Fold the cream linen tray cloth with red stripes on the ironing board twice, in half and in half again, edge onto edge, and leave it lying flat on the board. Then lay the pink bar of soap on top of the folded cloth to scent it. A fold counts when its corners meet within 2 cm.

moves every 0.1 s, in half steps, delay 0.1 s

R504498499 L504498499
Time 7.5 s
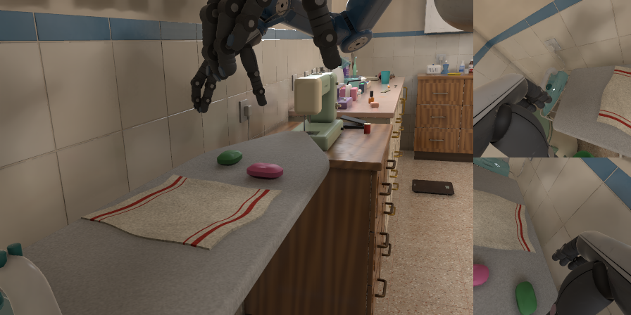C515 R492538517501600500408501461136t521485675i530648677m506649678r482650673l460647646e592494612 L509507385500600500592500538136t522516675i530351677m506351678r482350673l460353646e599469304

R505498493500502500500t500503501i500497501m500496500r500496500l500497501 L487516508500510500500t500497501i500503501m500504500r500504500l500503501
R507500482500506500500t500507501i500493501m500493500r500493500l500495503 L464542525500526500500t500493501i500507501m500507500r500507500l500505503
R508500476500508500500t500510501i500490501m500490500r500490500l500493504 L451560533500536500500t500490501i500510501m500510500r500510500l500507504
R505500475500508500500t500510500i500490500m500490500r500490500 L447564534500538502500t500490500i500510500m500510500r500510500
R507500474500508500500t500510500i500491500m500489500r500490500l501494503 L449562534502536502500t500490500i500509500m500511500r500510500l500506503
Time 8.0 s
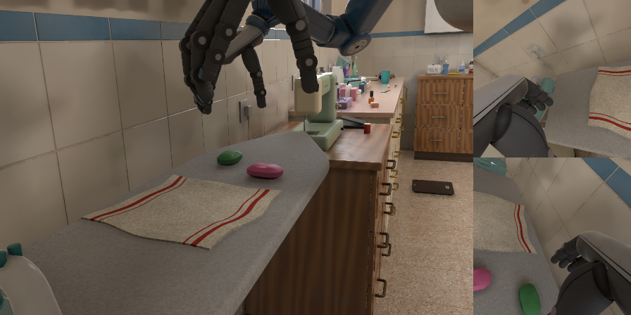C515 R493538513501600500406501466121t521495677i530637678m506638678r482639673l460640650e590497609 L499518392502600499599498516121t522505677i530363678m506362678r482361673l460360650e596472307

R509500474500510500500t500510500i500491500m500489500r500490500l501494503 L453560531503534504500t500490500i500509500m500511500r500510500l500506503e487516517
R510500476500510502500t500510500i500490500m500489500r500490500l500492503 L455556531503532504500t500490500i500510500m500511500r500511500l501508503
R510500476500508502500t500511500i500489500m500490500r500489500l500492503 L457554530503532504500t500494500i500509500m500505500r500505500l501509503
R510500476500508500500t500511500i500489500m500490500r500489500l500493502 L458554528503530504500t500495500i500504500m500505500r500505500l500507502
R507500474500508500500t500511500i500490500m500490500r500489500l500492501 L458552526503528506500t500499500i500499500m500501500r500503500
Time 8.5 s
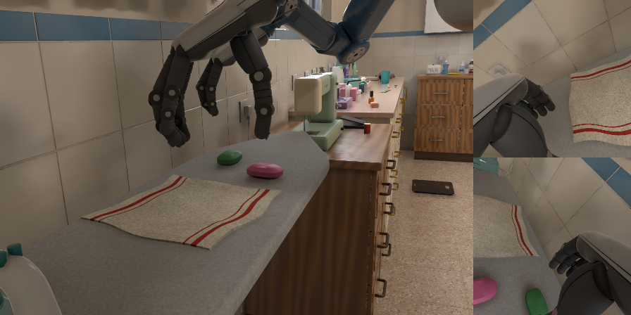C515 R495539506501600500403501474087t521512677i530620678m506621678r482621673l461628654e587504603 L486534401503600499599497485095t522492677i530377678m506375678r482374673l461372654e591476313

R507500474500508500500t500510500i500490500m500489500r500490500l500491501 L462550525503528504500t500490500i500503500m500503500r500503500l500502501
R509500474500508500500t500510500i500490500m500489500r500490500l500491500 L464548525503526504500t499499500i500501500
R509502474500508500500t500509500i500489500m500489500r500490500l500490500 L468546522501524504500t500495500i500502500m500502500e476508525
R507500474500508500500t500509500i500489500m500490500r500489500l500490500 L469544522501522504500t500503500
R508502476500508500500t500509500i500489500m500490500r500489500l500490500 L471540518503520504500
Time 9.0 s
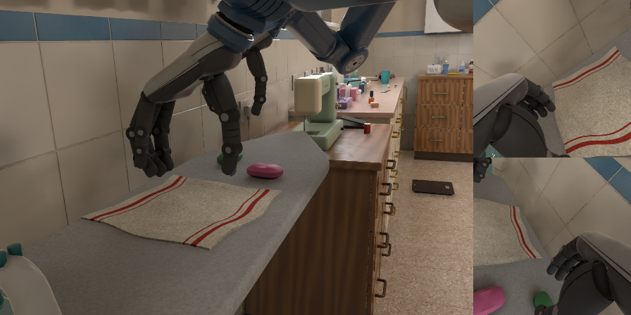C515 R496540499501600500402501482055t521527677i530603678m506603678r482604673l461612655e584511596 L476547407502600499592498462088t522487677i530378678m506378678r482377673l461374655e584478320

R508500476500508500500t500509500i500494500m500495500r500495500l500490500 L475540517503518504500
R509500474500508500500t500503500i500495500m500495500r500495500l500495500 L478538514501516504500
R509500474500508500500t500503500l500495500 L482536513500514502500
R507502474500510500500t500500499m500499500l500496500 L483534509500512502500
R507500474500510500500t500508499i500496499m500498500 L488532510502510502500
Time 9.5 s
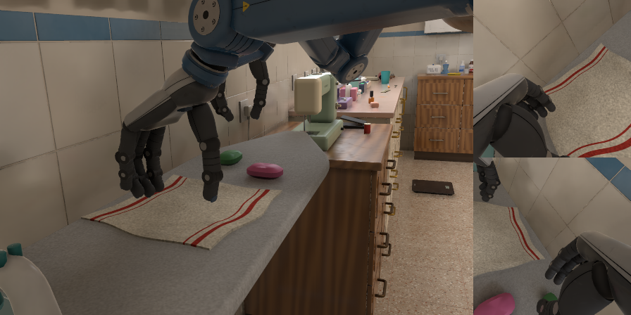C515 R498541493501600500400501491039t521535676i530595678m506596678r482596673l461601655e581518587 L469557411502600499586498448090t522489677i530378678m506378678r482377673l461374655e579481326

R509500474500508500500t500501500i500500499m500499500 L491530506500508502500
R510500476500508500500i500500499 L495526505500506502500
R510502476500508500500t500499501i500502501e484518466 L499524504
R507500474500508500500i500501501e481516465 L500524500
R507500474502508500500t500501500 L502522498500500502500
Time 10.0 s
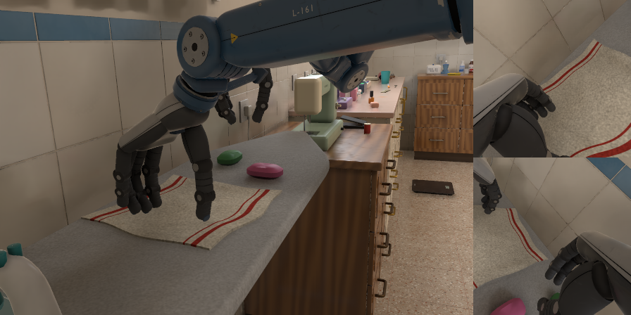C515 R499541487501600500400501498036t521537677i530595678m506595678r482596673l461599655e580523581 L467565413502600499583498444090t522489677i530378678m506378678r482377673l461374655e578483329

R507500474500508500500 L502522498
R507502474500508500500 L504522499
R507502474500508500500 L504520501
R509502474500508500500 L504516501e496504509
R510500476500510500500 L504514499
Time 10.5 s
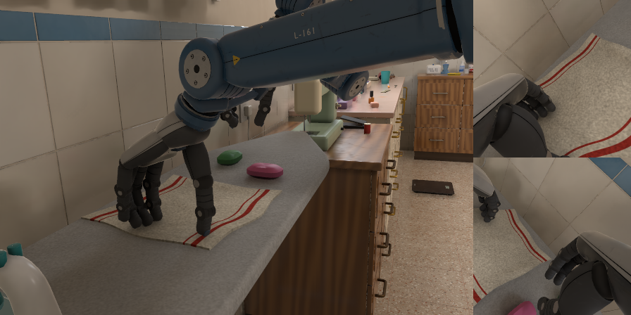C515 R501542480501600500400501507036t521538677i530595678m506595678r482596673l461599655e577529569 L467570413500600500583500444089t522489677i530378678m506379677r482377673l461374655e578486331

R507500474500510500500 L506516497m500498501
R507502474500508500500 L506518497i500499500
R505504475502508500500
R505502475502508500500 Lm500497501
R505500473500508498500
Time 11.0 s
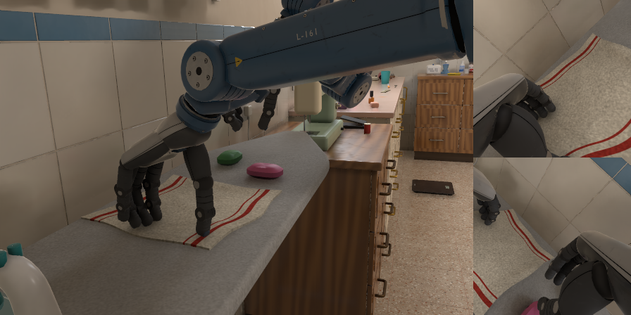C515 R502543473500600500401500515036t521538677i530595678m506595678r482596673l461599655e576533559 L467571413499600500583501444089t522490677i530379678m506380677r482377673l461374655e578486331

R507500474500508498500 Li500498500m500496501
R507502474500508500500 L509518496
R507502474500508500500 L511518494499498496500t499499500m500495501
R506502477500510500500e488508466 L513518494i500498500m500495502
R507500474500510500500 L515518491498496498500
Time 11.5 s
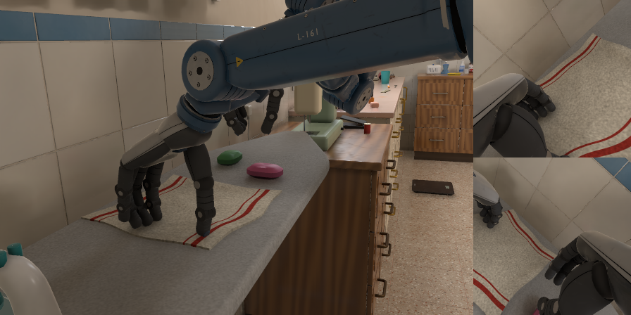C515 R504544466501600500403501524036t521538677i530595678m506595678r482596673l461599655e574536550 L467571413500600500584500445089t521488676i530377678m506377677r482377673l461374655e579486331

R507498480 L518518489498496498500
R504500489500502500500 L522518486499496496500t501503501i500501500
L524518485499494496500m499500501
L525518483499492494500t502508500m499504501
L529520482499492494500t502510500m499506500
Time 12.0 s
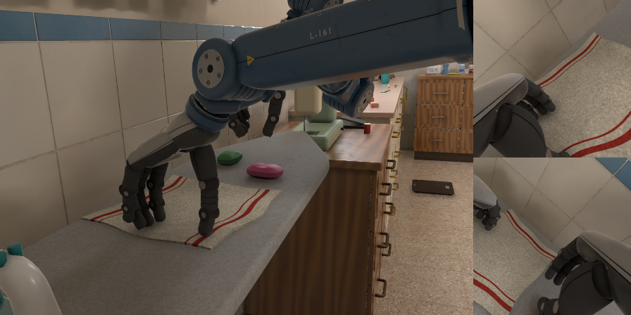C515 R504544464501600500404501526036t521538677i530595678m506595678r482596673l461599655e574537547 L470570411499600500586501449088t520484677i530377678m506370679r482377673l461374655e582487328

L531520480499492496500t502510500m500508500
L527520483t501499500i500502500m500501500r500502500l500502500
L518518489499496496500t501493500i500505500m500501500
Lt501492500i500505500r500502500
Lt501496500m500504500r500502500l500501500
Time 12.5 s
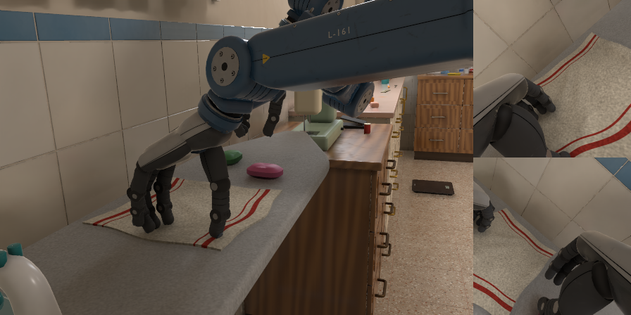C515 R504544464501600500404501526036t521538677i530595678m506595678r482596673l461599655e574537547 L474571409499600500588501452084t521481677i530382678m506368678r482379673l461376655e585488326

L507518495t501499500i500501500r500503500l500502500
R498500500 L505514495t501500500
R477508506 L505490495t501503500i500499500
R454516513 L504464497t501497500i500502500m500506500l500501500e490478492
R440518517 L494452501t501483498i500509500m500508500r500501500
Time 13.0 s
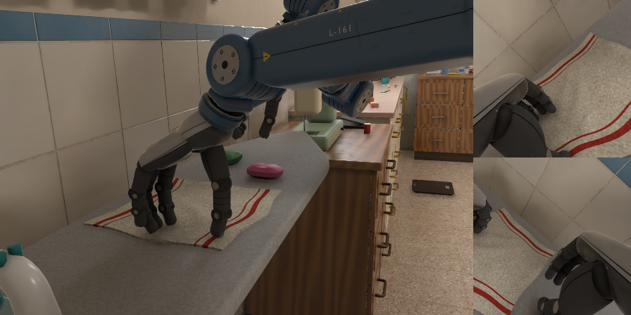C515 R499546465501600500404501526036t521538677i530595678m506595678r482596673l461599655e573537548 L474568408500600500588500452082t522481677i530382678m506373678r482381673l461379655e585487325

R440518519 L489456504t502469495i500516499m500510500l500501500
R441518521 L481470510500500498500t499504500i501500500m500501500r500501500
R440518519 L468476514t499512502i500497500m499500500r500504500l500503500
R440520519 L455484519t499511502i500499500m500502500r500508500l500506500
R440520519e477488508 L441486523t500496501i500507500m500508500r500510500l500509500
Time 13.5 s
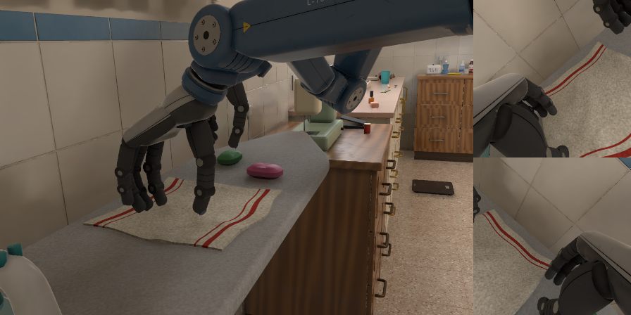C515 R482552470502600500404502526036t521538677i530595678m506595678r482596673l461599655e568534550 L467561411501600500588499452069t521475676i530389678m506379678r483386673l461383655e578483329

R440520517e475488507 L430488527t500491500i500510500m500510500r500511500l500510500
R440518517e476488502 L420490531500498502500t500490500i500511500m500511500r500511500l500510500
R440518519e478490500 L411492535t500498500i500505500m500511500r500511500l500510500
R448518518e480492500 L413492534t500499500i500504500m500511500r500505500l500504500
R471508509e487496498 L451494521t500498500i500503500m500510500r500503500l500504500
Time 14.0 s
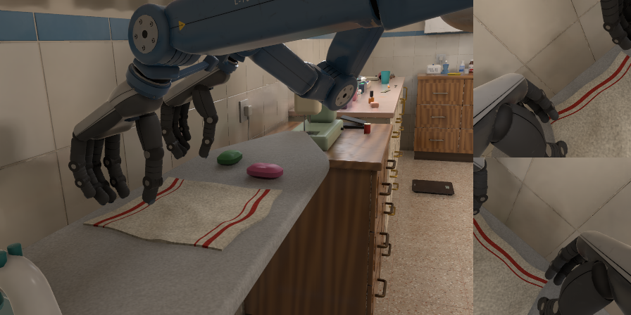C515 R466559475502600500404502526036t521538677i530595678m506595678r482596673l461599655e563531552 L444559420503600500588497452045t522466677i530401678m506397678r483403673l461398655e563479348

L489494504m500505500l500503500
Li500502500m500505500
R508496497 Lt500490498i500506499m500503499r500501500
Lt499500500i500501500m500501500
Lt500498500i500501500m500501500
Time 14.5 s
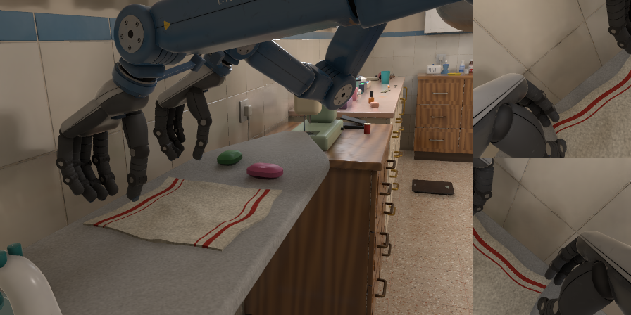C515 R466559475501600500404501526036t521538677i530595678m506595678r482596673l461599655e563531552 L443559420501600500588499453031t522458676i530408677m506404677r483404673l461401655e562479349

R498500500 L498500502t500504501i500497501
R483510497 L479508510
R466520494 L459518520
R461526497 L456526524
R469526500 L463526521
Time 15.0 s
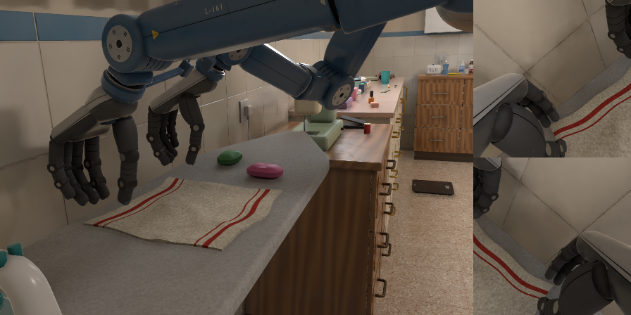C515 R460562475502600500404501526036t521538677i530595678m506595678r482596673l461599655e561531550 L436562424502600500588499453035t521462677i530405678m506405678r483404673l461401655e559479356

R482524499 L480524512
R494522499 L493520505
R498520500 L500520500e493504530
R500520500 L500520502e491498528
R498520502 L500520500e491498528
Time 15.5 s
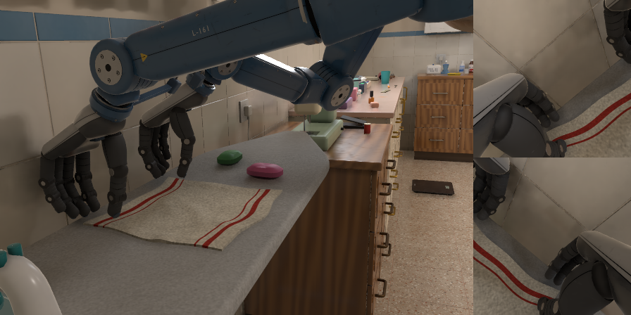C515 R456569475501600500404501526036t521538677i530595678m506595678r482596673l461599655e560531549 L431569426502600500588499453035t521462677i530405678m506405678r483404673l461401655e555480368

R500520502 L500518502e493500526
R500510500 L504512499e494500521
hold
hold
Li500497500
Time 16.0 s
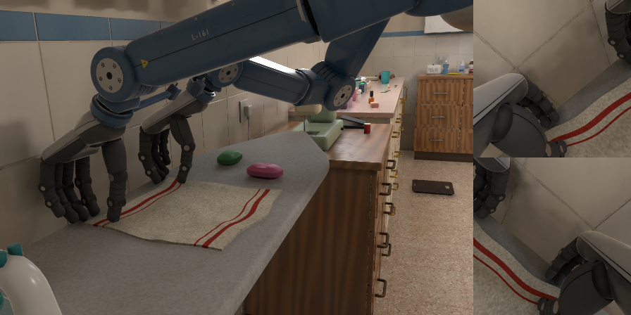C515 R456572475501600499404501526036t521538677i530595678m506595678r482596673l461599655e561532549 L431570427501600500588499453035t521463677i530407678m506405678r483404673l461401655e554479370

Ri500501500
R502506500 Li500496501
R502510500t500501500i500498500m500498500r500499500l500498500 L506508499t500499500i500498501m500501500r500501500l500502500
R502512500t500505500i500495500m500495500r500495500l500495500 Lt500495500i500502501m500504500r500505500l500505500
Rm500495500l500495500 Li500503500l500505500
Rt501501500i500494500m500495500r500495500l500495500 Li500504500m500504500r500505500l500506500
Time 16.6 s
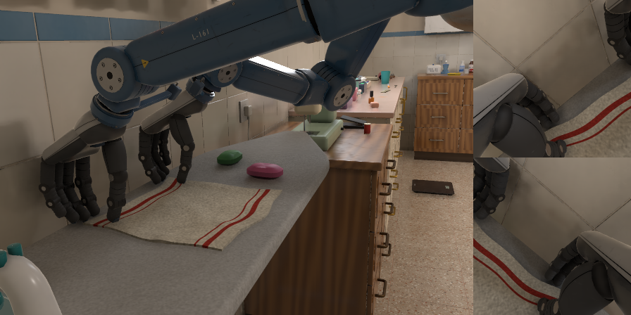C515 R455572475501600499404501526032t520538677i529592678m506590678r482592673l460595655e561532549 L431570427501600500588500453032t521461677i530407678m506408678r483408673l461405656e554479370

Ri500494500m500495500r500495500l500495500 Lt500494500i500505500m500504500r500505500l500506500
Ri500494500m500495500r500495500l500495500 Lt501499500m500504500r500505500l500506500
Ri500493500m500495500r500495500l501495500 Li500505500m500504500r500505500l500506500
Ri500492499m500495500r500495500l501495500 L506510497i500506499m500504500r500505500l500506500
Ri500491499m500495500r500495500l500495500 Lm500504500r500505500l500506499
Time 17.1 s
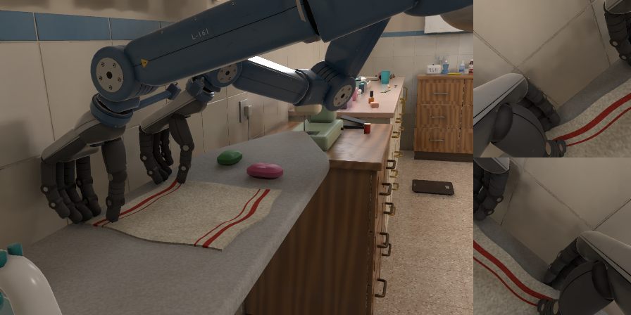C515 R455572475500600499404500527028t521536677i530587679m506583678r482584673l461587655e561532549 L430570427501600500588500453027t521461677i530412678m506414678r483416673l461415656e554479370

R508512499502500498500i500490499m500495500r500495500l500495500 Li500506499m500504500r500505500l500506499
Ri500493500m500495500r500495500l500495500 Li500504500m500504500r500505500l500506500
Ri500493499m500494500r500495500l500495500 Lm500504500r500505500
R506512499i500492499m500494500r500495500l500495500 Li500503500m500505500r500505500l500505500
Ri500492499m500494500r500495500l500495500 Li500504500m500505500r500505500l500505500
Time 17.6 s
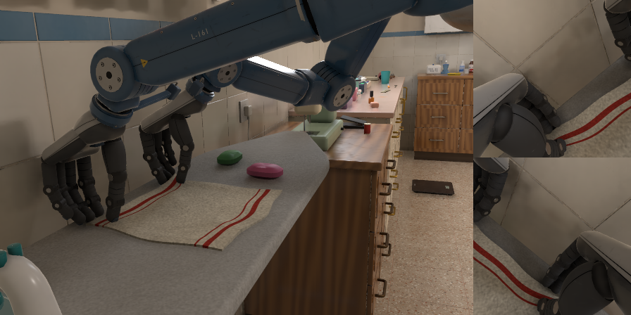C515 R455572475501600499404501527015t521537677i530574678m506574678r482576673l461579655e561532549 L431570427501600500588499453020t521460677i530418678m506421678r483424673l461424655e554479370

Rt501508499i500497499m500499499r500494500l500494500 Li500504500m500505500r500505500
Rt502522495i499491496m500496497 Li500505500m500505500r500505500
Rt503535490i498486494m500493496 Li500505500m500505500
Rt504537488i498486494m501492497 Li500506500m500505500
Ri499486494m501493497 Li500507500
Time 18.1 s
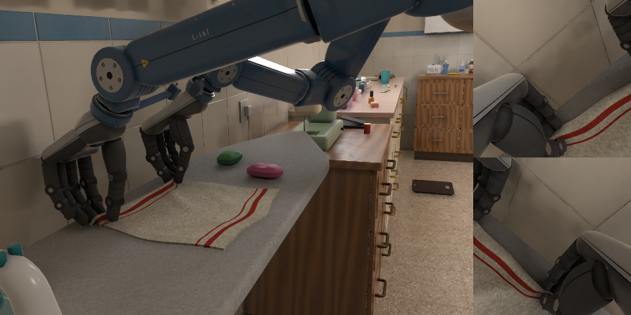C515 R456572475502600499404502526000t521547675i528568677m506569676r482570673l461573655e561532548 L430570427500600500588500453013t522460677i530422679m506429678r483430673l461427655e554479370

Rt504533488i500484493m501492497 L508510497498500498500i500508499
Ri499483493m500491497 Lt500490498m500501499
Rt504533488 Lt501476495i499512495m500505498
Lt503465489i498515493m501508496
Rt506534487 Lt503465487i498514493m501508496
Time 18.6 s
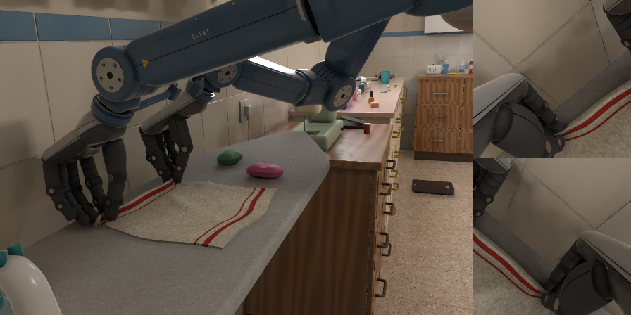C515 R455572475501600499404501527000t518548676i524569677m505567677r482570673l461573655e561532548 L431571426501600499588499453000t522450675i529431677m506434676r483430673l461427655e554479370

Rm501493496 Li499516493
R505510503
Rt507535487 Lt503469488i499517493
hold
R505508503 L506504499t502469488
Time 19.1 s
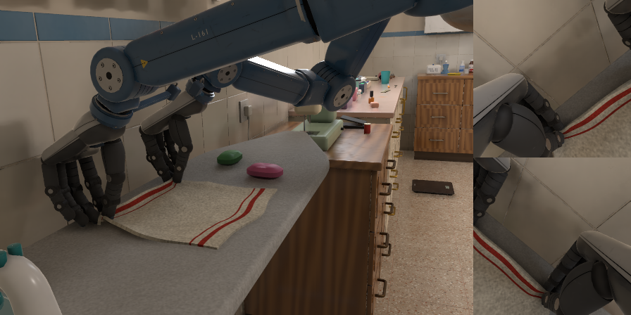C515 R455572475501600499404501527000t518548676i524569677m506568677r482570673l461573655e561532548 L431571427501600500588499453000t523448675i531432677m506435676r483430673l461427655e554479370

R507496503 L508492497i497517492
R510480500 L511478496
R512468498 L513464495t502469488i495518492
R513458495e486492499 L513456494i492516493
R515458495e484492499 L515456493
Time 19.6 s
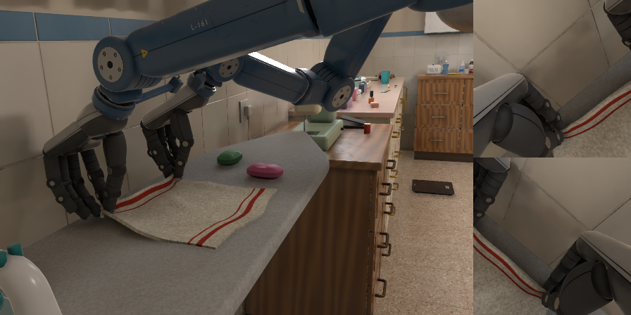C515 R457567475501600499404501527000t518549676i524569677m506568677r482570673l461573655e561532549 L432565426501600499588499453000t522444675i532430678m506433676r483430673l461427655e555477363

R511462496 L513460495i496519492
R508476497 L508474497
L504490497
Li498520491
hold
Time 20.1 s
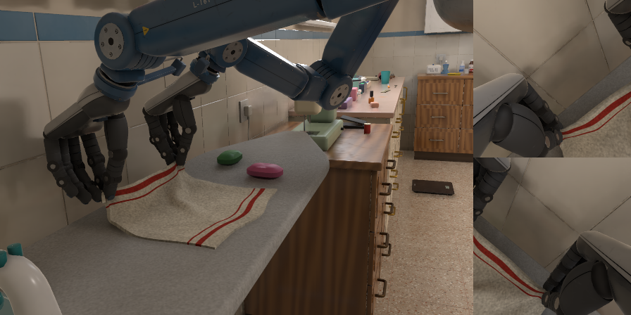C515 R458562474501600500404501527000t518549676i524570677m506568677r482570673l461573655e559531549 L434560425501600499588499453000t521444675i529429678m506433677r483430673l461427655e555475360

hold
hold
L506494497
R506496499 L508494497
R506496499 L506494499
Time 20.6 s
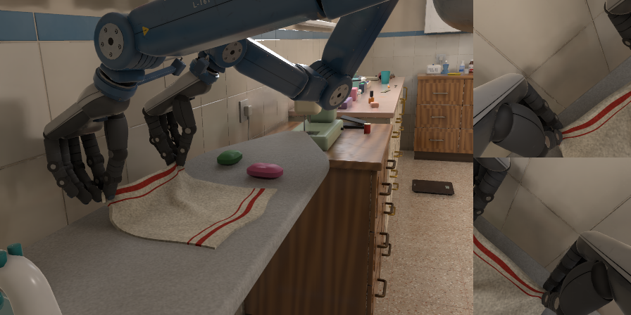C515 R458562474501600500404501527000t518549676i524570677m506568677r482570673l461573655e560531549 L434560425501600500588499453000t521444675i529428678m506432677r483430673l461427655e556475359

hold
hold
hold
R521470490 L522470488
R539442481500500498500 L539442479500500498500e511474449
R550436474499500496500 L550436472499500496500
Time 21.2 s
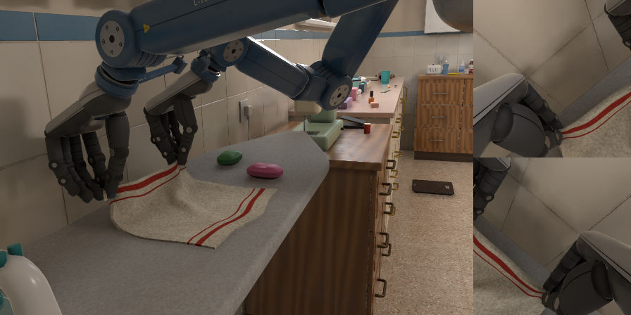C515 R461558473501600499404501527000t518549676i524570677m506568677r482570673l461573655e559531548 L436556424501600499588499453000t521444675i529428678m506432677r483430673l461427655e557472352

R552452474 L553450476
R552474474501500494500 L553472476497500494500
R552488474501500492500 L550488474497500492500
R556504471499500492500 L556506473496502491500
R560516471499500492500e515514483 L561518468496502491500
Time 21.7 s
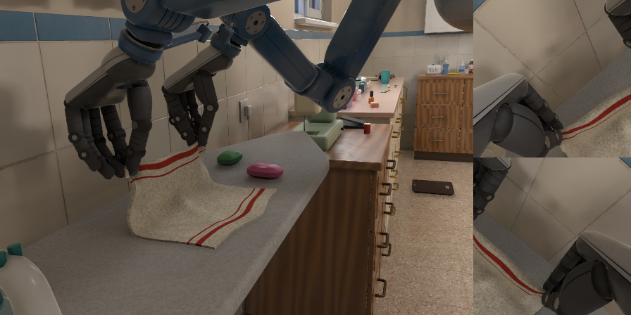C515 R474550466505600498404505527000t518549676i524570677m506568677r482570673l461573655e562534543 L449548417504600497588495453000t521444675i529428678m506432677r483430673l461427655e564470338

R563526468498498490500 L563526468496500491500t504472488e524504467
R559530469499498492500 L560530471496500491500
R550532474499500492500 L551532476498500490500
R541534480499500492500 L543536480499500492500
R532536484499500494500 L536538483497500492500
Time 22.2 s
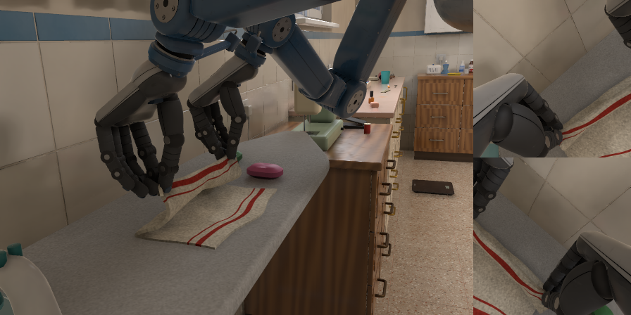C515 R489557458511599496404512527000t518549676i524570677m506568677r482570673l461573655e569537540 L464555410510599495588488454000t521444675i529428678m506432677r483430673l461427655e571472330

R528540487499500494500 L532538486
R524542489499500494500 L526542489497502494500
R521540490499500496500 L521542490
R513526495500500498500 L511524496499500496500
L506506497
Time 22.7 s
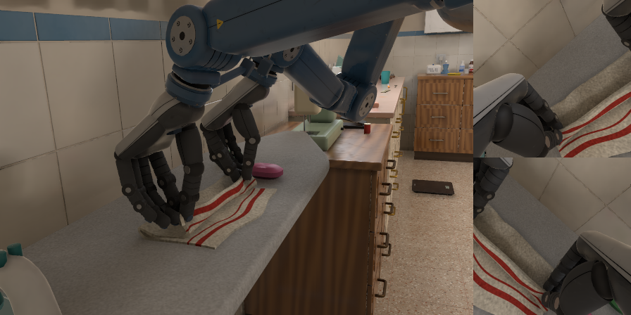C515 R495568455516599496405517527000t518549676i524570677m506568677r482570673l461573655e575540539 L471566406514599492587484453000t521443675i529428678m506432677r483430673l461427655e573476330

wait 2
R502498500
hold
L500498500
R502498500
hold
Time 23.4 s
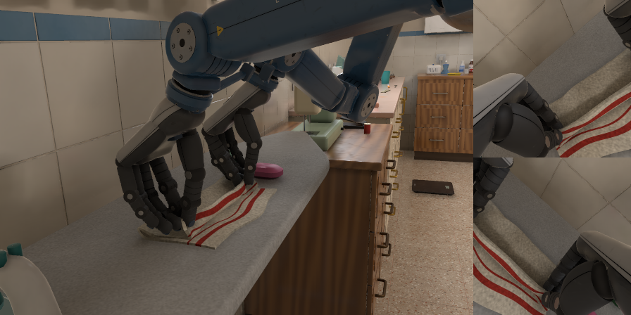C515 R495569455516599496405517527000t518549676i524570677m506568677r482570673l461573655e575540539 L470567406515599493587483454000t521443675i529428678m506432677r483430673l461427655e573476330

L502498500
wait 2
Rt507534488
Rt506527491i504487495m500499498r500505500l500504500 L504498499t503480491i499514494m500501498r499495500l499496500
Rt504508497i505505499m500511500r499514501l499513501 Lt501499498i501492501m499487501r499486501l499487501
Rt503491500i503518500m500517500r500520501l500523501 Lt500516502i501481500m500481501r500482500l500476501
R502500500t501486501i501522501m500523501r501514500l500518500 Lt500520503i500480501m500476502r500479500l501482500
Rt500484502i501520500r501510499l502509499 Lt500519503i500482500l502491499
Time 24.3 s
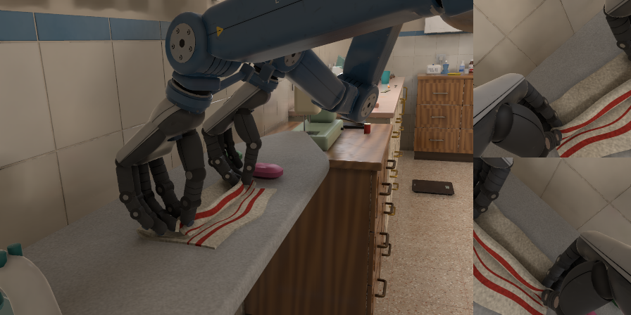C515 R495569455516599496405517526012t522548675i529581677m506582677r482587674l460591656e575540539 L470567406515599492587483454013t522451675i530416679m506417677r482415673l460409656e573476330

Rt500493501i501510500m500510501r500507499l501505499 Lt500507500i500493499r500493500l501495499
Rt500499500i500503500m500503500 Lt500501500m500498500
hold
hold
hold
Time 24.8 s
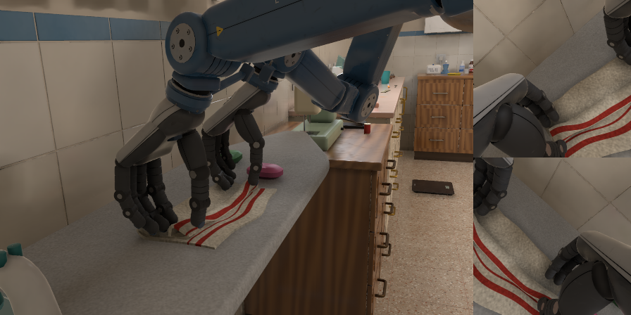C515 R495569455516599496405517527036t521538676i530595678m505595678r482595673l461599655e575540539 L470567406515599492587483454036t521462677i530405678m506405678r482404673l461401655e573476330

R504498499 L504498499
R506498499 L506498499
R506498499 L508498499
R508496499 L508498499
R508496497 L508498497
R508498497 L509498496
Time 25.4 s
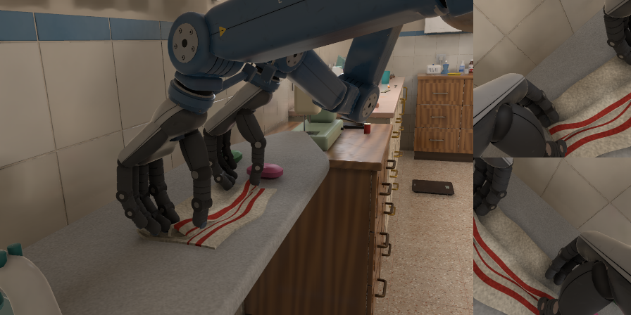C515 R496569455516599495405517527036t521538676i530595678m505595678r482596673l461599655e576540539 L472567406515599492587483454036t521462677i530405678m506405678r482404673l461401655e574476329

R509498496 L510498498
R509498496 L510498498e498498500
R511498496 L511498496e499494496
R515498495e498498498 L515498493
R521498494 L521498492
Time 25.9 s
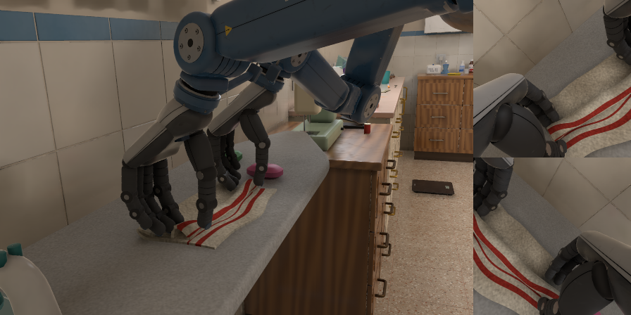C515 R499569453516599495405517527036t521538676i530595678m505595678r482596673l461599655e577540539 L474567405515599492587483454036t521462677i530404678m506405678r482404673l461401655e575475327

R525498491 L527496491
R528500489 L529498491
R526498489 L526498489500500500500
R523492492 L523492492
R517486493500500502500 L517486495500500502500
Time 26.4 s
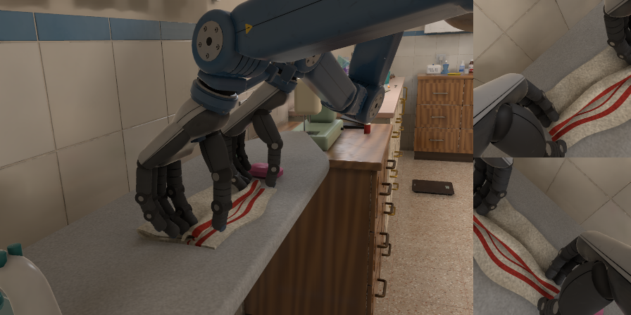C515 R505569451516599496405517527036t521538676i530595678m505595678r482596673l461599655e580541538 L480567402515599492587483454036t521462677i530404678m506405678r482404673l461401655e580475322

R513476495501500506500 L511474496503500506500
R512464498503500508500 L511464496505500507500
R510456500504500509500 L507456495505500507500
R507456503504498509500 L505456493503500508500
R505454507501498508500e478496502 L499454494503500508500
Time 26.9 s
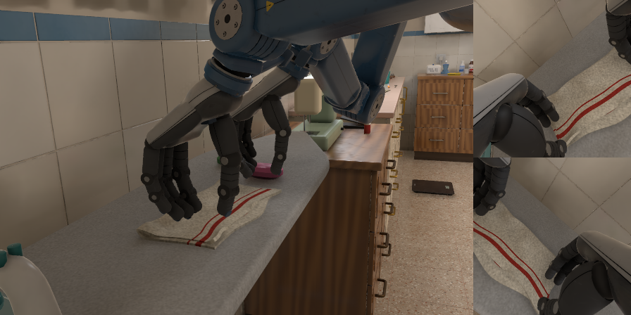C515 R507560451508600498404508527036t521538676i530595678m505595678r482596673l461599655e579541538 L482557401508600496588491453036t521462677i530404678m506405678r482404673l461401655e585473316

R503452514501500508500e476494502 L494452491505500507500
R499450518503500508500e478494502 L488448490505500507500
R499448518503500508500e476492502 L486446490503500508500
R500462512 L491462494503500506500
R501484506500500502500
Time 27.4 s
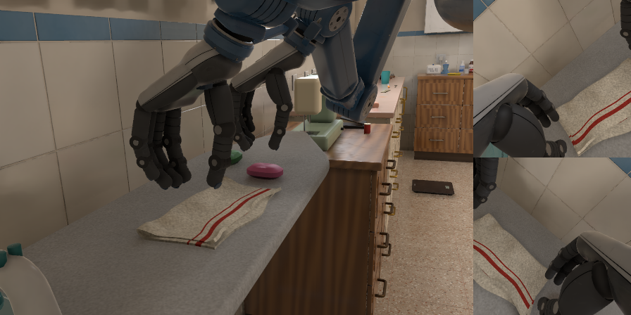C515 R506547455501600499404501527036t521538676i530595678m505595678r482596673l461599655e574539540 L478545399501600499588499453036t521462677i530404678m506405678r482404673l461401655e587469312

hold
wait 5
L502498502
hold
hold
R491502485500486500500t500499500i500501500m500501500r500501500l500501500 L509492472500508500500
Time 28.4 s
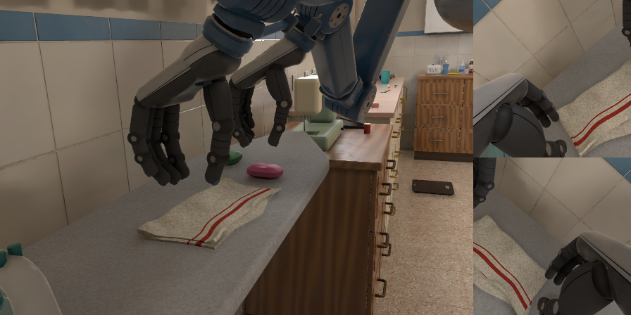C515 R506547455501600499404501527036t521538676i530595678m505595678r482596673l461599655e574539540 L478545399501600500588499453036t521462677i530404678m506405678r482404673l461401655e588470312

R480506471500472500500t500495500i500504500m500504500r500505500l500505500 L515486440500518500500e525472469
R477506464500466500500t500492500i500508500m500508500r500508500l500508500 L516484422500520500500e532468464
R477506464500466500500t500492500i500507500m500507500r500508500l500507500 L516484424502520500500e529474470
R477504464498466502500i500505500l500504500 L517482426502520500500
R477506466498466502500 L517482426500520500500
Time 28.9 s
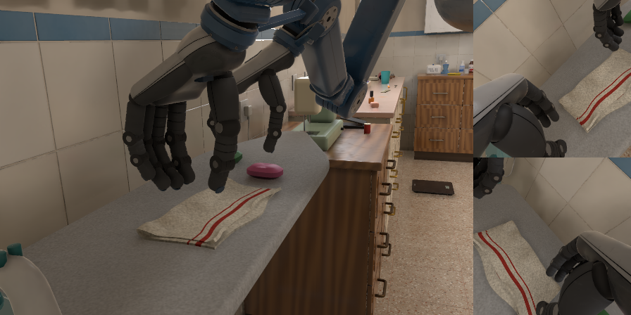C515 R500550446501600501400501498053t521529676i530603678m505604678r482605673l461607655e567536542 L482542381500600499579499438036t521462677i530404678m506405678r482404673l461401655e596463303

R477506466498466500500 L517482426500520498500
R477506466498466500500 L515482426502520498500
R475506466496468501500 L515482426502520498500
R475506466496468501500 L517484426500520498500
R475506466496466501500 L515484426500518500500
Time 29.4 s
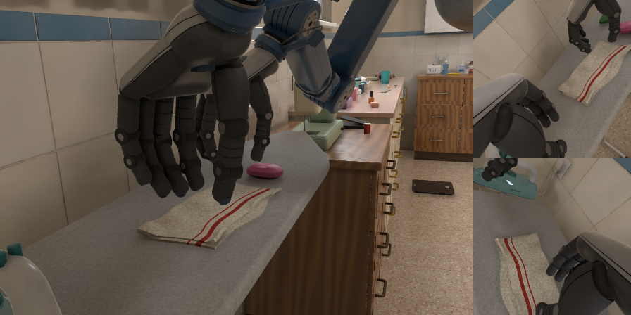C515 R493552436501600502406502467054t521529676i530604678m505604678r482605673l461607655e558532544 L486538361500600499566499425036t521462677i530404678m506405678r482404673l461401655e604461298

R477506466496466501500 L514484432500518498500e509494494
R476506468496466501500 L510490457500512498500e498494498
R476504468496466501500 L506494487
R474504468496468501500 L502498502
R475506466496468501500e460474495
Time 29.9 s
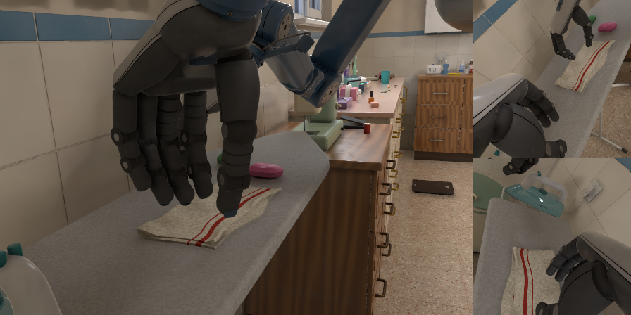C515 R487554427501600502419502442054t521529676i530604678m505604678r482605673l461607655e551528544 L487537351500600500559500419036t521462677i530404678m506405678r482404673l461401655e607460296

R477506466498466500500
R475504466498466500500
R475506466496468501500
R475506466496468501500
R476506468496466501500
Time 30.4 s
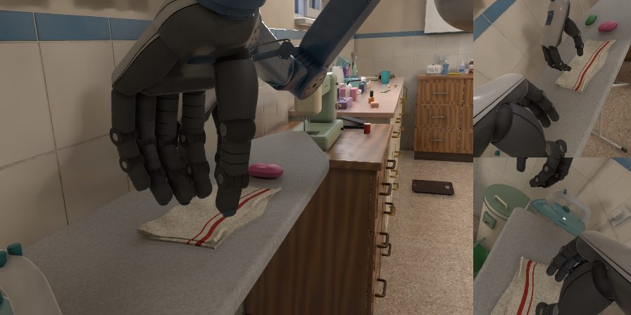C515 R481557418501600502441502419054t521529676i530604678m505604678r482605673l461607655e540522541 L487537351501600499559499419036t521462677i530404678m506405678r482404673l461401655e607460296

R478504469496468501500
R487502482498482500500
R495498495498494500500
hold
hold
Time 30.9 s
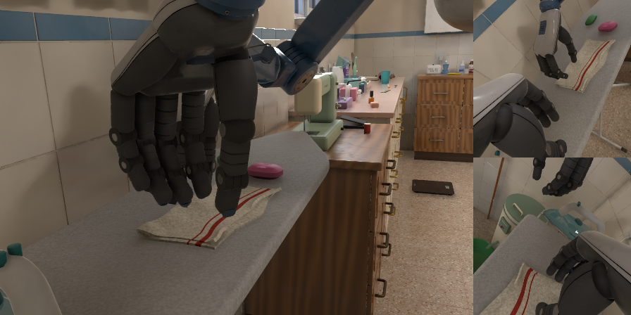C515 R477558412500600502457502410054t521529676i530604678m505604678r482605673l461607655e533517538 L487537351501600499559499419036t521462677i530404678m506405678r482404673l461401655e607459296

hold
hold
R500498502
hold
R501498504
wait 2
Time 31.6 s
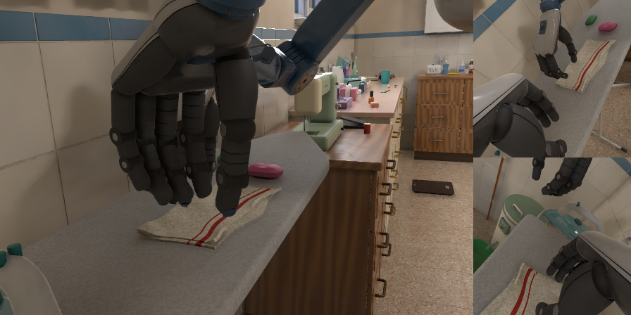C515 R477558412500600501457501410054t521529676i530604678m505604678r482605673l461607655e533517538 L487537351501600499559499419036t521462677i530404678m506405678r482404673l461401655e607459296

hold
R495514483
R490530465502500498500
R489536463
R491532471502500500500
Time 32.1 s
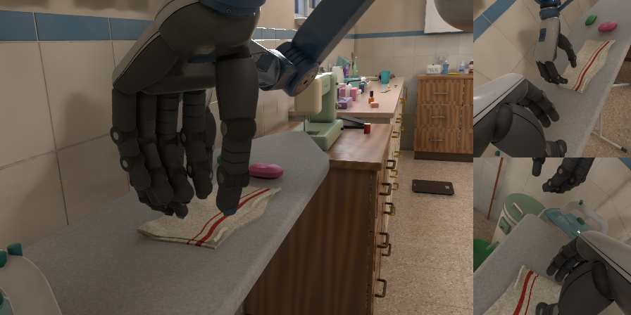C515 R475563407502600502457503410054t521529676i530604678m505604678r482605673l461607655e533518532 L487537351501600499559499419036t521462677i530404678m506405678r482404673l461401655e607459296

R495528483
R497526492500500502500
R500526498
R502522498
R500520498
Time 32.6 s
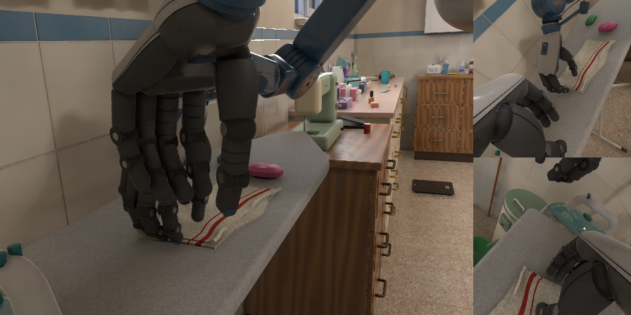C515 R474571404502600504457504410054t521529676i530604678m505604678r482605673l461607655e533519528 L487537351501600499559499419036t521462677i530404678m506405678r482404673l461401655e607459296

R500518498
hold
R503514506
Ri500505501
Rm500502500
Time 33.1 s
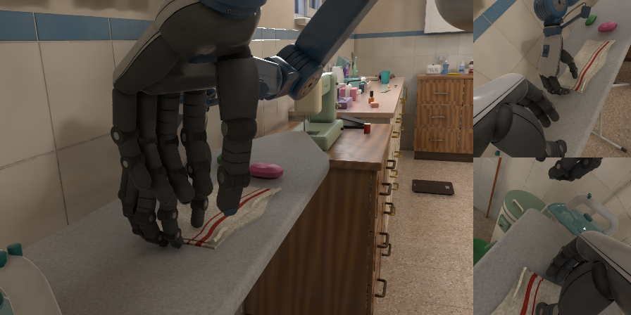C515 R473572403501600501457502410052t521528676i530601677m505603677r482605673l461607655e534520528 L487537351501600499559499419036t521462677i530404678m506405678r482404673l461401655e606460296

Rt500502500i500502501m500500501r500498500l500499500
R503512508t500505501i500498501m500496501r500495500l500495500
R504512509
R504512511t500505500i500496500m500495500r500495500l500495500
R506512513t500507500i500495500m500494500r500495500l500495500
R506514513m500494500r500495500l500495500
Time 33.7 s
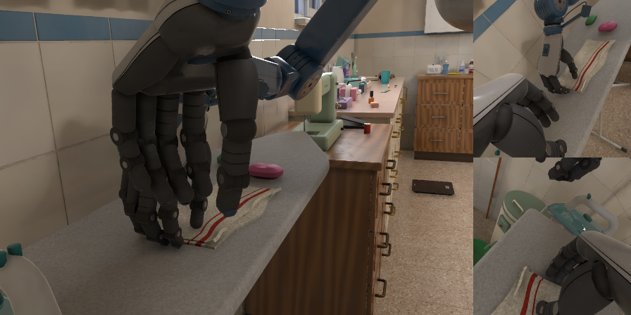C515 R473572403501600501457502410045t521533677i530601678m505599678r482599673l461602655e534520529 L487537351501600499559499419036t521462677i530404678m506405678r482404673l461401655e607460296

R507514515504500499500t500506500m500495500r500495500l500495500
R507514515504500499500t500506499i500492499m500494499r500495500l500495500
R507514515t500506499m500494499r500495500l500495500
R506514513504500499500t500505500i500493500m500495500r500495500l500495500
R506512513502500500500i500494500m500496500r500495500l500495500
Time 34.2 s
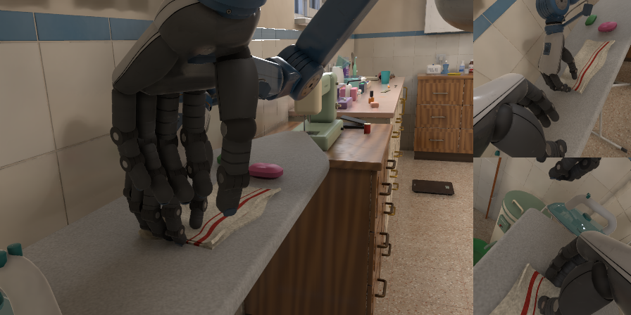C515 R474572405501600501456501410031t521542677i530598678m505589677r482591673l461593655e535521531 L487537351501600499559499419036t521462677i530404678m506405678r482404673l461401655e606460296

R506514513t500504500i500493499m500495500r500495500l500495500
R506514513t500505500i500491499m500495500r500495500l500495500
R506512513t500504500i500493500m500495500r500495500l500495500
R504512511t500503500m500495500r500495500l500495500
R504512511500500500500t500504500i500494500m500495500r500495500l500494500
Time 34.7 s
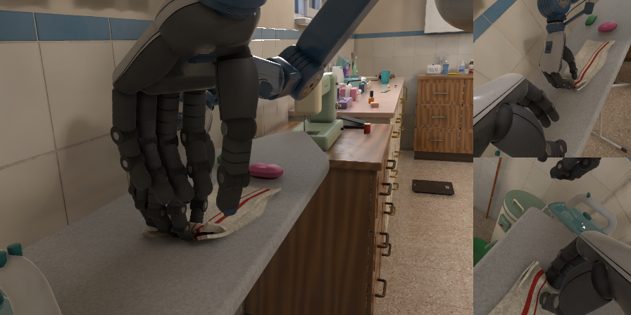C515 R475572406501600501456501410017t521548677i530591679m506582678r482583673l461585655e536521532 L487537351501600499559499419036t521462677i530404678m506405678r482404673l461401655e607460296

R506514513t500505500i500492499m500495500r500495500l500494500
R507514515t500505500i500491499m500495500r500495500l501494500
R506514513t500505500i500493499m500495500r500495500l501494500
R506512511t500504500i500495500m500499500r500495500l500494500
R506512511500500500500t500504500i500494500r500495500
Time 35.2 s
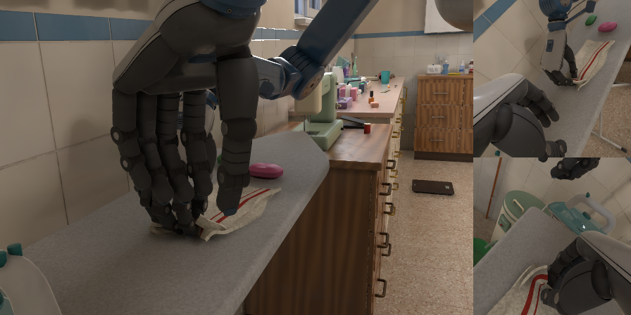C515 R475572408500600500456500410004t522554677i530582678m505577679r482575673l461575655e536521534 L487537351501600499559499419036t521462677i530404678m506405678r482404673l461401655e607460296

Rt500505500i500493500r500496500
Rt500502499i500496499m500497499r500499500l500502500
R506498511t501515495i499489496m501493497r500499499l500501500
R506484511t502528489i498482493m501489496
R503468508t504538484i498479491m501487494l500499500
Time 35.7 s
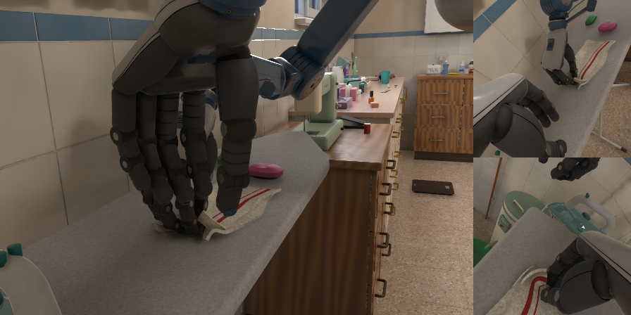C515 R476571409500600500456500410001t522555677i530578679m506578679r482571673l460574655e537521535 L487537351501600499559499419036t521462677i530404678m506405678r482404673l461401655e606460296

R501460506r500499500
R503458506
R503462504502500500500
R502476502
Rm501489495
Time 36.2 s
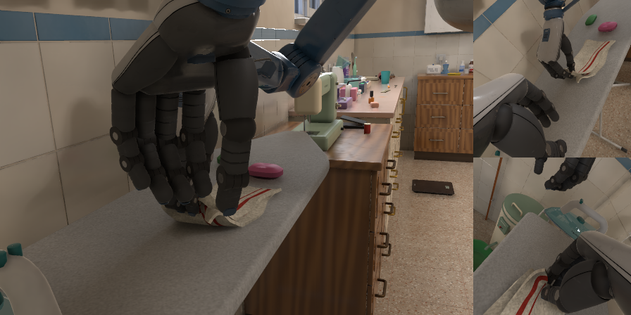C515 R476562410500600501456500410000t522558677i530579679m506573677r482570672l460573655e534519536 L487537351501600499559499419036t521462677i530404678m506405678r482404673l461401655e607459296

hold
hold
hold
R500460502492500503500
R500422502483500507500
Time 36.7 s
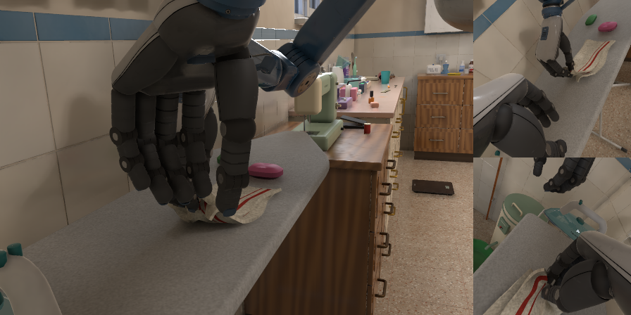C515 R476559410499600499456499410000t522558677i530579679m506572677r482570672l460573655e534518537 L487537351501600499559499419036t521462677i530404678m506405678r482404673l461401655e607460296

R499406504481500510500
R499414504481498510500
R496418501483498507500
R496422499483500507500
R498426498485500507500
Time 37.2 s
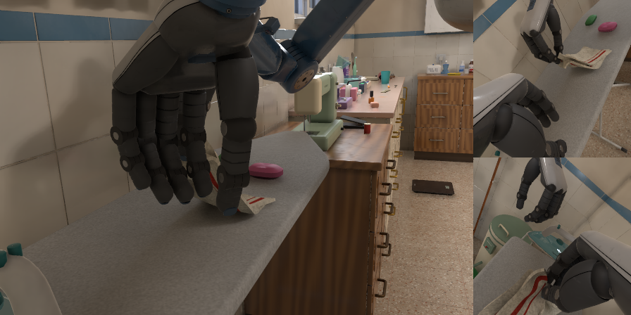C515 R475536408491598482457480412000t522559677i530579679m506572677r482570672l460573655e534516543 L487537351501600499559499419036t521462677i530404678m506405678r482404673l461401655e607460296

R498430500485500507500
R498430500485500505500
R498432500487500505500
R496438501487500506500
R496440499487500506500
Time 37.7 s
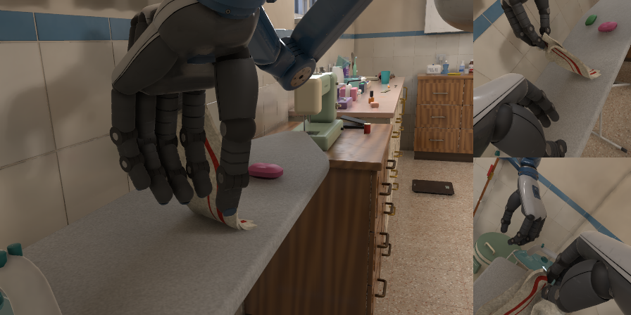C515 R473520408486595471459468415000t522559677i530579679m506572677r482570672l460573655e533515545 L487537351501600499559499419036t521462677i530404678m506405678r482404673l461401655e607460296

R496444499489500504500
R498448498491500504500
R498468500492500503500
hold
R502500502
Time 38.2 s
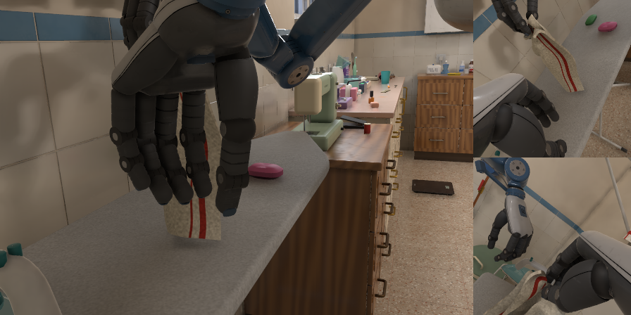C515 R472508407482591463460459418000t522559676i530579679m506572677r482570672l460573655e532514546 L487537351501600499559499419036t521462677i530404678m506405678r482404673l461401655e607460296

hold
hold
hold
hold
hold
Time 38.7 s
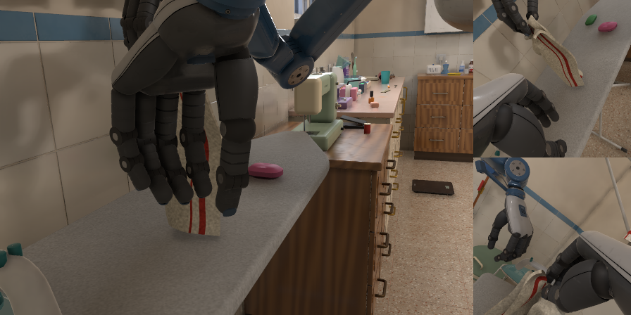C515 R472508406482591463460459418000t522559676i530579679m506572677r482570672l460573655e532514546 L487537351501600499559499419036t521462677i530404678m506405678r482404673l461401655e607460296

hold
hold
hold
hold
hold
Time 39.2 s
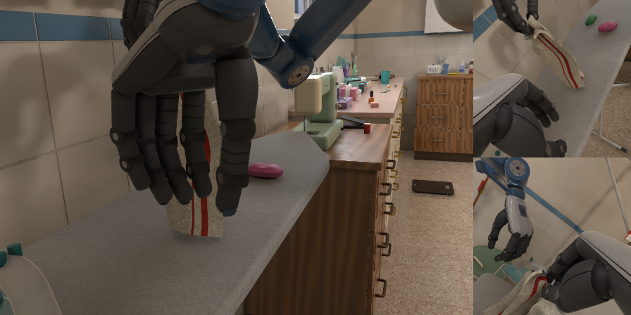C515 R472508406482591463460459418000t522559676i530579679m506572677r482570672l460573655e532514545 L487537351501600499559499419036t521462677i530404678m506405678r482404673l461401655e607460296

hold
hold
hold
hold
hold
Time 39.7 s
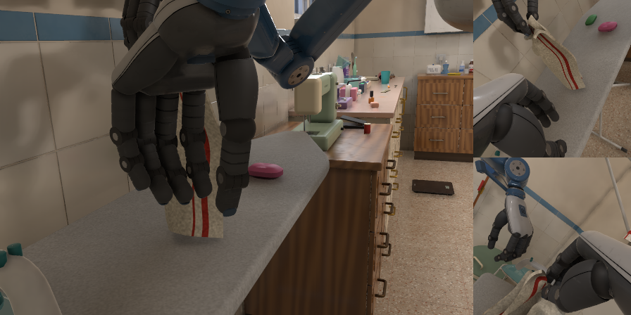C515 R472508406482591463460459418000t522559676i530579679m506572677r482570672l460573655e532514545 L487537351501600499559499419036t521462677i530404678m506405678r482404673l461401655e607460296

hold
hold
hold
hold
hold
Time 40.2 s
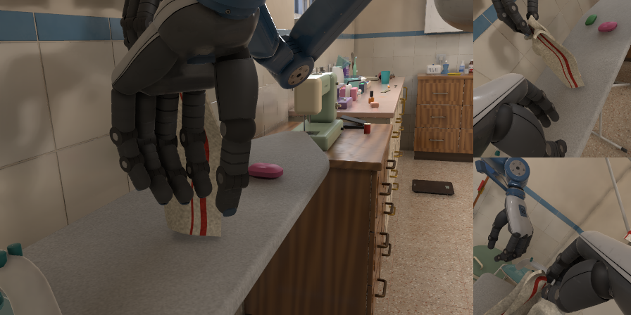C515 R472508406482591463460459418000t522559676i530579679m506572677r482570672l460573655e532514545 L487537351501600499559499419036t521462677i530404678m506405678r482404673l461401655e607460296

hold
hold
hold
hold
hold
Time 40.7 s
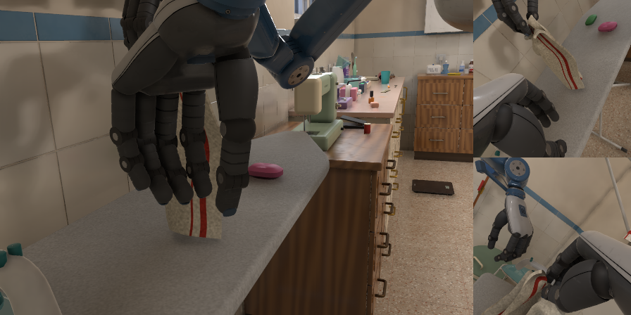C515 R472508406482591463460459418000t522559676i530579679m506572677r482570672l460573655e532514545 L487537351501600499559499419036t521462677i530404678m506405678r482404673l461401655e607460296

hold
hold
hold
hold
hold
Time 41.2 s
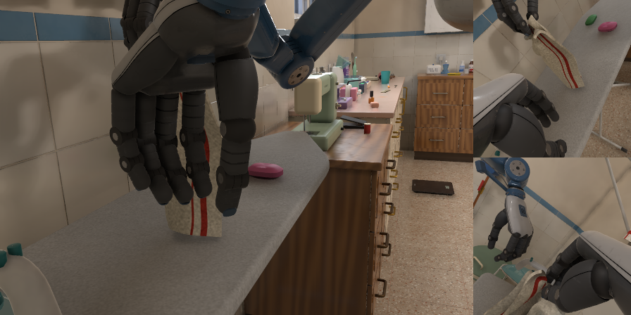C515 R472508406482591463460459418000t522559676i530579679m506572677r482570672l460573655e532514545 L487537351501600499559499419036t521462677i530404678m506405678r482404673l461401655e607460296

hold
hold
hold
R510504519502500500500
R519512535504500499500
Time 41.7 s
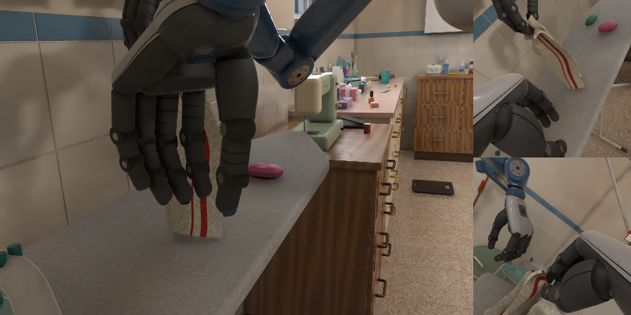C515 R472508407482591463460459418000t522559676i530579679m506572677r482570672l460573655e532514545 L487537351501600499559499419036t521462677i530404678m506405678r482404673l461401655e607460296

R522518545
R522522545504500497500
R523524547506498497500
R525526548506498497500
R526526552506500497500
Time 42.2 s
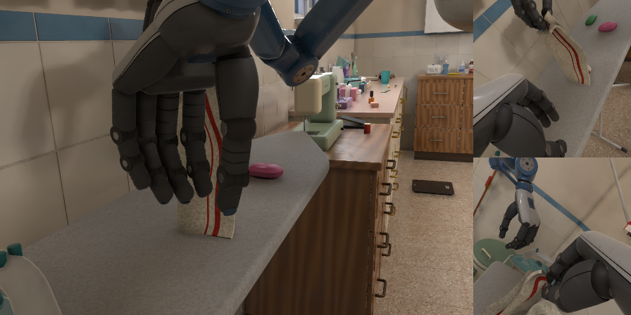C515 R478515420484593467460463416000t522559676i530579679m506572677r482570672l460573655e538513559 L487537351501600499559499419036t521462677i530404678m506405678r482404673l461401655e607460296

R526530554506500497500
R527532556508500497500
R526532554508500497500
R518520533
hold
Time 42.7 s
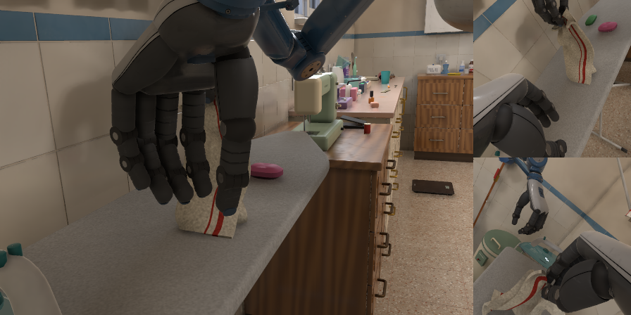C515 R484523433485595471459468415000t522559677i530579679m506572677r482570672l460573655e545511571 L487537352501600499559499419036t521462677i530404678m506405678r482404673l461401655e607460296

hold
hold
hold
hold
hold
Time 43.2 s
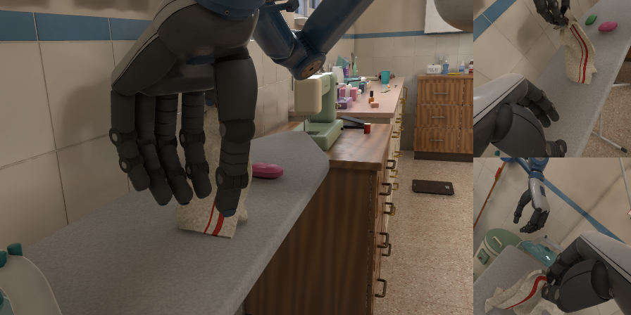C515 R484523433486595472459468415000t522559677i530579679m506572677r482570672l460573655e545511573 L487537351501600499559499419036t521462677i530404678m506405678r482404673l461401655e606460296

hold
R503498506
R510500519
R519500535502500498500
R524500544
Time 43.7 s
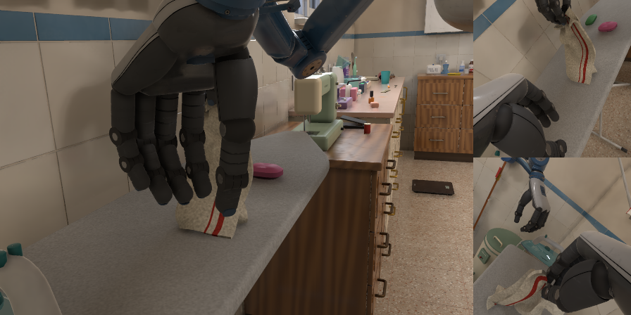C515 R486524437486595472458469415000t522559677i530579679m506572677r482570672l460573655e547509577 L487537351501600499559499419036t521462677i530404678m506405678r482404673l461401655e606460296

R524500544
R522502543
R522502543502500500500e519482537
R522504543e519480537
R521502539e516478534
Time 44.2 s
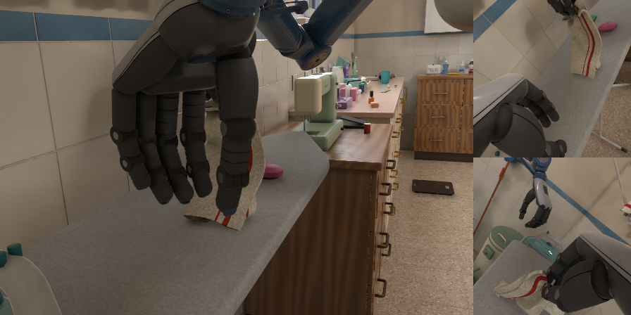C515 R492524448486595472458469415000t522559677i530579679m506572677r482570672l460573655e554503589 L487537352501600499559499419036t521462677i530404678m506405678r482404673l461401655e607460296

R515500524e508484519
R506498509502498500500e498496500
Re492502491
hold
hold
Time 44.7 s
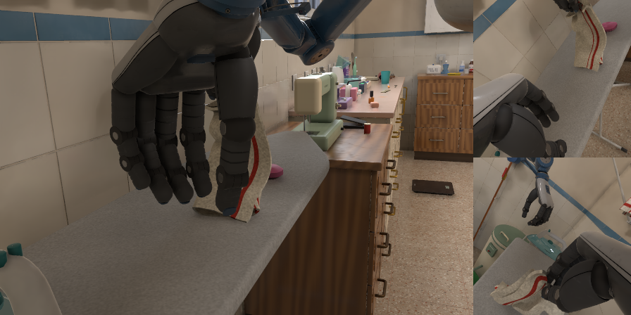C515 R493525452487595473459470414000t522559677i530579679m506572677r482570672l460573655e556501592 L487537352501600499559499419036t521462677i530404678m506405678r482404673l461401655e606460296

hold
R506498501
hold
hold
hold
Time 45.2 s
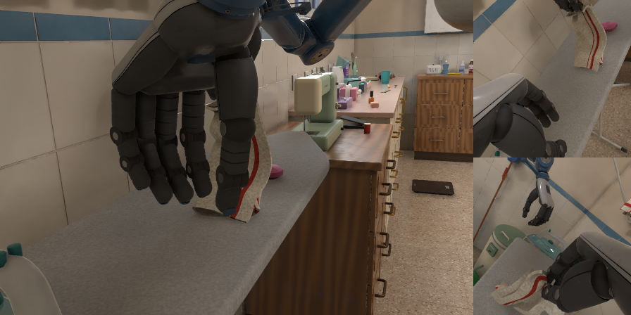C515 R494525452487595473459470414000t522559677i530579679m506572677r482570672l460573655e556501593 L487537352501600499559499419036t521462677i530404678m506405678r482404673l461401655e606460296

R493480495506500497500
R484460491509500494500
R479450488511500496500
R481450487511500496500
R481450487511500496500
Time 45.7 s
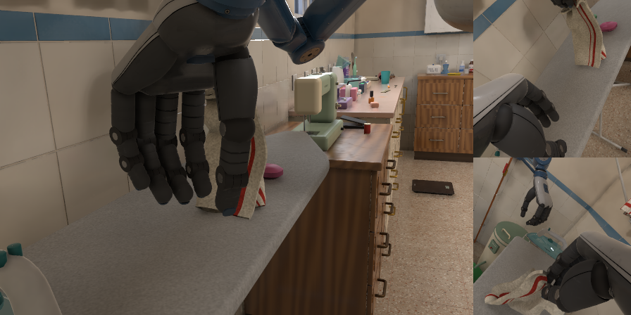C515 R490516449491598480458478412000t522559677i530579679m506572677r482570672l460573655e545499586 L487537352501600499559499419036t521462677i530404678m506405678r482404673l461401655e606460296

R480452490511500494500
R479452488511502494500
R484454489509500496500
R491470494506500499500
R498488498
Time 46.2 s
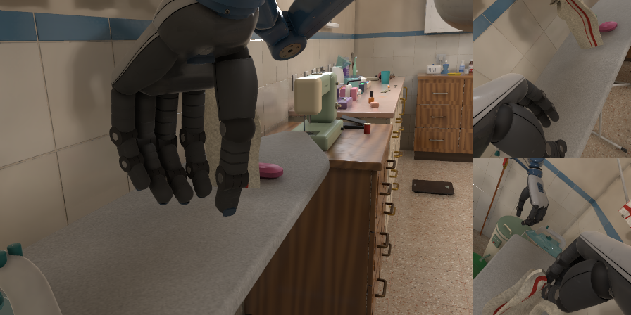C515 R485506447495599489457488411000t522559677i530579679m506572677r482570672l460573655e532495576 L487537351501600499559499419036t521462677i530404678m506405678r482404673l461401655e606460296

hold
hold
hold
hold
hold
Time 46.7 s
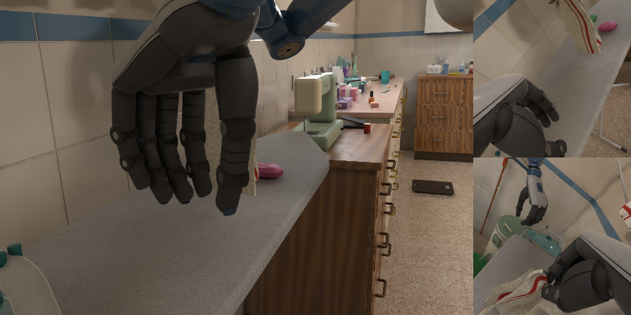C515 R485505447495599489457488411000t522559677i530579679m506572677r482570672l460573655e532495576 L487537352501600499559499419036t521462677i530404678m506405678r482404673l461401655e607460296

hold
hold
hold
hold
hold
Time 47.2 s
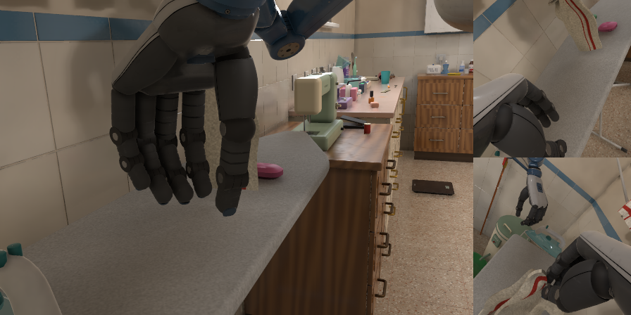C515 R485505447495599489457488411000t522559677i530579679m506572677r482570672l460573655e532495576 L487537351501600499559499419036t521462677i530404678m506405678r482404673l461401655e607460296

hold
hold
hold
hold
hold
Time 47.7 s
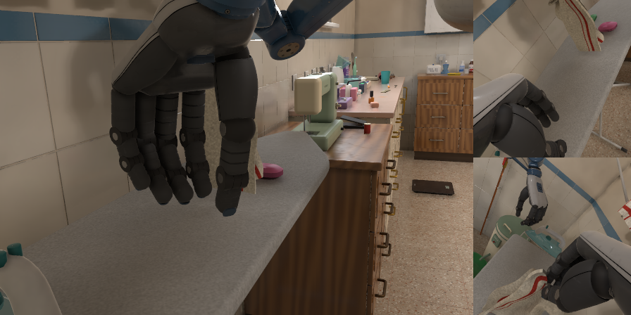C515 R485506447495599489457488411000t522559677i530579679m506572677r482570672l460573655e532495576 L487537351501600499559499419036t521462677i530404678m506405678r482404673l461401655e607460296

hold
hold
hold
hold
hold
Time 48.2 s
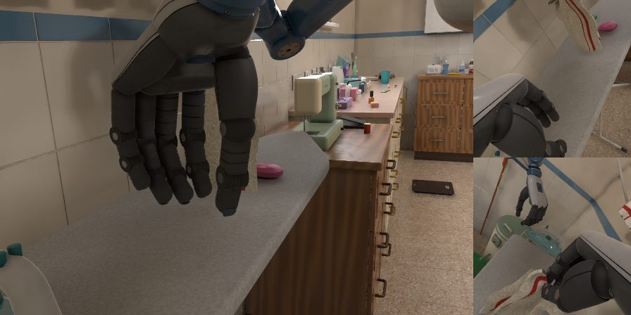C515 R485506447495599489457488411000t522559677i530579679m506572677r482570672l460573655e532495576 L487537351501600499559499419036t521462677i530404678m506405678r482404673l461401655e607460296

hold
hold
hold
hold
hold
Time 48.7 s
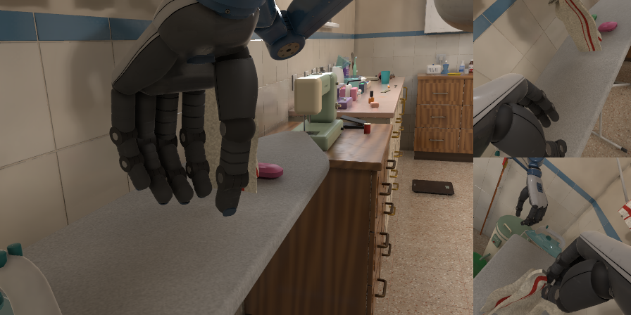C515 R485506447495599489457488411000t522559677i530579679m506572677r482570672l460573655e532495576 L487537351501600499559499419036t521462677i530404678m506405678r482404673l461401655e607460296

hold
hold
hold
hold
hold
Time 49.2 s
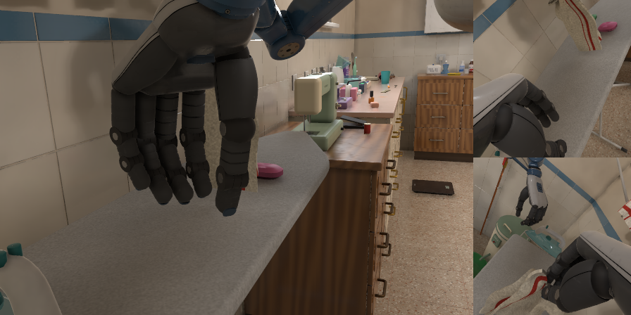C515 R485506447495599489457488411000t522559677i530579679m506572677r482570672l460573655e532495576 L487537351501600499559499419036t521462677i530404678m506405678r482404673l461401655e607460296

hold
hold
hold
R502500498
R495510485502500500500
R486520470504500497500
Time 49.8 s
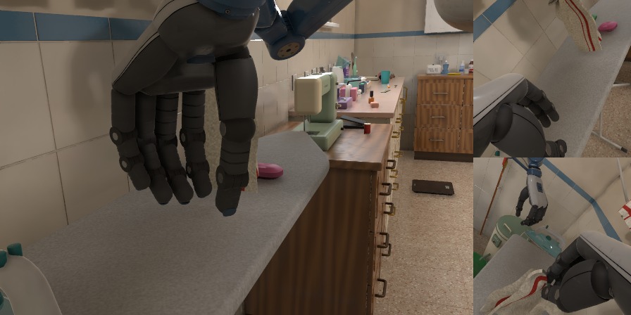C515 R484506447495599489457488411000t522559677i530579679m506572677r482570672l460573655e531496574 L487537352501600499559499419036t521462677i530404678m506405678r482404673l461401655e607460296

R478528457506500497500
R474534450506500499500
R471544442504500499500
R468554435504500499500
R463560430506500499500
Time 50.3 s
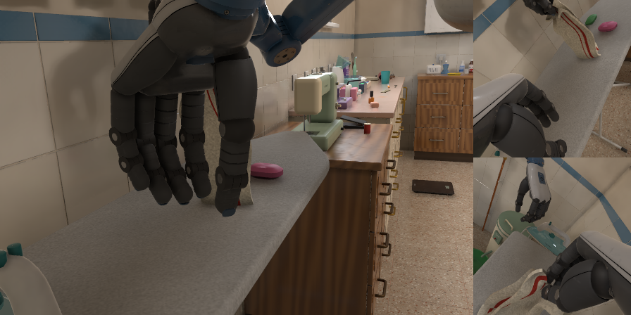C515 R477516434498600494457494410000t522559677i530579679m506572677r482570672l460573655e525501558 L487537351501600499559499419036t521462677i530404678m506405678r482404673l461401655e606460296

R462564426506502499500
R462566426504502499500
R465568429502500502500
R468564435
R471558440500502502500
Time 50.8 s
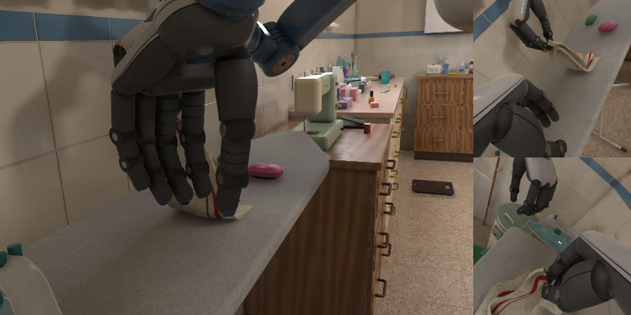C515 R468533416501600500457500410000t522559677i530579679m506572677r482570672l460573655e522505540 L487537351501600499559499419036t521462677i530404678m506405678r482404673l461401655e607460296

R474550448
R477544453
R480540459497500505500
R484532466
R492516481
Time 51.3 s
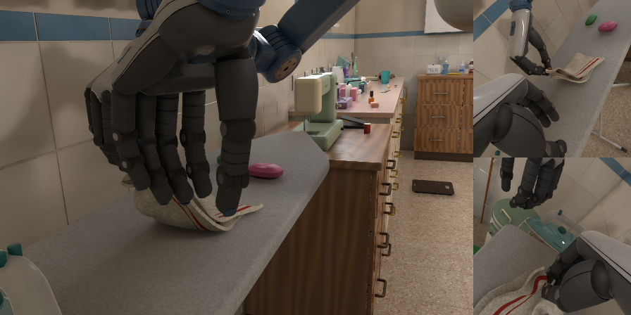C515 R460548401501600501457501410000t522559677i530579679m506572677r482570672l460573655e521508524 L487537351501600499559499419036t521462677i530404678m506405678r482404673l461401655e607460296

hold
hold
hold
hold
hold
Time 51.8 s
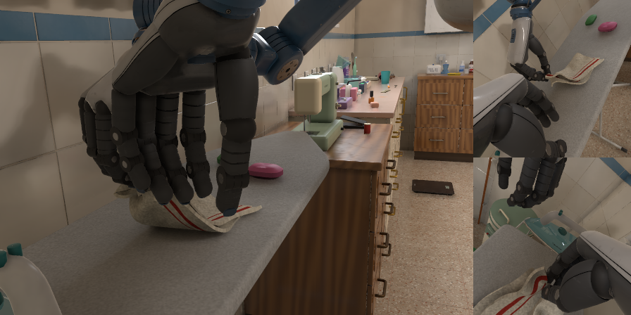C515 R460549399500600500456500410000t522559677i530579679m506572677r482570672l460573655e521508523 L487537351501600499559499419036t521462677i530404678m506405678r482404673l461401655e607460296

R500500502
R499500504
hold
hold
R502496502
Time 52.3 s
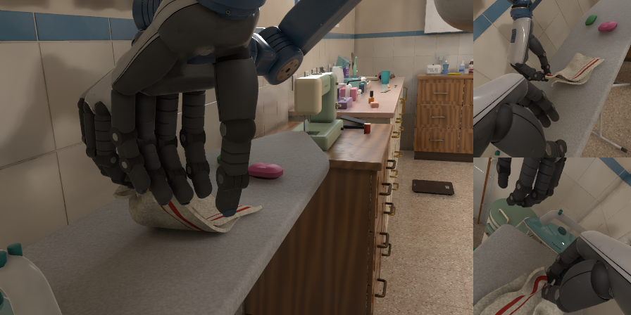C515 R459549399500600500456500410000t522559677i530579679m506572677r482570672l460573655e521509524 L487537351501600499559499419036t521462677i530404678m506405678r482404673l461401655e607460296

hold
L516502519502496502500t500495500i500503500m500504500r500504500l500503500
L542508549505488505500t500494500i500505500m500505500r500506500l500505500
L560514574507484507500t500494500i500505500m500505500r500506500l500505500
L564516584510482508500t500495500i500505500m500506500r500506500l500505500e544512486
L556516583510482508500t500495500i500505500m500505500r500506500l500505500
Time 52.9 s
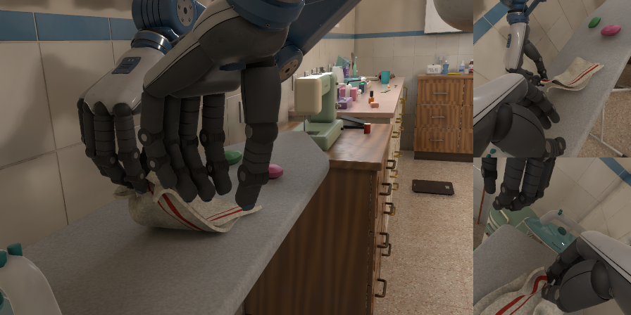C515 R459549399500600500456500410000t522559677i530579679m506572677r482570672l460573655e521509524 L496539362497600503566504425025t521456677i530410678m506410678r482411673l461406655e616461293

L550520582508480509500t500495500i500505500m500506500r500506500l500505500
L544522585507480507500t500495500i500505500m500506500r500506500l500505500
L538522585507480507500t500495500i500505500m500506500r500506500l500505500
L534522585507478507500t500495500i500505500m500506500r500506500l500505500
L530522586506476509500t500495500i500505500m500506500r500506499l500505500
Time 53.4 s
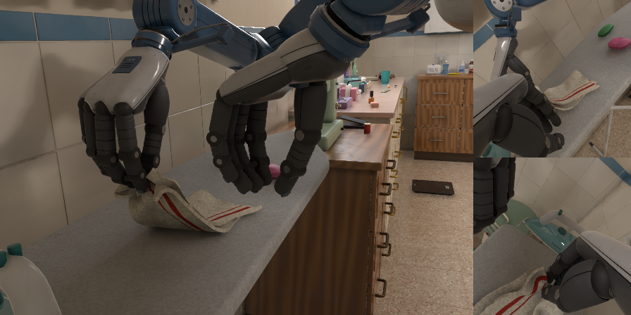C515 R459549399500600500456500410000t522559677i530579679m506572677r482570672l460573655e521508523 L507545384489599508579514440008t522448677i530418678m506420678r482420673l461414655e623470293

L527524589504474509500t500495500i500506500m500506500r500505499l500505500
L524526595504470509500t500495500i500506500r500503500l500505500
L518528598504468509500t500498499i500502499m500501499l500505500
L510528596502470510500t501489496i499506498m500504498
L498528588501476508500t502477491i499512495m500506497
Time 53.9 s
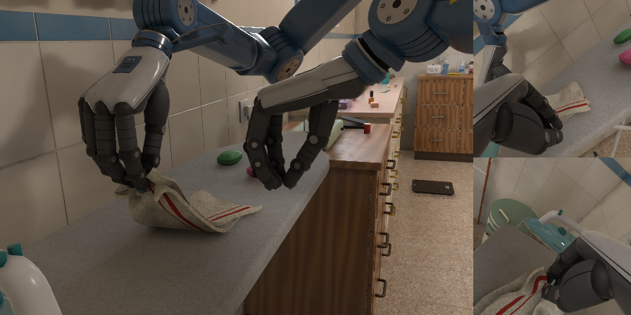C515 R459549399500600500456500410000t522559677i530579679m506572677r482570672l460573655e521508523 L512551405481598509589521461000t522442677i530424678m506426678r482426673l461421655e625492304

L484528578499482504500t503471488i499516494m500508497
L463528566498488502500t502480492i499512495m500504498e450552570
L439528556498494500500t501489496i499508497m500502499
L423526545498496500500t500498499i500503499m500499500
L419522533498496500500t500502500i500501500m500499501
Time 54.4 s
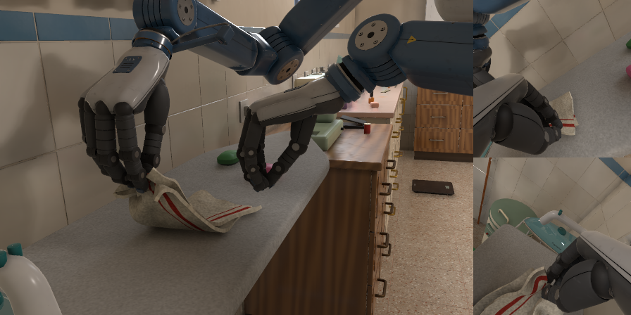C515 R459549399500600500456500410000t522559677i530579679m506572677r482570672l460573655e521509523 L503559426477597507594524475000t521438675i530424678m505429677r482426673l461423655e613512327

L431522523t500502500
L456522514
L477524506
L490526502
L496524501t500498499e498506511
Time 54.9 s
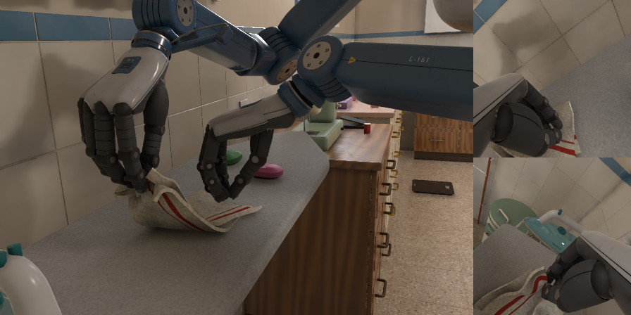C515 R459549400500600500456500410000t522559677i530579679m506572677r482570672l460573655e521509524 L489566431477597506594524476000t521441676i530424678m505428678r482426673l461423655e606515335

L498520500500498502500e499504506
L498512500t500498500
Li500502499
hold
L500498502t502488496i499507497m501503498r500504500l500504500
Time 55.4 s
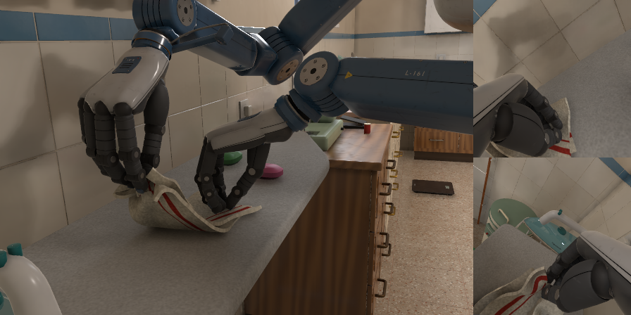C515 R459549400500600500456500410000t522559677i530579679m506572677r482570672l460573655e521509523 L488570431476597506594524477000t521441676i530424678m505428678r482426673l461423655e606515336

L497498505t503476491i498513495m501507497
L491498508t504468486i498518493m501509496
L487498508
L484498513i499519492
L486496513
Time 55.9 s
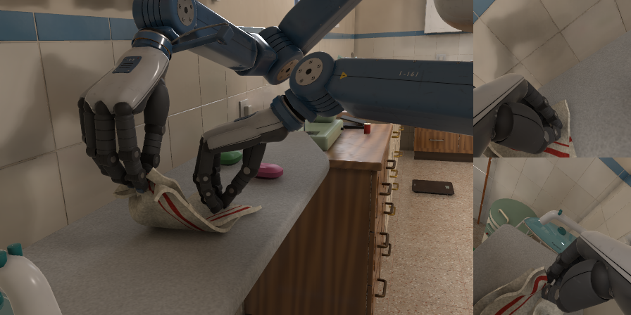C515 R459549399500600500456500410000t522559677i530579679m506572677r482570672l460573655e521509523 L485570433476597506594524477000t521436675i530424678m506429678r482430673l461427655e603516339

L493496507t504477490i499515494m500506497r500496500l500496500
Lt502484492i498511495m500504497
Lt501491495i499507497m500502498
Lt503481491i498513495m501505497r500503500l500503500
L502498500t504471487i498518493m501508497
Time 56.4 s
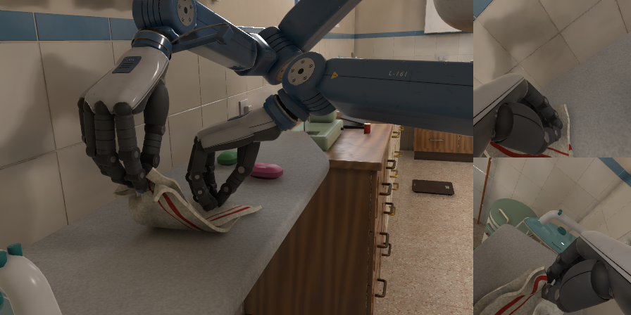C515 R459549399500600500456500410000t522559677i530579679m506572677r482570672l460573655e521509523 L484570434476597506594524477000t521437674i531425678m505429677r482426673l461423655e602516340

Lm501508496
L500498500t504474488i498517493m500506497r500497500l500498500
Lt503481492i499513494r500499500l500498500
Lt504475489i498517493m501507497r500501500l500501500
Lt504473487i498518492m502508496
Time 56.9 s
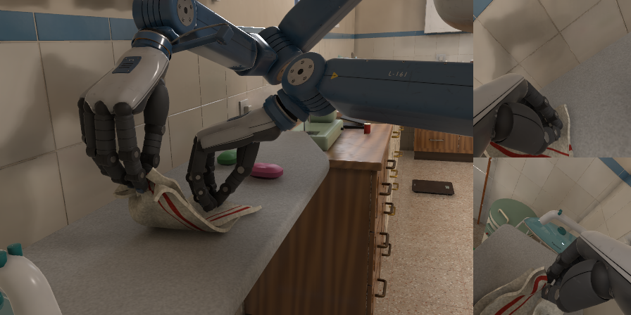C515 R459549400500600500456500410000t522559677i530579679m506572677r482570672l460573655e521509523 L483570434476597506594525477000t521436674i531424678m505429677r482428673l461425655e602516340

hold
Lt505472488i497519492
L502500500
L502502500
L502502500t505473487i499520492
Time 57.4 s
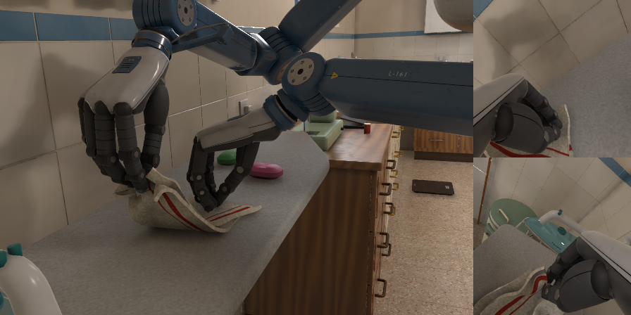C515 R459549400500600500456500410000t522559677i530579679m506572677r482570672l460573655e521509523 L483570434476597506594525477000t520435675i529423678m506429678r482430673l461427655e602516340

L504502499
hold
L502500500
hold
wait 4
L498500502
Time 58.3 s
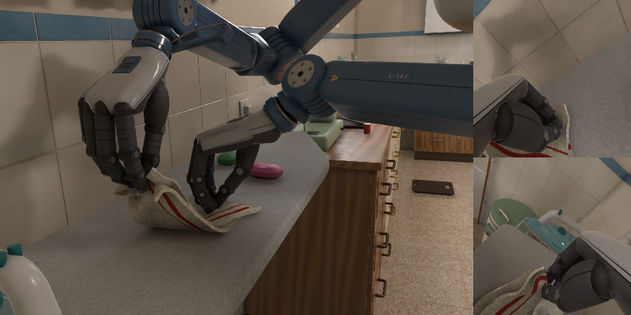C515 R459549400500600500456500410000t522559677i530579679m506572677r482570672l460573655e521509523 L483571434476597506594525477000t521434674i530423679m506428678r482430673l461427655e602516340

L493500507
L492500510
L492500512
L492500512
L490500510
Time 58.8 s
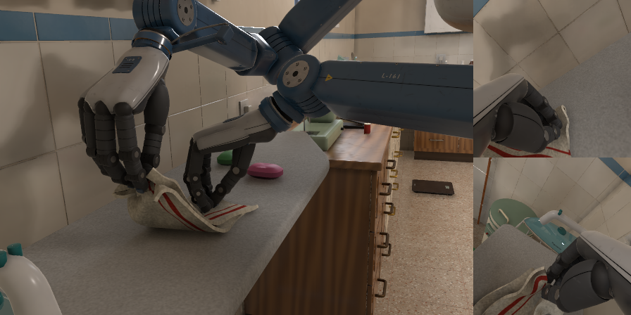C515 R459549399500600500456500410000t522559677i530579679m506572677r482570672l460573655e521509523 L481571436476597506594524477000t521434674i530423679m506429677r482430673l461427655e600516342

L490500510
L492500510
hold
hold
hold
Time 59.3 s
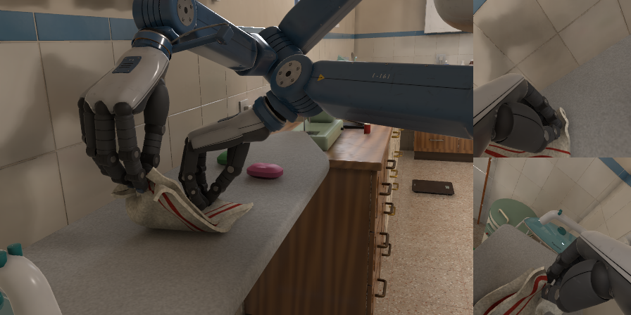C515 R459549400500600500456500410000t522559677i530579679m506572677r482570672l460573655e521509523 L479571438476597506594524477000t521434674i530423679m506429677r482430673l461427655e599516344

L501484504
L499468504e485484495
L504458501e486482488
L519462494500502500500
L550468483
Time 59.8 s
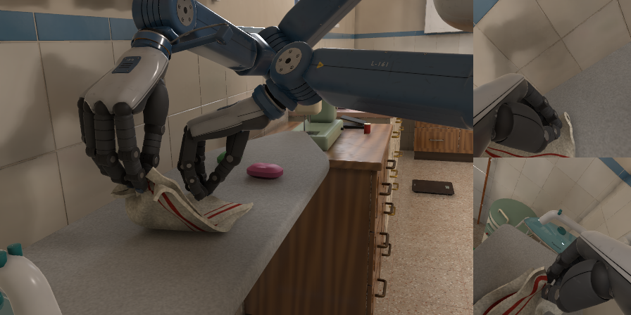C515 R459549400500600500456500410000t522559677i530579679m506572677r482570672l460573655e521508523 L481564438476597506594525477000t521434674i530423679m506429677r482430673l461427655e598514342

L575470468500504500500
L587472455500506500500t504477489i499519492m500506496r500496500l500496500
L584470448500508498500e553472425
L567468443499510496500t503480491i499517494m500506497e541456423
L550464440499512494500t503484493i498514495m500504498e529444424
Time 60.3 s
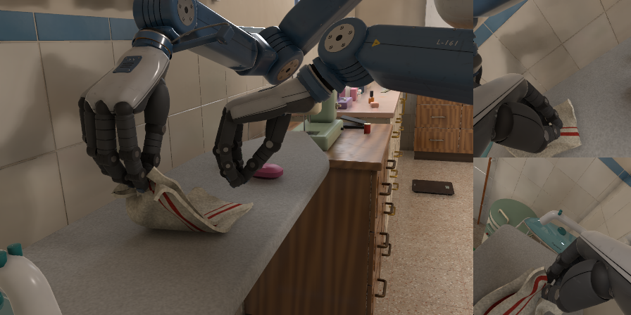C515 R459549399500600500456500410000t522559677i530579679m506572677r482570672l460573655e521508523 L500556426476597507592525472000t521434674i531423679m505428677r482427673l461424655e612509325

L541460437499516492500t501492496i499509496m500502499e520430423
L539458436498522490500t500501499i499504498m500499500e516418420
L538452432496526489500t500505501i500502500m500498501e510404421
L538448430495528487500t500505501i500501500e506394424
L536446428493530485500
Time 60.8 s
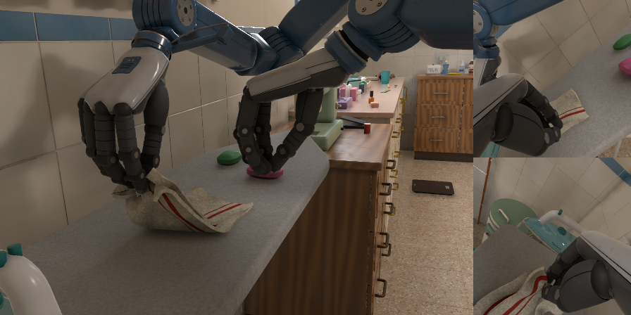C515 R459549399500600500456500410000t522559677i530579679m506572677r482570672l460573655e521508523 L511545409484598507586518453000t520439675i531424679m505427678r482426673l461423655e618488304

L530448431493530485500t500501500
L518464456498520488500t501495498i499504499m500502499
L507484484t502482493i499510496m501505497
Lt504471487i498516493m501508496
Lt503478490i499512495m501506497
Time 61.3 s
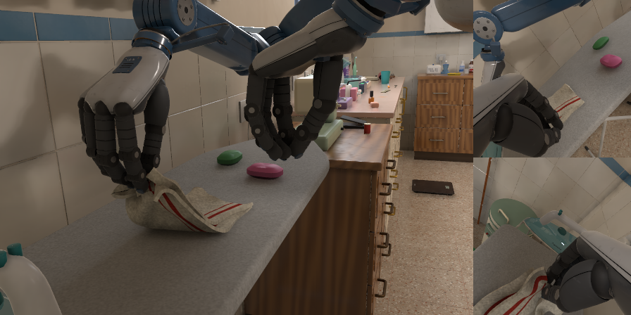C515 R459549399500600500456500410000t522559677i530579679m506572677r482570672l460573655e521509523 L515538399492599507580511441000t520436674i531425678m505428677r482426673l461423655e620474296

Lt502487494i499508497m500504498
Lt501496498i499504499m500502500
Lt500503500i499500500m500500501
L503498504498500500500t500505501i500499501m500499501
Lm500499500
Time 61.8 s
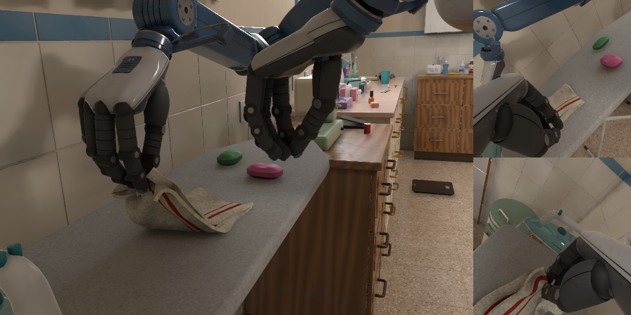C515 R459549399500600500456500410000t522559677i530579679m506572677r482570672l460573655e521509523 L515538399492599506580510441000t520439674i531424679m505428678r482426673l461423655e619474296

hold
Lt501489496i499507497m501503498
Lt503476491i498514494m501507497
R510496508 Lt504470487i498516492m501509495
R522496518502498500500 Lt503479492i498512495m501506497
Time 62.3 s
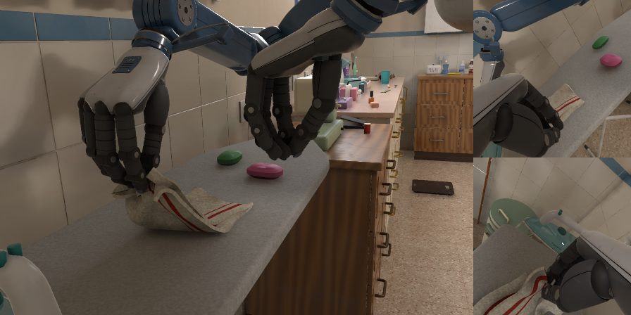C515 R460549400500600500456500410000t522559677i530579679m506572677r482570672l460573655e521509524 L515538399492599506580510441000t520435673i532426678m505428678r482426673l461423655e619474296

R530496529504496499500 Lt502489495i498508497m501504498
R532496533504496497500 Lt500498498i498504498m500502499
R534500532504496497500 Lt499505501i499501500m499500500
R536504532506494497500 Lt499506501i499499500m500499500
R537512534506494497500
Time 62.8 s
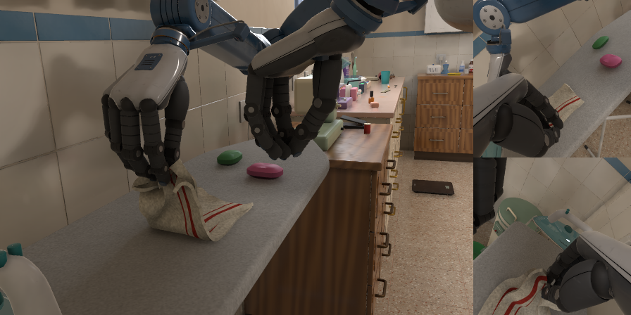C515 R468549408501600503460503408000t522559677i530579679m506572677r482570672l460573655e524510532 L515538399492599506580510441000t520438673i532424678m505427678r482426673l461423655e619474296

R535518534504494497500
R532522533504496497500 Lt500496499i500503499m500502499
R527522527504498497500 Lt502482494i499511496m500505498
R525524524504498497500 Lt500510502i500500501m500500501
R520522523504498497500 Lt500509503i499500501
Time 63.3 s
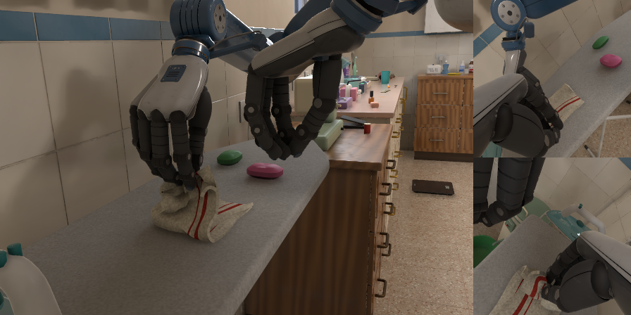C515 R476555415502600506463506407000t522559677i530579679m506572677r482570672l460573655e528512540 L515538399492599506580510441000t520438673i531425678m505427678r482426673l461423655e619474296

R518524519 Lt500507502
R515526516 Lt500502501
R510520510502500500500 Lt501499501
R505508507 Li500501500
Lt501498500m500500499
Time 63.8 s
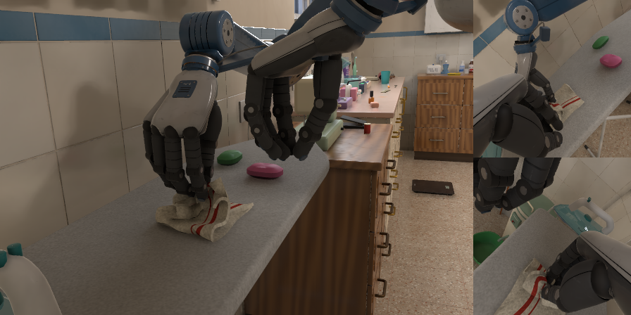C515 R479561419503600508464508407000t522559677i530579679m506572677r482570672l460573655e530513543 L515538399492599506580510441000t520446676i530425679m505427679r482426673l461423655e619474296

Lt501496500
hold
R503498506500496500500 Lt500497500
R506498513500492500500 Lt502488496i499508497m501503499
R510500519500490500500 Lt503476490i498515494m501507497
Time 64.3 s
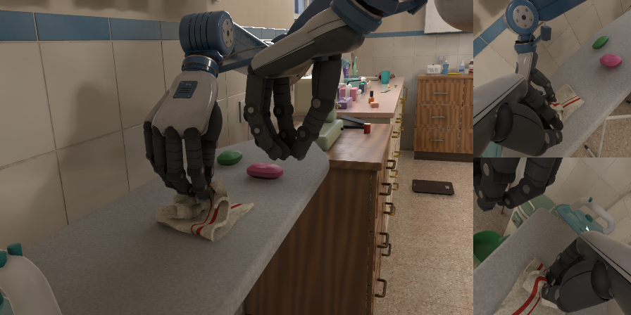C515 R479561420503600508465508407000t522559677i530579679m506572677r482570672l460573655e530513543 L515538399492599506580510441000t521442676i530426679m505427678r482426673l461423655e619474296

R512500520500488500500 Lt504473489i498516493m501507497
R511500518500488498500 Lt502483493i499512495m500504498
R510500519500488498500 Lt502492496i499507497m500501499
R510500519500488500500 Lt501500499i500503499m500499500
R511500518500488500500 Lt500503500i500501500m500499501
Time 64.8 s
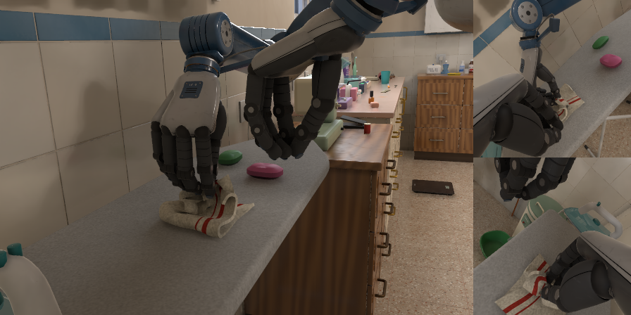C515 R482561425502600508477508403000t522559677i530579679m506572677r482570672l460573655e530511550 L515538399492599506580510441000t521440675i530426678m506428677r482426673l461423655e619474296

R509500515500490500500 Lt500502500
hold
R503498504
Lt502488496i499507497m500503498
Lt503475490i498513494m500506496
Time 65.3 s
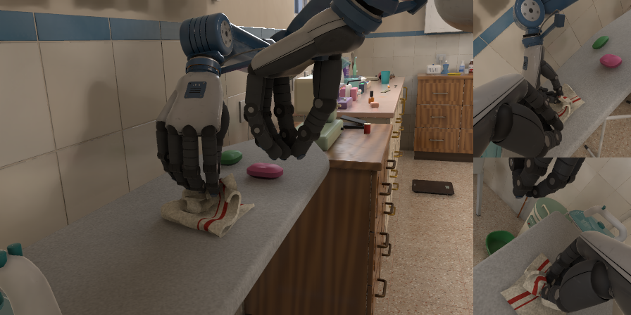C515 R483562427501600508481508402000t522559677i530579679m506572677r482570672l460573655e530510552 L515538399492600506580510441000t520442675i531428678m506428678r482426673l461423655e619474296

R502500502 Lt504473488i498515493m501507496
R503504504502498500500 Lt503482493i499511496m501504498
R505510505504498499500 Lt502491496i499506497m500502499
R505510503504498499500 Lt501499499i499502499m499500500
R505510503504496499500 Lt500505501i500499500m500499501
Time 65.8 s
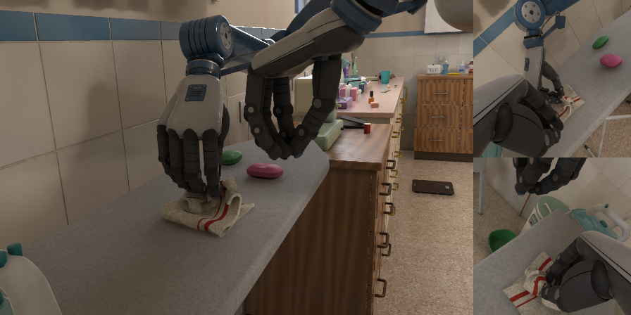C515 R483563428502600510482510402000t522559677i530579679m506572677r482570672l460573655e530510551 L515538399492600506580510441000t520439674i531427678m506428677r482426673l461423655e619474296

R503508506504496499500
R503506506t502529487i499482493m501496497r500503501l500502500
R503502506t501509495i500497497m500508500r500511501l497512501 Lt501496498i500503499m500501499
R503500508t499484499i500513499m500513499r499527502l499519501 Lt502482493i499510496m500505497
R501498508502500500500t499475501i499515499m500519501r500521500l500521500 Lt504471488i498516493m500508496
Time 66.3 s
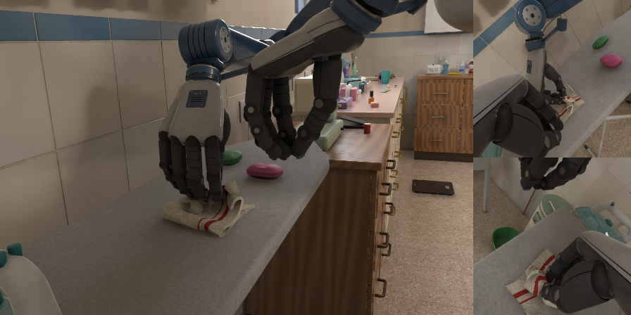C515 R484565429502599512484512402001t522558675i530582677m506579676r482582674l458584656e530510551 L515538399492599506580510441000t520440673i532427678m506428677r482426673l461423655e619474296

R501498508t499472502i499519501m500518502r501510499 Lt503479491i498512495m501506497
R503498506t499487501i500509501m500513502r500507499l502510499 Lt502489495i498507497m501504498
R503500506t500497500 Lt501497499i498503499m500501500
R503498506 Lt500505501i499500500m500499500
R503498506r500501500 Lt500506502i500499501m500499501
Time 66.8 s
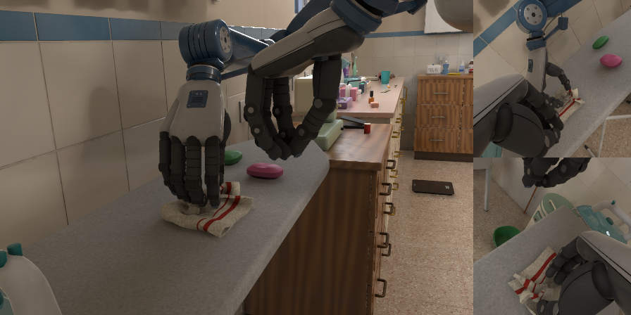C515 R484566431502599513484513402043t521534677i530599678m506598678r482599673l461601655e530510552 L515538399492599506580510441000t520439673i531426678m505428677r482426673l461423655e619474296

R503498508502500500500t500501500 Lt500505501
R503500508
R503498506 Lt501489496i499507497m500503498
R503498504 Lt503475491i498514494m500507496
Lt504471488i498516493m501508496
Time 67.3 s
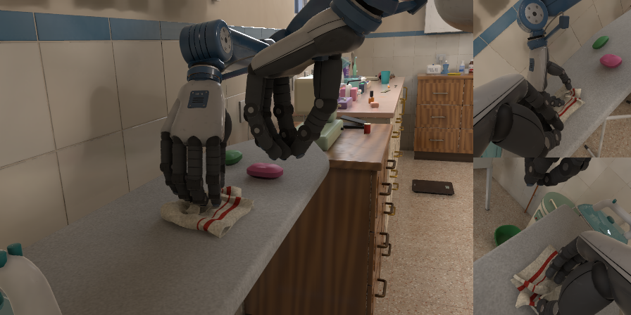C515 R484566432502599513484514402042t521535677i530599678m506598678r482599673l461602655e530509553 L515538399492600506580510441000t520439673i532428678m505428677r482426673l461423655e619474296

Lt503480492i498511495m501506497
Lt502489495i498507497m500504498
R502498502 Lt501497499i498503499m500502499
Lt500505501i499499500m500499500
R503484504498500500500 Lt500506502i499499501
R505468505496500501500 Lt500505501
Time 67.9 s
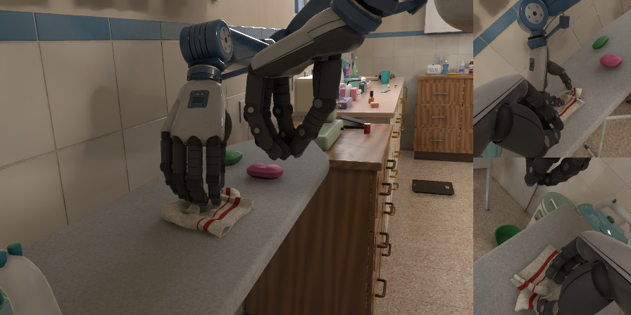C515 R484565432502599513484513402042t521535677i530599678m506598678r482599673l461602655e530509554 L515538399492599506580510441000t520441674i532426678m506427677r482426673l461423655e619474296

R504458509496500501500
R502458512496500501500 Lt501492497i499506497m500503499
R498456513494502501500 Lt503478492i498512494m500506497
R493456518 Lt504470487i498516492m501508496
R489456527496506501500 Lt503478491i499512495m501506497
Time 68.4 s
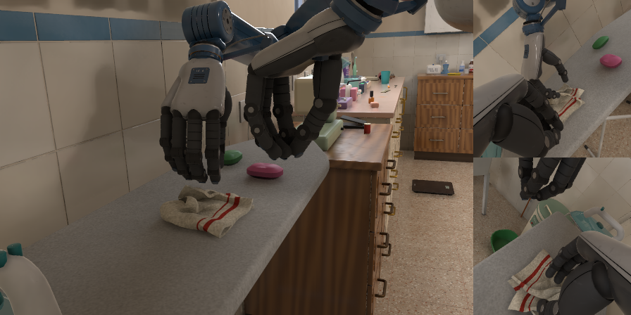C515 R484554435501600509483509402042t521535677i530599678m506598678r482599673l461602655e530506559 L515538399492599506580510441000t520437673i532427677m505428677r482426673l461423655e619474296

R483456532496508501500 Lt502488495i499508497m500504499
R479456540496510501500 Lt501496498i498504499m500502500
R475456543496512499500 Lt500503500i498500500m499500500
R481470532 Lt500506501i499499500m500499500
R494488513500504500500 Lt500505501i500499500
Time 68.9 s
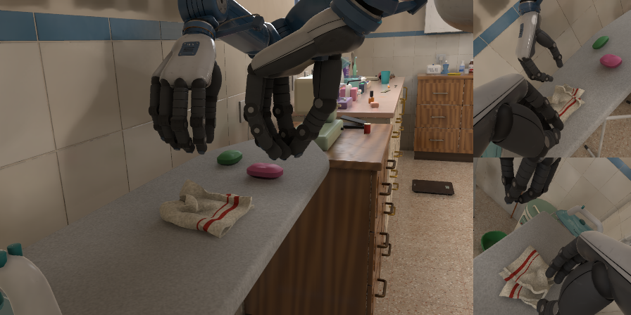C515 R478543444501600504475505403042t521535677i530599678m506598678r482599673l461602655e530501568 L515538400492599506580510441000t520441673i531426678m505428677r482426673l461423655e619474296

Lt500503501
Lt501492498i499505499m500502499
R504498497 Lt503478492i498512495m501506497
Lt504470488i498517493m501508496
Lt503478491i498513494m501506497
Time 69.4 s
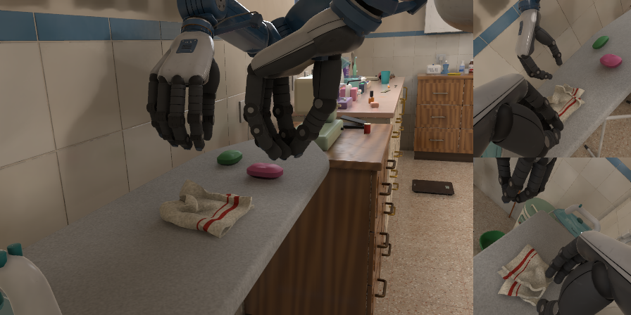C515 R478543444501600505474505404042t521535677i530599678m506598678r482599673l461602655e530501568 L515538399492600506580510441000t520438673i531428678m506428677r482426673l461423655e619474296

R504498499 Lt502488495i498508497m500504498
Lt501496498i498504498m500502499
Lt500503500i499501500m499500500
Lt500506502i500499501m500499501
hold
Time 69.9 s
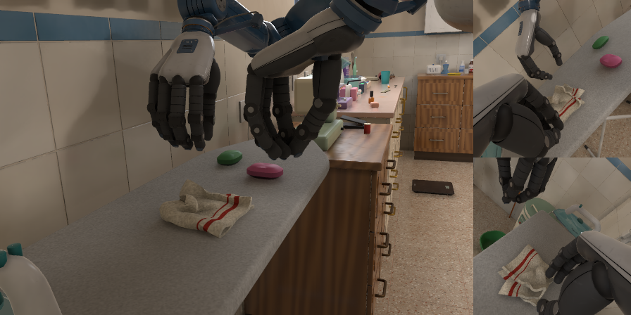C515 R478543444501600505474505404042t521535677i530599678m506598678r482599673l461602655e530501568 L515538400492600506580510441000t520440673i532426679m505428677r482426673l461423655e619474296

R508502497494498501500t500498500i500502500m500503500r500502500l500503500
R523512492480496504500t500494500i500506500m500506500r500506500l500506500 Lt501492497i499505497m500502498
R537522489471494507500t500491500i500509500m500509500r500509500l500509500 Lt503478492i498512495m501506497
R541526488467492508500t500489500i500510500m500510500r500510500l500510500 Lt504470487i498516493m501508496
R537526489467494508500t500492500i500508500m500508500r500508500l500508500 Lt503478491i498513495m501506497
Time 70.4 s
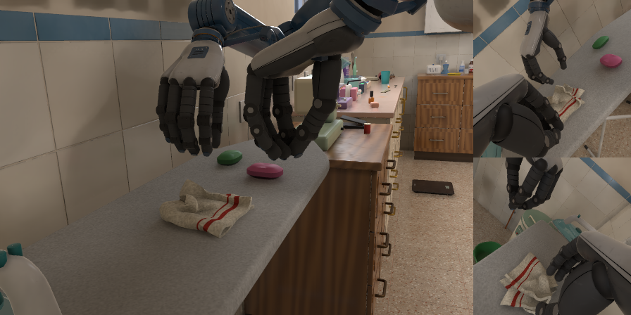C515 R484547441497599487478487403061t521526677i530608678m506608678r482608673l461611655e540504575 L515538400492599506580510441000t520437673i533427678m506428677r482426673l461423655e619474296

R533528490469494506500t500495500 Lt502488495i498508497m500504498
R530528488470494505500 Lt501496498i497504498m500502499
R526526489474496505500 Lt500503500i498500500m499500500
R523524490478496504500 Lt500506501i499498501m500499501
R519524490482496501500 Lt500505501
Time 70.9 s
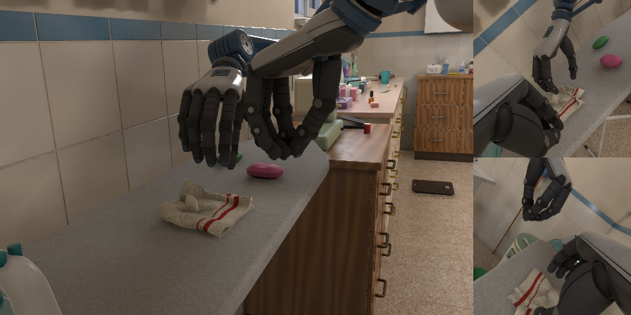C515 R490554436493593463484462409070t521521677i530612678m506612678r482613673l461616655e552509582 L515538400492599506580510441000t520440673i531426679m505428677r482426673l461423655e619474296

R517524493488498500500
R513522494494500501500 Lt501492498i499506498m500502499
R509520492496500501500 Lt503478492i499513494m500506496
R505520493 Lt504471487i498517492m501508495
R503520495 Lt503479491i498513494m501506497
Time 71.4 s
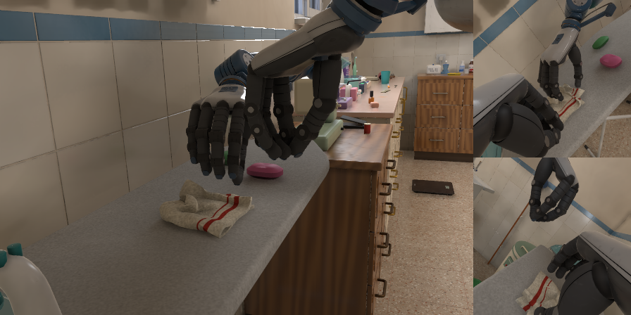C515 R493560434493590457485456411070t521521677i530612678m506612678r482613673l461616655e556512581 L515538400492600506580510441000t520437672i533427678m505429677r482426673l461423655e619474296

R503518495 Lt502488495i498508497m501503499
R504518497 Lt501496499i498504499m500501500
R504518497 Lt500503501i499500500m500499500
R504516497 Lt499507501i499499500m500499500
R501516496 Li500499500
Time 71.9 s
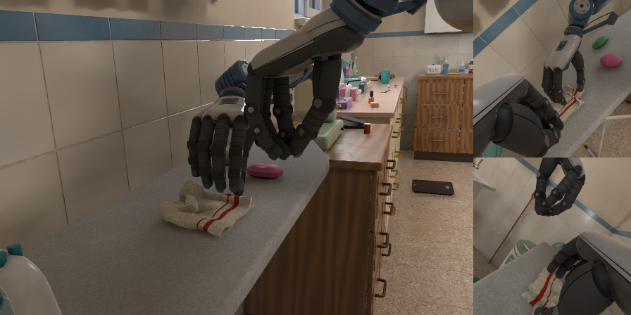C515 R493565433493590457485456411070t521521677i530612678m506612678r482613673l461616655e556513579 L515538400492600506580510441000t520439673i532426678m505428677r482426673l461423655e619474296

R502512498 Lt500504501
R502506500 Lt501492498i499505498m500502499
Lt503478492i498513495m500506497
Lt504470488i498517493m501508496
Lt503478491i498513495m501506497
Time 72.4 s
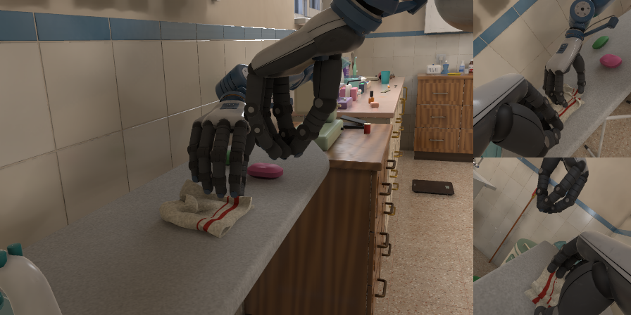C515 R493567433493590457485457411068t521523676i530612678m506612678r482613673l461616655e556514578 L515538400492600506580510441000t520437673i532428678m505428677r482426673l461423655e619474296

R504502499t500497501 Lt502488495i498508497m501504498
R511502496498504500500 Lt501496498i498504498m500502499
R517502491498506500500 Lt500504500i499501500m499500500
R521504490500506500500t502497500 Lt500506502i500498501m499499501
R520504488500506500500
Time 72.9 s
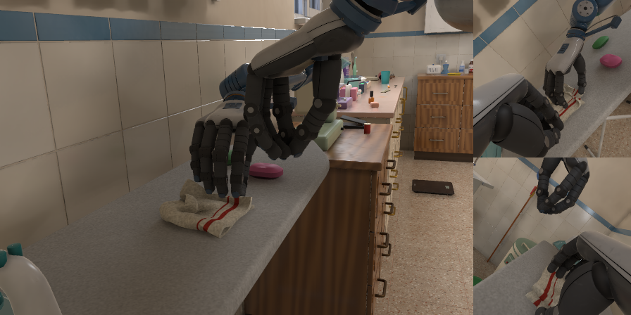C515 R495567432492590458483457411069t519522677i530612678m506612678r482613673l461616655e558515578 L515538400492600506580510441000t520440673i532426678m505428677r482426673l461423655e619474296

R518504489498508500500t504496500 Lt500503501i500499500
R516502487498510500500 Lt501491497i499505498m501502499
R514502487498510500500 Lt503478492i498513495m501506497
R510502486498510500500t504497501 Lt504471488i498517493m501508496
R506500487498510500500 Lt503479491i498513495m501506497
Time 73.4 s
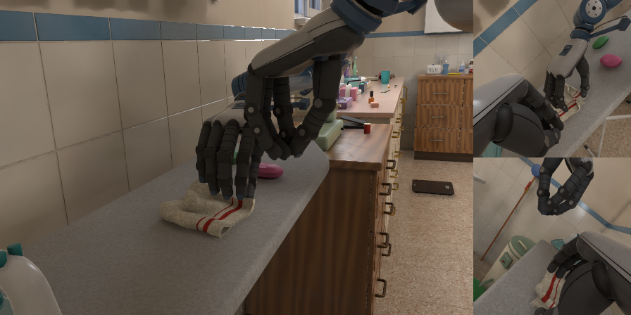C515 R497567429489590458476457413071t520520676i530612678m506612678r482613673l461616655e563519576 L515538400492600506580510441000t520438673i532427678m505428677r482426673l461423655e619474296

R506500487500510500500 Lt502488495i497508497m500504498
R503500485498512500500t504499500 Lt501497498i497504498m500502499
R501500486498512500500 Lt500504501i499500500m499500500
Lt500507501i500498500m500499500
Rt501501500
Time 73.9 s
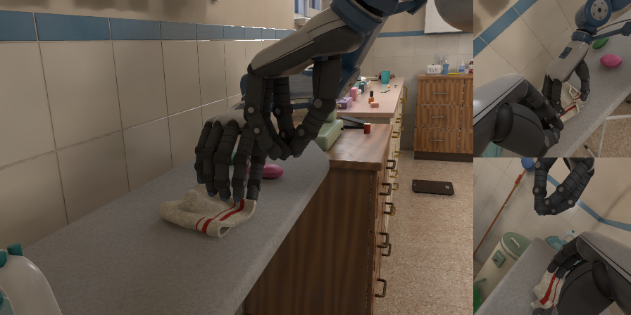C515 R497567426485590460468457416072t523519677i530612678m506612678r482613673l461616655e571527570 L515538399492599506580510441000t519439673i532426678m505427678r482426673l461423655e619474296

hold
Lt501492498i499505499m501502499
Rt500501500 Lt503478492i498513495m501506497
R501498494 Lt505470488i498517493m501508496
R500498490t499502500 Lt504478491i498513494m500506497
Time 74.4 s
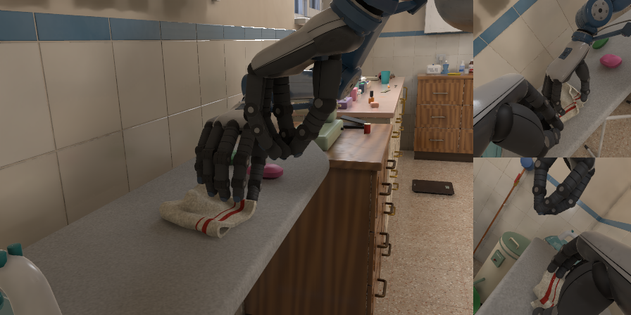C515 R497567425485590459468457416071t523520677i530612678m506612678r482613673l461616655e571527569 L515538400492600506580510441000t520437673i532428678m506428677r482426673l461423655e619474296

R500498488 Lt502488495i498508497m500504498
R498498490t498501500 Lt501496498i497504498m500502499
R500498490t499501499 Lt500504501i499500500m500500501
R501498492t499501499 Lt500507502i500499501m500499501
hold
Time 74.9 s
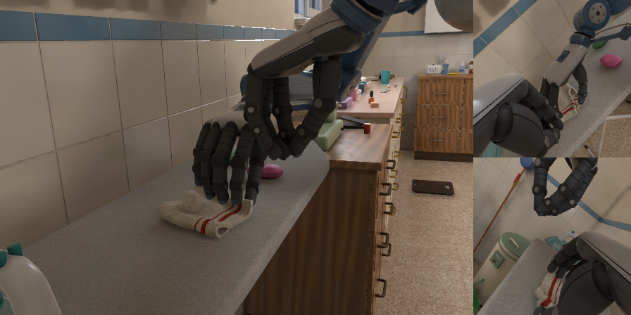C515 R496567422485590459468457416070t522521676i530612678m506612678r482613673l461616655e571528567 L515538399492600506580510441000t519439673i532426678m505427678r482426673l461423655e619474296

Rt500499501
Rt500499501 Lt501491497i499506497m501503498
Lt503478492i498512495m501506497
Lt504470488i498516493m501508496
Lt503478491i498512495m500506497
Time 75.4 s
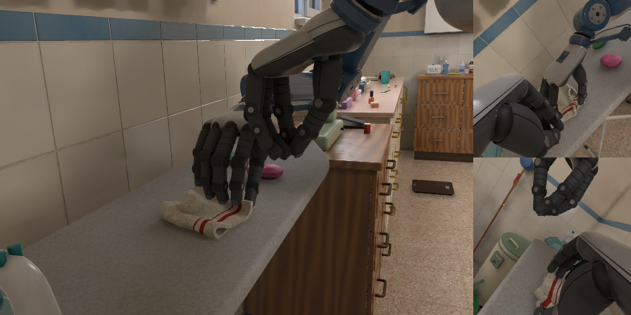C515 R496567422485590459468457416070t522521677i530612678m506612678r482613673l461616655e571528566 L515538399492600506580510441000t520437673i533428678m506428677r482426673l461423655e619474296

Lt502488495i497508497m500504498
R500498502 Lt501497498i497504498m500502499
Lt501504501i499500500m501500500
Lt500507502i500498501m500499501
Rt499499500
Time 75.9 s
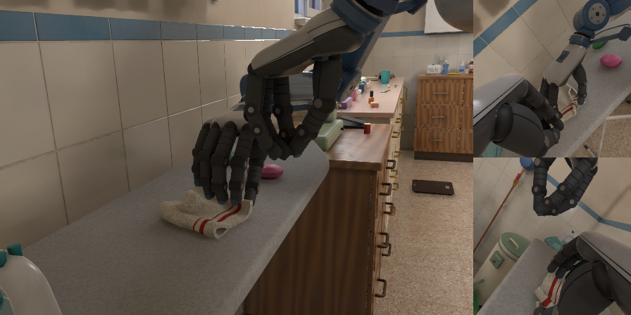C515 R496567422485590459468457416070t522521677i530612678m506612678r482613673l461616655e570528567 L515538399492599506580510441000t520440673i532426679m505427678r482426673l461423655e619474296

Rt499499500 Lt500504501
R504488501t499499499 Lt501492497i499506497m500503498
R505474503t500501500i500498500m500498500r500499500 Lt503478492i498513495m501506497
R503468506t500505500i500495500m500495500r500495500l500496500 Lt504470487i498516492m501508495
R501468506t500509500i500492500m500492500r500492500l500493500 Lt503478491i498512495m501506497
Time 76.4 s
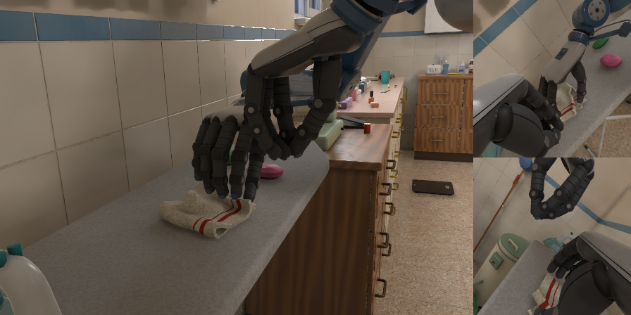C515 R496563423485590459468457416067t521522677i530610678m506610678r482611673l461615655e570528567 L515538399492600506580510441000t520437673i533428678m505428677r482426673l461423655e619474296

R496466511504500499500t500510500i500490500m500490500r500490500l500490500 Lt502488495i498508497m500504498
R487466517509500496500t500510500i500494500m500494500r500494500l500490500 Lt501496498i498503499m500502499
R478466524515500495500t500503500i500494500m500494500r500494500l500496500 Lt500504500i499500500m500500501
R469466532519498494500t500503500l500497500 Lt500507502i499498501m500499501
R463466539523498492500t500503499i500496499m500498499 Lt500505501
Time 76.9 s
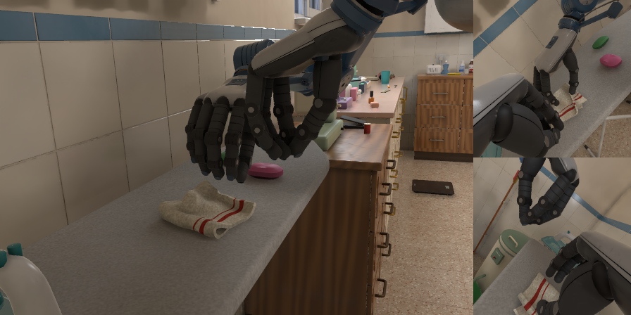C515 R492555429488594469467466412045t521533677i530599678m506599678r482599673l461603655e562524569 L515538399492599506580510441000t519440673i532426678m505427678r482426673l461423655e619474296

R457464544528498489500t500499500i500499500l500499500
R450466550532498488500t500501500 Lt501491497i499506497m501502498
R446466551536498487500i500501500 Lt503478492i498513494m501506496
R462474537527500491500t500501500m500500501 Lt504471488i498516493m501508496
R484486515511500496500 Lt504478491i498513495m500506497
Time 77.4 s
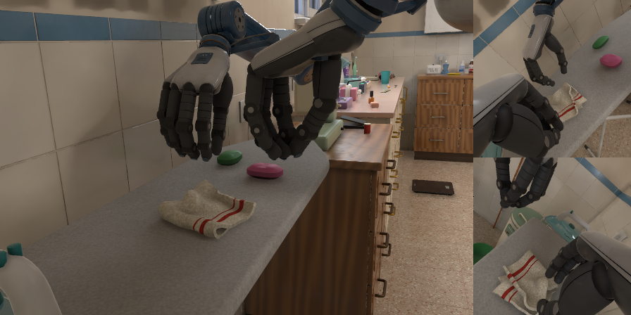C515 R480547442498600494466494406042t521535677i530598678m506599678r482599673l461602655e543512567 L515538400492600506580510441000t520437673i532428678m505428677r482426673l461423655e619474296

Lt502488495i498508497m500504498
Lt501496498i498504498m500502499
Lt500503501i499501500m500500501
Lt500506502i500499501m500499501
Lt500505501
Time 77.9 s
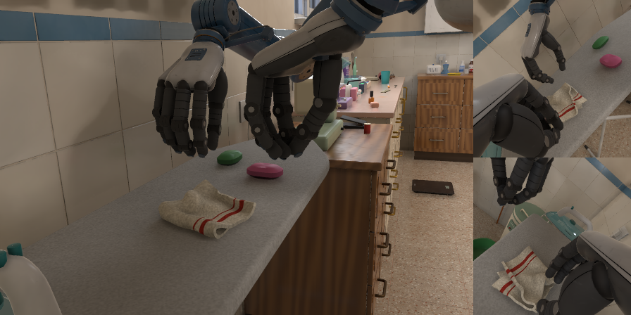C515 R480547442498600495466495406042t521535676i530598678m506598678r482599673l461602655e542512567 L515538400492600506580510441000t519440674i531426679m505427678r482426673l461423655e619474296

R502500498
Lt502492497i499505497m501503498
R502498500 Lt503478492i498512494m501506496
Lt504471488i498516493m501508496
Lt503478491i499513495m501506497
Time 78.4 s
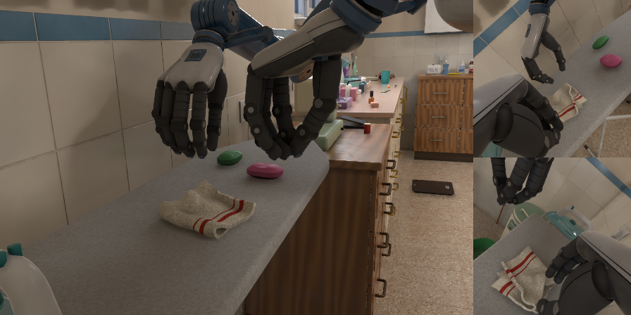C515 R480547442498600495466495406042t521535677i530598678m506598678r482599673l461602655e542512567 L515538400492600506580510441000t520437673i532427678m505428677r482426673l461423655e619474296

R513504494501500504500t500497500i500503500m500503500r500503500l500503500 L508498497t502488495i499509497m500504498
R538518475505498515500e521526484 L520496486t501496498i498504498m500502499
R562528460507498525500l500502500 L532496478t500503500i498500500m499500500
R571530452507498529500 L538494473t500506502i499498501m500499501
R565530455507498529500 L538494475
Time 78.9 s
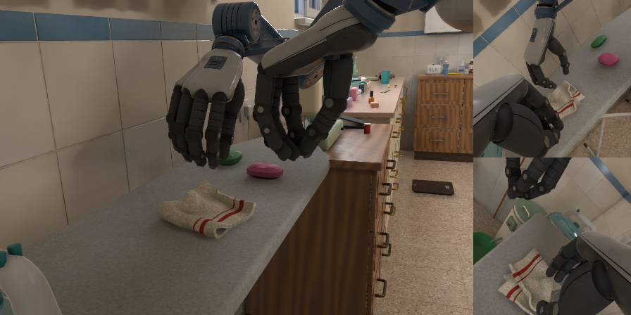C515 R489552435484599499468494405048t521532677i530601678m506601678r482602673l461605655e548519563 L520537396492599506580510441000t519440673i532426678m505427678r482426673l461423655e625472293

R558532463507498525500 L534494475
R546532471504498520500 L529496480t501492498i499506498m501503499
R532530478503498514500 L518498489t503478492i498513495m501506497
R522530488502498510500 L509500494t504470486i498517492m501508495
R511528496 Lt503478490i498513494m500506496
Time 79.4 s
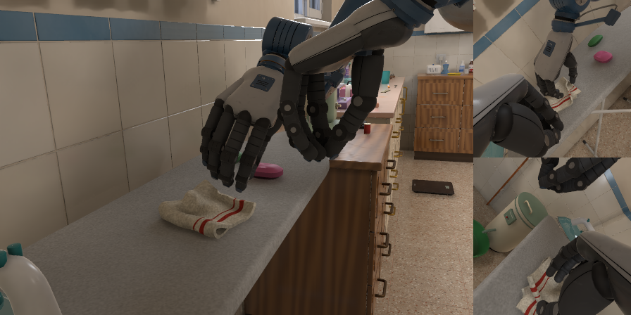C515 R498561428467594503470493405048t521532677i530601678m506601678r482602673l461605655e557526558 L526537391491599506580510441000t520437673i532428678m506428677r482426673l461423655e633469290

R506528499 L502498502t502487494i498508496m500504498
R502526502 Lt501496498i498503499m500502499
R502524502500500500500 Lt501504500i499500500m500500501
R502522502 Lt500506502i500499501m500499501
R502524502
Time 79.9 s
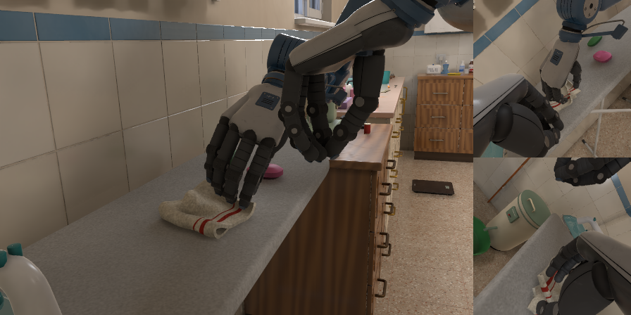C515 R499568428467594503470493405048t521532677i530601678m506601678r482602673l461605655e560528558 L526537391492599506580510441000t519440673i532426678m505428678r482426673l461423655e633469290

R502522502 Lt500503501
R502518502 Lt502491498i499505498m501502499
R502510502 Lt503478492i498512495m501506497
Lt504471487i497516492m501508495
Lt503478490i498513494m500507496
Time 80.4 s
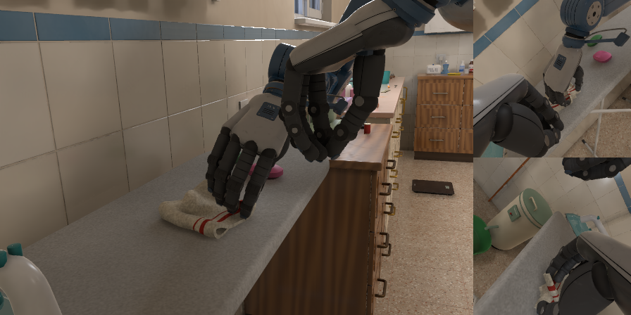C515 R499571427467594503470493405048t520532676i530601678m506601678r482602673l461605655e561528558 L527537391492599506580510441000t520437673i532428678m505428677r482426673l461423655e633469290

Lt502488495i498508497m500504498
Rt502500500 Lt501496498i499504499m500502499
Rt502500501 Lt501504500i499500500m501500500
Lt500507502i500499501m500499501
Rt503500501 L500496502t500505501
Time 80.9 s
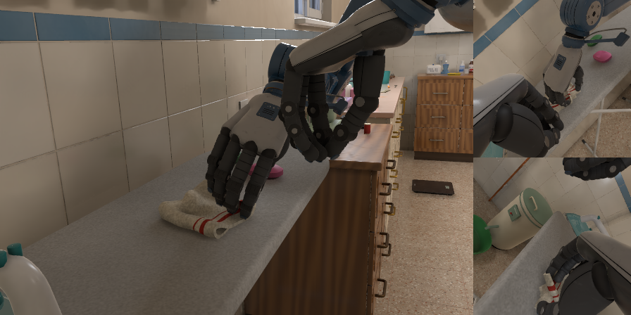C515 R499571427467594504470493405048t520532677i530601678m506601678r482602673l461605655e561528558 L526537391492599506580510441000t520441673i532426679m505428678r482426673l461423655e633469290

Lt500503501
Lt501491497i499506497m501502498
Rt503500500 Lt503478492i498512494m501506496
Rt502502500i500499500m500498500r500498500 Lt504470488i498516493m501508496
R501506504t501503500r500496500l500496500 Lt504478491i498512495m500506497
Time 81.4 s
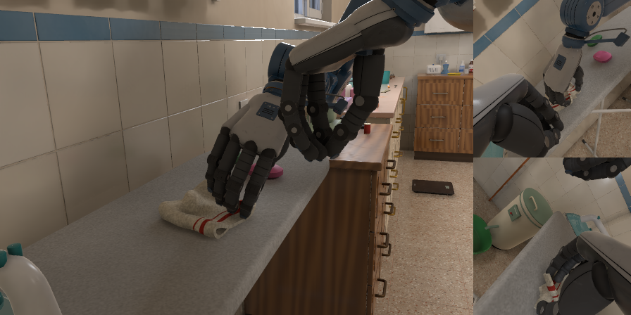C515 R499571427467594504470494405048t521532677i530601678m506601678r482601673l461605655e561528558 L526537391492599506580510441000t520437673i533428678m505428677r482426673l461423655e633469290

R501506504496502501500t502512498i500495499m500497499r500494500l500494500 Lt502488495i498508497m500504498
R501506504496504501500t502524495i500489498m500494498l500494500 Lt501497498i497504498m500502499
R500504502496504501500t504535490i499483496m500491497r500497500 Lt500504501i499500500m501500500
R500502502494506501500t504528491i499485497m500491498r500497500l500497500 Lt500507502i499498501m500499501
R501498504494506503500t501512496i500492498m500493499r500495500l500495500 Li500499501
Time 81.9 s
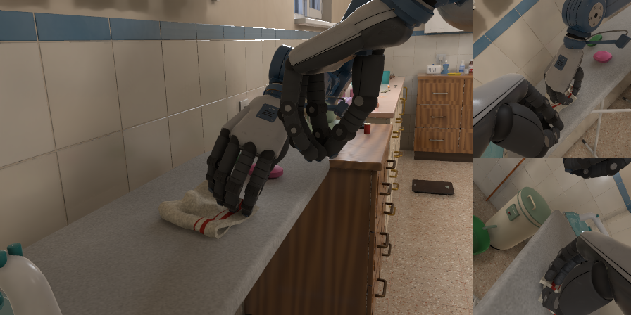C515 R499572428467594503467491406002t524564669i529585675m506591675r482594673l461598655e564529558 L526537391492599506580510441000t519439673i532426679m505427678r482426673l461423655e633469290

R503496504496506503500t499497502i500499500m500497500r500494500l500494500
R503498504496506503500t499492504i500501501m500499501r500495500l500495500 Lt501492498i499506498m501503499
R502500502496506503500t499494503i500499501m500499501r500496500l500496500 Lt503479492i498513495m501506497
R502498502496508503500l500497500 Lt504471487i498516492m501508495
Rt500501500i500498500m500498500r500497500l500497500 Lt503478491i498513494m501506497
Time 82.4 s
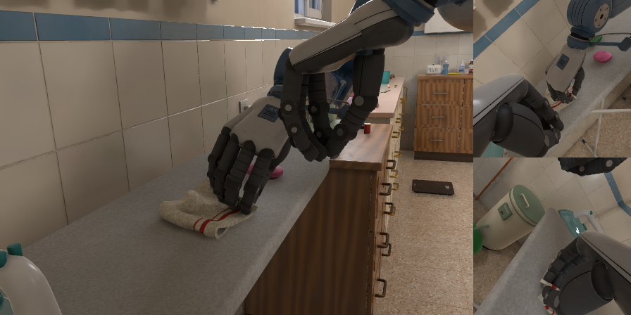C515 R499572428465594501462488408007t522558672i529585676m506587676r482587673l461590655e567531558 L526536391492599506580510441000t520438673i532428678m505428677r482426673l461423655e633469290

Ri500498500m500498500 Lt502487495i498508497m500504498
R500498502r500498500l500498500 Lt501496498i498503499m500502499
Rt500497502i500500501r500498500 Lt500504501i499500500m499500500
Rt500496502i500501501m500500501l500498500 Lt500507501i499499500m500499500
Rt499495502i500502501
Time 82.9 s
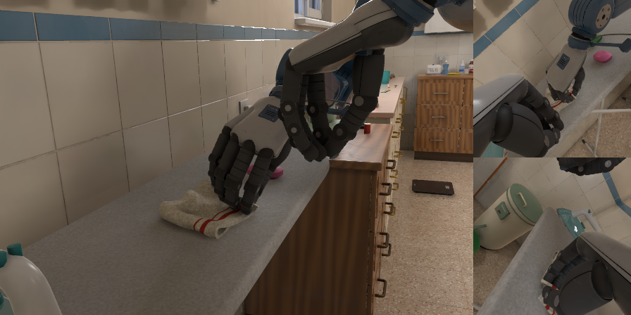C515 R499572428465594502461487409006t522557673i529583677m506585676r482584673l460587655e569532558 L526537391492599506580510441000t519439673i532426678m505428677r482426673l461423655e633469290

Rt499496502r500498500l500498500
R501498504t499495501 Lt501492498i499505498m501502499
Rt500496501 Lt503478492i499512495m501506497
Rt500497501m500499500r500499500l501499500 Lt504470488i498516493m501508496
Lt503478491i498513495m500506497
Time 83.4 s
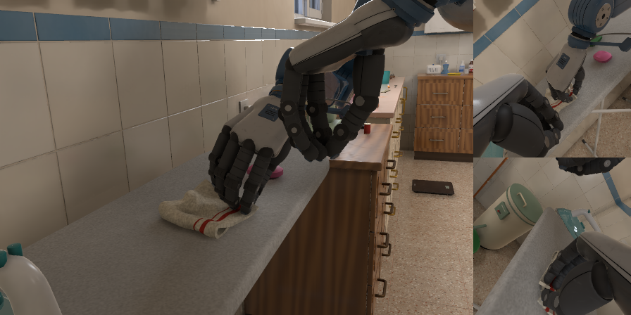C515 R499572428465594502461487409010t521553675i529585677m506585677r482582673l461585655e569531558 L526537391492599506580510441000t520437673i532428678m505428677r482426673l461423655e633469290

R502500502t500497501 Lt502488495i498508497m500504498
Ri500501500 Lt501496498i498504498m500502499
R502492502t500496501 Lt500503501i499500500m500500501
R502478502m500501500 Lt500506502i500499501m500499501
R500466502 Li500499501
R500462502t500496501i500501501m500502501r500506500l500506500
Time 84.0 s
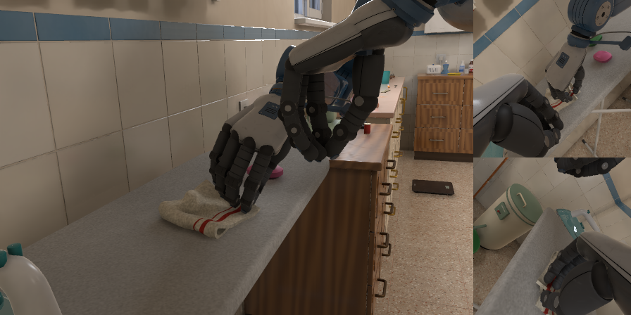C515 R499569428465594502461487409014t521550676i529585677m506585677r482581673l461584655e568531558 L526537391492599506580510441000t520441674i532426679m505427678r482426673l461423655e633469290

R495462507499500496500t500495501i500502501m500502501r500507500l500507500 Lt501494498i499504498m501502499
R488460510499498492500t500497500i500501500m500501500r500505500l500505500 Lt503481493i498511495m501505497
R475460519500496488500t500497500i500502500m500502500r500504500l500503500 Lt504470487i498517493m501508496
R464462525501496484500t501500500i501500500m500501500r500501500l499500500 Lt503480491i498512495m500506497
R453460531500494478500t500497500i500503500m500503500r500503500l500503500 Lt502489495i498507497m500503498
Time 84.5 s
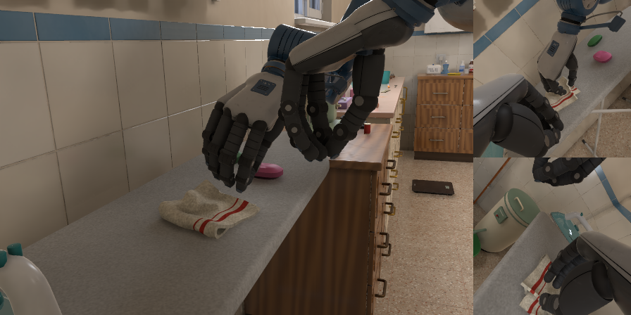C515 R496559431471596501462489408021t521545676i530588678m506588678r482589673l461591655e558526560 L526536391492599506580510441000t520437673i533428678m505428677r482426673l461423655e633469290

R446460538501494471500t500499500i500501500m500501500r500500499l500501500 Lt501498499i498502499m500501500
R437458544500494467500t500496500i500504500m500504500r500503500l500504500 Lt500505502i499499501m500499501
R431458547500494465500r500503500 Lt500506502i500499501
R446466536499494474500 Lt500505501
R475480517
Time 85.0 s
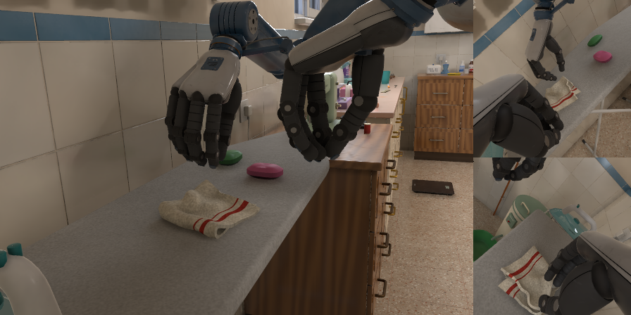C515 R481550441497600500466499406029t521541676i530592678m506592678r482592673l461595655e541513564 L526537391492599506580510441000t519442674i532426679m505427678r482426673l461423655e633469290

Lt502487496i499507497m501503498
R504496501500502500500 L504498501t504474490i498514493m501507496
Lt504471488i498516493m501508496
Lt503481492i498511495m501506497
R498510490498494500500t500496500i500504500m500504500r500504500l500504500 Lt502490496i497507498m500504499
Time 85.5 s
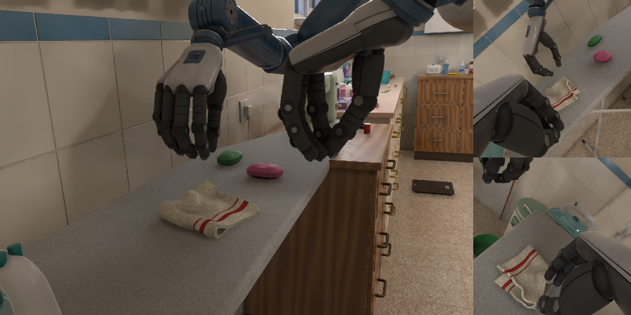C515 R480548442500600500466500406030t521541676i530592678m506592678r482593673l461595655e541512564 L526536391492599506580510441000t520436673i533428678m505428677r482426673l461423655e633469290

R497524474494486501500t500493500i500507500m500507500r500507500l500508500 Lt501499499i497503499m500502499
R498532468494484503500t500492500i500508500m500508500r500508500l500508500 Lt500506501i499499500m500499500
R497532470494484503500 Lt500507501i500499500
R498530476494486501500m500502500 Lt500505501
R497530482494490501500
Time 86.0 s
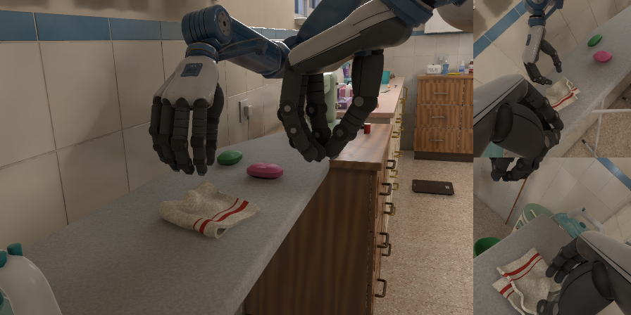C515 R479555435499600496479496402047t521533676i530600678m506601678r482601673l461604655e540515559 L526537391492600506580510441000t520442674i532426678m505427678r482426673l461423655e633469290

R497530492 Lt502487496i499507497m500504498
R496528499 Lt504475490i498514494m500507496
R494528503500500500500 Lt504471488i498516493m501508496
R493526505502500500500 Lt503481493i498511496m501505498
R495522505 Lt502490496i497506497m501503499
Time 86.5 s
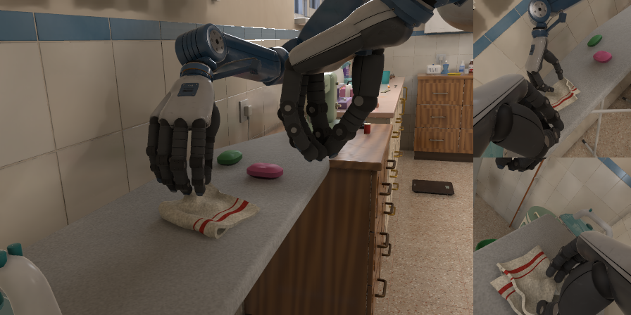C515 R477564434500600495482495402047t521532676i530601678m506601678r482602673l461604655e540516557 L526537391492599506580510441000t520436672i534428677m505428677r482426673l461423655e633469290

R495518505 Lt500499499i497502499m500502500
R495516505500500502500 Lt500506501i499499500m500500501
R495514505 Lt500507502i500499501m500499501
R495512505 Lt500505501m500499500
R495510505
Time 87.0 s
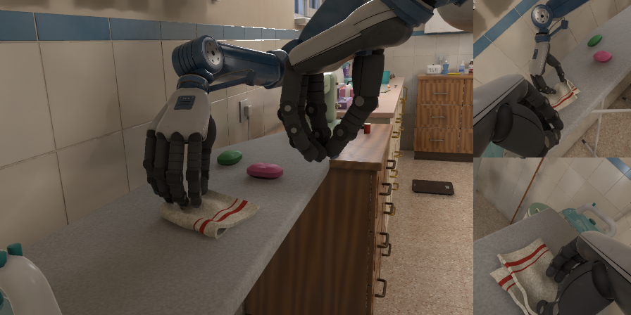C515 R475569435499600496482495402047t521532676i530601678m506601678r482602673l461604655e541517557 L526537391492599506580510441000t520442674i532425679m506427678r482426673l461423655e633469290

R497506505 Lt501488496i499508497m500503498
Lt503475491i498514494m500507497
Lt504471488i498516493m501508496
Lt503481492i498511495m501506497
Lt502491496i497507497m501503498
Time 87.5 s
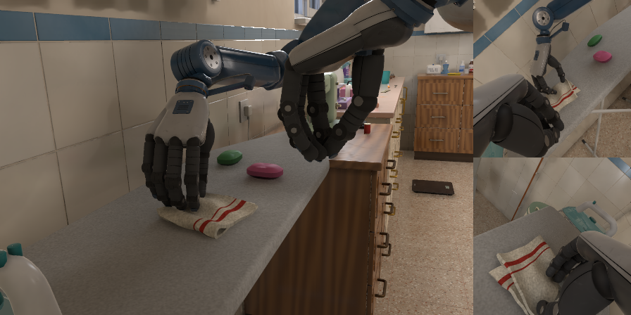C515 R474570435499600495482495402047t521532676i530601678m506601678r482602673l461604655e541517557 L526537391492599506580510441000t520436672i533428678m505428677r482426673l461423655e633469290

Rt500498500i500502500m500502500r500502500l500502500 Lt501499499i497502499m500501499
R500500498500502500500t500497501 Lt500507502i499499501m500500501
R497500494500504500500m500502500r501502500 Lt500507502i500498501m499499501
R497500494502504500500t500495500i500502500m499504500r501504500l500503500
R497498494502504500500t500497500i500501500m500502500r500503500l500501500
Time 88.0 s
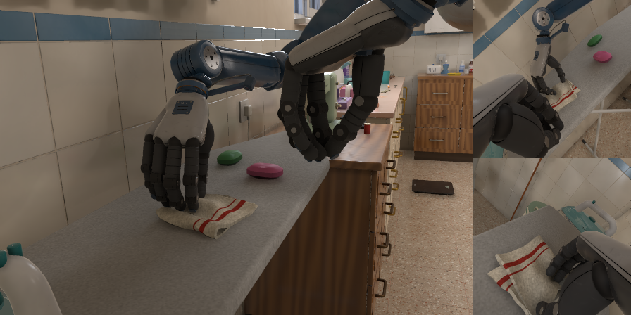C515 R474570434499600495480495402052t521529677i530603678m506603678r483603672l461606655e541517556 L526537391492599506580510441000t520442674i532426679m505427678r482426673l461423655e633469290

R497498494500504500500t500495500i500503500m500503500r500505500l500503500 Lt501489496i499507497m501503498
R497496494t500496500r500504500 Lt503476491i498514494m501507496
R500486498r500504500 Lt504471488i498516493m501508496
R502476500 Lt503480492i498511495m501506497
R502472502t500501500r499499500 Lt502490496i497507497m501504498
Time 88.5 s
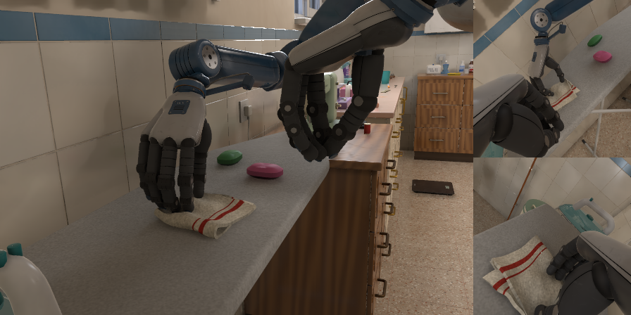C515 R473569433499600496478496403061t521524677i530606678m506606678r483610672l461609655e540517555 L526537391492599506580510441000t520435672i534429677m505428677r482426673l461423655e633469290

R502474502t500502500r500498500 Lt501499499i497502499m500502499
R504478499502502500500 Lt500506501i499499500m499500500
R506482499502504500500t500502500r500499500 Lt500507502i500498501m500499501
R513484495506510499500r500499500
R523486492511518496500
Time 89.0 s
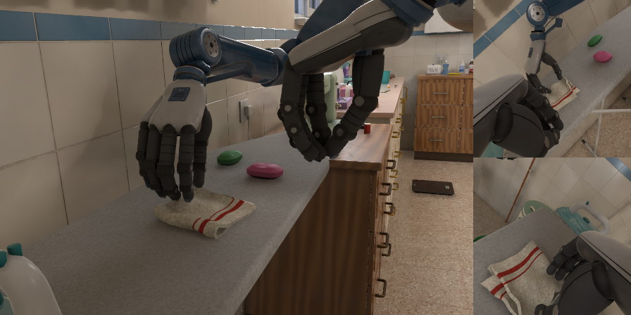C515 R473563433499600497476497403059t521526677i530606678m506607678r482608672l461609655e539516555 L526537391492599506580510441000t519442674i532425678m505427678r482426673l461423655e633469290

R534488486515524495500 Lt502489496i499507497m500503498
R541490482519528494500 Lt504476490i498514494m501507496
R545490479521532492500 Lt504471488i498516493m501508496
R543490478521532490500e498520435 Lt503480492i498512495m501506497
R539494479519528490500 Lt502490496i498507498m500504499
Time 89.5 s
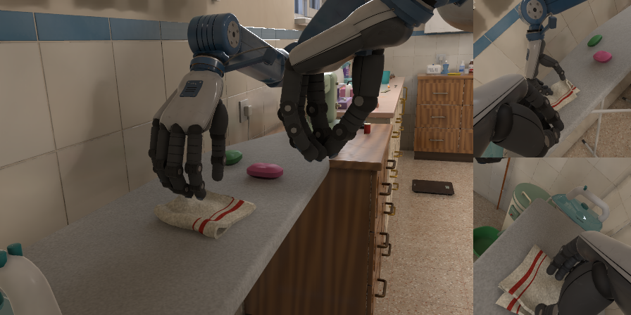C515 R483561430507599512452514413058t521527677i530606678m506607678r482607672l461609655e540520545 L526537391492600506580510441000t520436672i533428677m506428677r482426673l461423655e633469290

R535496479515522491500 Lt501498499i498503499m500502499
R525496483511514494500 Lt500505501i499500500m499500500
R517498485506506497500 Lt500506501i499498500m500499500
R510502488502502498500 Lt500505501
R506508491 Li500499501
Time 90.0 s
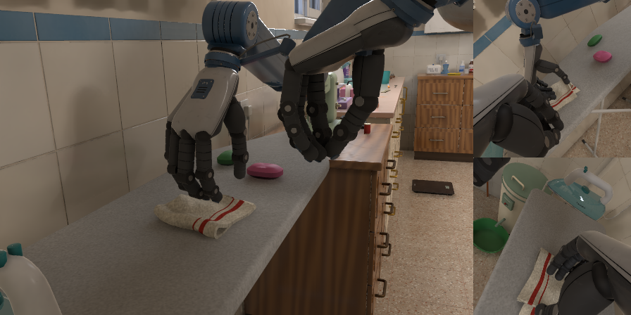C515 R490561425515597519441525423058t521527677i530606678m506607678r482607672l461609655e540523536 L526537391492599506580510441000t519442673i532426678m505427678r482426673l461423655e633469290

R504512491498500498500 Lt502489497i499507498m500503499
R506516491498500498500 Lt503476491i498514494m501507497
R505518493497502496500 Lt504471488i498517493m501508496
R503518495 Lt503481492i498512495m501506497
R500512500498500498500 Lt502490496i498508497m500503498
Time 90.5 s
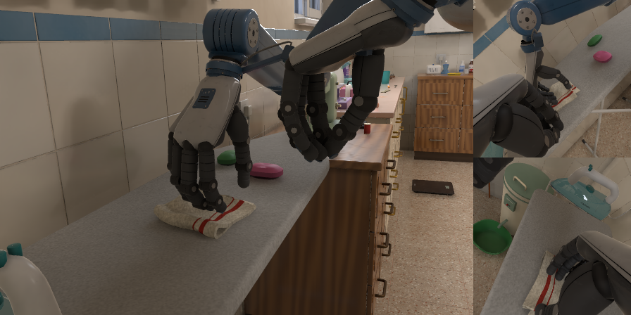C515 R491565422518597518441525423058t521527677i530606678m506607678r482607672l461609655e541524534 L526537391492599506580510441000t520436672i533428678m505428677r482426673l461423655e633469290

Lt501498499i498503499m500501499
Lt500505501i499500500m500499500
R502498502 Lt500507501i500499500
R502498500 Li500499500
R497498496 Lt500503501
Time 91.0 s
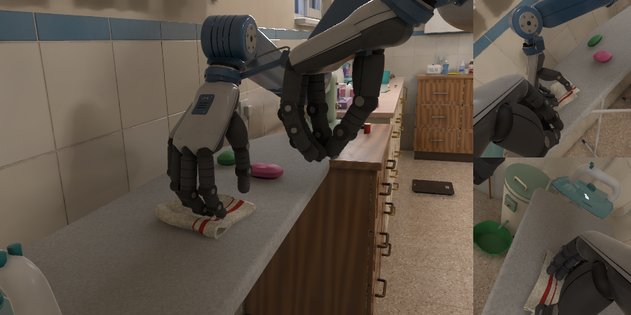C515 R491566422518597517441525423058t521527677i530606678m506607678r482607672l461609655e541524534 L526537391492599506580510441000t519442673i532426678m505427678r482426673l461423655e633469290

R494498491 Lt502489497i499506498m500503499
R492498487 Lt503475491i498513494m500507497
R492498487 Lt504471488i498516493m501508496
R492498487 Lt503480492i498512495m501505497
R492500489 Lt502490496i498508498m501503499
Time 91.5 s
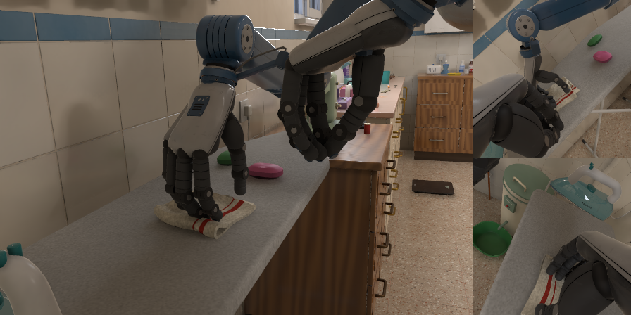C515 R489566419519597518442525423058t521527677i530606678m506607678r482607672l461609655e540524530 L526537391492599506580510441000t520436672i533428677m505428677r482426673l461423655e633469290

R492500489 Lt501498499i498503499m500501500
R492498489 Lt500505501i499500500m500499500
Lt499506501i499499500m500499500
hold
Lt500503501
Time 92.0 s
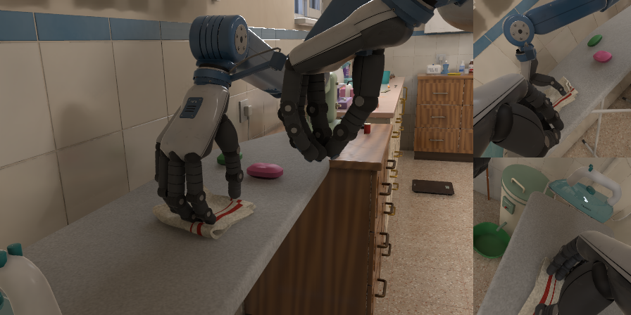C515 R487566416518597518442525423058t521527677i530606678m506607678r482607672l461609655e539523528 L526537391492599506580510441000t519441674i532426678m505427678r482426673l461423655e633469290

Lt502489497i499506498m500503499
R500498502 Lt504476491i498513494m500507497
R498500498 Lt504471488i498516493m501508496
R495502493 Lt503480492i498512495m501506497
R494502491 Lt502489495i498508497m501503498
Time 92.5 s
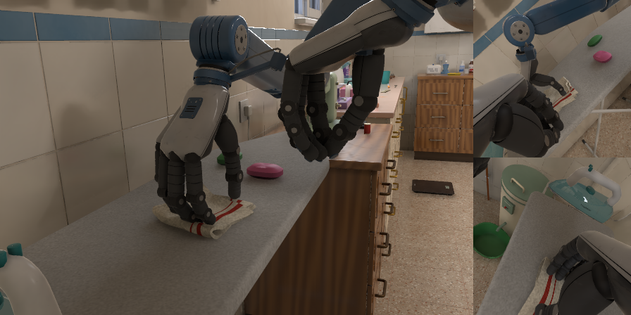C515 R487567415518597517441525423058t521527677i530606678m506607678r482607672l461609655e538523527 L526537391492599506580510441000t520436673i533428678m505428677r482426673l461423655e633469290

R495500493 Lt501498498i498504499m500501499
R495500493 Lt500505501i499500500m499500500
R495500495 Lt500506502i500499501m499499501
Lt500505501
R500498500
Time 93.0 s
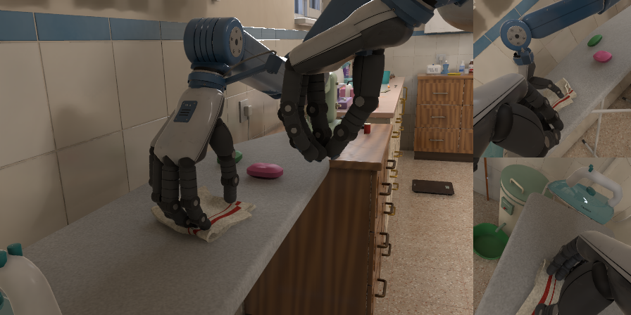C515 R485567413518597518442525423058t521527677i530606678m506606678r482607672l461609655e537523524 L526537391492599506580510441000t520442674i532425679m505427678r482426673l461423655e633469290

Lt501489496i499507497m501503498
Lt503475491i498514494m501507497
Lt504471488i498516492m501508496
Lt503481492i498511495m501505497
R500500502 Lt502491496i497507497m501503498
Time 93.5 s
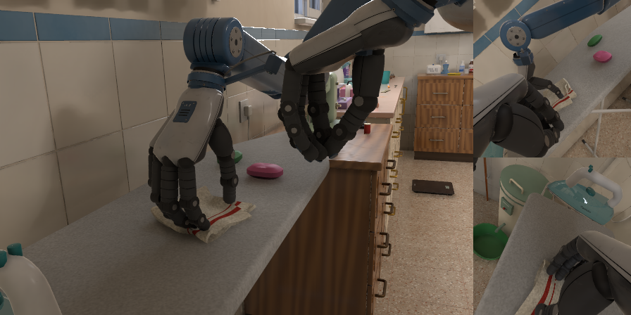C515 R485567413518597517441525423058t521527677i530606678m506606678r482607672l461609655e538523524 L526537391492599506580510441000t520435672i534428678m505428677r482426673l461423655e633469290

R500502502 Lt501499499i497502499m500501499
R500502502 Lt500507502i499499501m500500501
R502502502 Lt500507502i500499501m500499501
Rm500501501
Lt500501500i500501499m500500499
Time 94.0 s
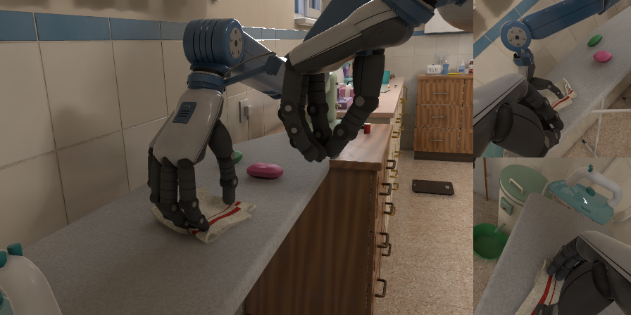C515 R485568413518597517441525423058t521527677i530606678m506606677r482607672l461609655e538523524 L526537391492599506580510441000t520442674i532426679m505427678r482426673l461423655e633469290

R500498502 Lt502485495i499509496m500504498
R501492504t500501500i500499500m500500501r500499500l500499500 Lt504473489i498515493m501508496
R501482504 Lt504473489i498514494
R500474502m500499500r500498500 Lt502483493i497510496m500505498
R502470502t500505499i500498500m500498499r500495500l500496500 Lt501492497i497505498m500503499
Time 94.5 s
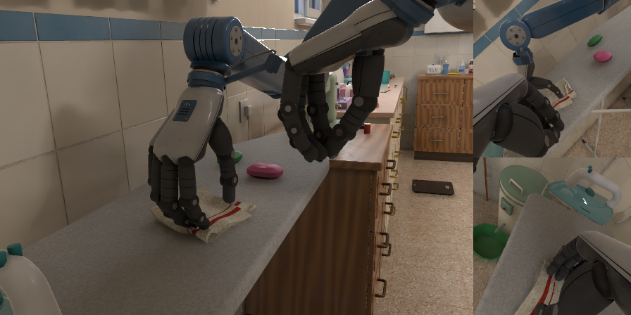C515 R485566413518597517441525423057t521527677i530605678m506606679r482607672l461609655e537523524 L526537391492599506580510441000t520436673i533428677m506428677r482426673l461423655e633469290

R502474502t500501500i500499500r500499500l500501500 Lt500500499i498502499m500501499
R505486503501498504500t500501500l500500499 Lt500507502i500498501m500499501
R510494508499496508500l500501500 Lt500506501m500499500
R517500515499492514500
R520502521498488521500 Lt500499500i499502499m500501499
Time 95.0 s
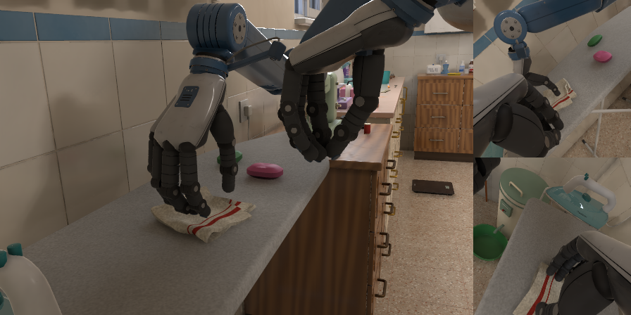C515 R485562413513598518442522422054t521529677i530604678m506604678r482605672l461608655e537523527 L526537390492599506580510441000t520443674i532425679m505427678r482426673l461423655e633469290

R526504522497484527500 Lt502484495i498510496m500504498
R529506525498482531500 Lt504472489i498516493m501507496
R531508527496484531500 Lt504473488i498515493m501507496
R529508527496486531500 Lt503483493i498511496m501505498
R527510526495486527500 Lt502492497i498506498m500503499
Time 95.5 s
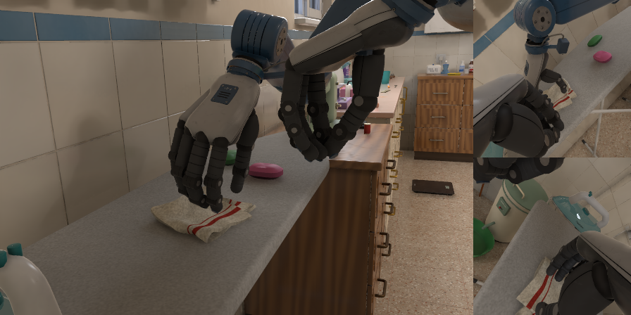C515 R490563418488598515449507414054t521529677i530604678m506604678r482605672l461608655e543524540 L526537391492599506580510441000t520437673i533428678m505428677r482426673l461423655e633469290

R522510520496490521500 Lt501499499i498502499m500501500
R515510514499494514500 Lt500506502i499499501m500499501
R508508509499496508500 Lt500506501
R505510503 Lt500504501
R502510502 Lt501499500i499502499m500501500
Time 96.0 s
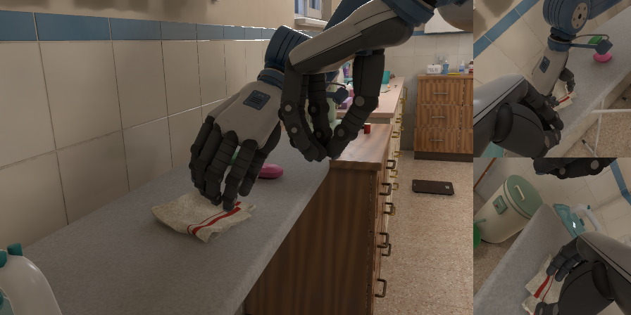C515 R494566423468594511456495410054t521529677i530604678m506604678r482605672l461608655e551526550 L526537391492599506580510441000t520443674i532426679m505427678r482426673l461423655e633469290

R502510502 Lt502484495i499509496m500504498
R500510502 Lt504472489i498515493m501508496
R502512502 Lt504473489i498515493m501507496
R502514502 Lt503483493i498511495m501505497
R502514502 Lt501492496i498507497m500503498
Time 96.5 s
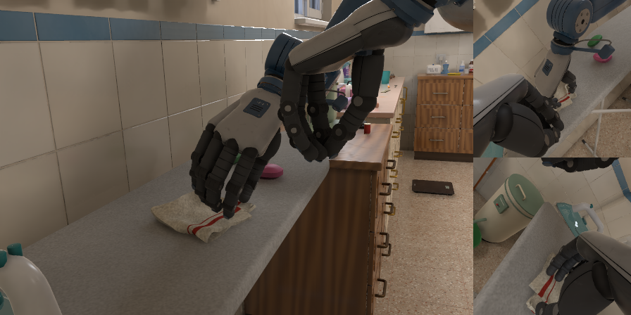C515 R494569422469594511456496410054t521529677i530604678m506604678r482605672l461608655e552526550 L526537391492599506580510441000t520436673i532427678m506428678r482426673l461423655e633469290

R500510502 Lt500499499i498503499m500501499
R500504502 Lt500507501i499499500m499499500
Lt500506501
Li500499500
Lt501498500i500502500m500501500
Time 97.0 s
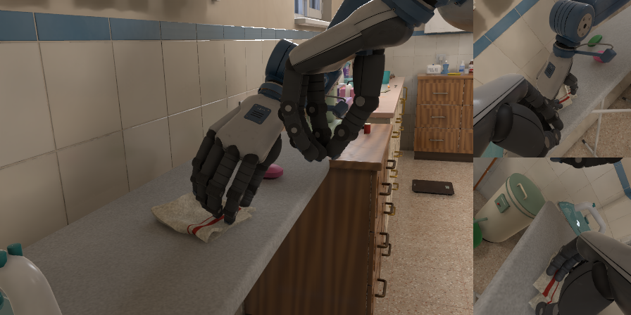C515 R494571422469594511456496410053t521529677i530604678m506604678r482605672l461608655e552527550 L526537391492599506580510441000t520443674i531426678m505427677r482426673l461423655e633469290

Lt502484495i499509497m501504498
R500502502 Lt504472489i498516493m501507496
R501502504498500500500t500502500i500498500m500498500r500498500l500498500 Lt504473489i498515493m501507496
R501502506498502500500t501507499i500497500r500494500l500495500 Lt503483493i498511495m501505498
R501502508498504500500t502517497i499491499m500496499r500494500l500494500 Lt501492496i498507497m501503499
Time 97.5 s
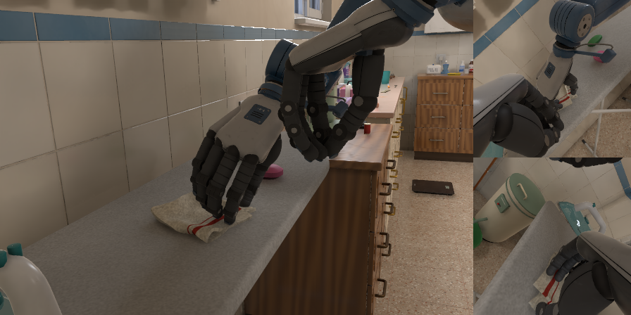C515 R494571422469595510456495410052t521530677i530603678m506603678r482604672l461607655e553527551 L526537391492599506580510441000t520436673i533427678m505429677r482426673l461423655e633469290

R501502508498506502500t503529493i499486497m500493498r500495500l500495500 Lt500500499i498503499m500501500
R501500506498506502500t503532491i499483496m500491498r500497500l500496500 Lt499507502i499499501m499499501
R503500506498504500500i500487497m500492499r500496500l500496500
R503498508498506500500t501510497i500491498m500493499r500494500l501494500 Lt500504501m500499500
R504498509498506502500t500501501i500495500m500495500r500493500l501494500 Lt501498499i499502499m501500499
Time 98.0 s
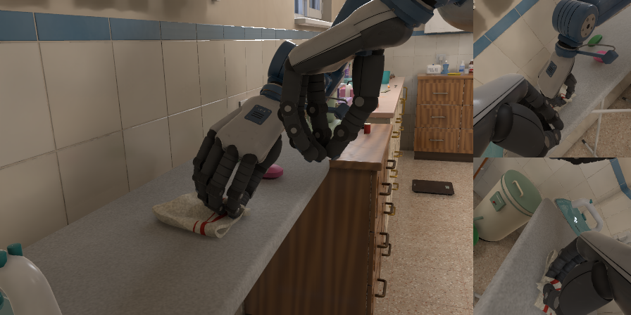C515 R494572424469595511452494412005t524563668i529586675m506593676r483597672l460599655e555528551 L526537391492599506580510441000t520442674i532426679m505427678r482426673l461423655e633469290

R503498508498506502500t499497502i500497500l500495500 Lt502484495i498509496m501504498
R501498506498508502500t499496503r500496500l500495500 Lt504473489i498515493m501507496
R501498506498506500500t499493504i500500501m500499501r500496500l500496500 Lt504473488i498515493m500508496
Rt499492503i500502501m500500501l500497500 Lt503483493i498511496m500505498
Rt499492502i500502501m500500501r500497500l500497500 Lt502491497i498506498m500503499
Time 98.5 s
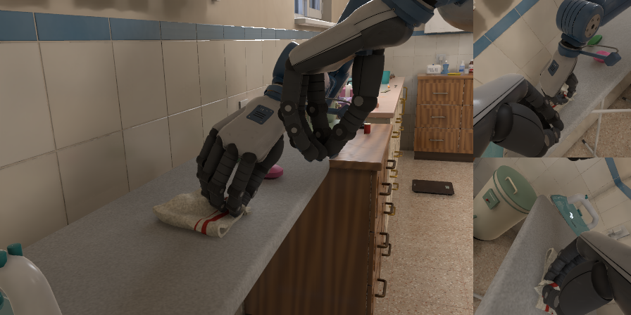C515 R495572425469594511447492416009t523557673i529585676m506588676r483587672l461590655e558529551 L526537391492599506580510441000t520437673i532428678m505428677r482426673l461423655e633469290

Rt499494502i500502501r500497500 Lt501499499i499503499m501501500
Rt499495502 Lt500506501i500499500m500499500
Rt500496502i500502501
Rt500496501l500499500
hold
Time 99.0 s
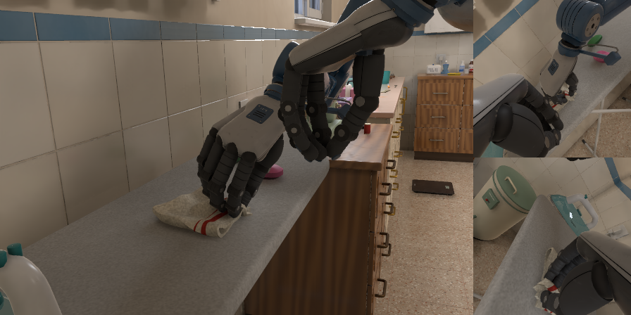C515 R495571425469594511447492416017t521550675i529587677m506589677r483584672l461588655e558529551 L526537391492599506580510441000t520442674i531426678m505427677r482426673l461423655e633469290

Rm500500501 Lt502487496i499508497m501503499
R502494502t500497501 Lt504475491i498514494m501507497
R502484502 Lt504471488i498516493m501508496
R500474502t500497501i501502500m500501500r500501500l500501500 Lt503479492i498513495m500506497
R501470504t500492501i501507501m500506500r499508501l499508500 Lt502488495i498508497m500504498
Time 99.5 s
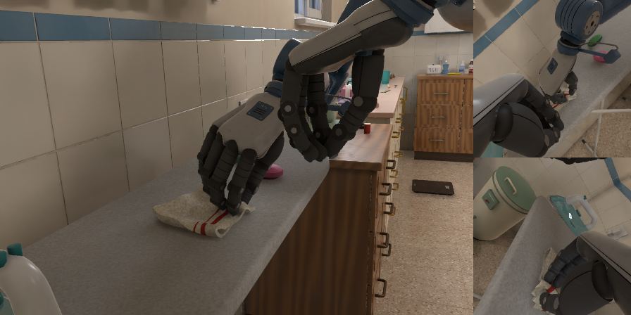C515 R495569425469594511447492416021t521546676i530588678m506589678r483584672l461587655e557529551 L526537391492599506580510441000t520436673i533427678m505428677r482426673l461423655e633469290

R501470504502500498500t500486501i500512501m500512500r500516500l499516500 Lt501497498i497504498m500502499
R501472504503498493500t500485500i500513500m500513500r500516500l500516500 Lt500504501i498500500m500500501
R497472507504498487500m500508500r500512500l501511499 Lt500506502i499499501m500499501
R496472511505496483500r500505500 Lt500505501
R497474515506494477500l500502500e453474497
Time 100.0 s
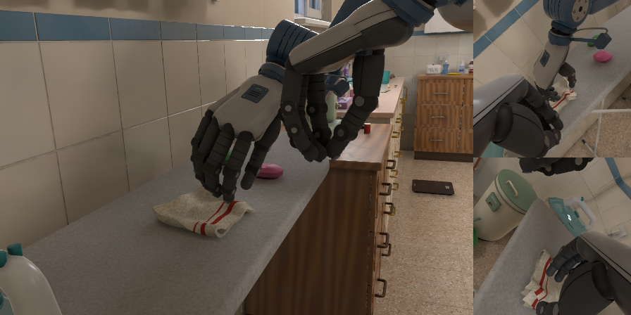C515 R494562426475596512448497415051t521530677i530603678m506603678r482603673l461605655e553527550 L526537391492599506580510441000t520441674i531425679m505428678r482426673l461423655e633469290

R495474517507494472500 Lt501490496i499506497m501503498
R493474520508494468500 Lt503477492i499513494m501506497
R494476521510494464500 Lt504470488i498516493m501508496
R495480517509496470500 Lt503479492i498512495m500506497
R498488509505498483500 Lt502489495i498508497m500504498
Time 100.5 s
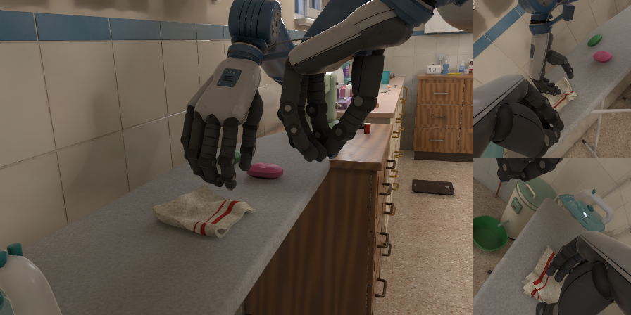C515 R494557431500598519455517412052t521529676i530603678m506603678r482604673l461607655e541520549 L526537391492599506580510441000t520436673i532427678m506428677r482426673l461423655e633469290

Lt501497498i499505498m500502499
Lt500504501i500501500m500499500
Lt500506501i500499500
R504506501498500500500
R512524500493500497500 Lt500503501
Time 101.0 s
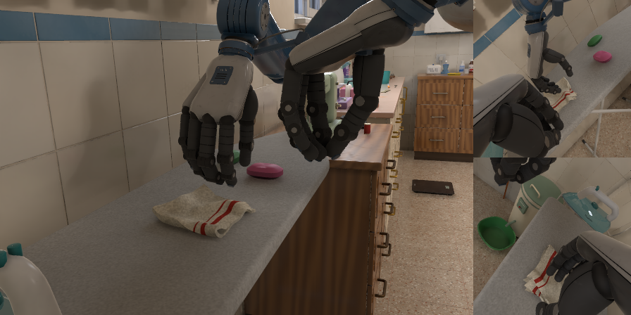C515 R494556432504598520456520412052t521529676i530603678m506603678r482604673l461607655e539519548 L526537391492599506580510441000t520443674i532426678m505427677r482426673l461423655e633469290

R516536501491502496500 Lt501490497i499506498m501503499
R516534501493502497500 Lt503477492i498513495m501506497
R511526502496502499500 Lt504471487i498516493m501508496
R509522502 Lt503479491i498512495m500506497
R503518506498500500500 Lt502488495i498508497m500504498
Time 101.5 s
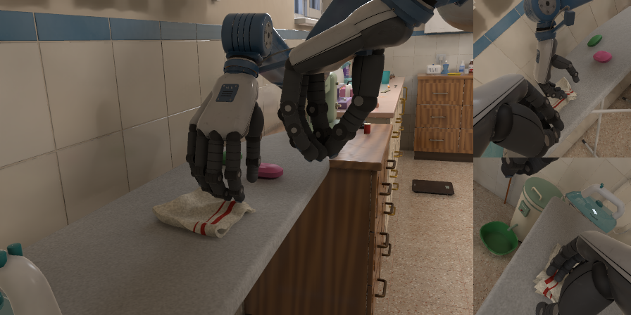C515 R498565431507599515456517412052t521529676i530603678m506603678r482604673l461607655e544522550 L526537391492599506580510441000t520437673i533428677m506428677r482426673l461423655e633469290

R503516506 Lt501496498i498503499m500502499
R501512508 Lt500504501i499500501m500500501
R501508508 Lt500506502i499498501m500499501
R499506508 Lt500505501
R501504508 Li500499500
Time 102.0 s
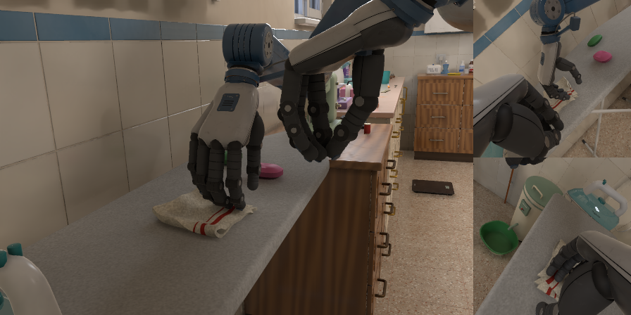C515 R498568433507599514456516412052t521529676i530603678m506603678r482604673l461607655e546522552 L526537391492599506580510441000t520443674i531426679m505427678r482426673l461423655e633469290

R501502508 Lt501490497i499506498m500503499
R502500510 Lt503477492i498513495m501506497
Lt504470487i498517492m501508495
R501498506 Lt503479491i498513494m501506496
Lt502488495i498508496m500503498
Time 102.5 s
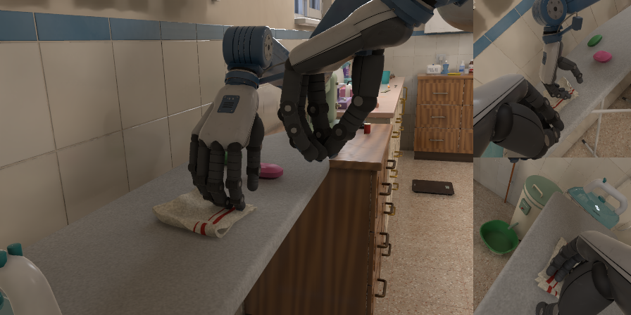C515 R498569434507599514456516412052t521529676i530603678m506603678r482604673l461607655e547522554 L526537391492599506580510441000t520436672i533428678m505428677r482426673l461423655e633469290

Lt501497499i498503499m500502500
Lt500504501i499500500m500500501
R503498504 Lt500507501i499499500m500499500
R503498506 Li500499500
R502498510 Lt500504501
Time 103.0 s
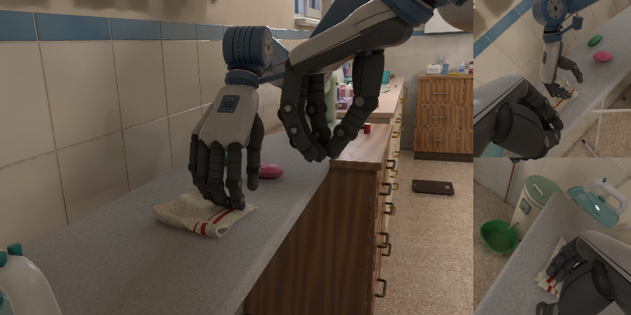C515 R498569435507599514456516412052t521529676i530603678m506603678r482604673l461607655e547522554 L526537391492599506580510441000t520443674i531425678m505427678r482426673l461423655e633469290

R500498512 Lt501490497i499506498m500503498
R500500512 Lt503477492i498513495m501507497
R502500512 Lt504471488i498517493m501508496
R502498510 Lt503479492i498512495m501506498
Lt502489495i498508497m500504498
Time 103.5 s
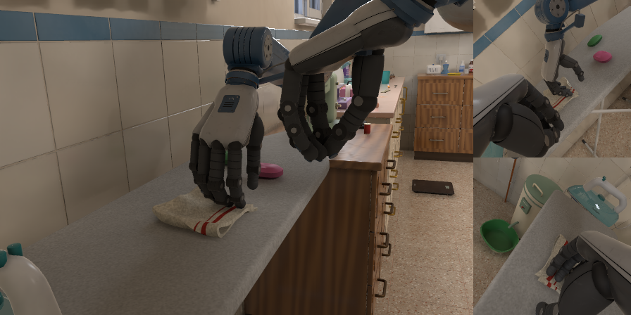C515 R498569438507599514456516412052t521529676i530603678m506603678r482604673l461607655e547521557 L526537391492599506580510441000t520436672i533428678m505428677r482426673l461423655e633469290

Lt501497499i497504499m500502500
Lt500504501i499500500m500499500
Lt500507502i499499501
R502492502 Lm500499500
R502478502 Lt500504501
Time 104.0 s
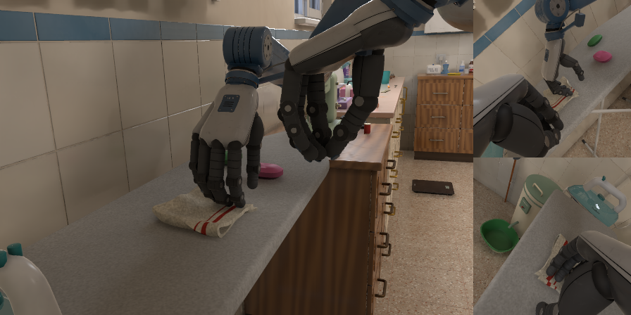C515 R498569438507599514456516412052t521529676i530603678m506603678r482604673l461607655e547521557 L526537391492599506580510441000t520443674i531425679m505427677r482426673l461423655e633469290

R500466502 Lt501490497i499506497m500503499
R498462502 Lt503477491i499513494m501506497
R496462509498498500500m500501500r500501500l500501500 Lt504470487i498516492m501508496
R487460517496496501500 Lt503479491i498512495m501506497
R474456527492494503500t500499500i500501500m500502500r500502500l500502500 Lt502488495i498507497m500504498
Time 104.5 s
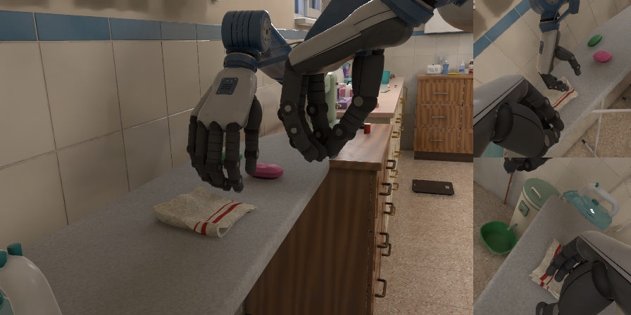C515 R496559439506599513457514411053t521529676i530603678m506604678r482604673l461607655e544518559 L526537391492599506580510441000t520437673i532428678m506428677r482426673l461423655e633469290

R464454535491492504500 Lt501496498i498503499m500502499
R457454543489492504500t500497500i500502500m500502500r500502500l500502500 Lt500504500i499500500m500499500
R448452550487490505500t500498500i500502500 Lt500506501i500499501m500499501
R455460545489490504500
R476478525492496501500
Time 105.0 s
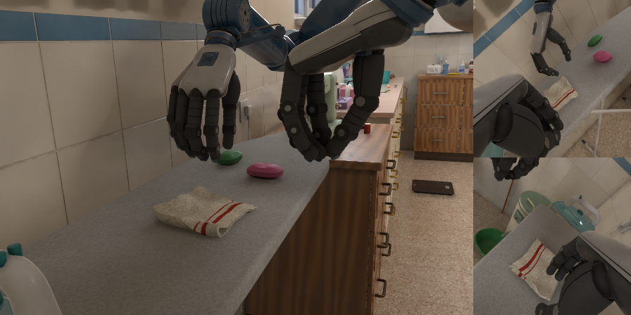C515 R484548450501600503465503407058t521527676i530606678m506606678r482607673l461609655e542509571 L526537391492599506580510441000t520443674i532426679m505427678r482426673l461423655e633469290

Lt501490497i499506497m500503498
R502500500 Lt503477492i498513494m501506497
Lt504471488i498516493m501508496
R502508500504502499500 Lt503480492i498512495m501506497
R500530500511508496500 Lt502490496i498507497m500504498
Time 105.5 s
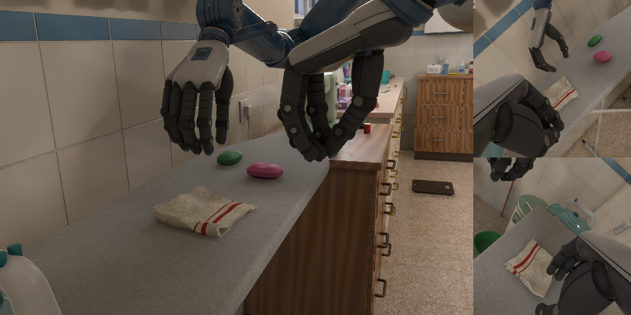C515 R483548450501600503464503407058t521527676i530606678m506606678r482607673l461609655e543509572 L526537391492599506580510441000t520436672i533428678m506428677r482426673l461423655e633469290

R498546498517512493500 Lt501498499i497503499m500502499
R499548496515512493500 Lt500505501i499499500m499500500
R500544498511510496500 Lt500507502i500499501m500499501
R502542500508506499500 Lt500505501
R499538504
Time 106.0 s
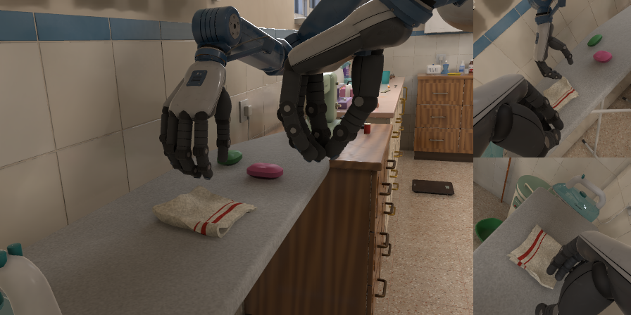C515 R483560450508599514456516412058t521527676i530606678m506606678r482607673l461609655e541513565 L526537391492600506580510441000t520443674i532425679m505427678r482426673l461423655e633469290

R499536504 Lt501490497i499506497m500503498
R501534504 Lt503477491i498513494m500506496
R500528502 Lt504471488i497516493m501508496
R500518502 Lt503480491i498512495m501506497
R500506500 Lt502489496i498508497m501504499
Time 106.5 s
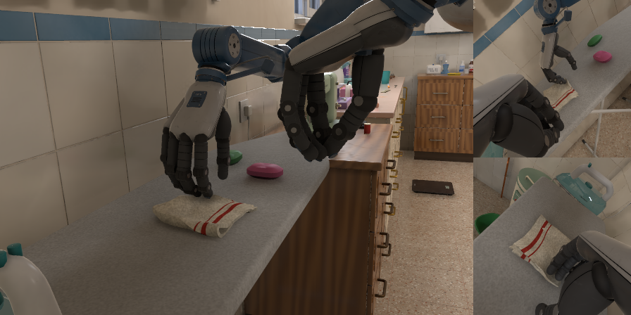C515 R482569451508599514456516412058t521527676i530606678m506606678r482607673l461609655e544514565 L526537391492600506580510441000t520436672i533428678m505428677r482426673l461423655e633469290

R502496500 Lt501497498i498504498m500502499
R504484499 Lt500504501i499500500m500499500
R506472497 Lt500506502i499498501
R507460495
R512464490
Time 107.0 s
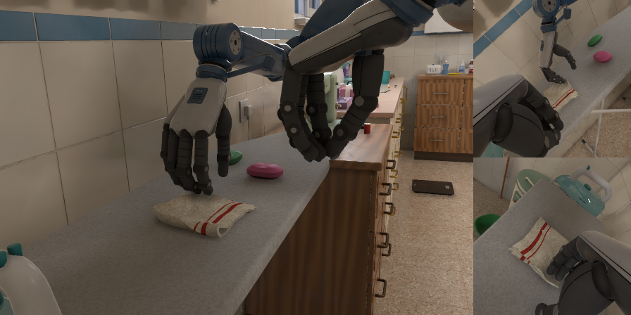C515 R483564450507599514456516412058t521527676i530606678m506606678r482607673l461609655e543514565 L526537391492599506580510441000t520442674i531425679m505427677r482426673l461423655e633469290

R521478482 Lt501491497i499506498m500503499
R535494469 Lt503477491i499513494m500506497
R549502458 Lt504471487i498517492m501508496
R556504453 Lt503479491i498512494m501506497
R557504455 Lt502489495i498508497m501504498
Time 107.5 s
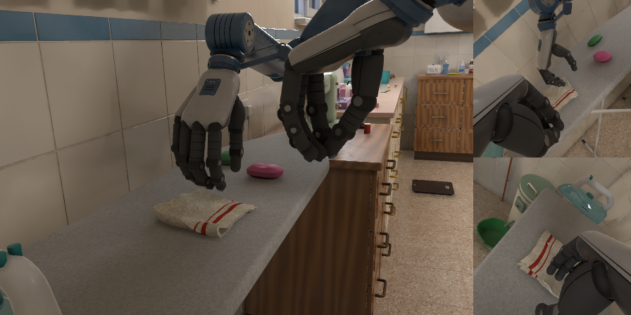C515 R492562441507599514456516412058t521527676i530606678m506606678r482607673l461609655e543517559 L526537391492600506580510441000t520436673i533428677m506428677r482426673l461423655e633469290

R547506467 Lt501497499i498504499m500502500
R529510480 Lt500504501i499500501m500499501
R511516496 Lt499506502i499499501
R502520502 Lt500505501i500499500
R502522502
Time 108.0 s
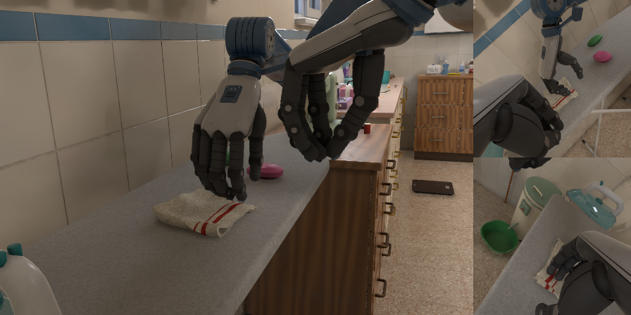C515 R499566436507599514456516412058t521527676i530606678m506606678r482607673l461609655e546520556 L526537391492599506580510441000t520442674i531426679m506427678r482426673l461423655e633469290

R504518501 Lt501490497i499506498m500503499
R505510503 Lt503477492i498513495m500506497
Lt504470488i498517493m501508496
R501498506 Lt503479491i498512494m501506497
R500498510 Lt502488495i498508497m500504498
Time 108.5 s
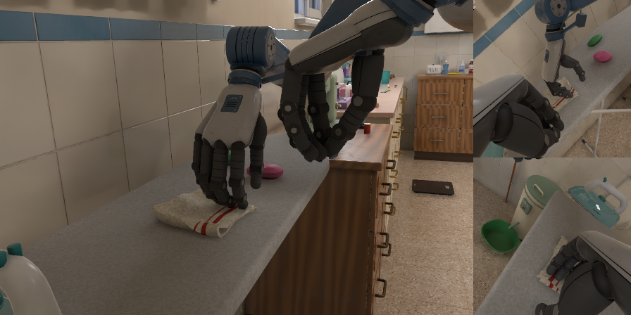C515 R499569437507599514456516412058t521527676i530606678m506606678r482607673l461609655e547521557 L526537391492599506580510441000t520436673i533428678m506428678r482426673l461423655e633469290

R501498514 Lt501497498i498503499m500502499
R501498514 Lt500504501i499500500m499500500
R498498513 Lt500507501i499499500m500499500
Lt500505501
hold
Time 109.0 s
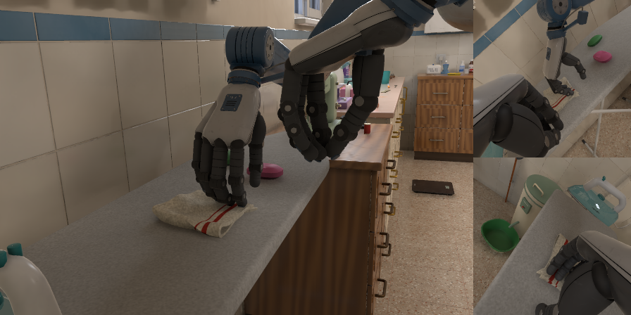C515 R499569439507599514456516412058t521527676i530606678m506606678r482607673l461609655e547520559 L526537391492599506580510441000t520442674i531426678m505427678r482426673l461423655e633469290

Lt501490497i499506498m500503499
Lt503477492i499513495m501506497
R502492502 Lt504471488i498516493m501508496
R502478502 Lt503479491i498512495m501506497
R503466504t500497500i500503500m500503500r500503500l500503500 Lt502489495i498508497m500504498
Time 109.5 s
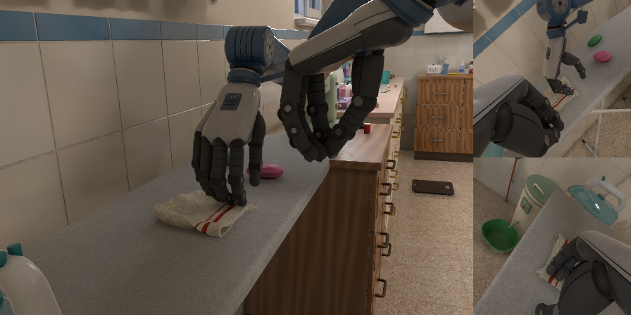C515 R499567440507599514456516412058t521527676i530606678m506606678r482607673l461609655e547520559 L526537391492599506580510441000t520437673i532428678m506428677r482426673l461423655e633469290

R503460508t500493500i500506500m500506500r500507500l500507500 Lt501496498i498504498m500501499
R507456525496502501500t500492500i500507500m500507500r500508500l500508500 Lt500504500i499500500m500499500
R510452553494504503500m500505500r500505500 Lt500506502i500498501m500499501
R513454579491504504500
R515462591491504504500e538462597 Lt500503501
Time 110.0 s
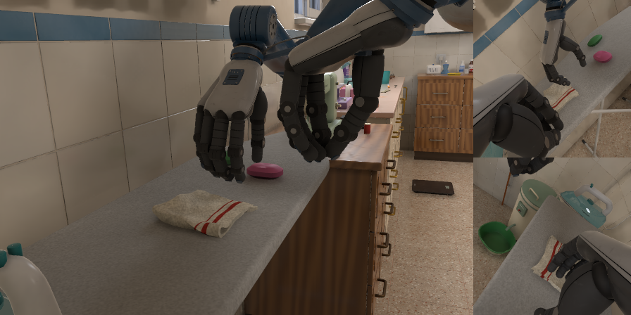C515 R500556449505599509454511412073t521519676i530613678m506614678r482615673l461618655e549514572 L526537391492599506580510441000t520443674i532425679m505427678r482426673l461423655e633469290

R517476592492504503500 Lt501490496i499506497m500503498
R518492584494504503500 Lt503477491i498514494m501506496
R516504578494504503500 Lt504471488i498516493m501508496
R516510578496504501500 Lt503479492i498512495m501506497
R519518580498504500500 Lt502489495i497508497m500504498
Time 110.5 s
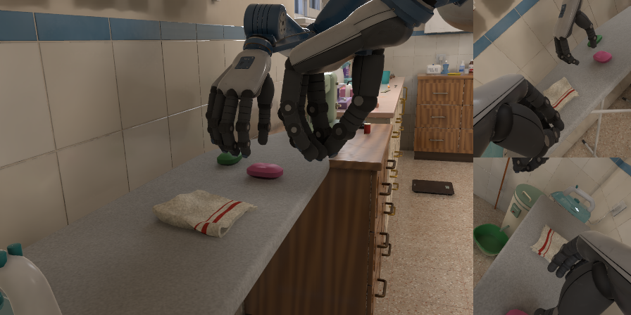C515 R504553471501600502450503413074t521519676i530614678m506614678r482615673l461618655e562501597 L526537391492599506580510441000t520436672i534428678m505428677r482426673l461423655e633469290

R519528580498504500500 Lt501498499i497503499m500502500
R518528566498502500500 Lt500505501i499500500m500499500
R510514535 Lt500507502i500499501m500499501
hold
hold
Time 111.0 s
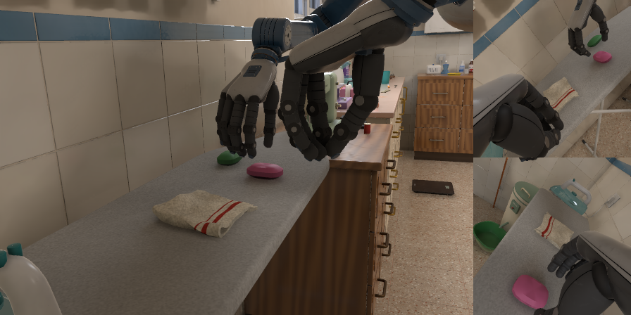C515 R507558484500600500449500414074t521519676i530614678m506614678r482615673l461618655e570489609 L526536391492599506580510441000t520442674i532426679m505427678r482426673l461423655e633469290

Lt501490497i499506497m500503498
Lt503477491i498513494m501506496
R504498501 Lt504470487i498516492m501508495
R506498501 Lt503479491i498512495m501506497
Lt502488495i497507497m500503498
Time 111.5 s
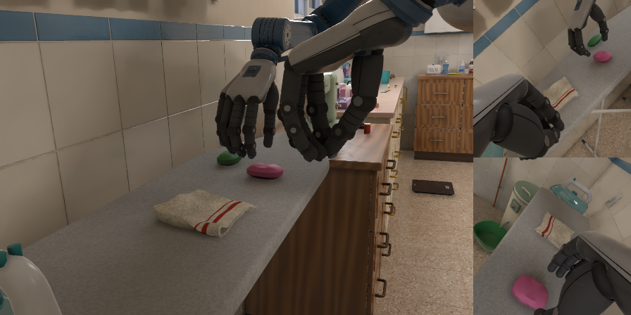C515 R507558484501600501449501414074t521519676i530614678m506614678r482615673l461618655e569489609 L526537391492600506580510441000t520436672i534429677m505428677r482426673l461423655e632469290

Lt501497499i497502500m500501500
Lt500504501i499499501m500500501
Lt500507502i500499501m500499501
R504500499t501501500m500499500r500499500l500499500 Li500499500
R515506495500496500500
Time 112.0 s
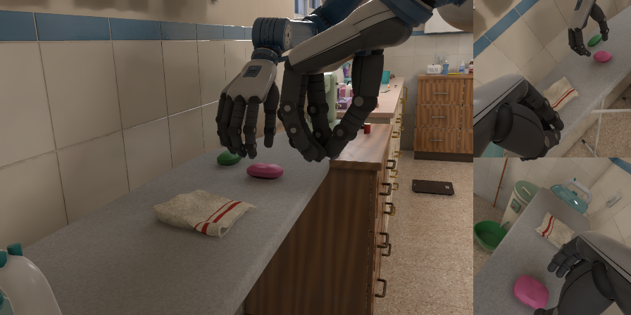C515 R507558484501600501449501414074t521519676i530614678m506614678r482615673l461618655e569489609 L526537391492600506580510441000t519441674i532426679m505427678r482426673l461423655e633469290

R526514489500492500500 Lt502490497i499506498m500503499
R526518487500492500500 Lt503477491i498513494m501507496
R521520490500494502500 Lt504471487i498516492m501508495
R515522495 Lt503479491i498512495m501506497
R510522498 Lt502488495i498507497m500503498
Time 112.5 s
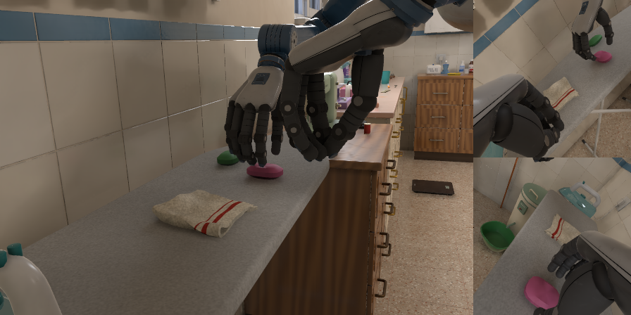C515 R512564481500600501453501411072t522520676i530614678m506613678r482614673l461617655e571492607 L526537391492600506580510441000t520436672i534428677m505428677r482426673l461423655e633469290

R506522499 Lt501497498i497503499m500502499
R504522499 Lt500504501i498499500m500500501
R502522500 Lt500507502i499498501m500499501
R502522500
R504514499
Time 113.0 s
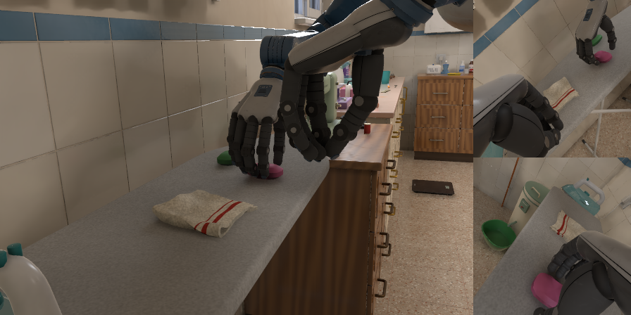C515 R513570481500600501454501411072t522520676i530614678m506613678r482614673l461617655e573495606 L526537391492600506580510441000t520443674i531425679m505427678r482426673l461423655e633469290

Lt501490497i499506498m500503499
Lt503477491i498513494m501506496
Lt504470487i498517492m501508495
Lt503479491i499512495m501506497
Lt502488495i498508497m500504499
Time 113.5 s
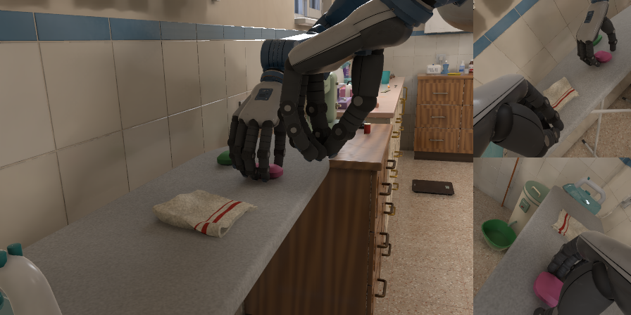C515 R513571481500600501453501411072t522520676i530614678m506613678r482614673l461617655e573495606 L526537391492600506580510441000t520436672i533428678m505428677r482426673l461423655e633469290

R500498500 Lt501497499i498503499m500501500
Lt500504501i499500500m500499500
Lt500507502i500499501
Lt500505501
hold
Lt501490497i499506497m500503499
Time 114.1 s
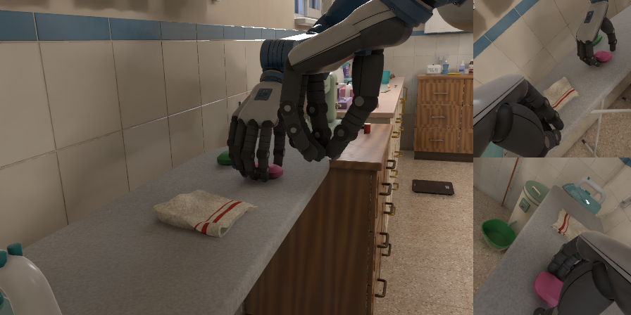C515 R513571481500600501453501411072t522520676i530614678m506613678r482614673l461617655e573496606 L526537391492600506580510441000t520443674i532425679m505427677r482426673l461423655e633469290

R502496500t500503500i500497500m500496500r500497500l500498500 Lt503477491i498513494m501506497
Rt500507500i500493500m500493500r500493500l500494500 Lt504471487i498516492m501508496
R502496500t500510500i500490500m500490500r500490500l500492500 Lt503479491i498512495m501506497
R502496500t500511500i500490500m500494500r500489500l500490500 Lt502488495i497507497m500504498
Rt500503500i500495500m500494500r500495500l500496500 Lt501497499i497502500m500502500
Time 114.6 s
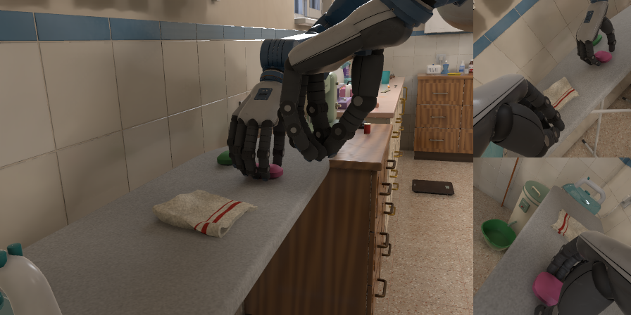C515 R513571481500600501453501412056t522528677i530605678m506605678r482605673l461610655e573495606 L526537391492600506580510441000t520436672i533428677m506428677r482426673l461423655e633469290

Rt500502500i500496500m500501500r500497500l500496500 Lt500504501i499499501m500500501
R502498500t500508498i499495499m500497499r500496500l500494500 Lt500507502i500499501m500499501
Rt501523495i499489498m500494498 Lm500499500
Rt503533491i499483496m500490497r500498500 Lt500503501
Rr500495499 Lt502490497i499506497m500503498
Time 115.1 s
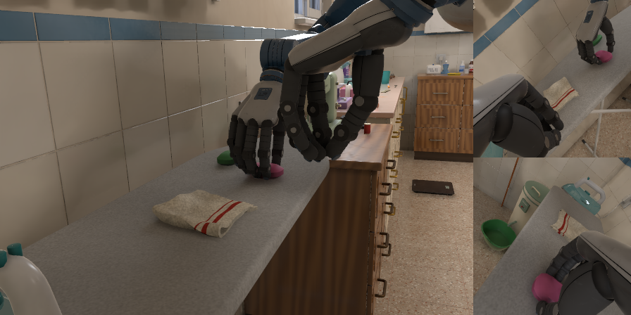C515 R513571481500600501453501412048t522532676i530602678m505602678r482599673l460601655e573495606 L526537391492600506580510441000t519443674i532426679m505427678r482426673l461423655e633469290

R502488500t502531492i500481496m501489497l500498500 Lt503477491i498513494m501506497
R502466498t501528493i500482496 Lt504471487i498516492m501508496
R499450494t501527493i500483496m500491497e484492499 Lt503479491i498512495m501506497
R496448491t500524494i499486497m500492498e481496495 Lt502488495i498507497m500504498
R494458487t500521495i499487497m500493498e480504490 Lt501497498i498503499m500502499
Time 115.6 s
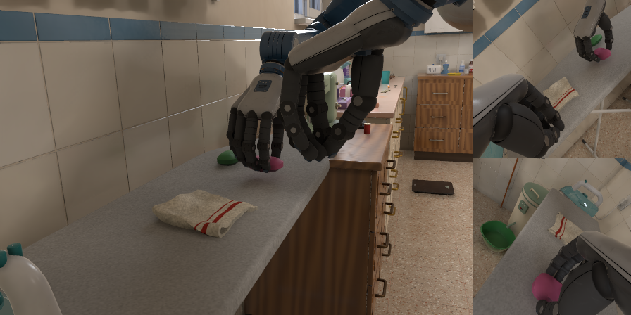C515 R512565480500600501453501412047t522533676i530601678m506601678r482598673l460599655e572494606 L526537391492600506580510441000t520437672i533429677m506428677r482426673l461423655e633469290

R488464480t500520496i500488498e478514480 Lt500504501i499499501m500500501
R482470467t500519496r501497499 Lt500506502i499498501m500499501
R477474451t500518497i500489498m500494499
R470478438t500518497
R463478430500502500500t499517497i499490498r500498499 Lt502490497i499506498m500503499
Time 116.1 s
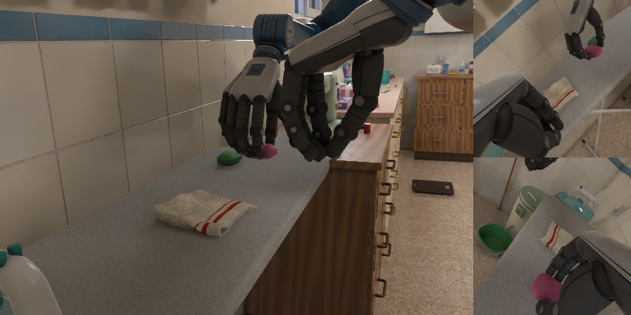C515 R508557473500600501454501411048t522532676i530601678m506601678r482597673l460599655e565499600 L526537391492600506580510441000t520443674i531426679m505427678r482426673l461423655e632469291

R462480426t499515497i499491498m500495499 Lt503477491i498513494m501506496
R462484424498502500500t499513497i500492498r500499500 Lt504470487i498517492m501508495
R462488428t499512498i500493499m501496499 Lt503479491i499512495m501506497
R465494431498502502500t500511498i500494499 Lt502488495i498508497m500504498
R466500435t500513498 Lt501496498i498503499m500502499
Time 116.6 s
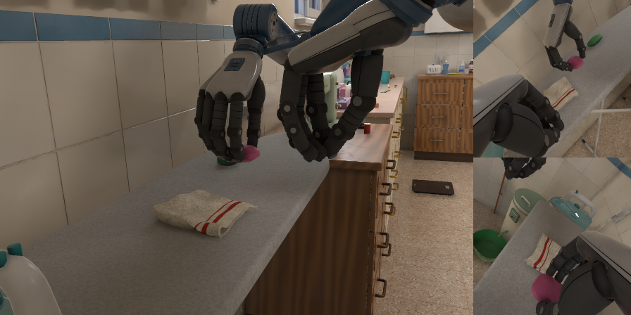C515 R496553451502600501452502412049t521531677i530601678m506601678r482598673l460599655e551513575 L526537391492600506580510441000t520436673i533428678m506428677r482426673l461423655e632469291

R466506437498502502500t500512498 Lt500504501i499500500m499500500
R464510439 Lt500506502i500499501m500499501
R464516439498502502500 Lt500505501
R464520439
R464526437498502502500 Lt501490496i499506497m500503498
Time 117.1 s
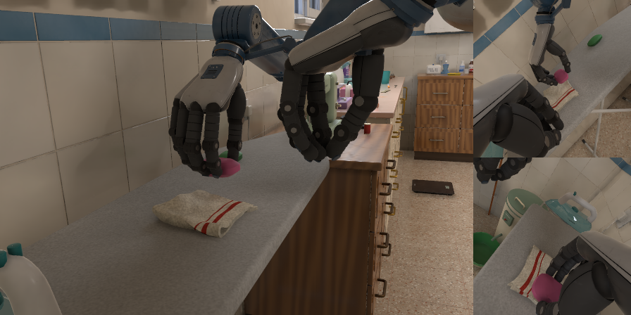C515 R486556434502600502451502413049t521531677i530601678m506601678r482598673l460599655e544519556 L526537391492600506580510441000t520443674i532426679m505427678r482426673l461423655e633469290

R471522451 Lt503477491i498513494m500506496
R485510476 Lt504471488i498516493m501508496
Lt503480492i498512495m501506497
R503498506 Lt502489496i497507497m501503499
R503498506498502502500 Lt501498499i497503499m500502499
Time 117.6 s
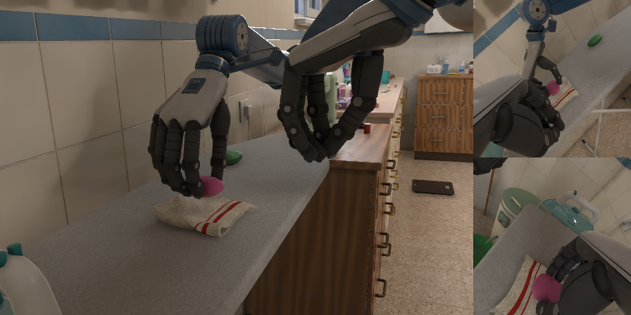C515 R481560425501600502451502413049t521531677i530601678m506601678r482598673l460599655e542520549 L526537391492599506580510441000t520436672i533428678m505428677r482426673l461423655e633469290

Lt500505501i499500500m499500500
Lt500507502i500499501m500499501
hold
Lt500504501m500499500
Lt501491497i499506497m500503498
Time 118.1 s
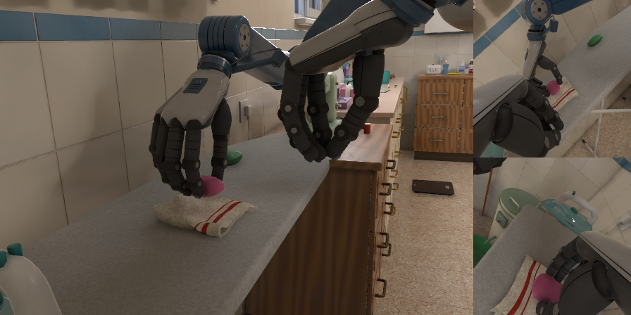C515 R481560426500600501450501413049t521531677i530601678m506601678r482598673l460599655e542521549 L526537391492599506580510441000t520443674i532426679m505427678r482426673l461423655e633469290

R503498504 Lt503477491i498513494m501506496
Lt504470488i498516493m501508496
R500498502 Lt503479491i498512495m501506497
Lt502489495i498507497m500504498
Lt501497499i497503499m500502500
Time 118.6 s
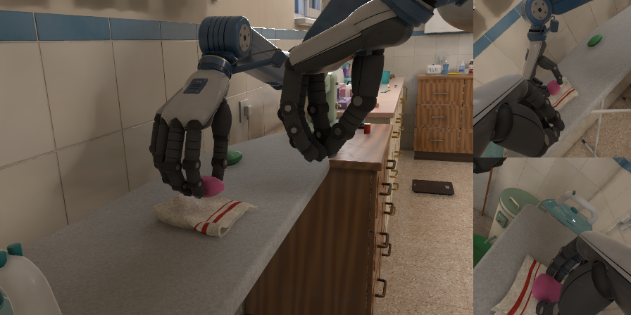C515 R481560426500600501450501413049t521531677i530601678m506601678r482598673l460599655e542521549 L526537391492599506580510441000t520436673i533428678m506428677r482426673l461423655e633469290

R502506502 Lt500505501i499499500m500500501
R502514502 Lt500507502i499498501m500499501
R502520502 Lm500499500
R500518502
R502518502t501512498m499496499 Lt501490497i499507498m500503499
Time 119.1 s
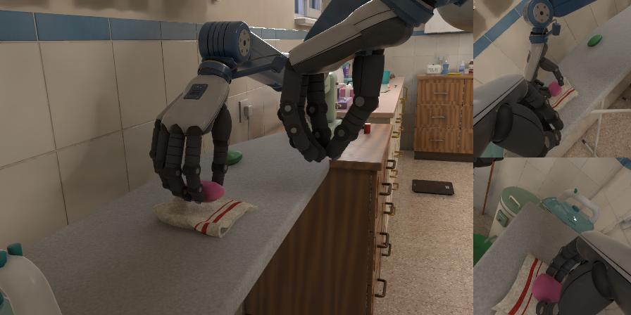C515 R481564426500600501450501413049t521531677i530601678m506601678r482598673l460599655e543521549 L526537391492599506580510441000t520443674i531425679m505427678r482426673l461423655e633469290

R502518502 Lt503477491i498514494m501507497
R502518500 Lt504470487i498517492m501508495
R500518500 Lt503479491i499512494m501506497
R502512502 Lt502488495i498508497m500503498
Lt501497498i498503499m500502499
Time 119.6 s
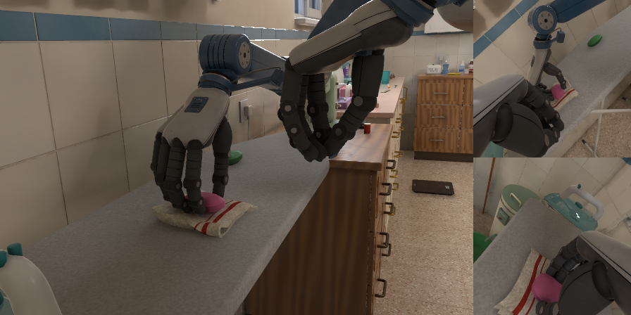C515 R481569426501600501450501413049t522531677i530601678m505601678r482598673l460599655e545523549 L526537391492599506580510441000t520436673i533428677m506428677r482426673l461423655e633469290

Lt500504501i498500500m499500500
Lt500506502i500499501m500499501
R500498502t500509498i500495499m500497499r500499500 Lt500505501
Rt500503500i500498500m500499500
Rt500499500i500501500m500501500r500501500 Lt501490497i499506497m500503498
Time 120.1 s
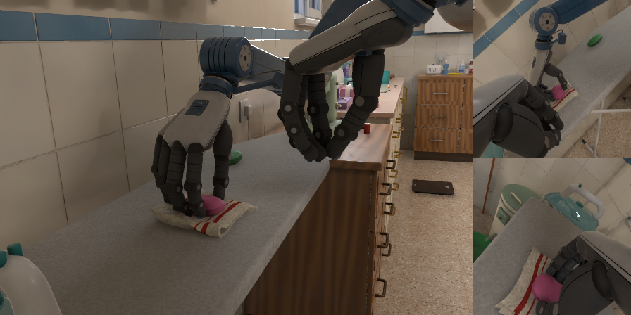C515 R481570426500600501450501413049t522531677i530601678m505601678r482598673l460599655e545523549 L526537391492599506580510441000t519443674i532426679m505427678r482426673l461423655e633469290

Rl500501500 Lt503477492i498513494m501506497
Ri500501500m500501500r500502500l500502500 Lt504471488i498516493m501508496
Rt500499500i500501500m500501500 Lt503480492i498512495m501506497
Rt500498500i500503500m500503500r500503500l500503500 Lt502489495i497507497m500504498
Rt500494500i500506500m500506500r500508500l500508500 Lt501498499i497503499m500502499
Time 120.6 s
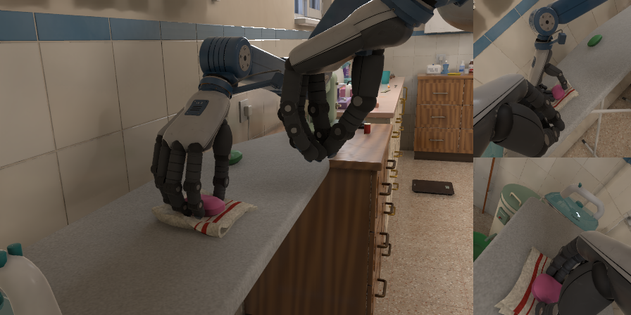C515 R481570426500600501450501413053t522529677i530603678m505603679r482599673l460600655e545523549 L526537391492599506580510441000t520436673i533428678m505428678r482426673l461423655e633469290

Rt500494500i500507500m500507500r500511500l500512500 Lt500505501i499499500m499500500
Rl500510500 Lt500507502i500498501m500499501
Lm500499500
Rm501500499
Lt502491497i499507497m501503498
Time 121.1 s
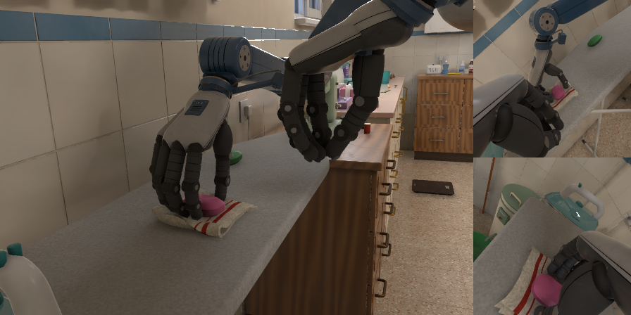C515 R481570426500600501450501413066t522523677i530610678m505610679r482611673l460613655e545523549 L526537391492599506580510441000t519443674i532425679m505427678r482426673l461423655e633469290

Lt503477491i498514494m501507497
Lt504471487i497516492m501508496
Lt503479491i498511495m500506497
R502496502 Lt502488495i498507497m500504498
Lt501496498i499503499m500502499
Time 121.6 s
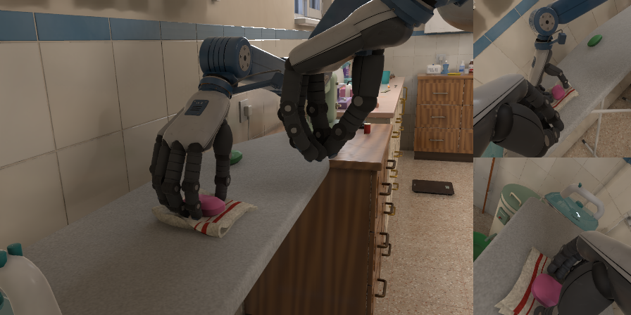C515 R481570426500600501450501413067t522522677i530610678m506610678r482611673l460613655e545523549 L526537391492599506580510441000t519437672i533428677m505428677r482426673l461423655e633469290

R502494502 Lt500504501i499499501m500499501
R500486502 Lt500506502i499498501m500499501
R500474502
R503462504
R503454504 Lt502490497i499506498m501503499
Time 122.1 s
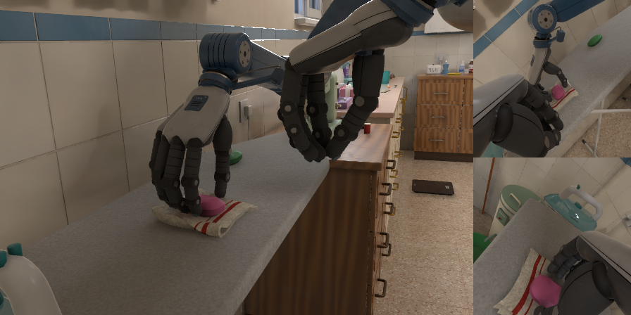C515 R481566426500600501450501413067t522522677i530610678m506610678r482611673l460613655e544522550 L526537391492599506580510441000t519443674i531426679m505427678r482426673l461423655e633469290

R503450504 Lt504477491i499513494m501506496
R505452507 Lt504471487i498517492m501508495
R511452516 Lt503479491i498512495m501506497
R517454525500498498500 Lt502488495i498508497m500504498
R524452540500496498500 Lt501496498i498503499m500501500
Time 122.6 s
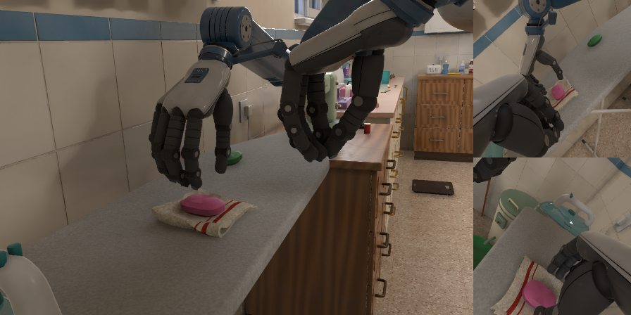C515 R482553428500600501450501413067t522522677i530610678m506610678r482611673l460613655e541518553 L526537391492599506580510441000t520437673i533427678m506428677r482426673l461423655e633469290

R530452551 Lt500504500i499500500m500499500
R538450562502496500500 Lt500506502i499499501m500499501
R544448571502494500500 Lt500505501
R547448581502494498500e516468574 Lt500503501
R548450583502494498500 Lt501490497i499506497m500503498
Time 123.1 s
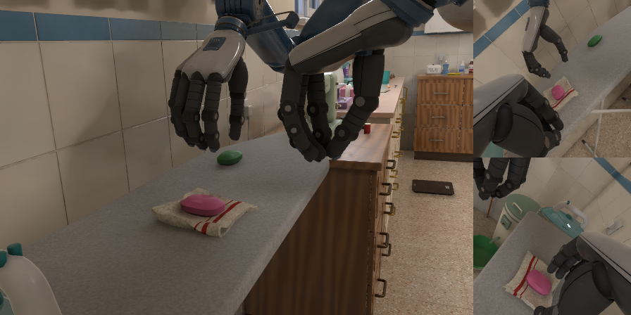C515 R491540444499600500453500411067t522522677i530610678m506610678r482611673l460613655e545511571 L526537391492599506580510441000t520443674i531426679m505427678r482426673l461423655e633469290

R533468555 Lt503477491i498513494m501506496
R514488522 Lt504470488i498516493m501508496
Lt503479491i499512495m501506497
R500500498 Lt502488495i498508497m500504499
L502498500t501497498i498504498m500502499
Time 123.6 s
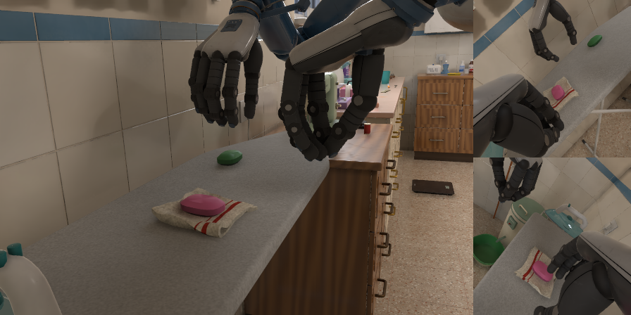C515 R496535453500600501455501411067t522522677i530610678m506610678r482611673l460613655e546508578 L526537391492600506580510441000t520436673i533428678m505428677r482426673l461423655e633469291

Lt500504501i499500500m500499500
Lt500506502i500498501
R504496501
hold
Lt501490497i499506498m500503499
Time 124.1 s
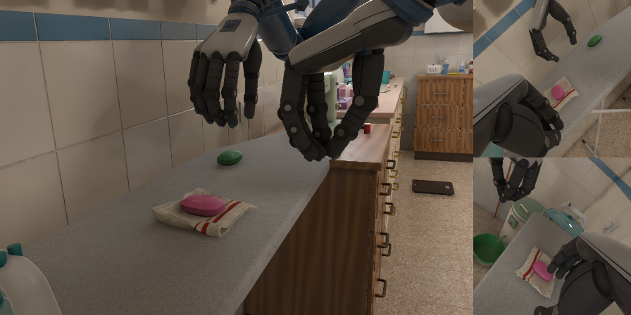C515 R497535453500600501455501411067t522522677i530610678m506610678r482611673l460613655e546508577 L526536391492599506580510441000t520442674i532425679m505427677r482426673l461423655e633469290

Lt503477491i498513494m501506497
R502498502 Lt504471487i498517492m501508496
Lt504477489i498513494m501505497r500498500l500498500
Lt502498497i498499499m500493500r500489501l499490501
Lt500524503i498477502m500482502r500483500l499482501
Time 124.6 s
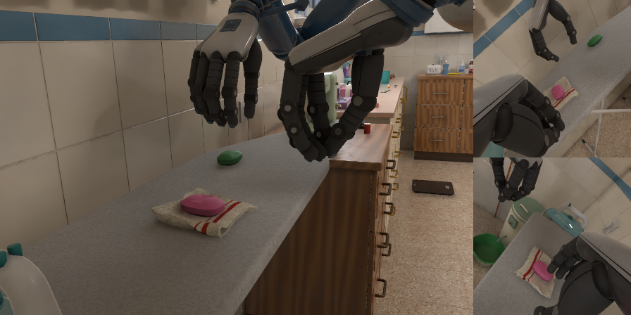C515 R497535453500600501455501411067t522522677i530610678m506610678r482611673l460613655e546508578 L526537391492599506580510441000t520435672i534428677m506427677r482425673l461422655e633469290

Lt499534504i499472502m500478502r500478500l500480500
Lt500529503i500478501m500484500r500486499l501486499
Lt500513501i499489500m500489500r500491500l501491499
Li499497500m500494500
Lt501500501i499499500
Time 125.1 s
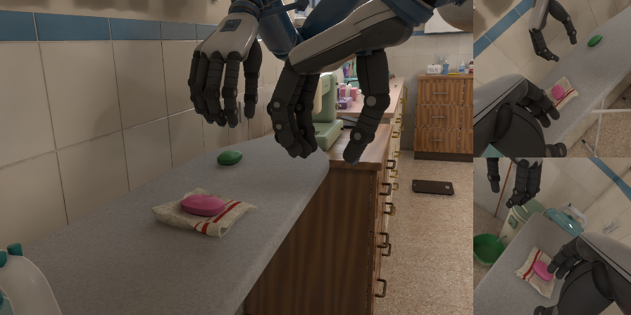C515 R497535453500600501455501411067t522522677i530610678m506610678r482611673l460613655e546508578 L526537391492599506580510441046t520468675i531399679m506402678r482401673l461398655e633469290

hold
hold
Lt500499500
Li499501499
Lt501499500
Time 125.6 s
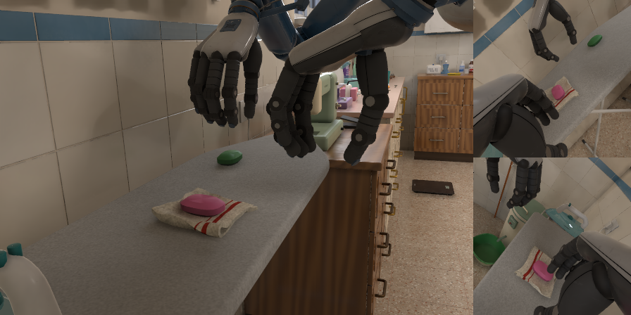C515 R497535453500600501455501411067t522522677i530610678m506610678r482611673l460613655e546508578 L526537391492599506580510441047t521468676i531399679m506400678r482400673l461397655e633469290

hold
hold
hold
hold
hold
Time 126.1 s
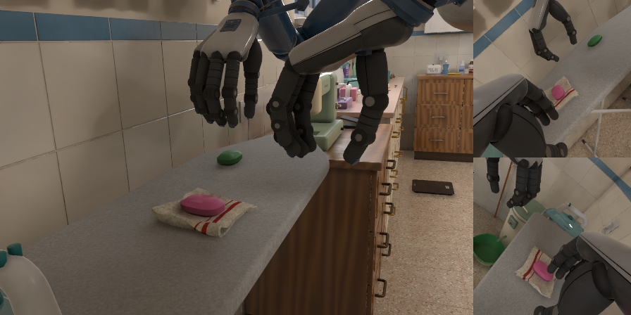C515 R497535453500600501455501411067t522522677i530610678m506610678r482611673l460613655e546508578 L526537391492599506580510441046t521467676i530400678m506400678r482400673l461397655e633469290

done
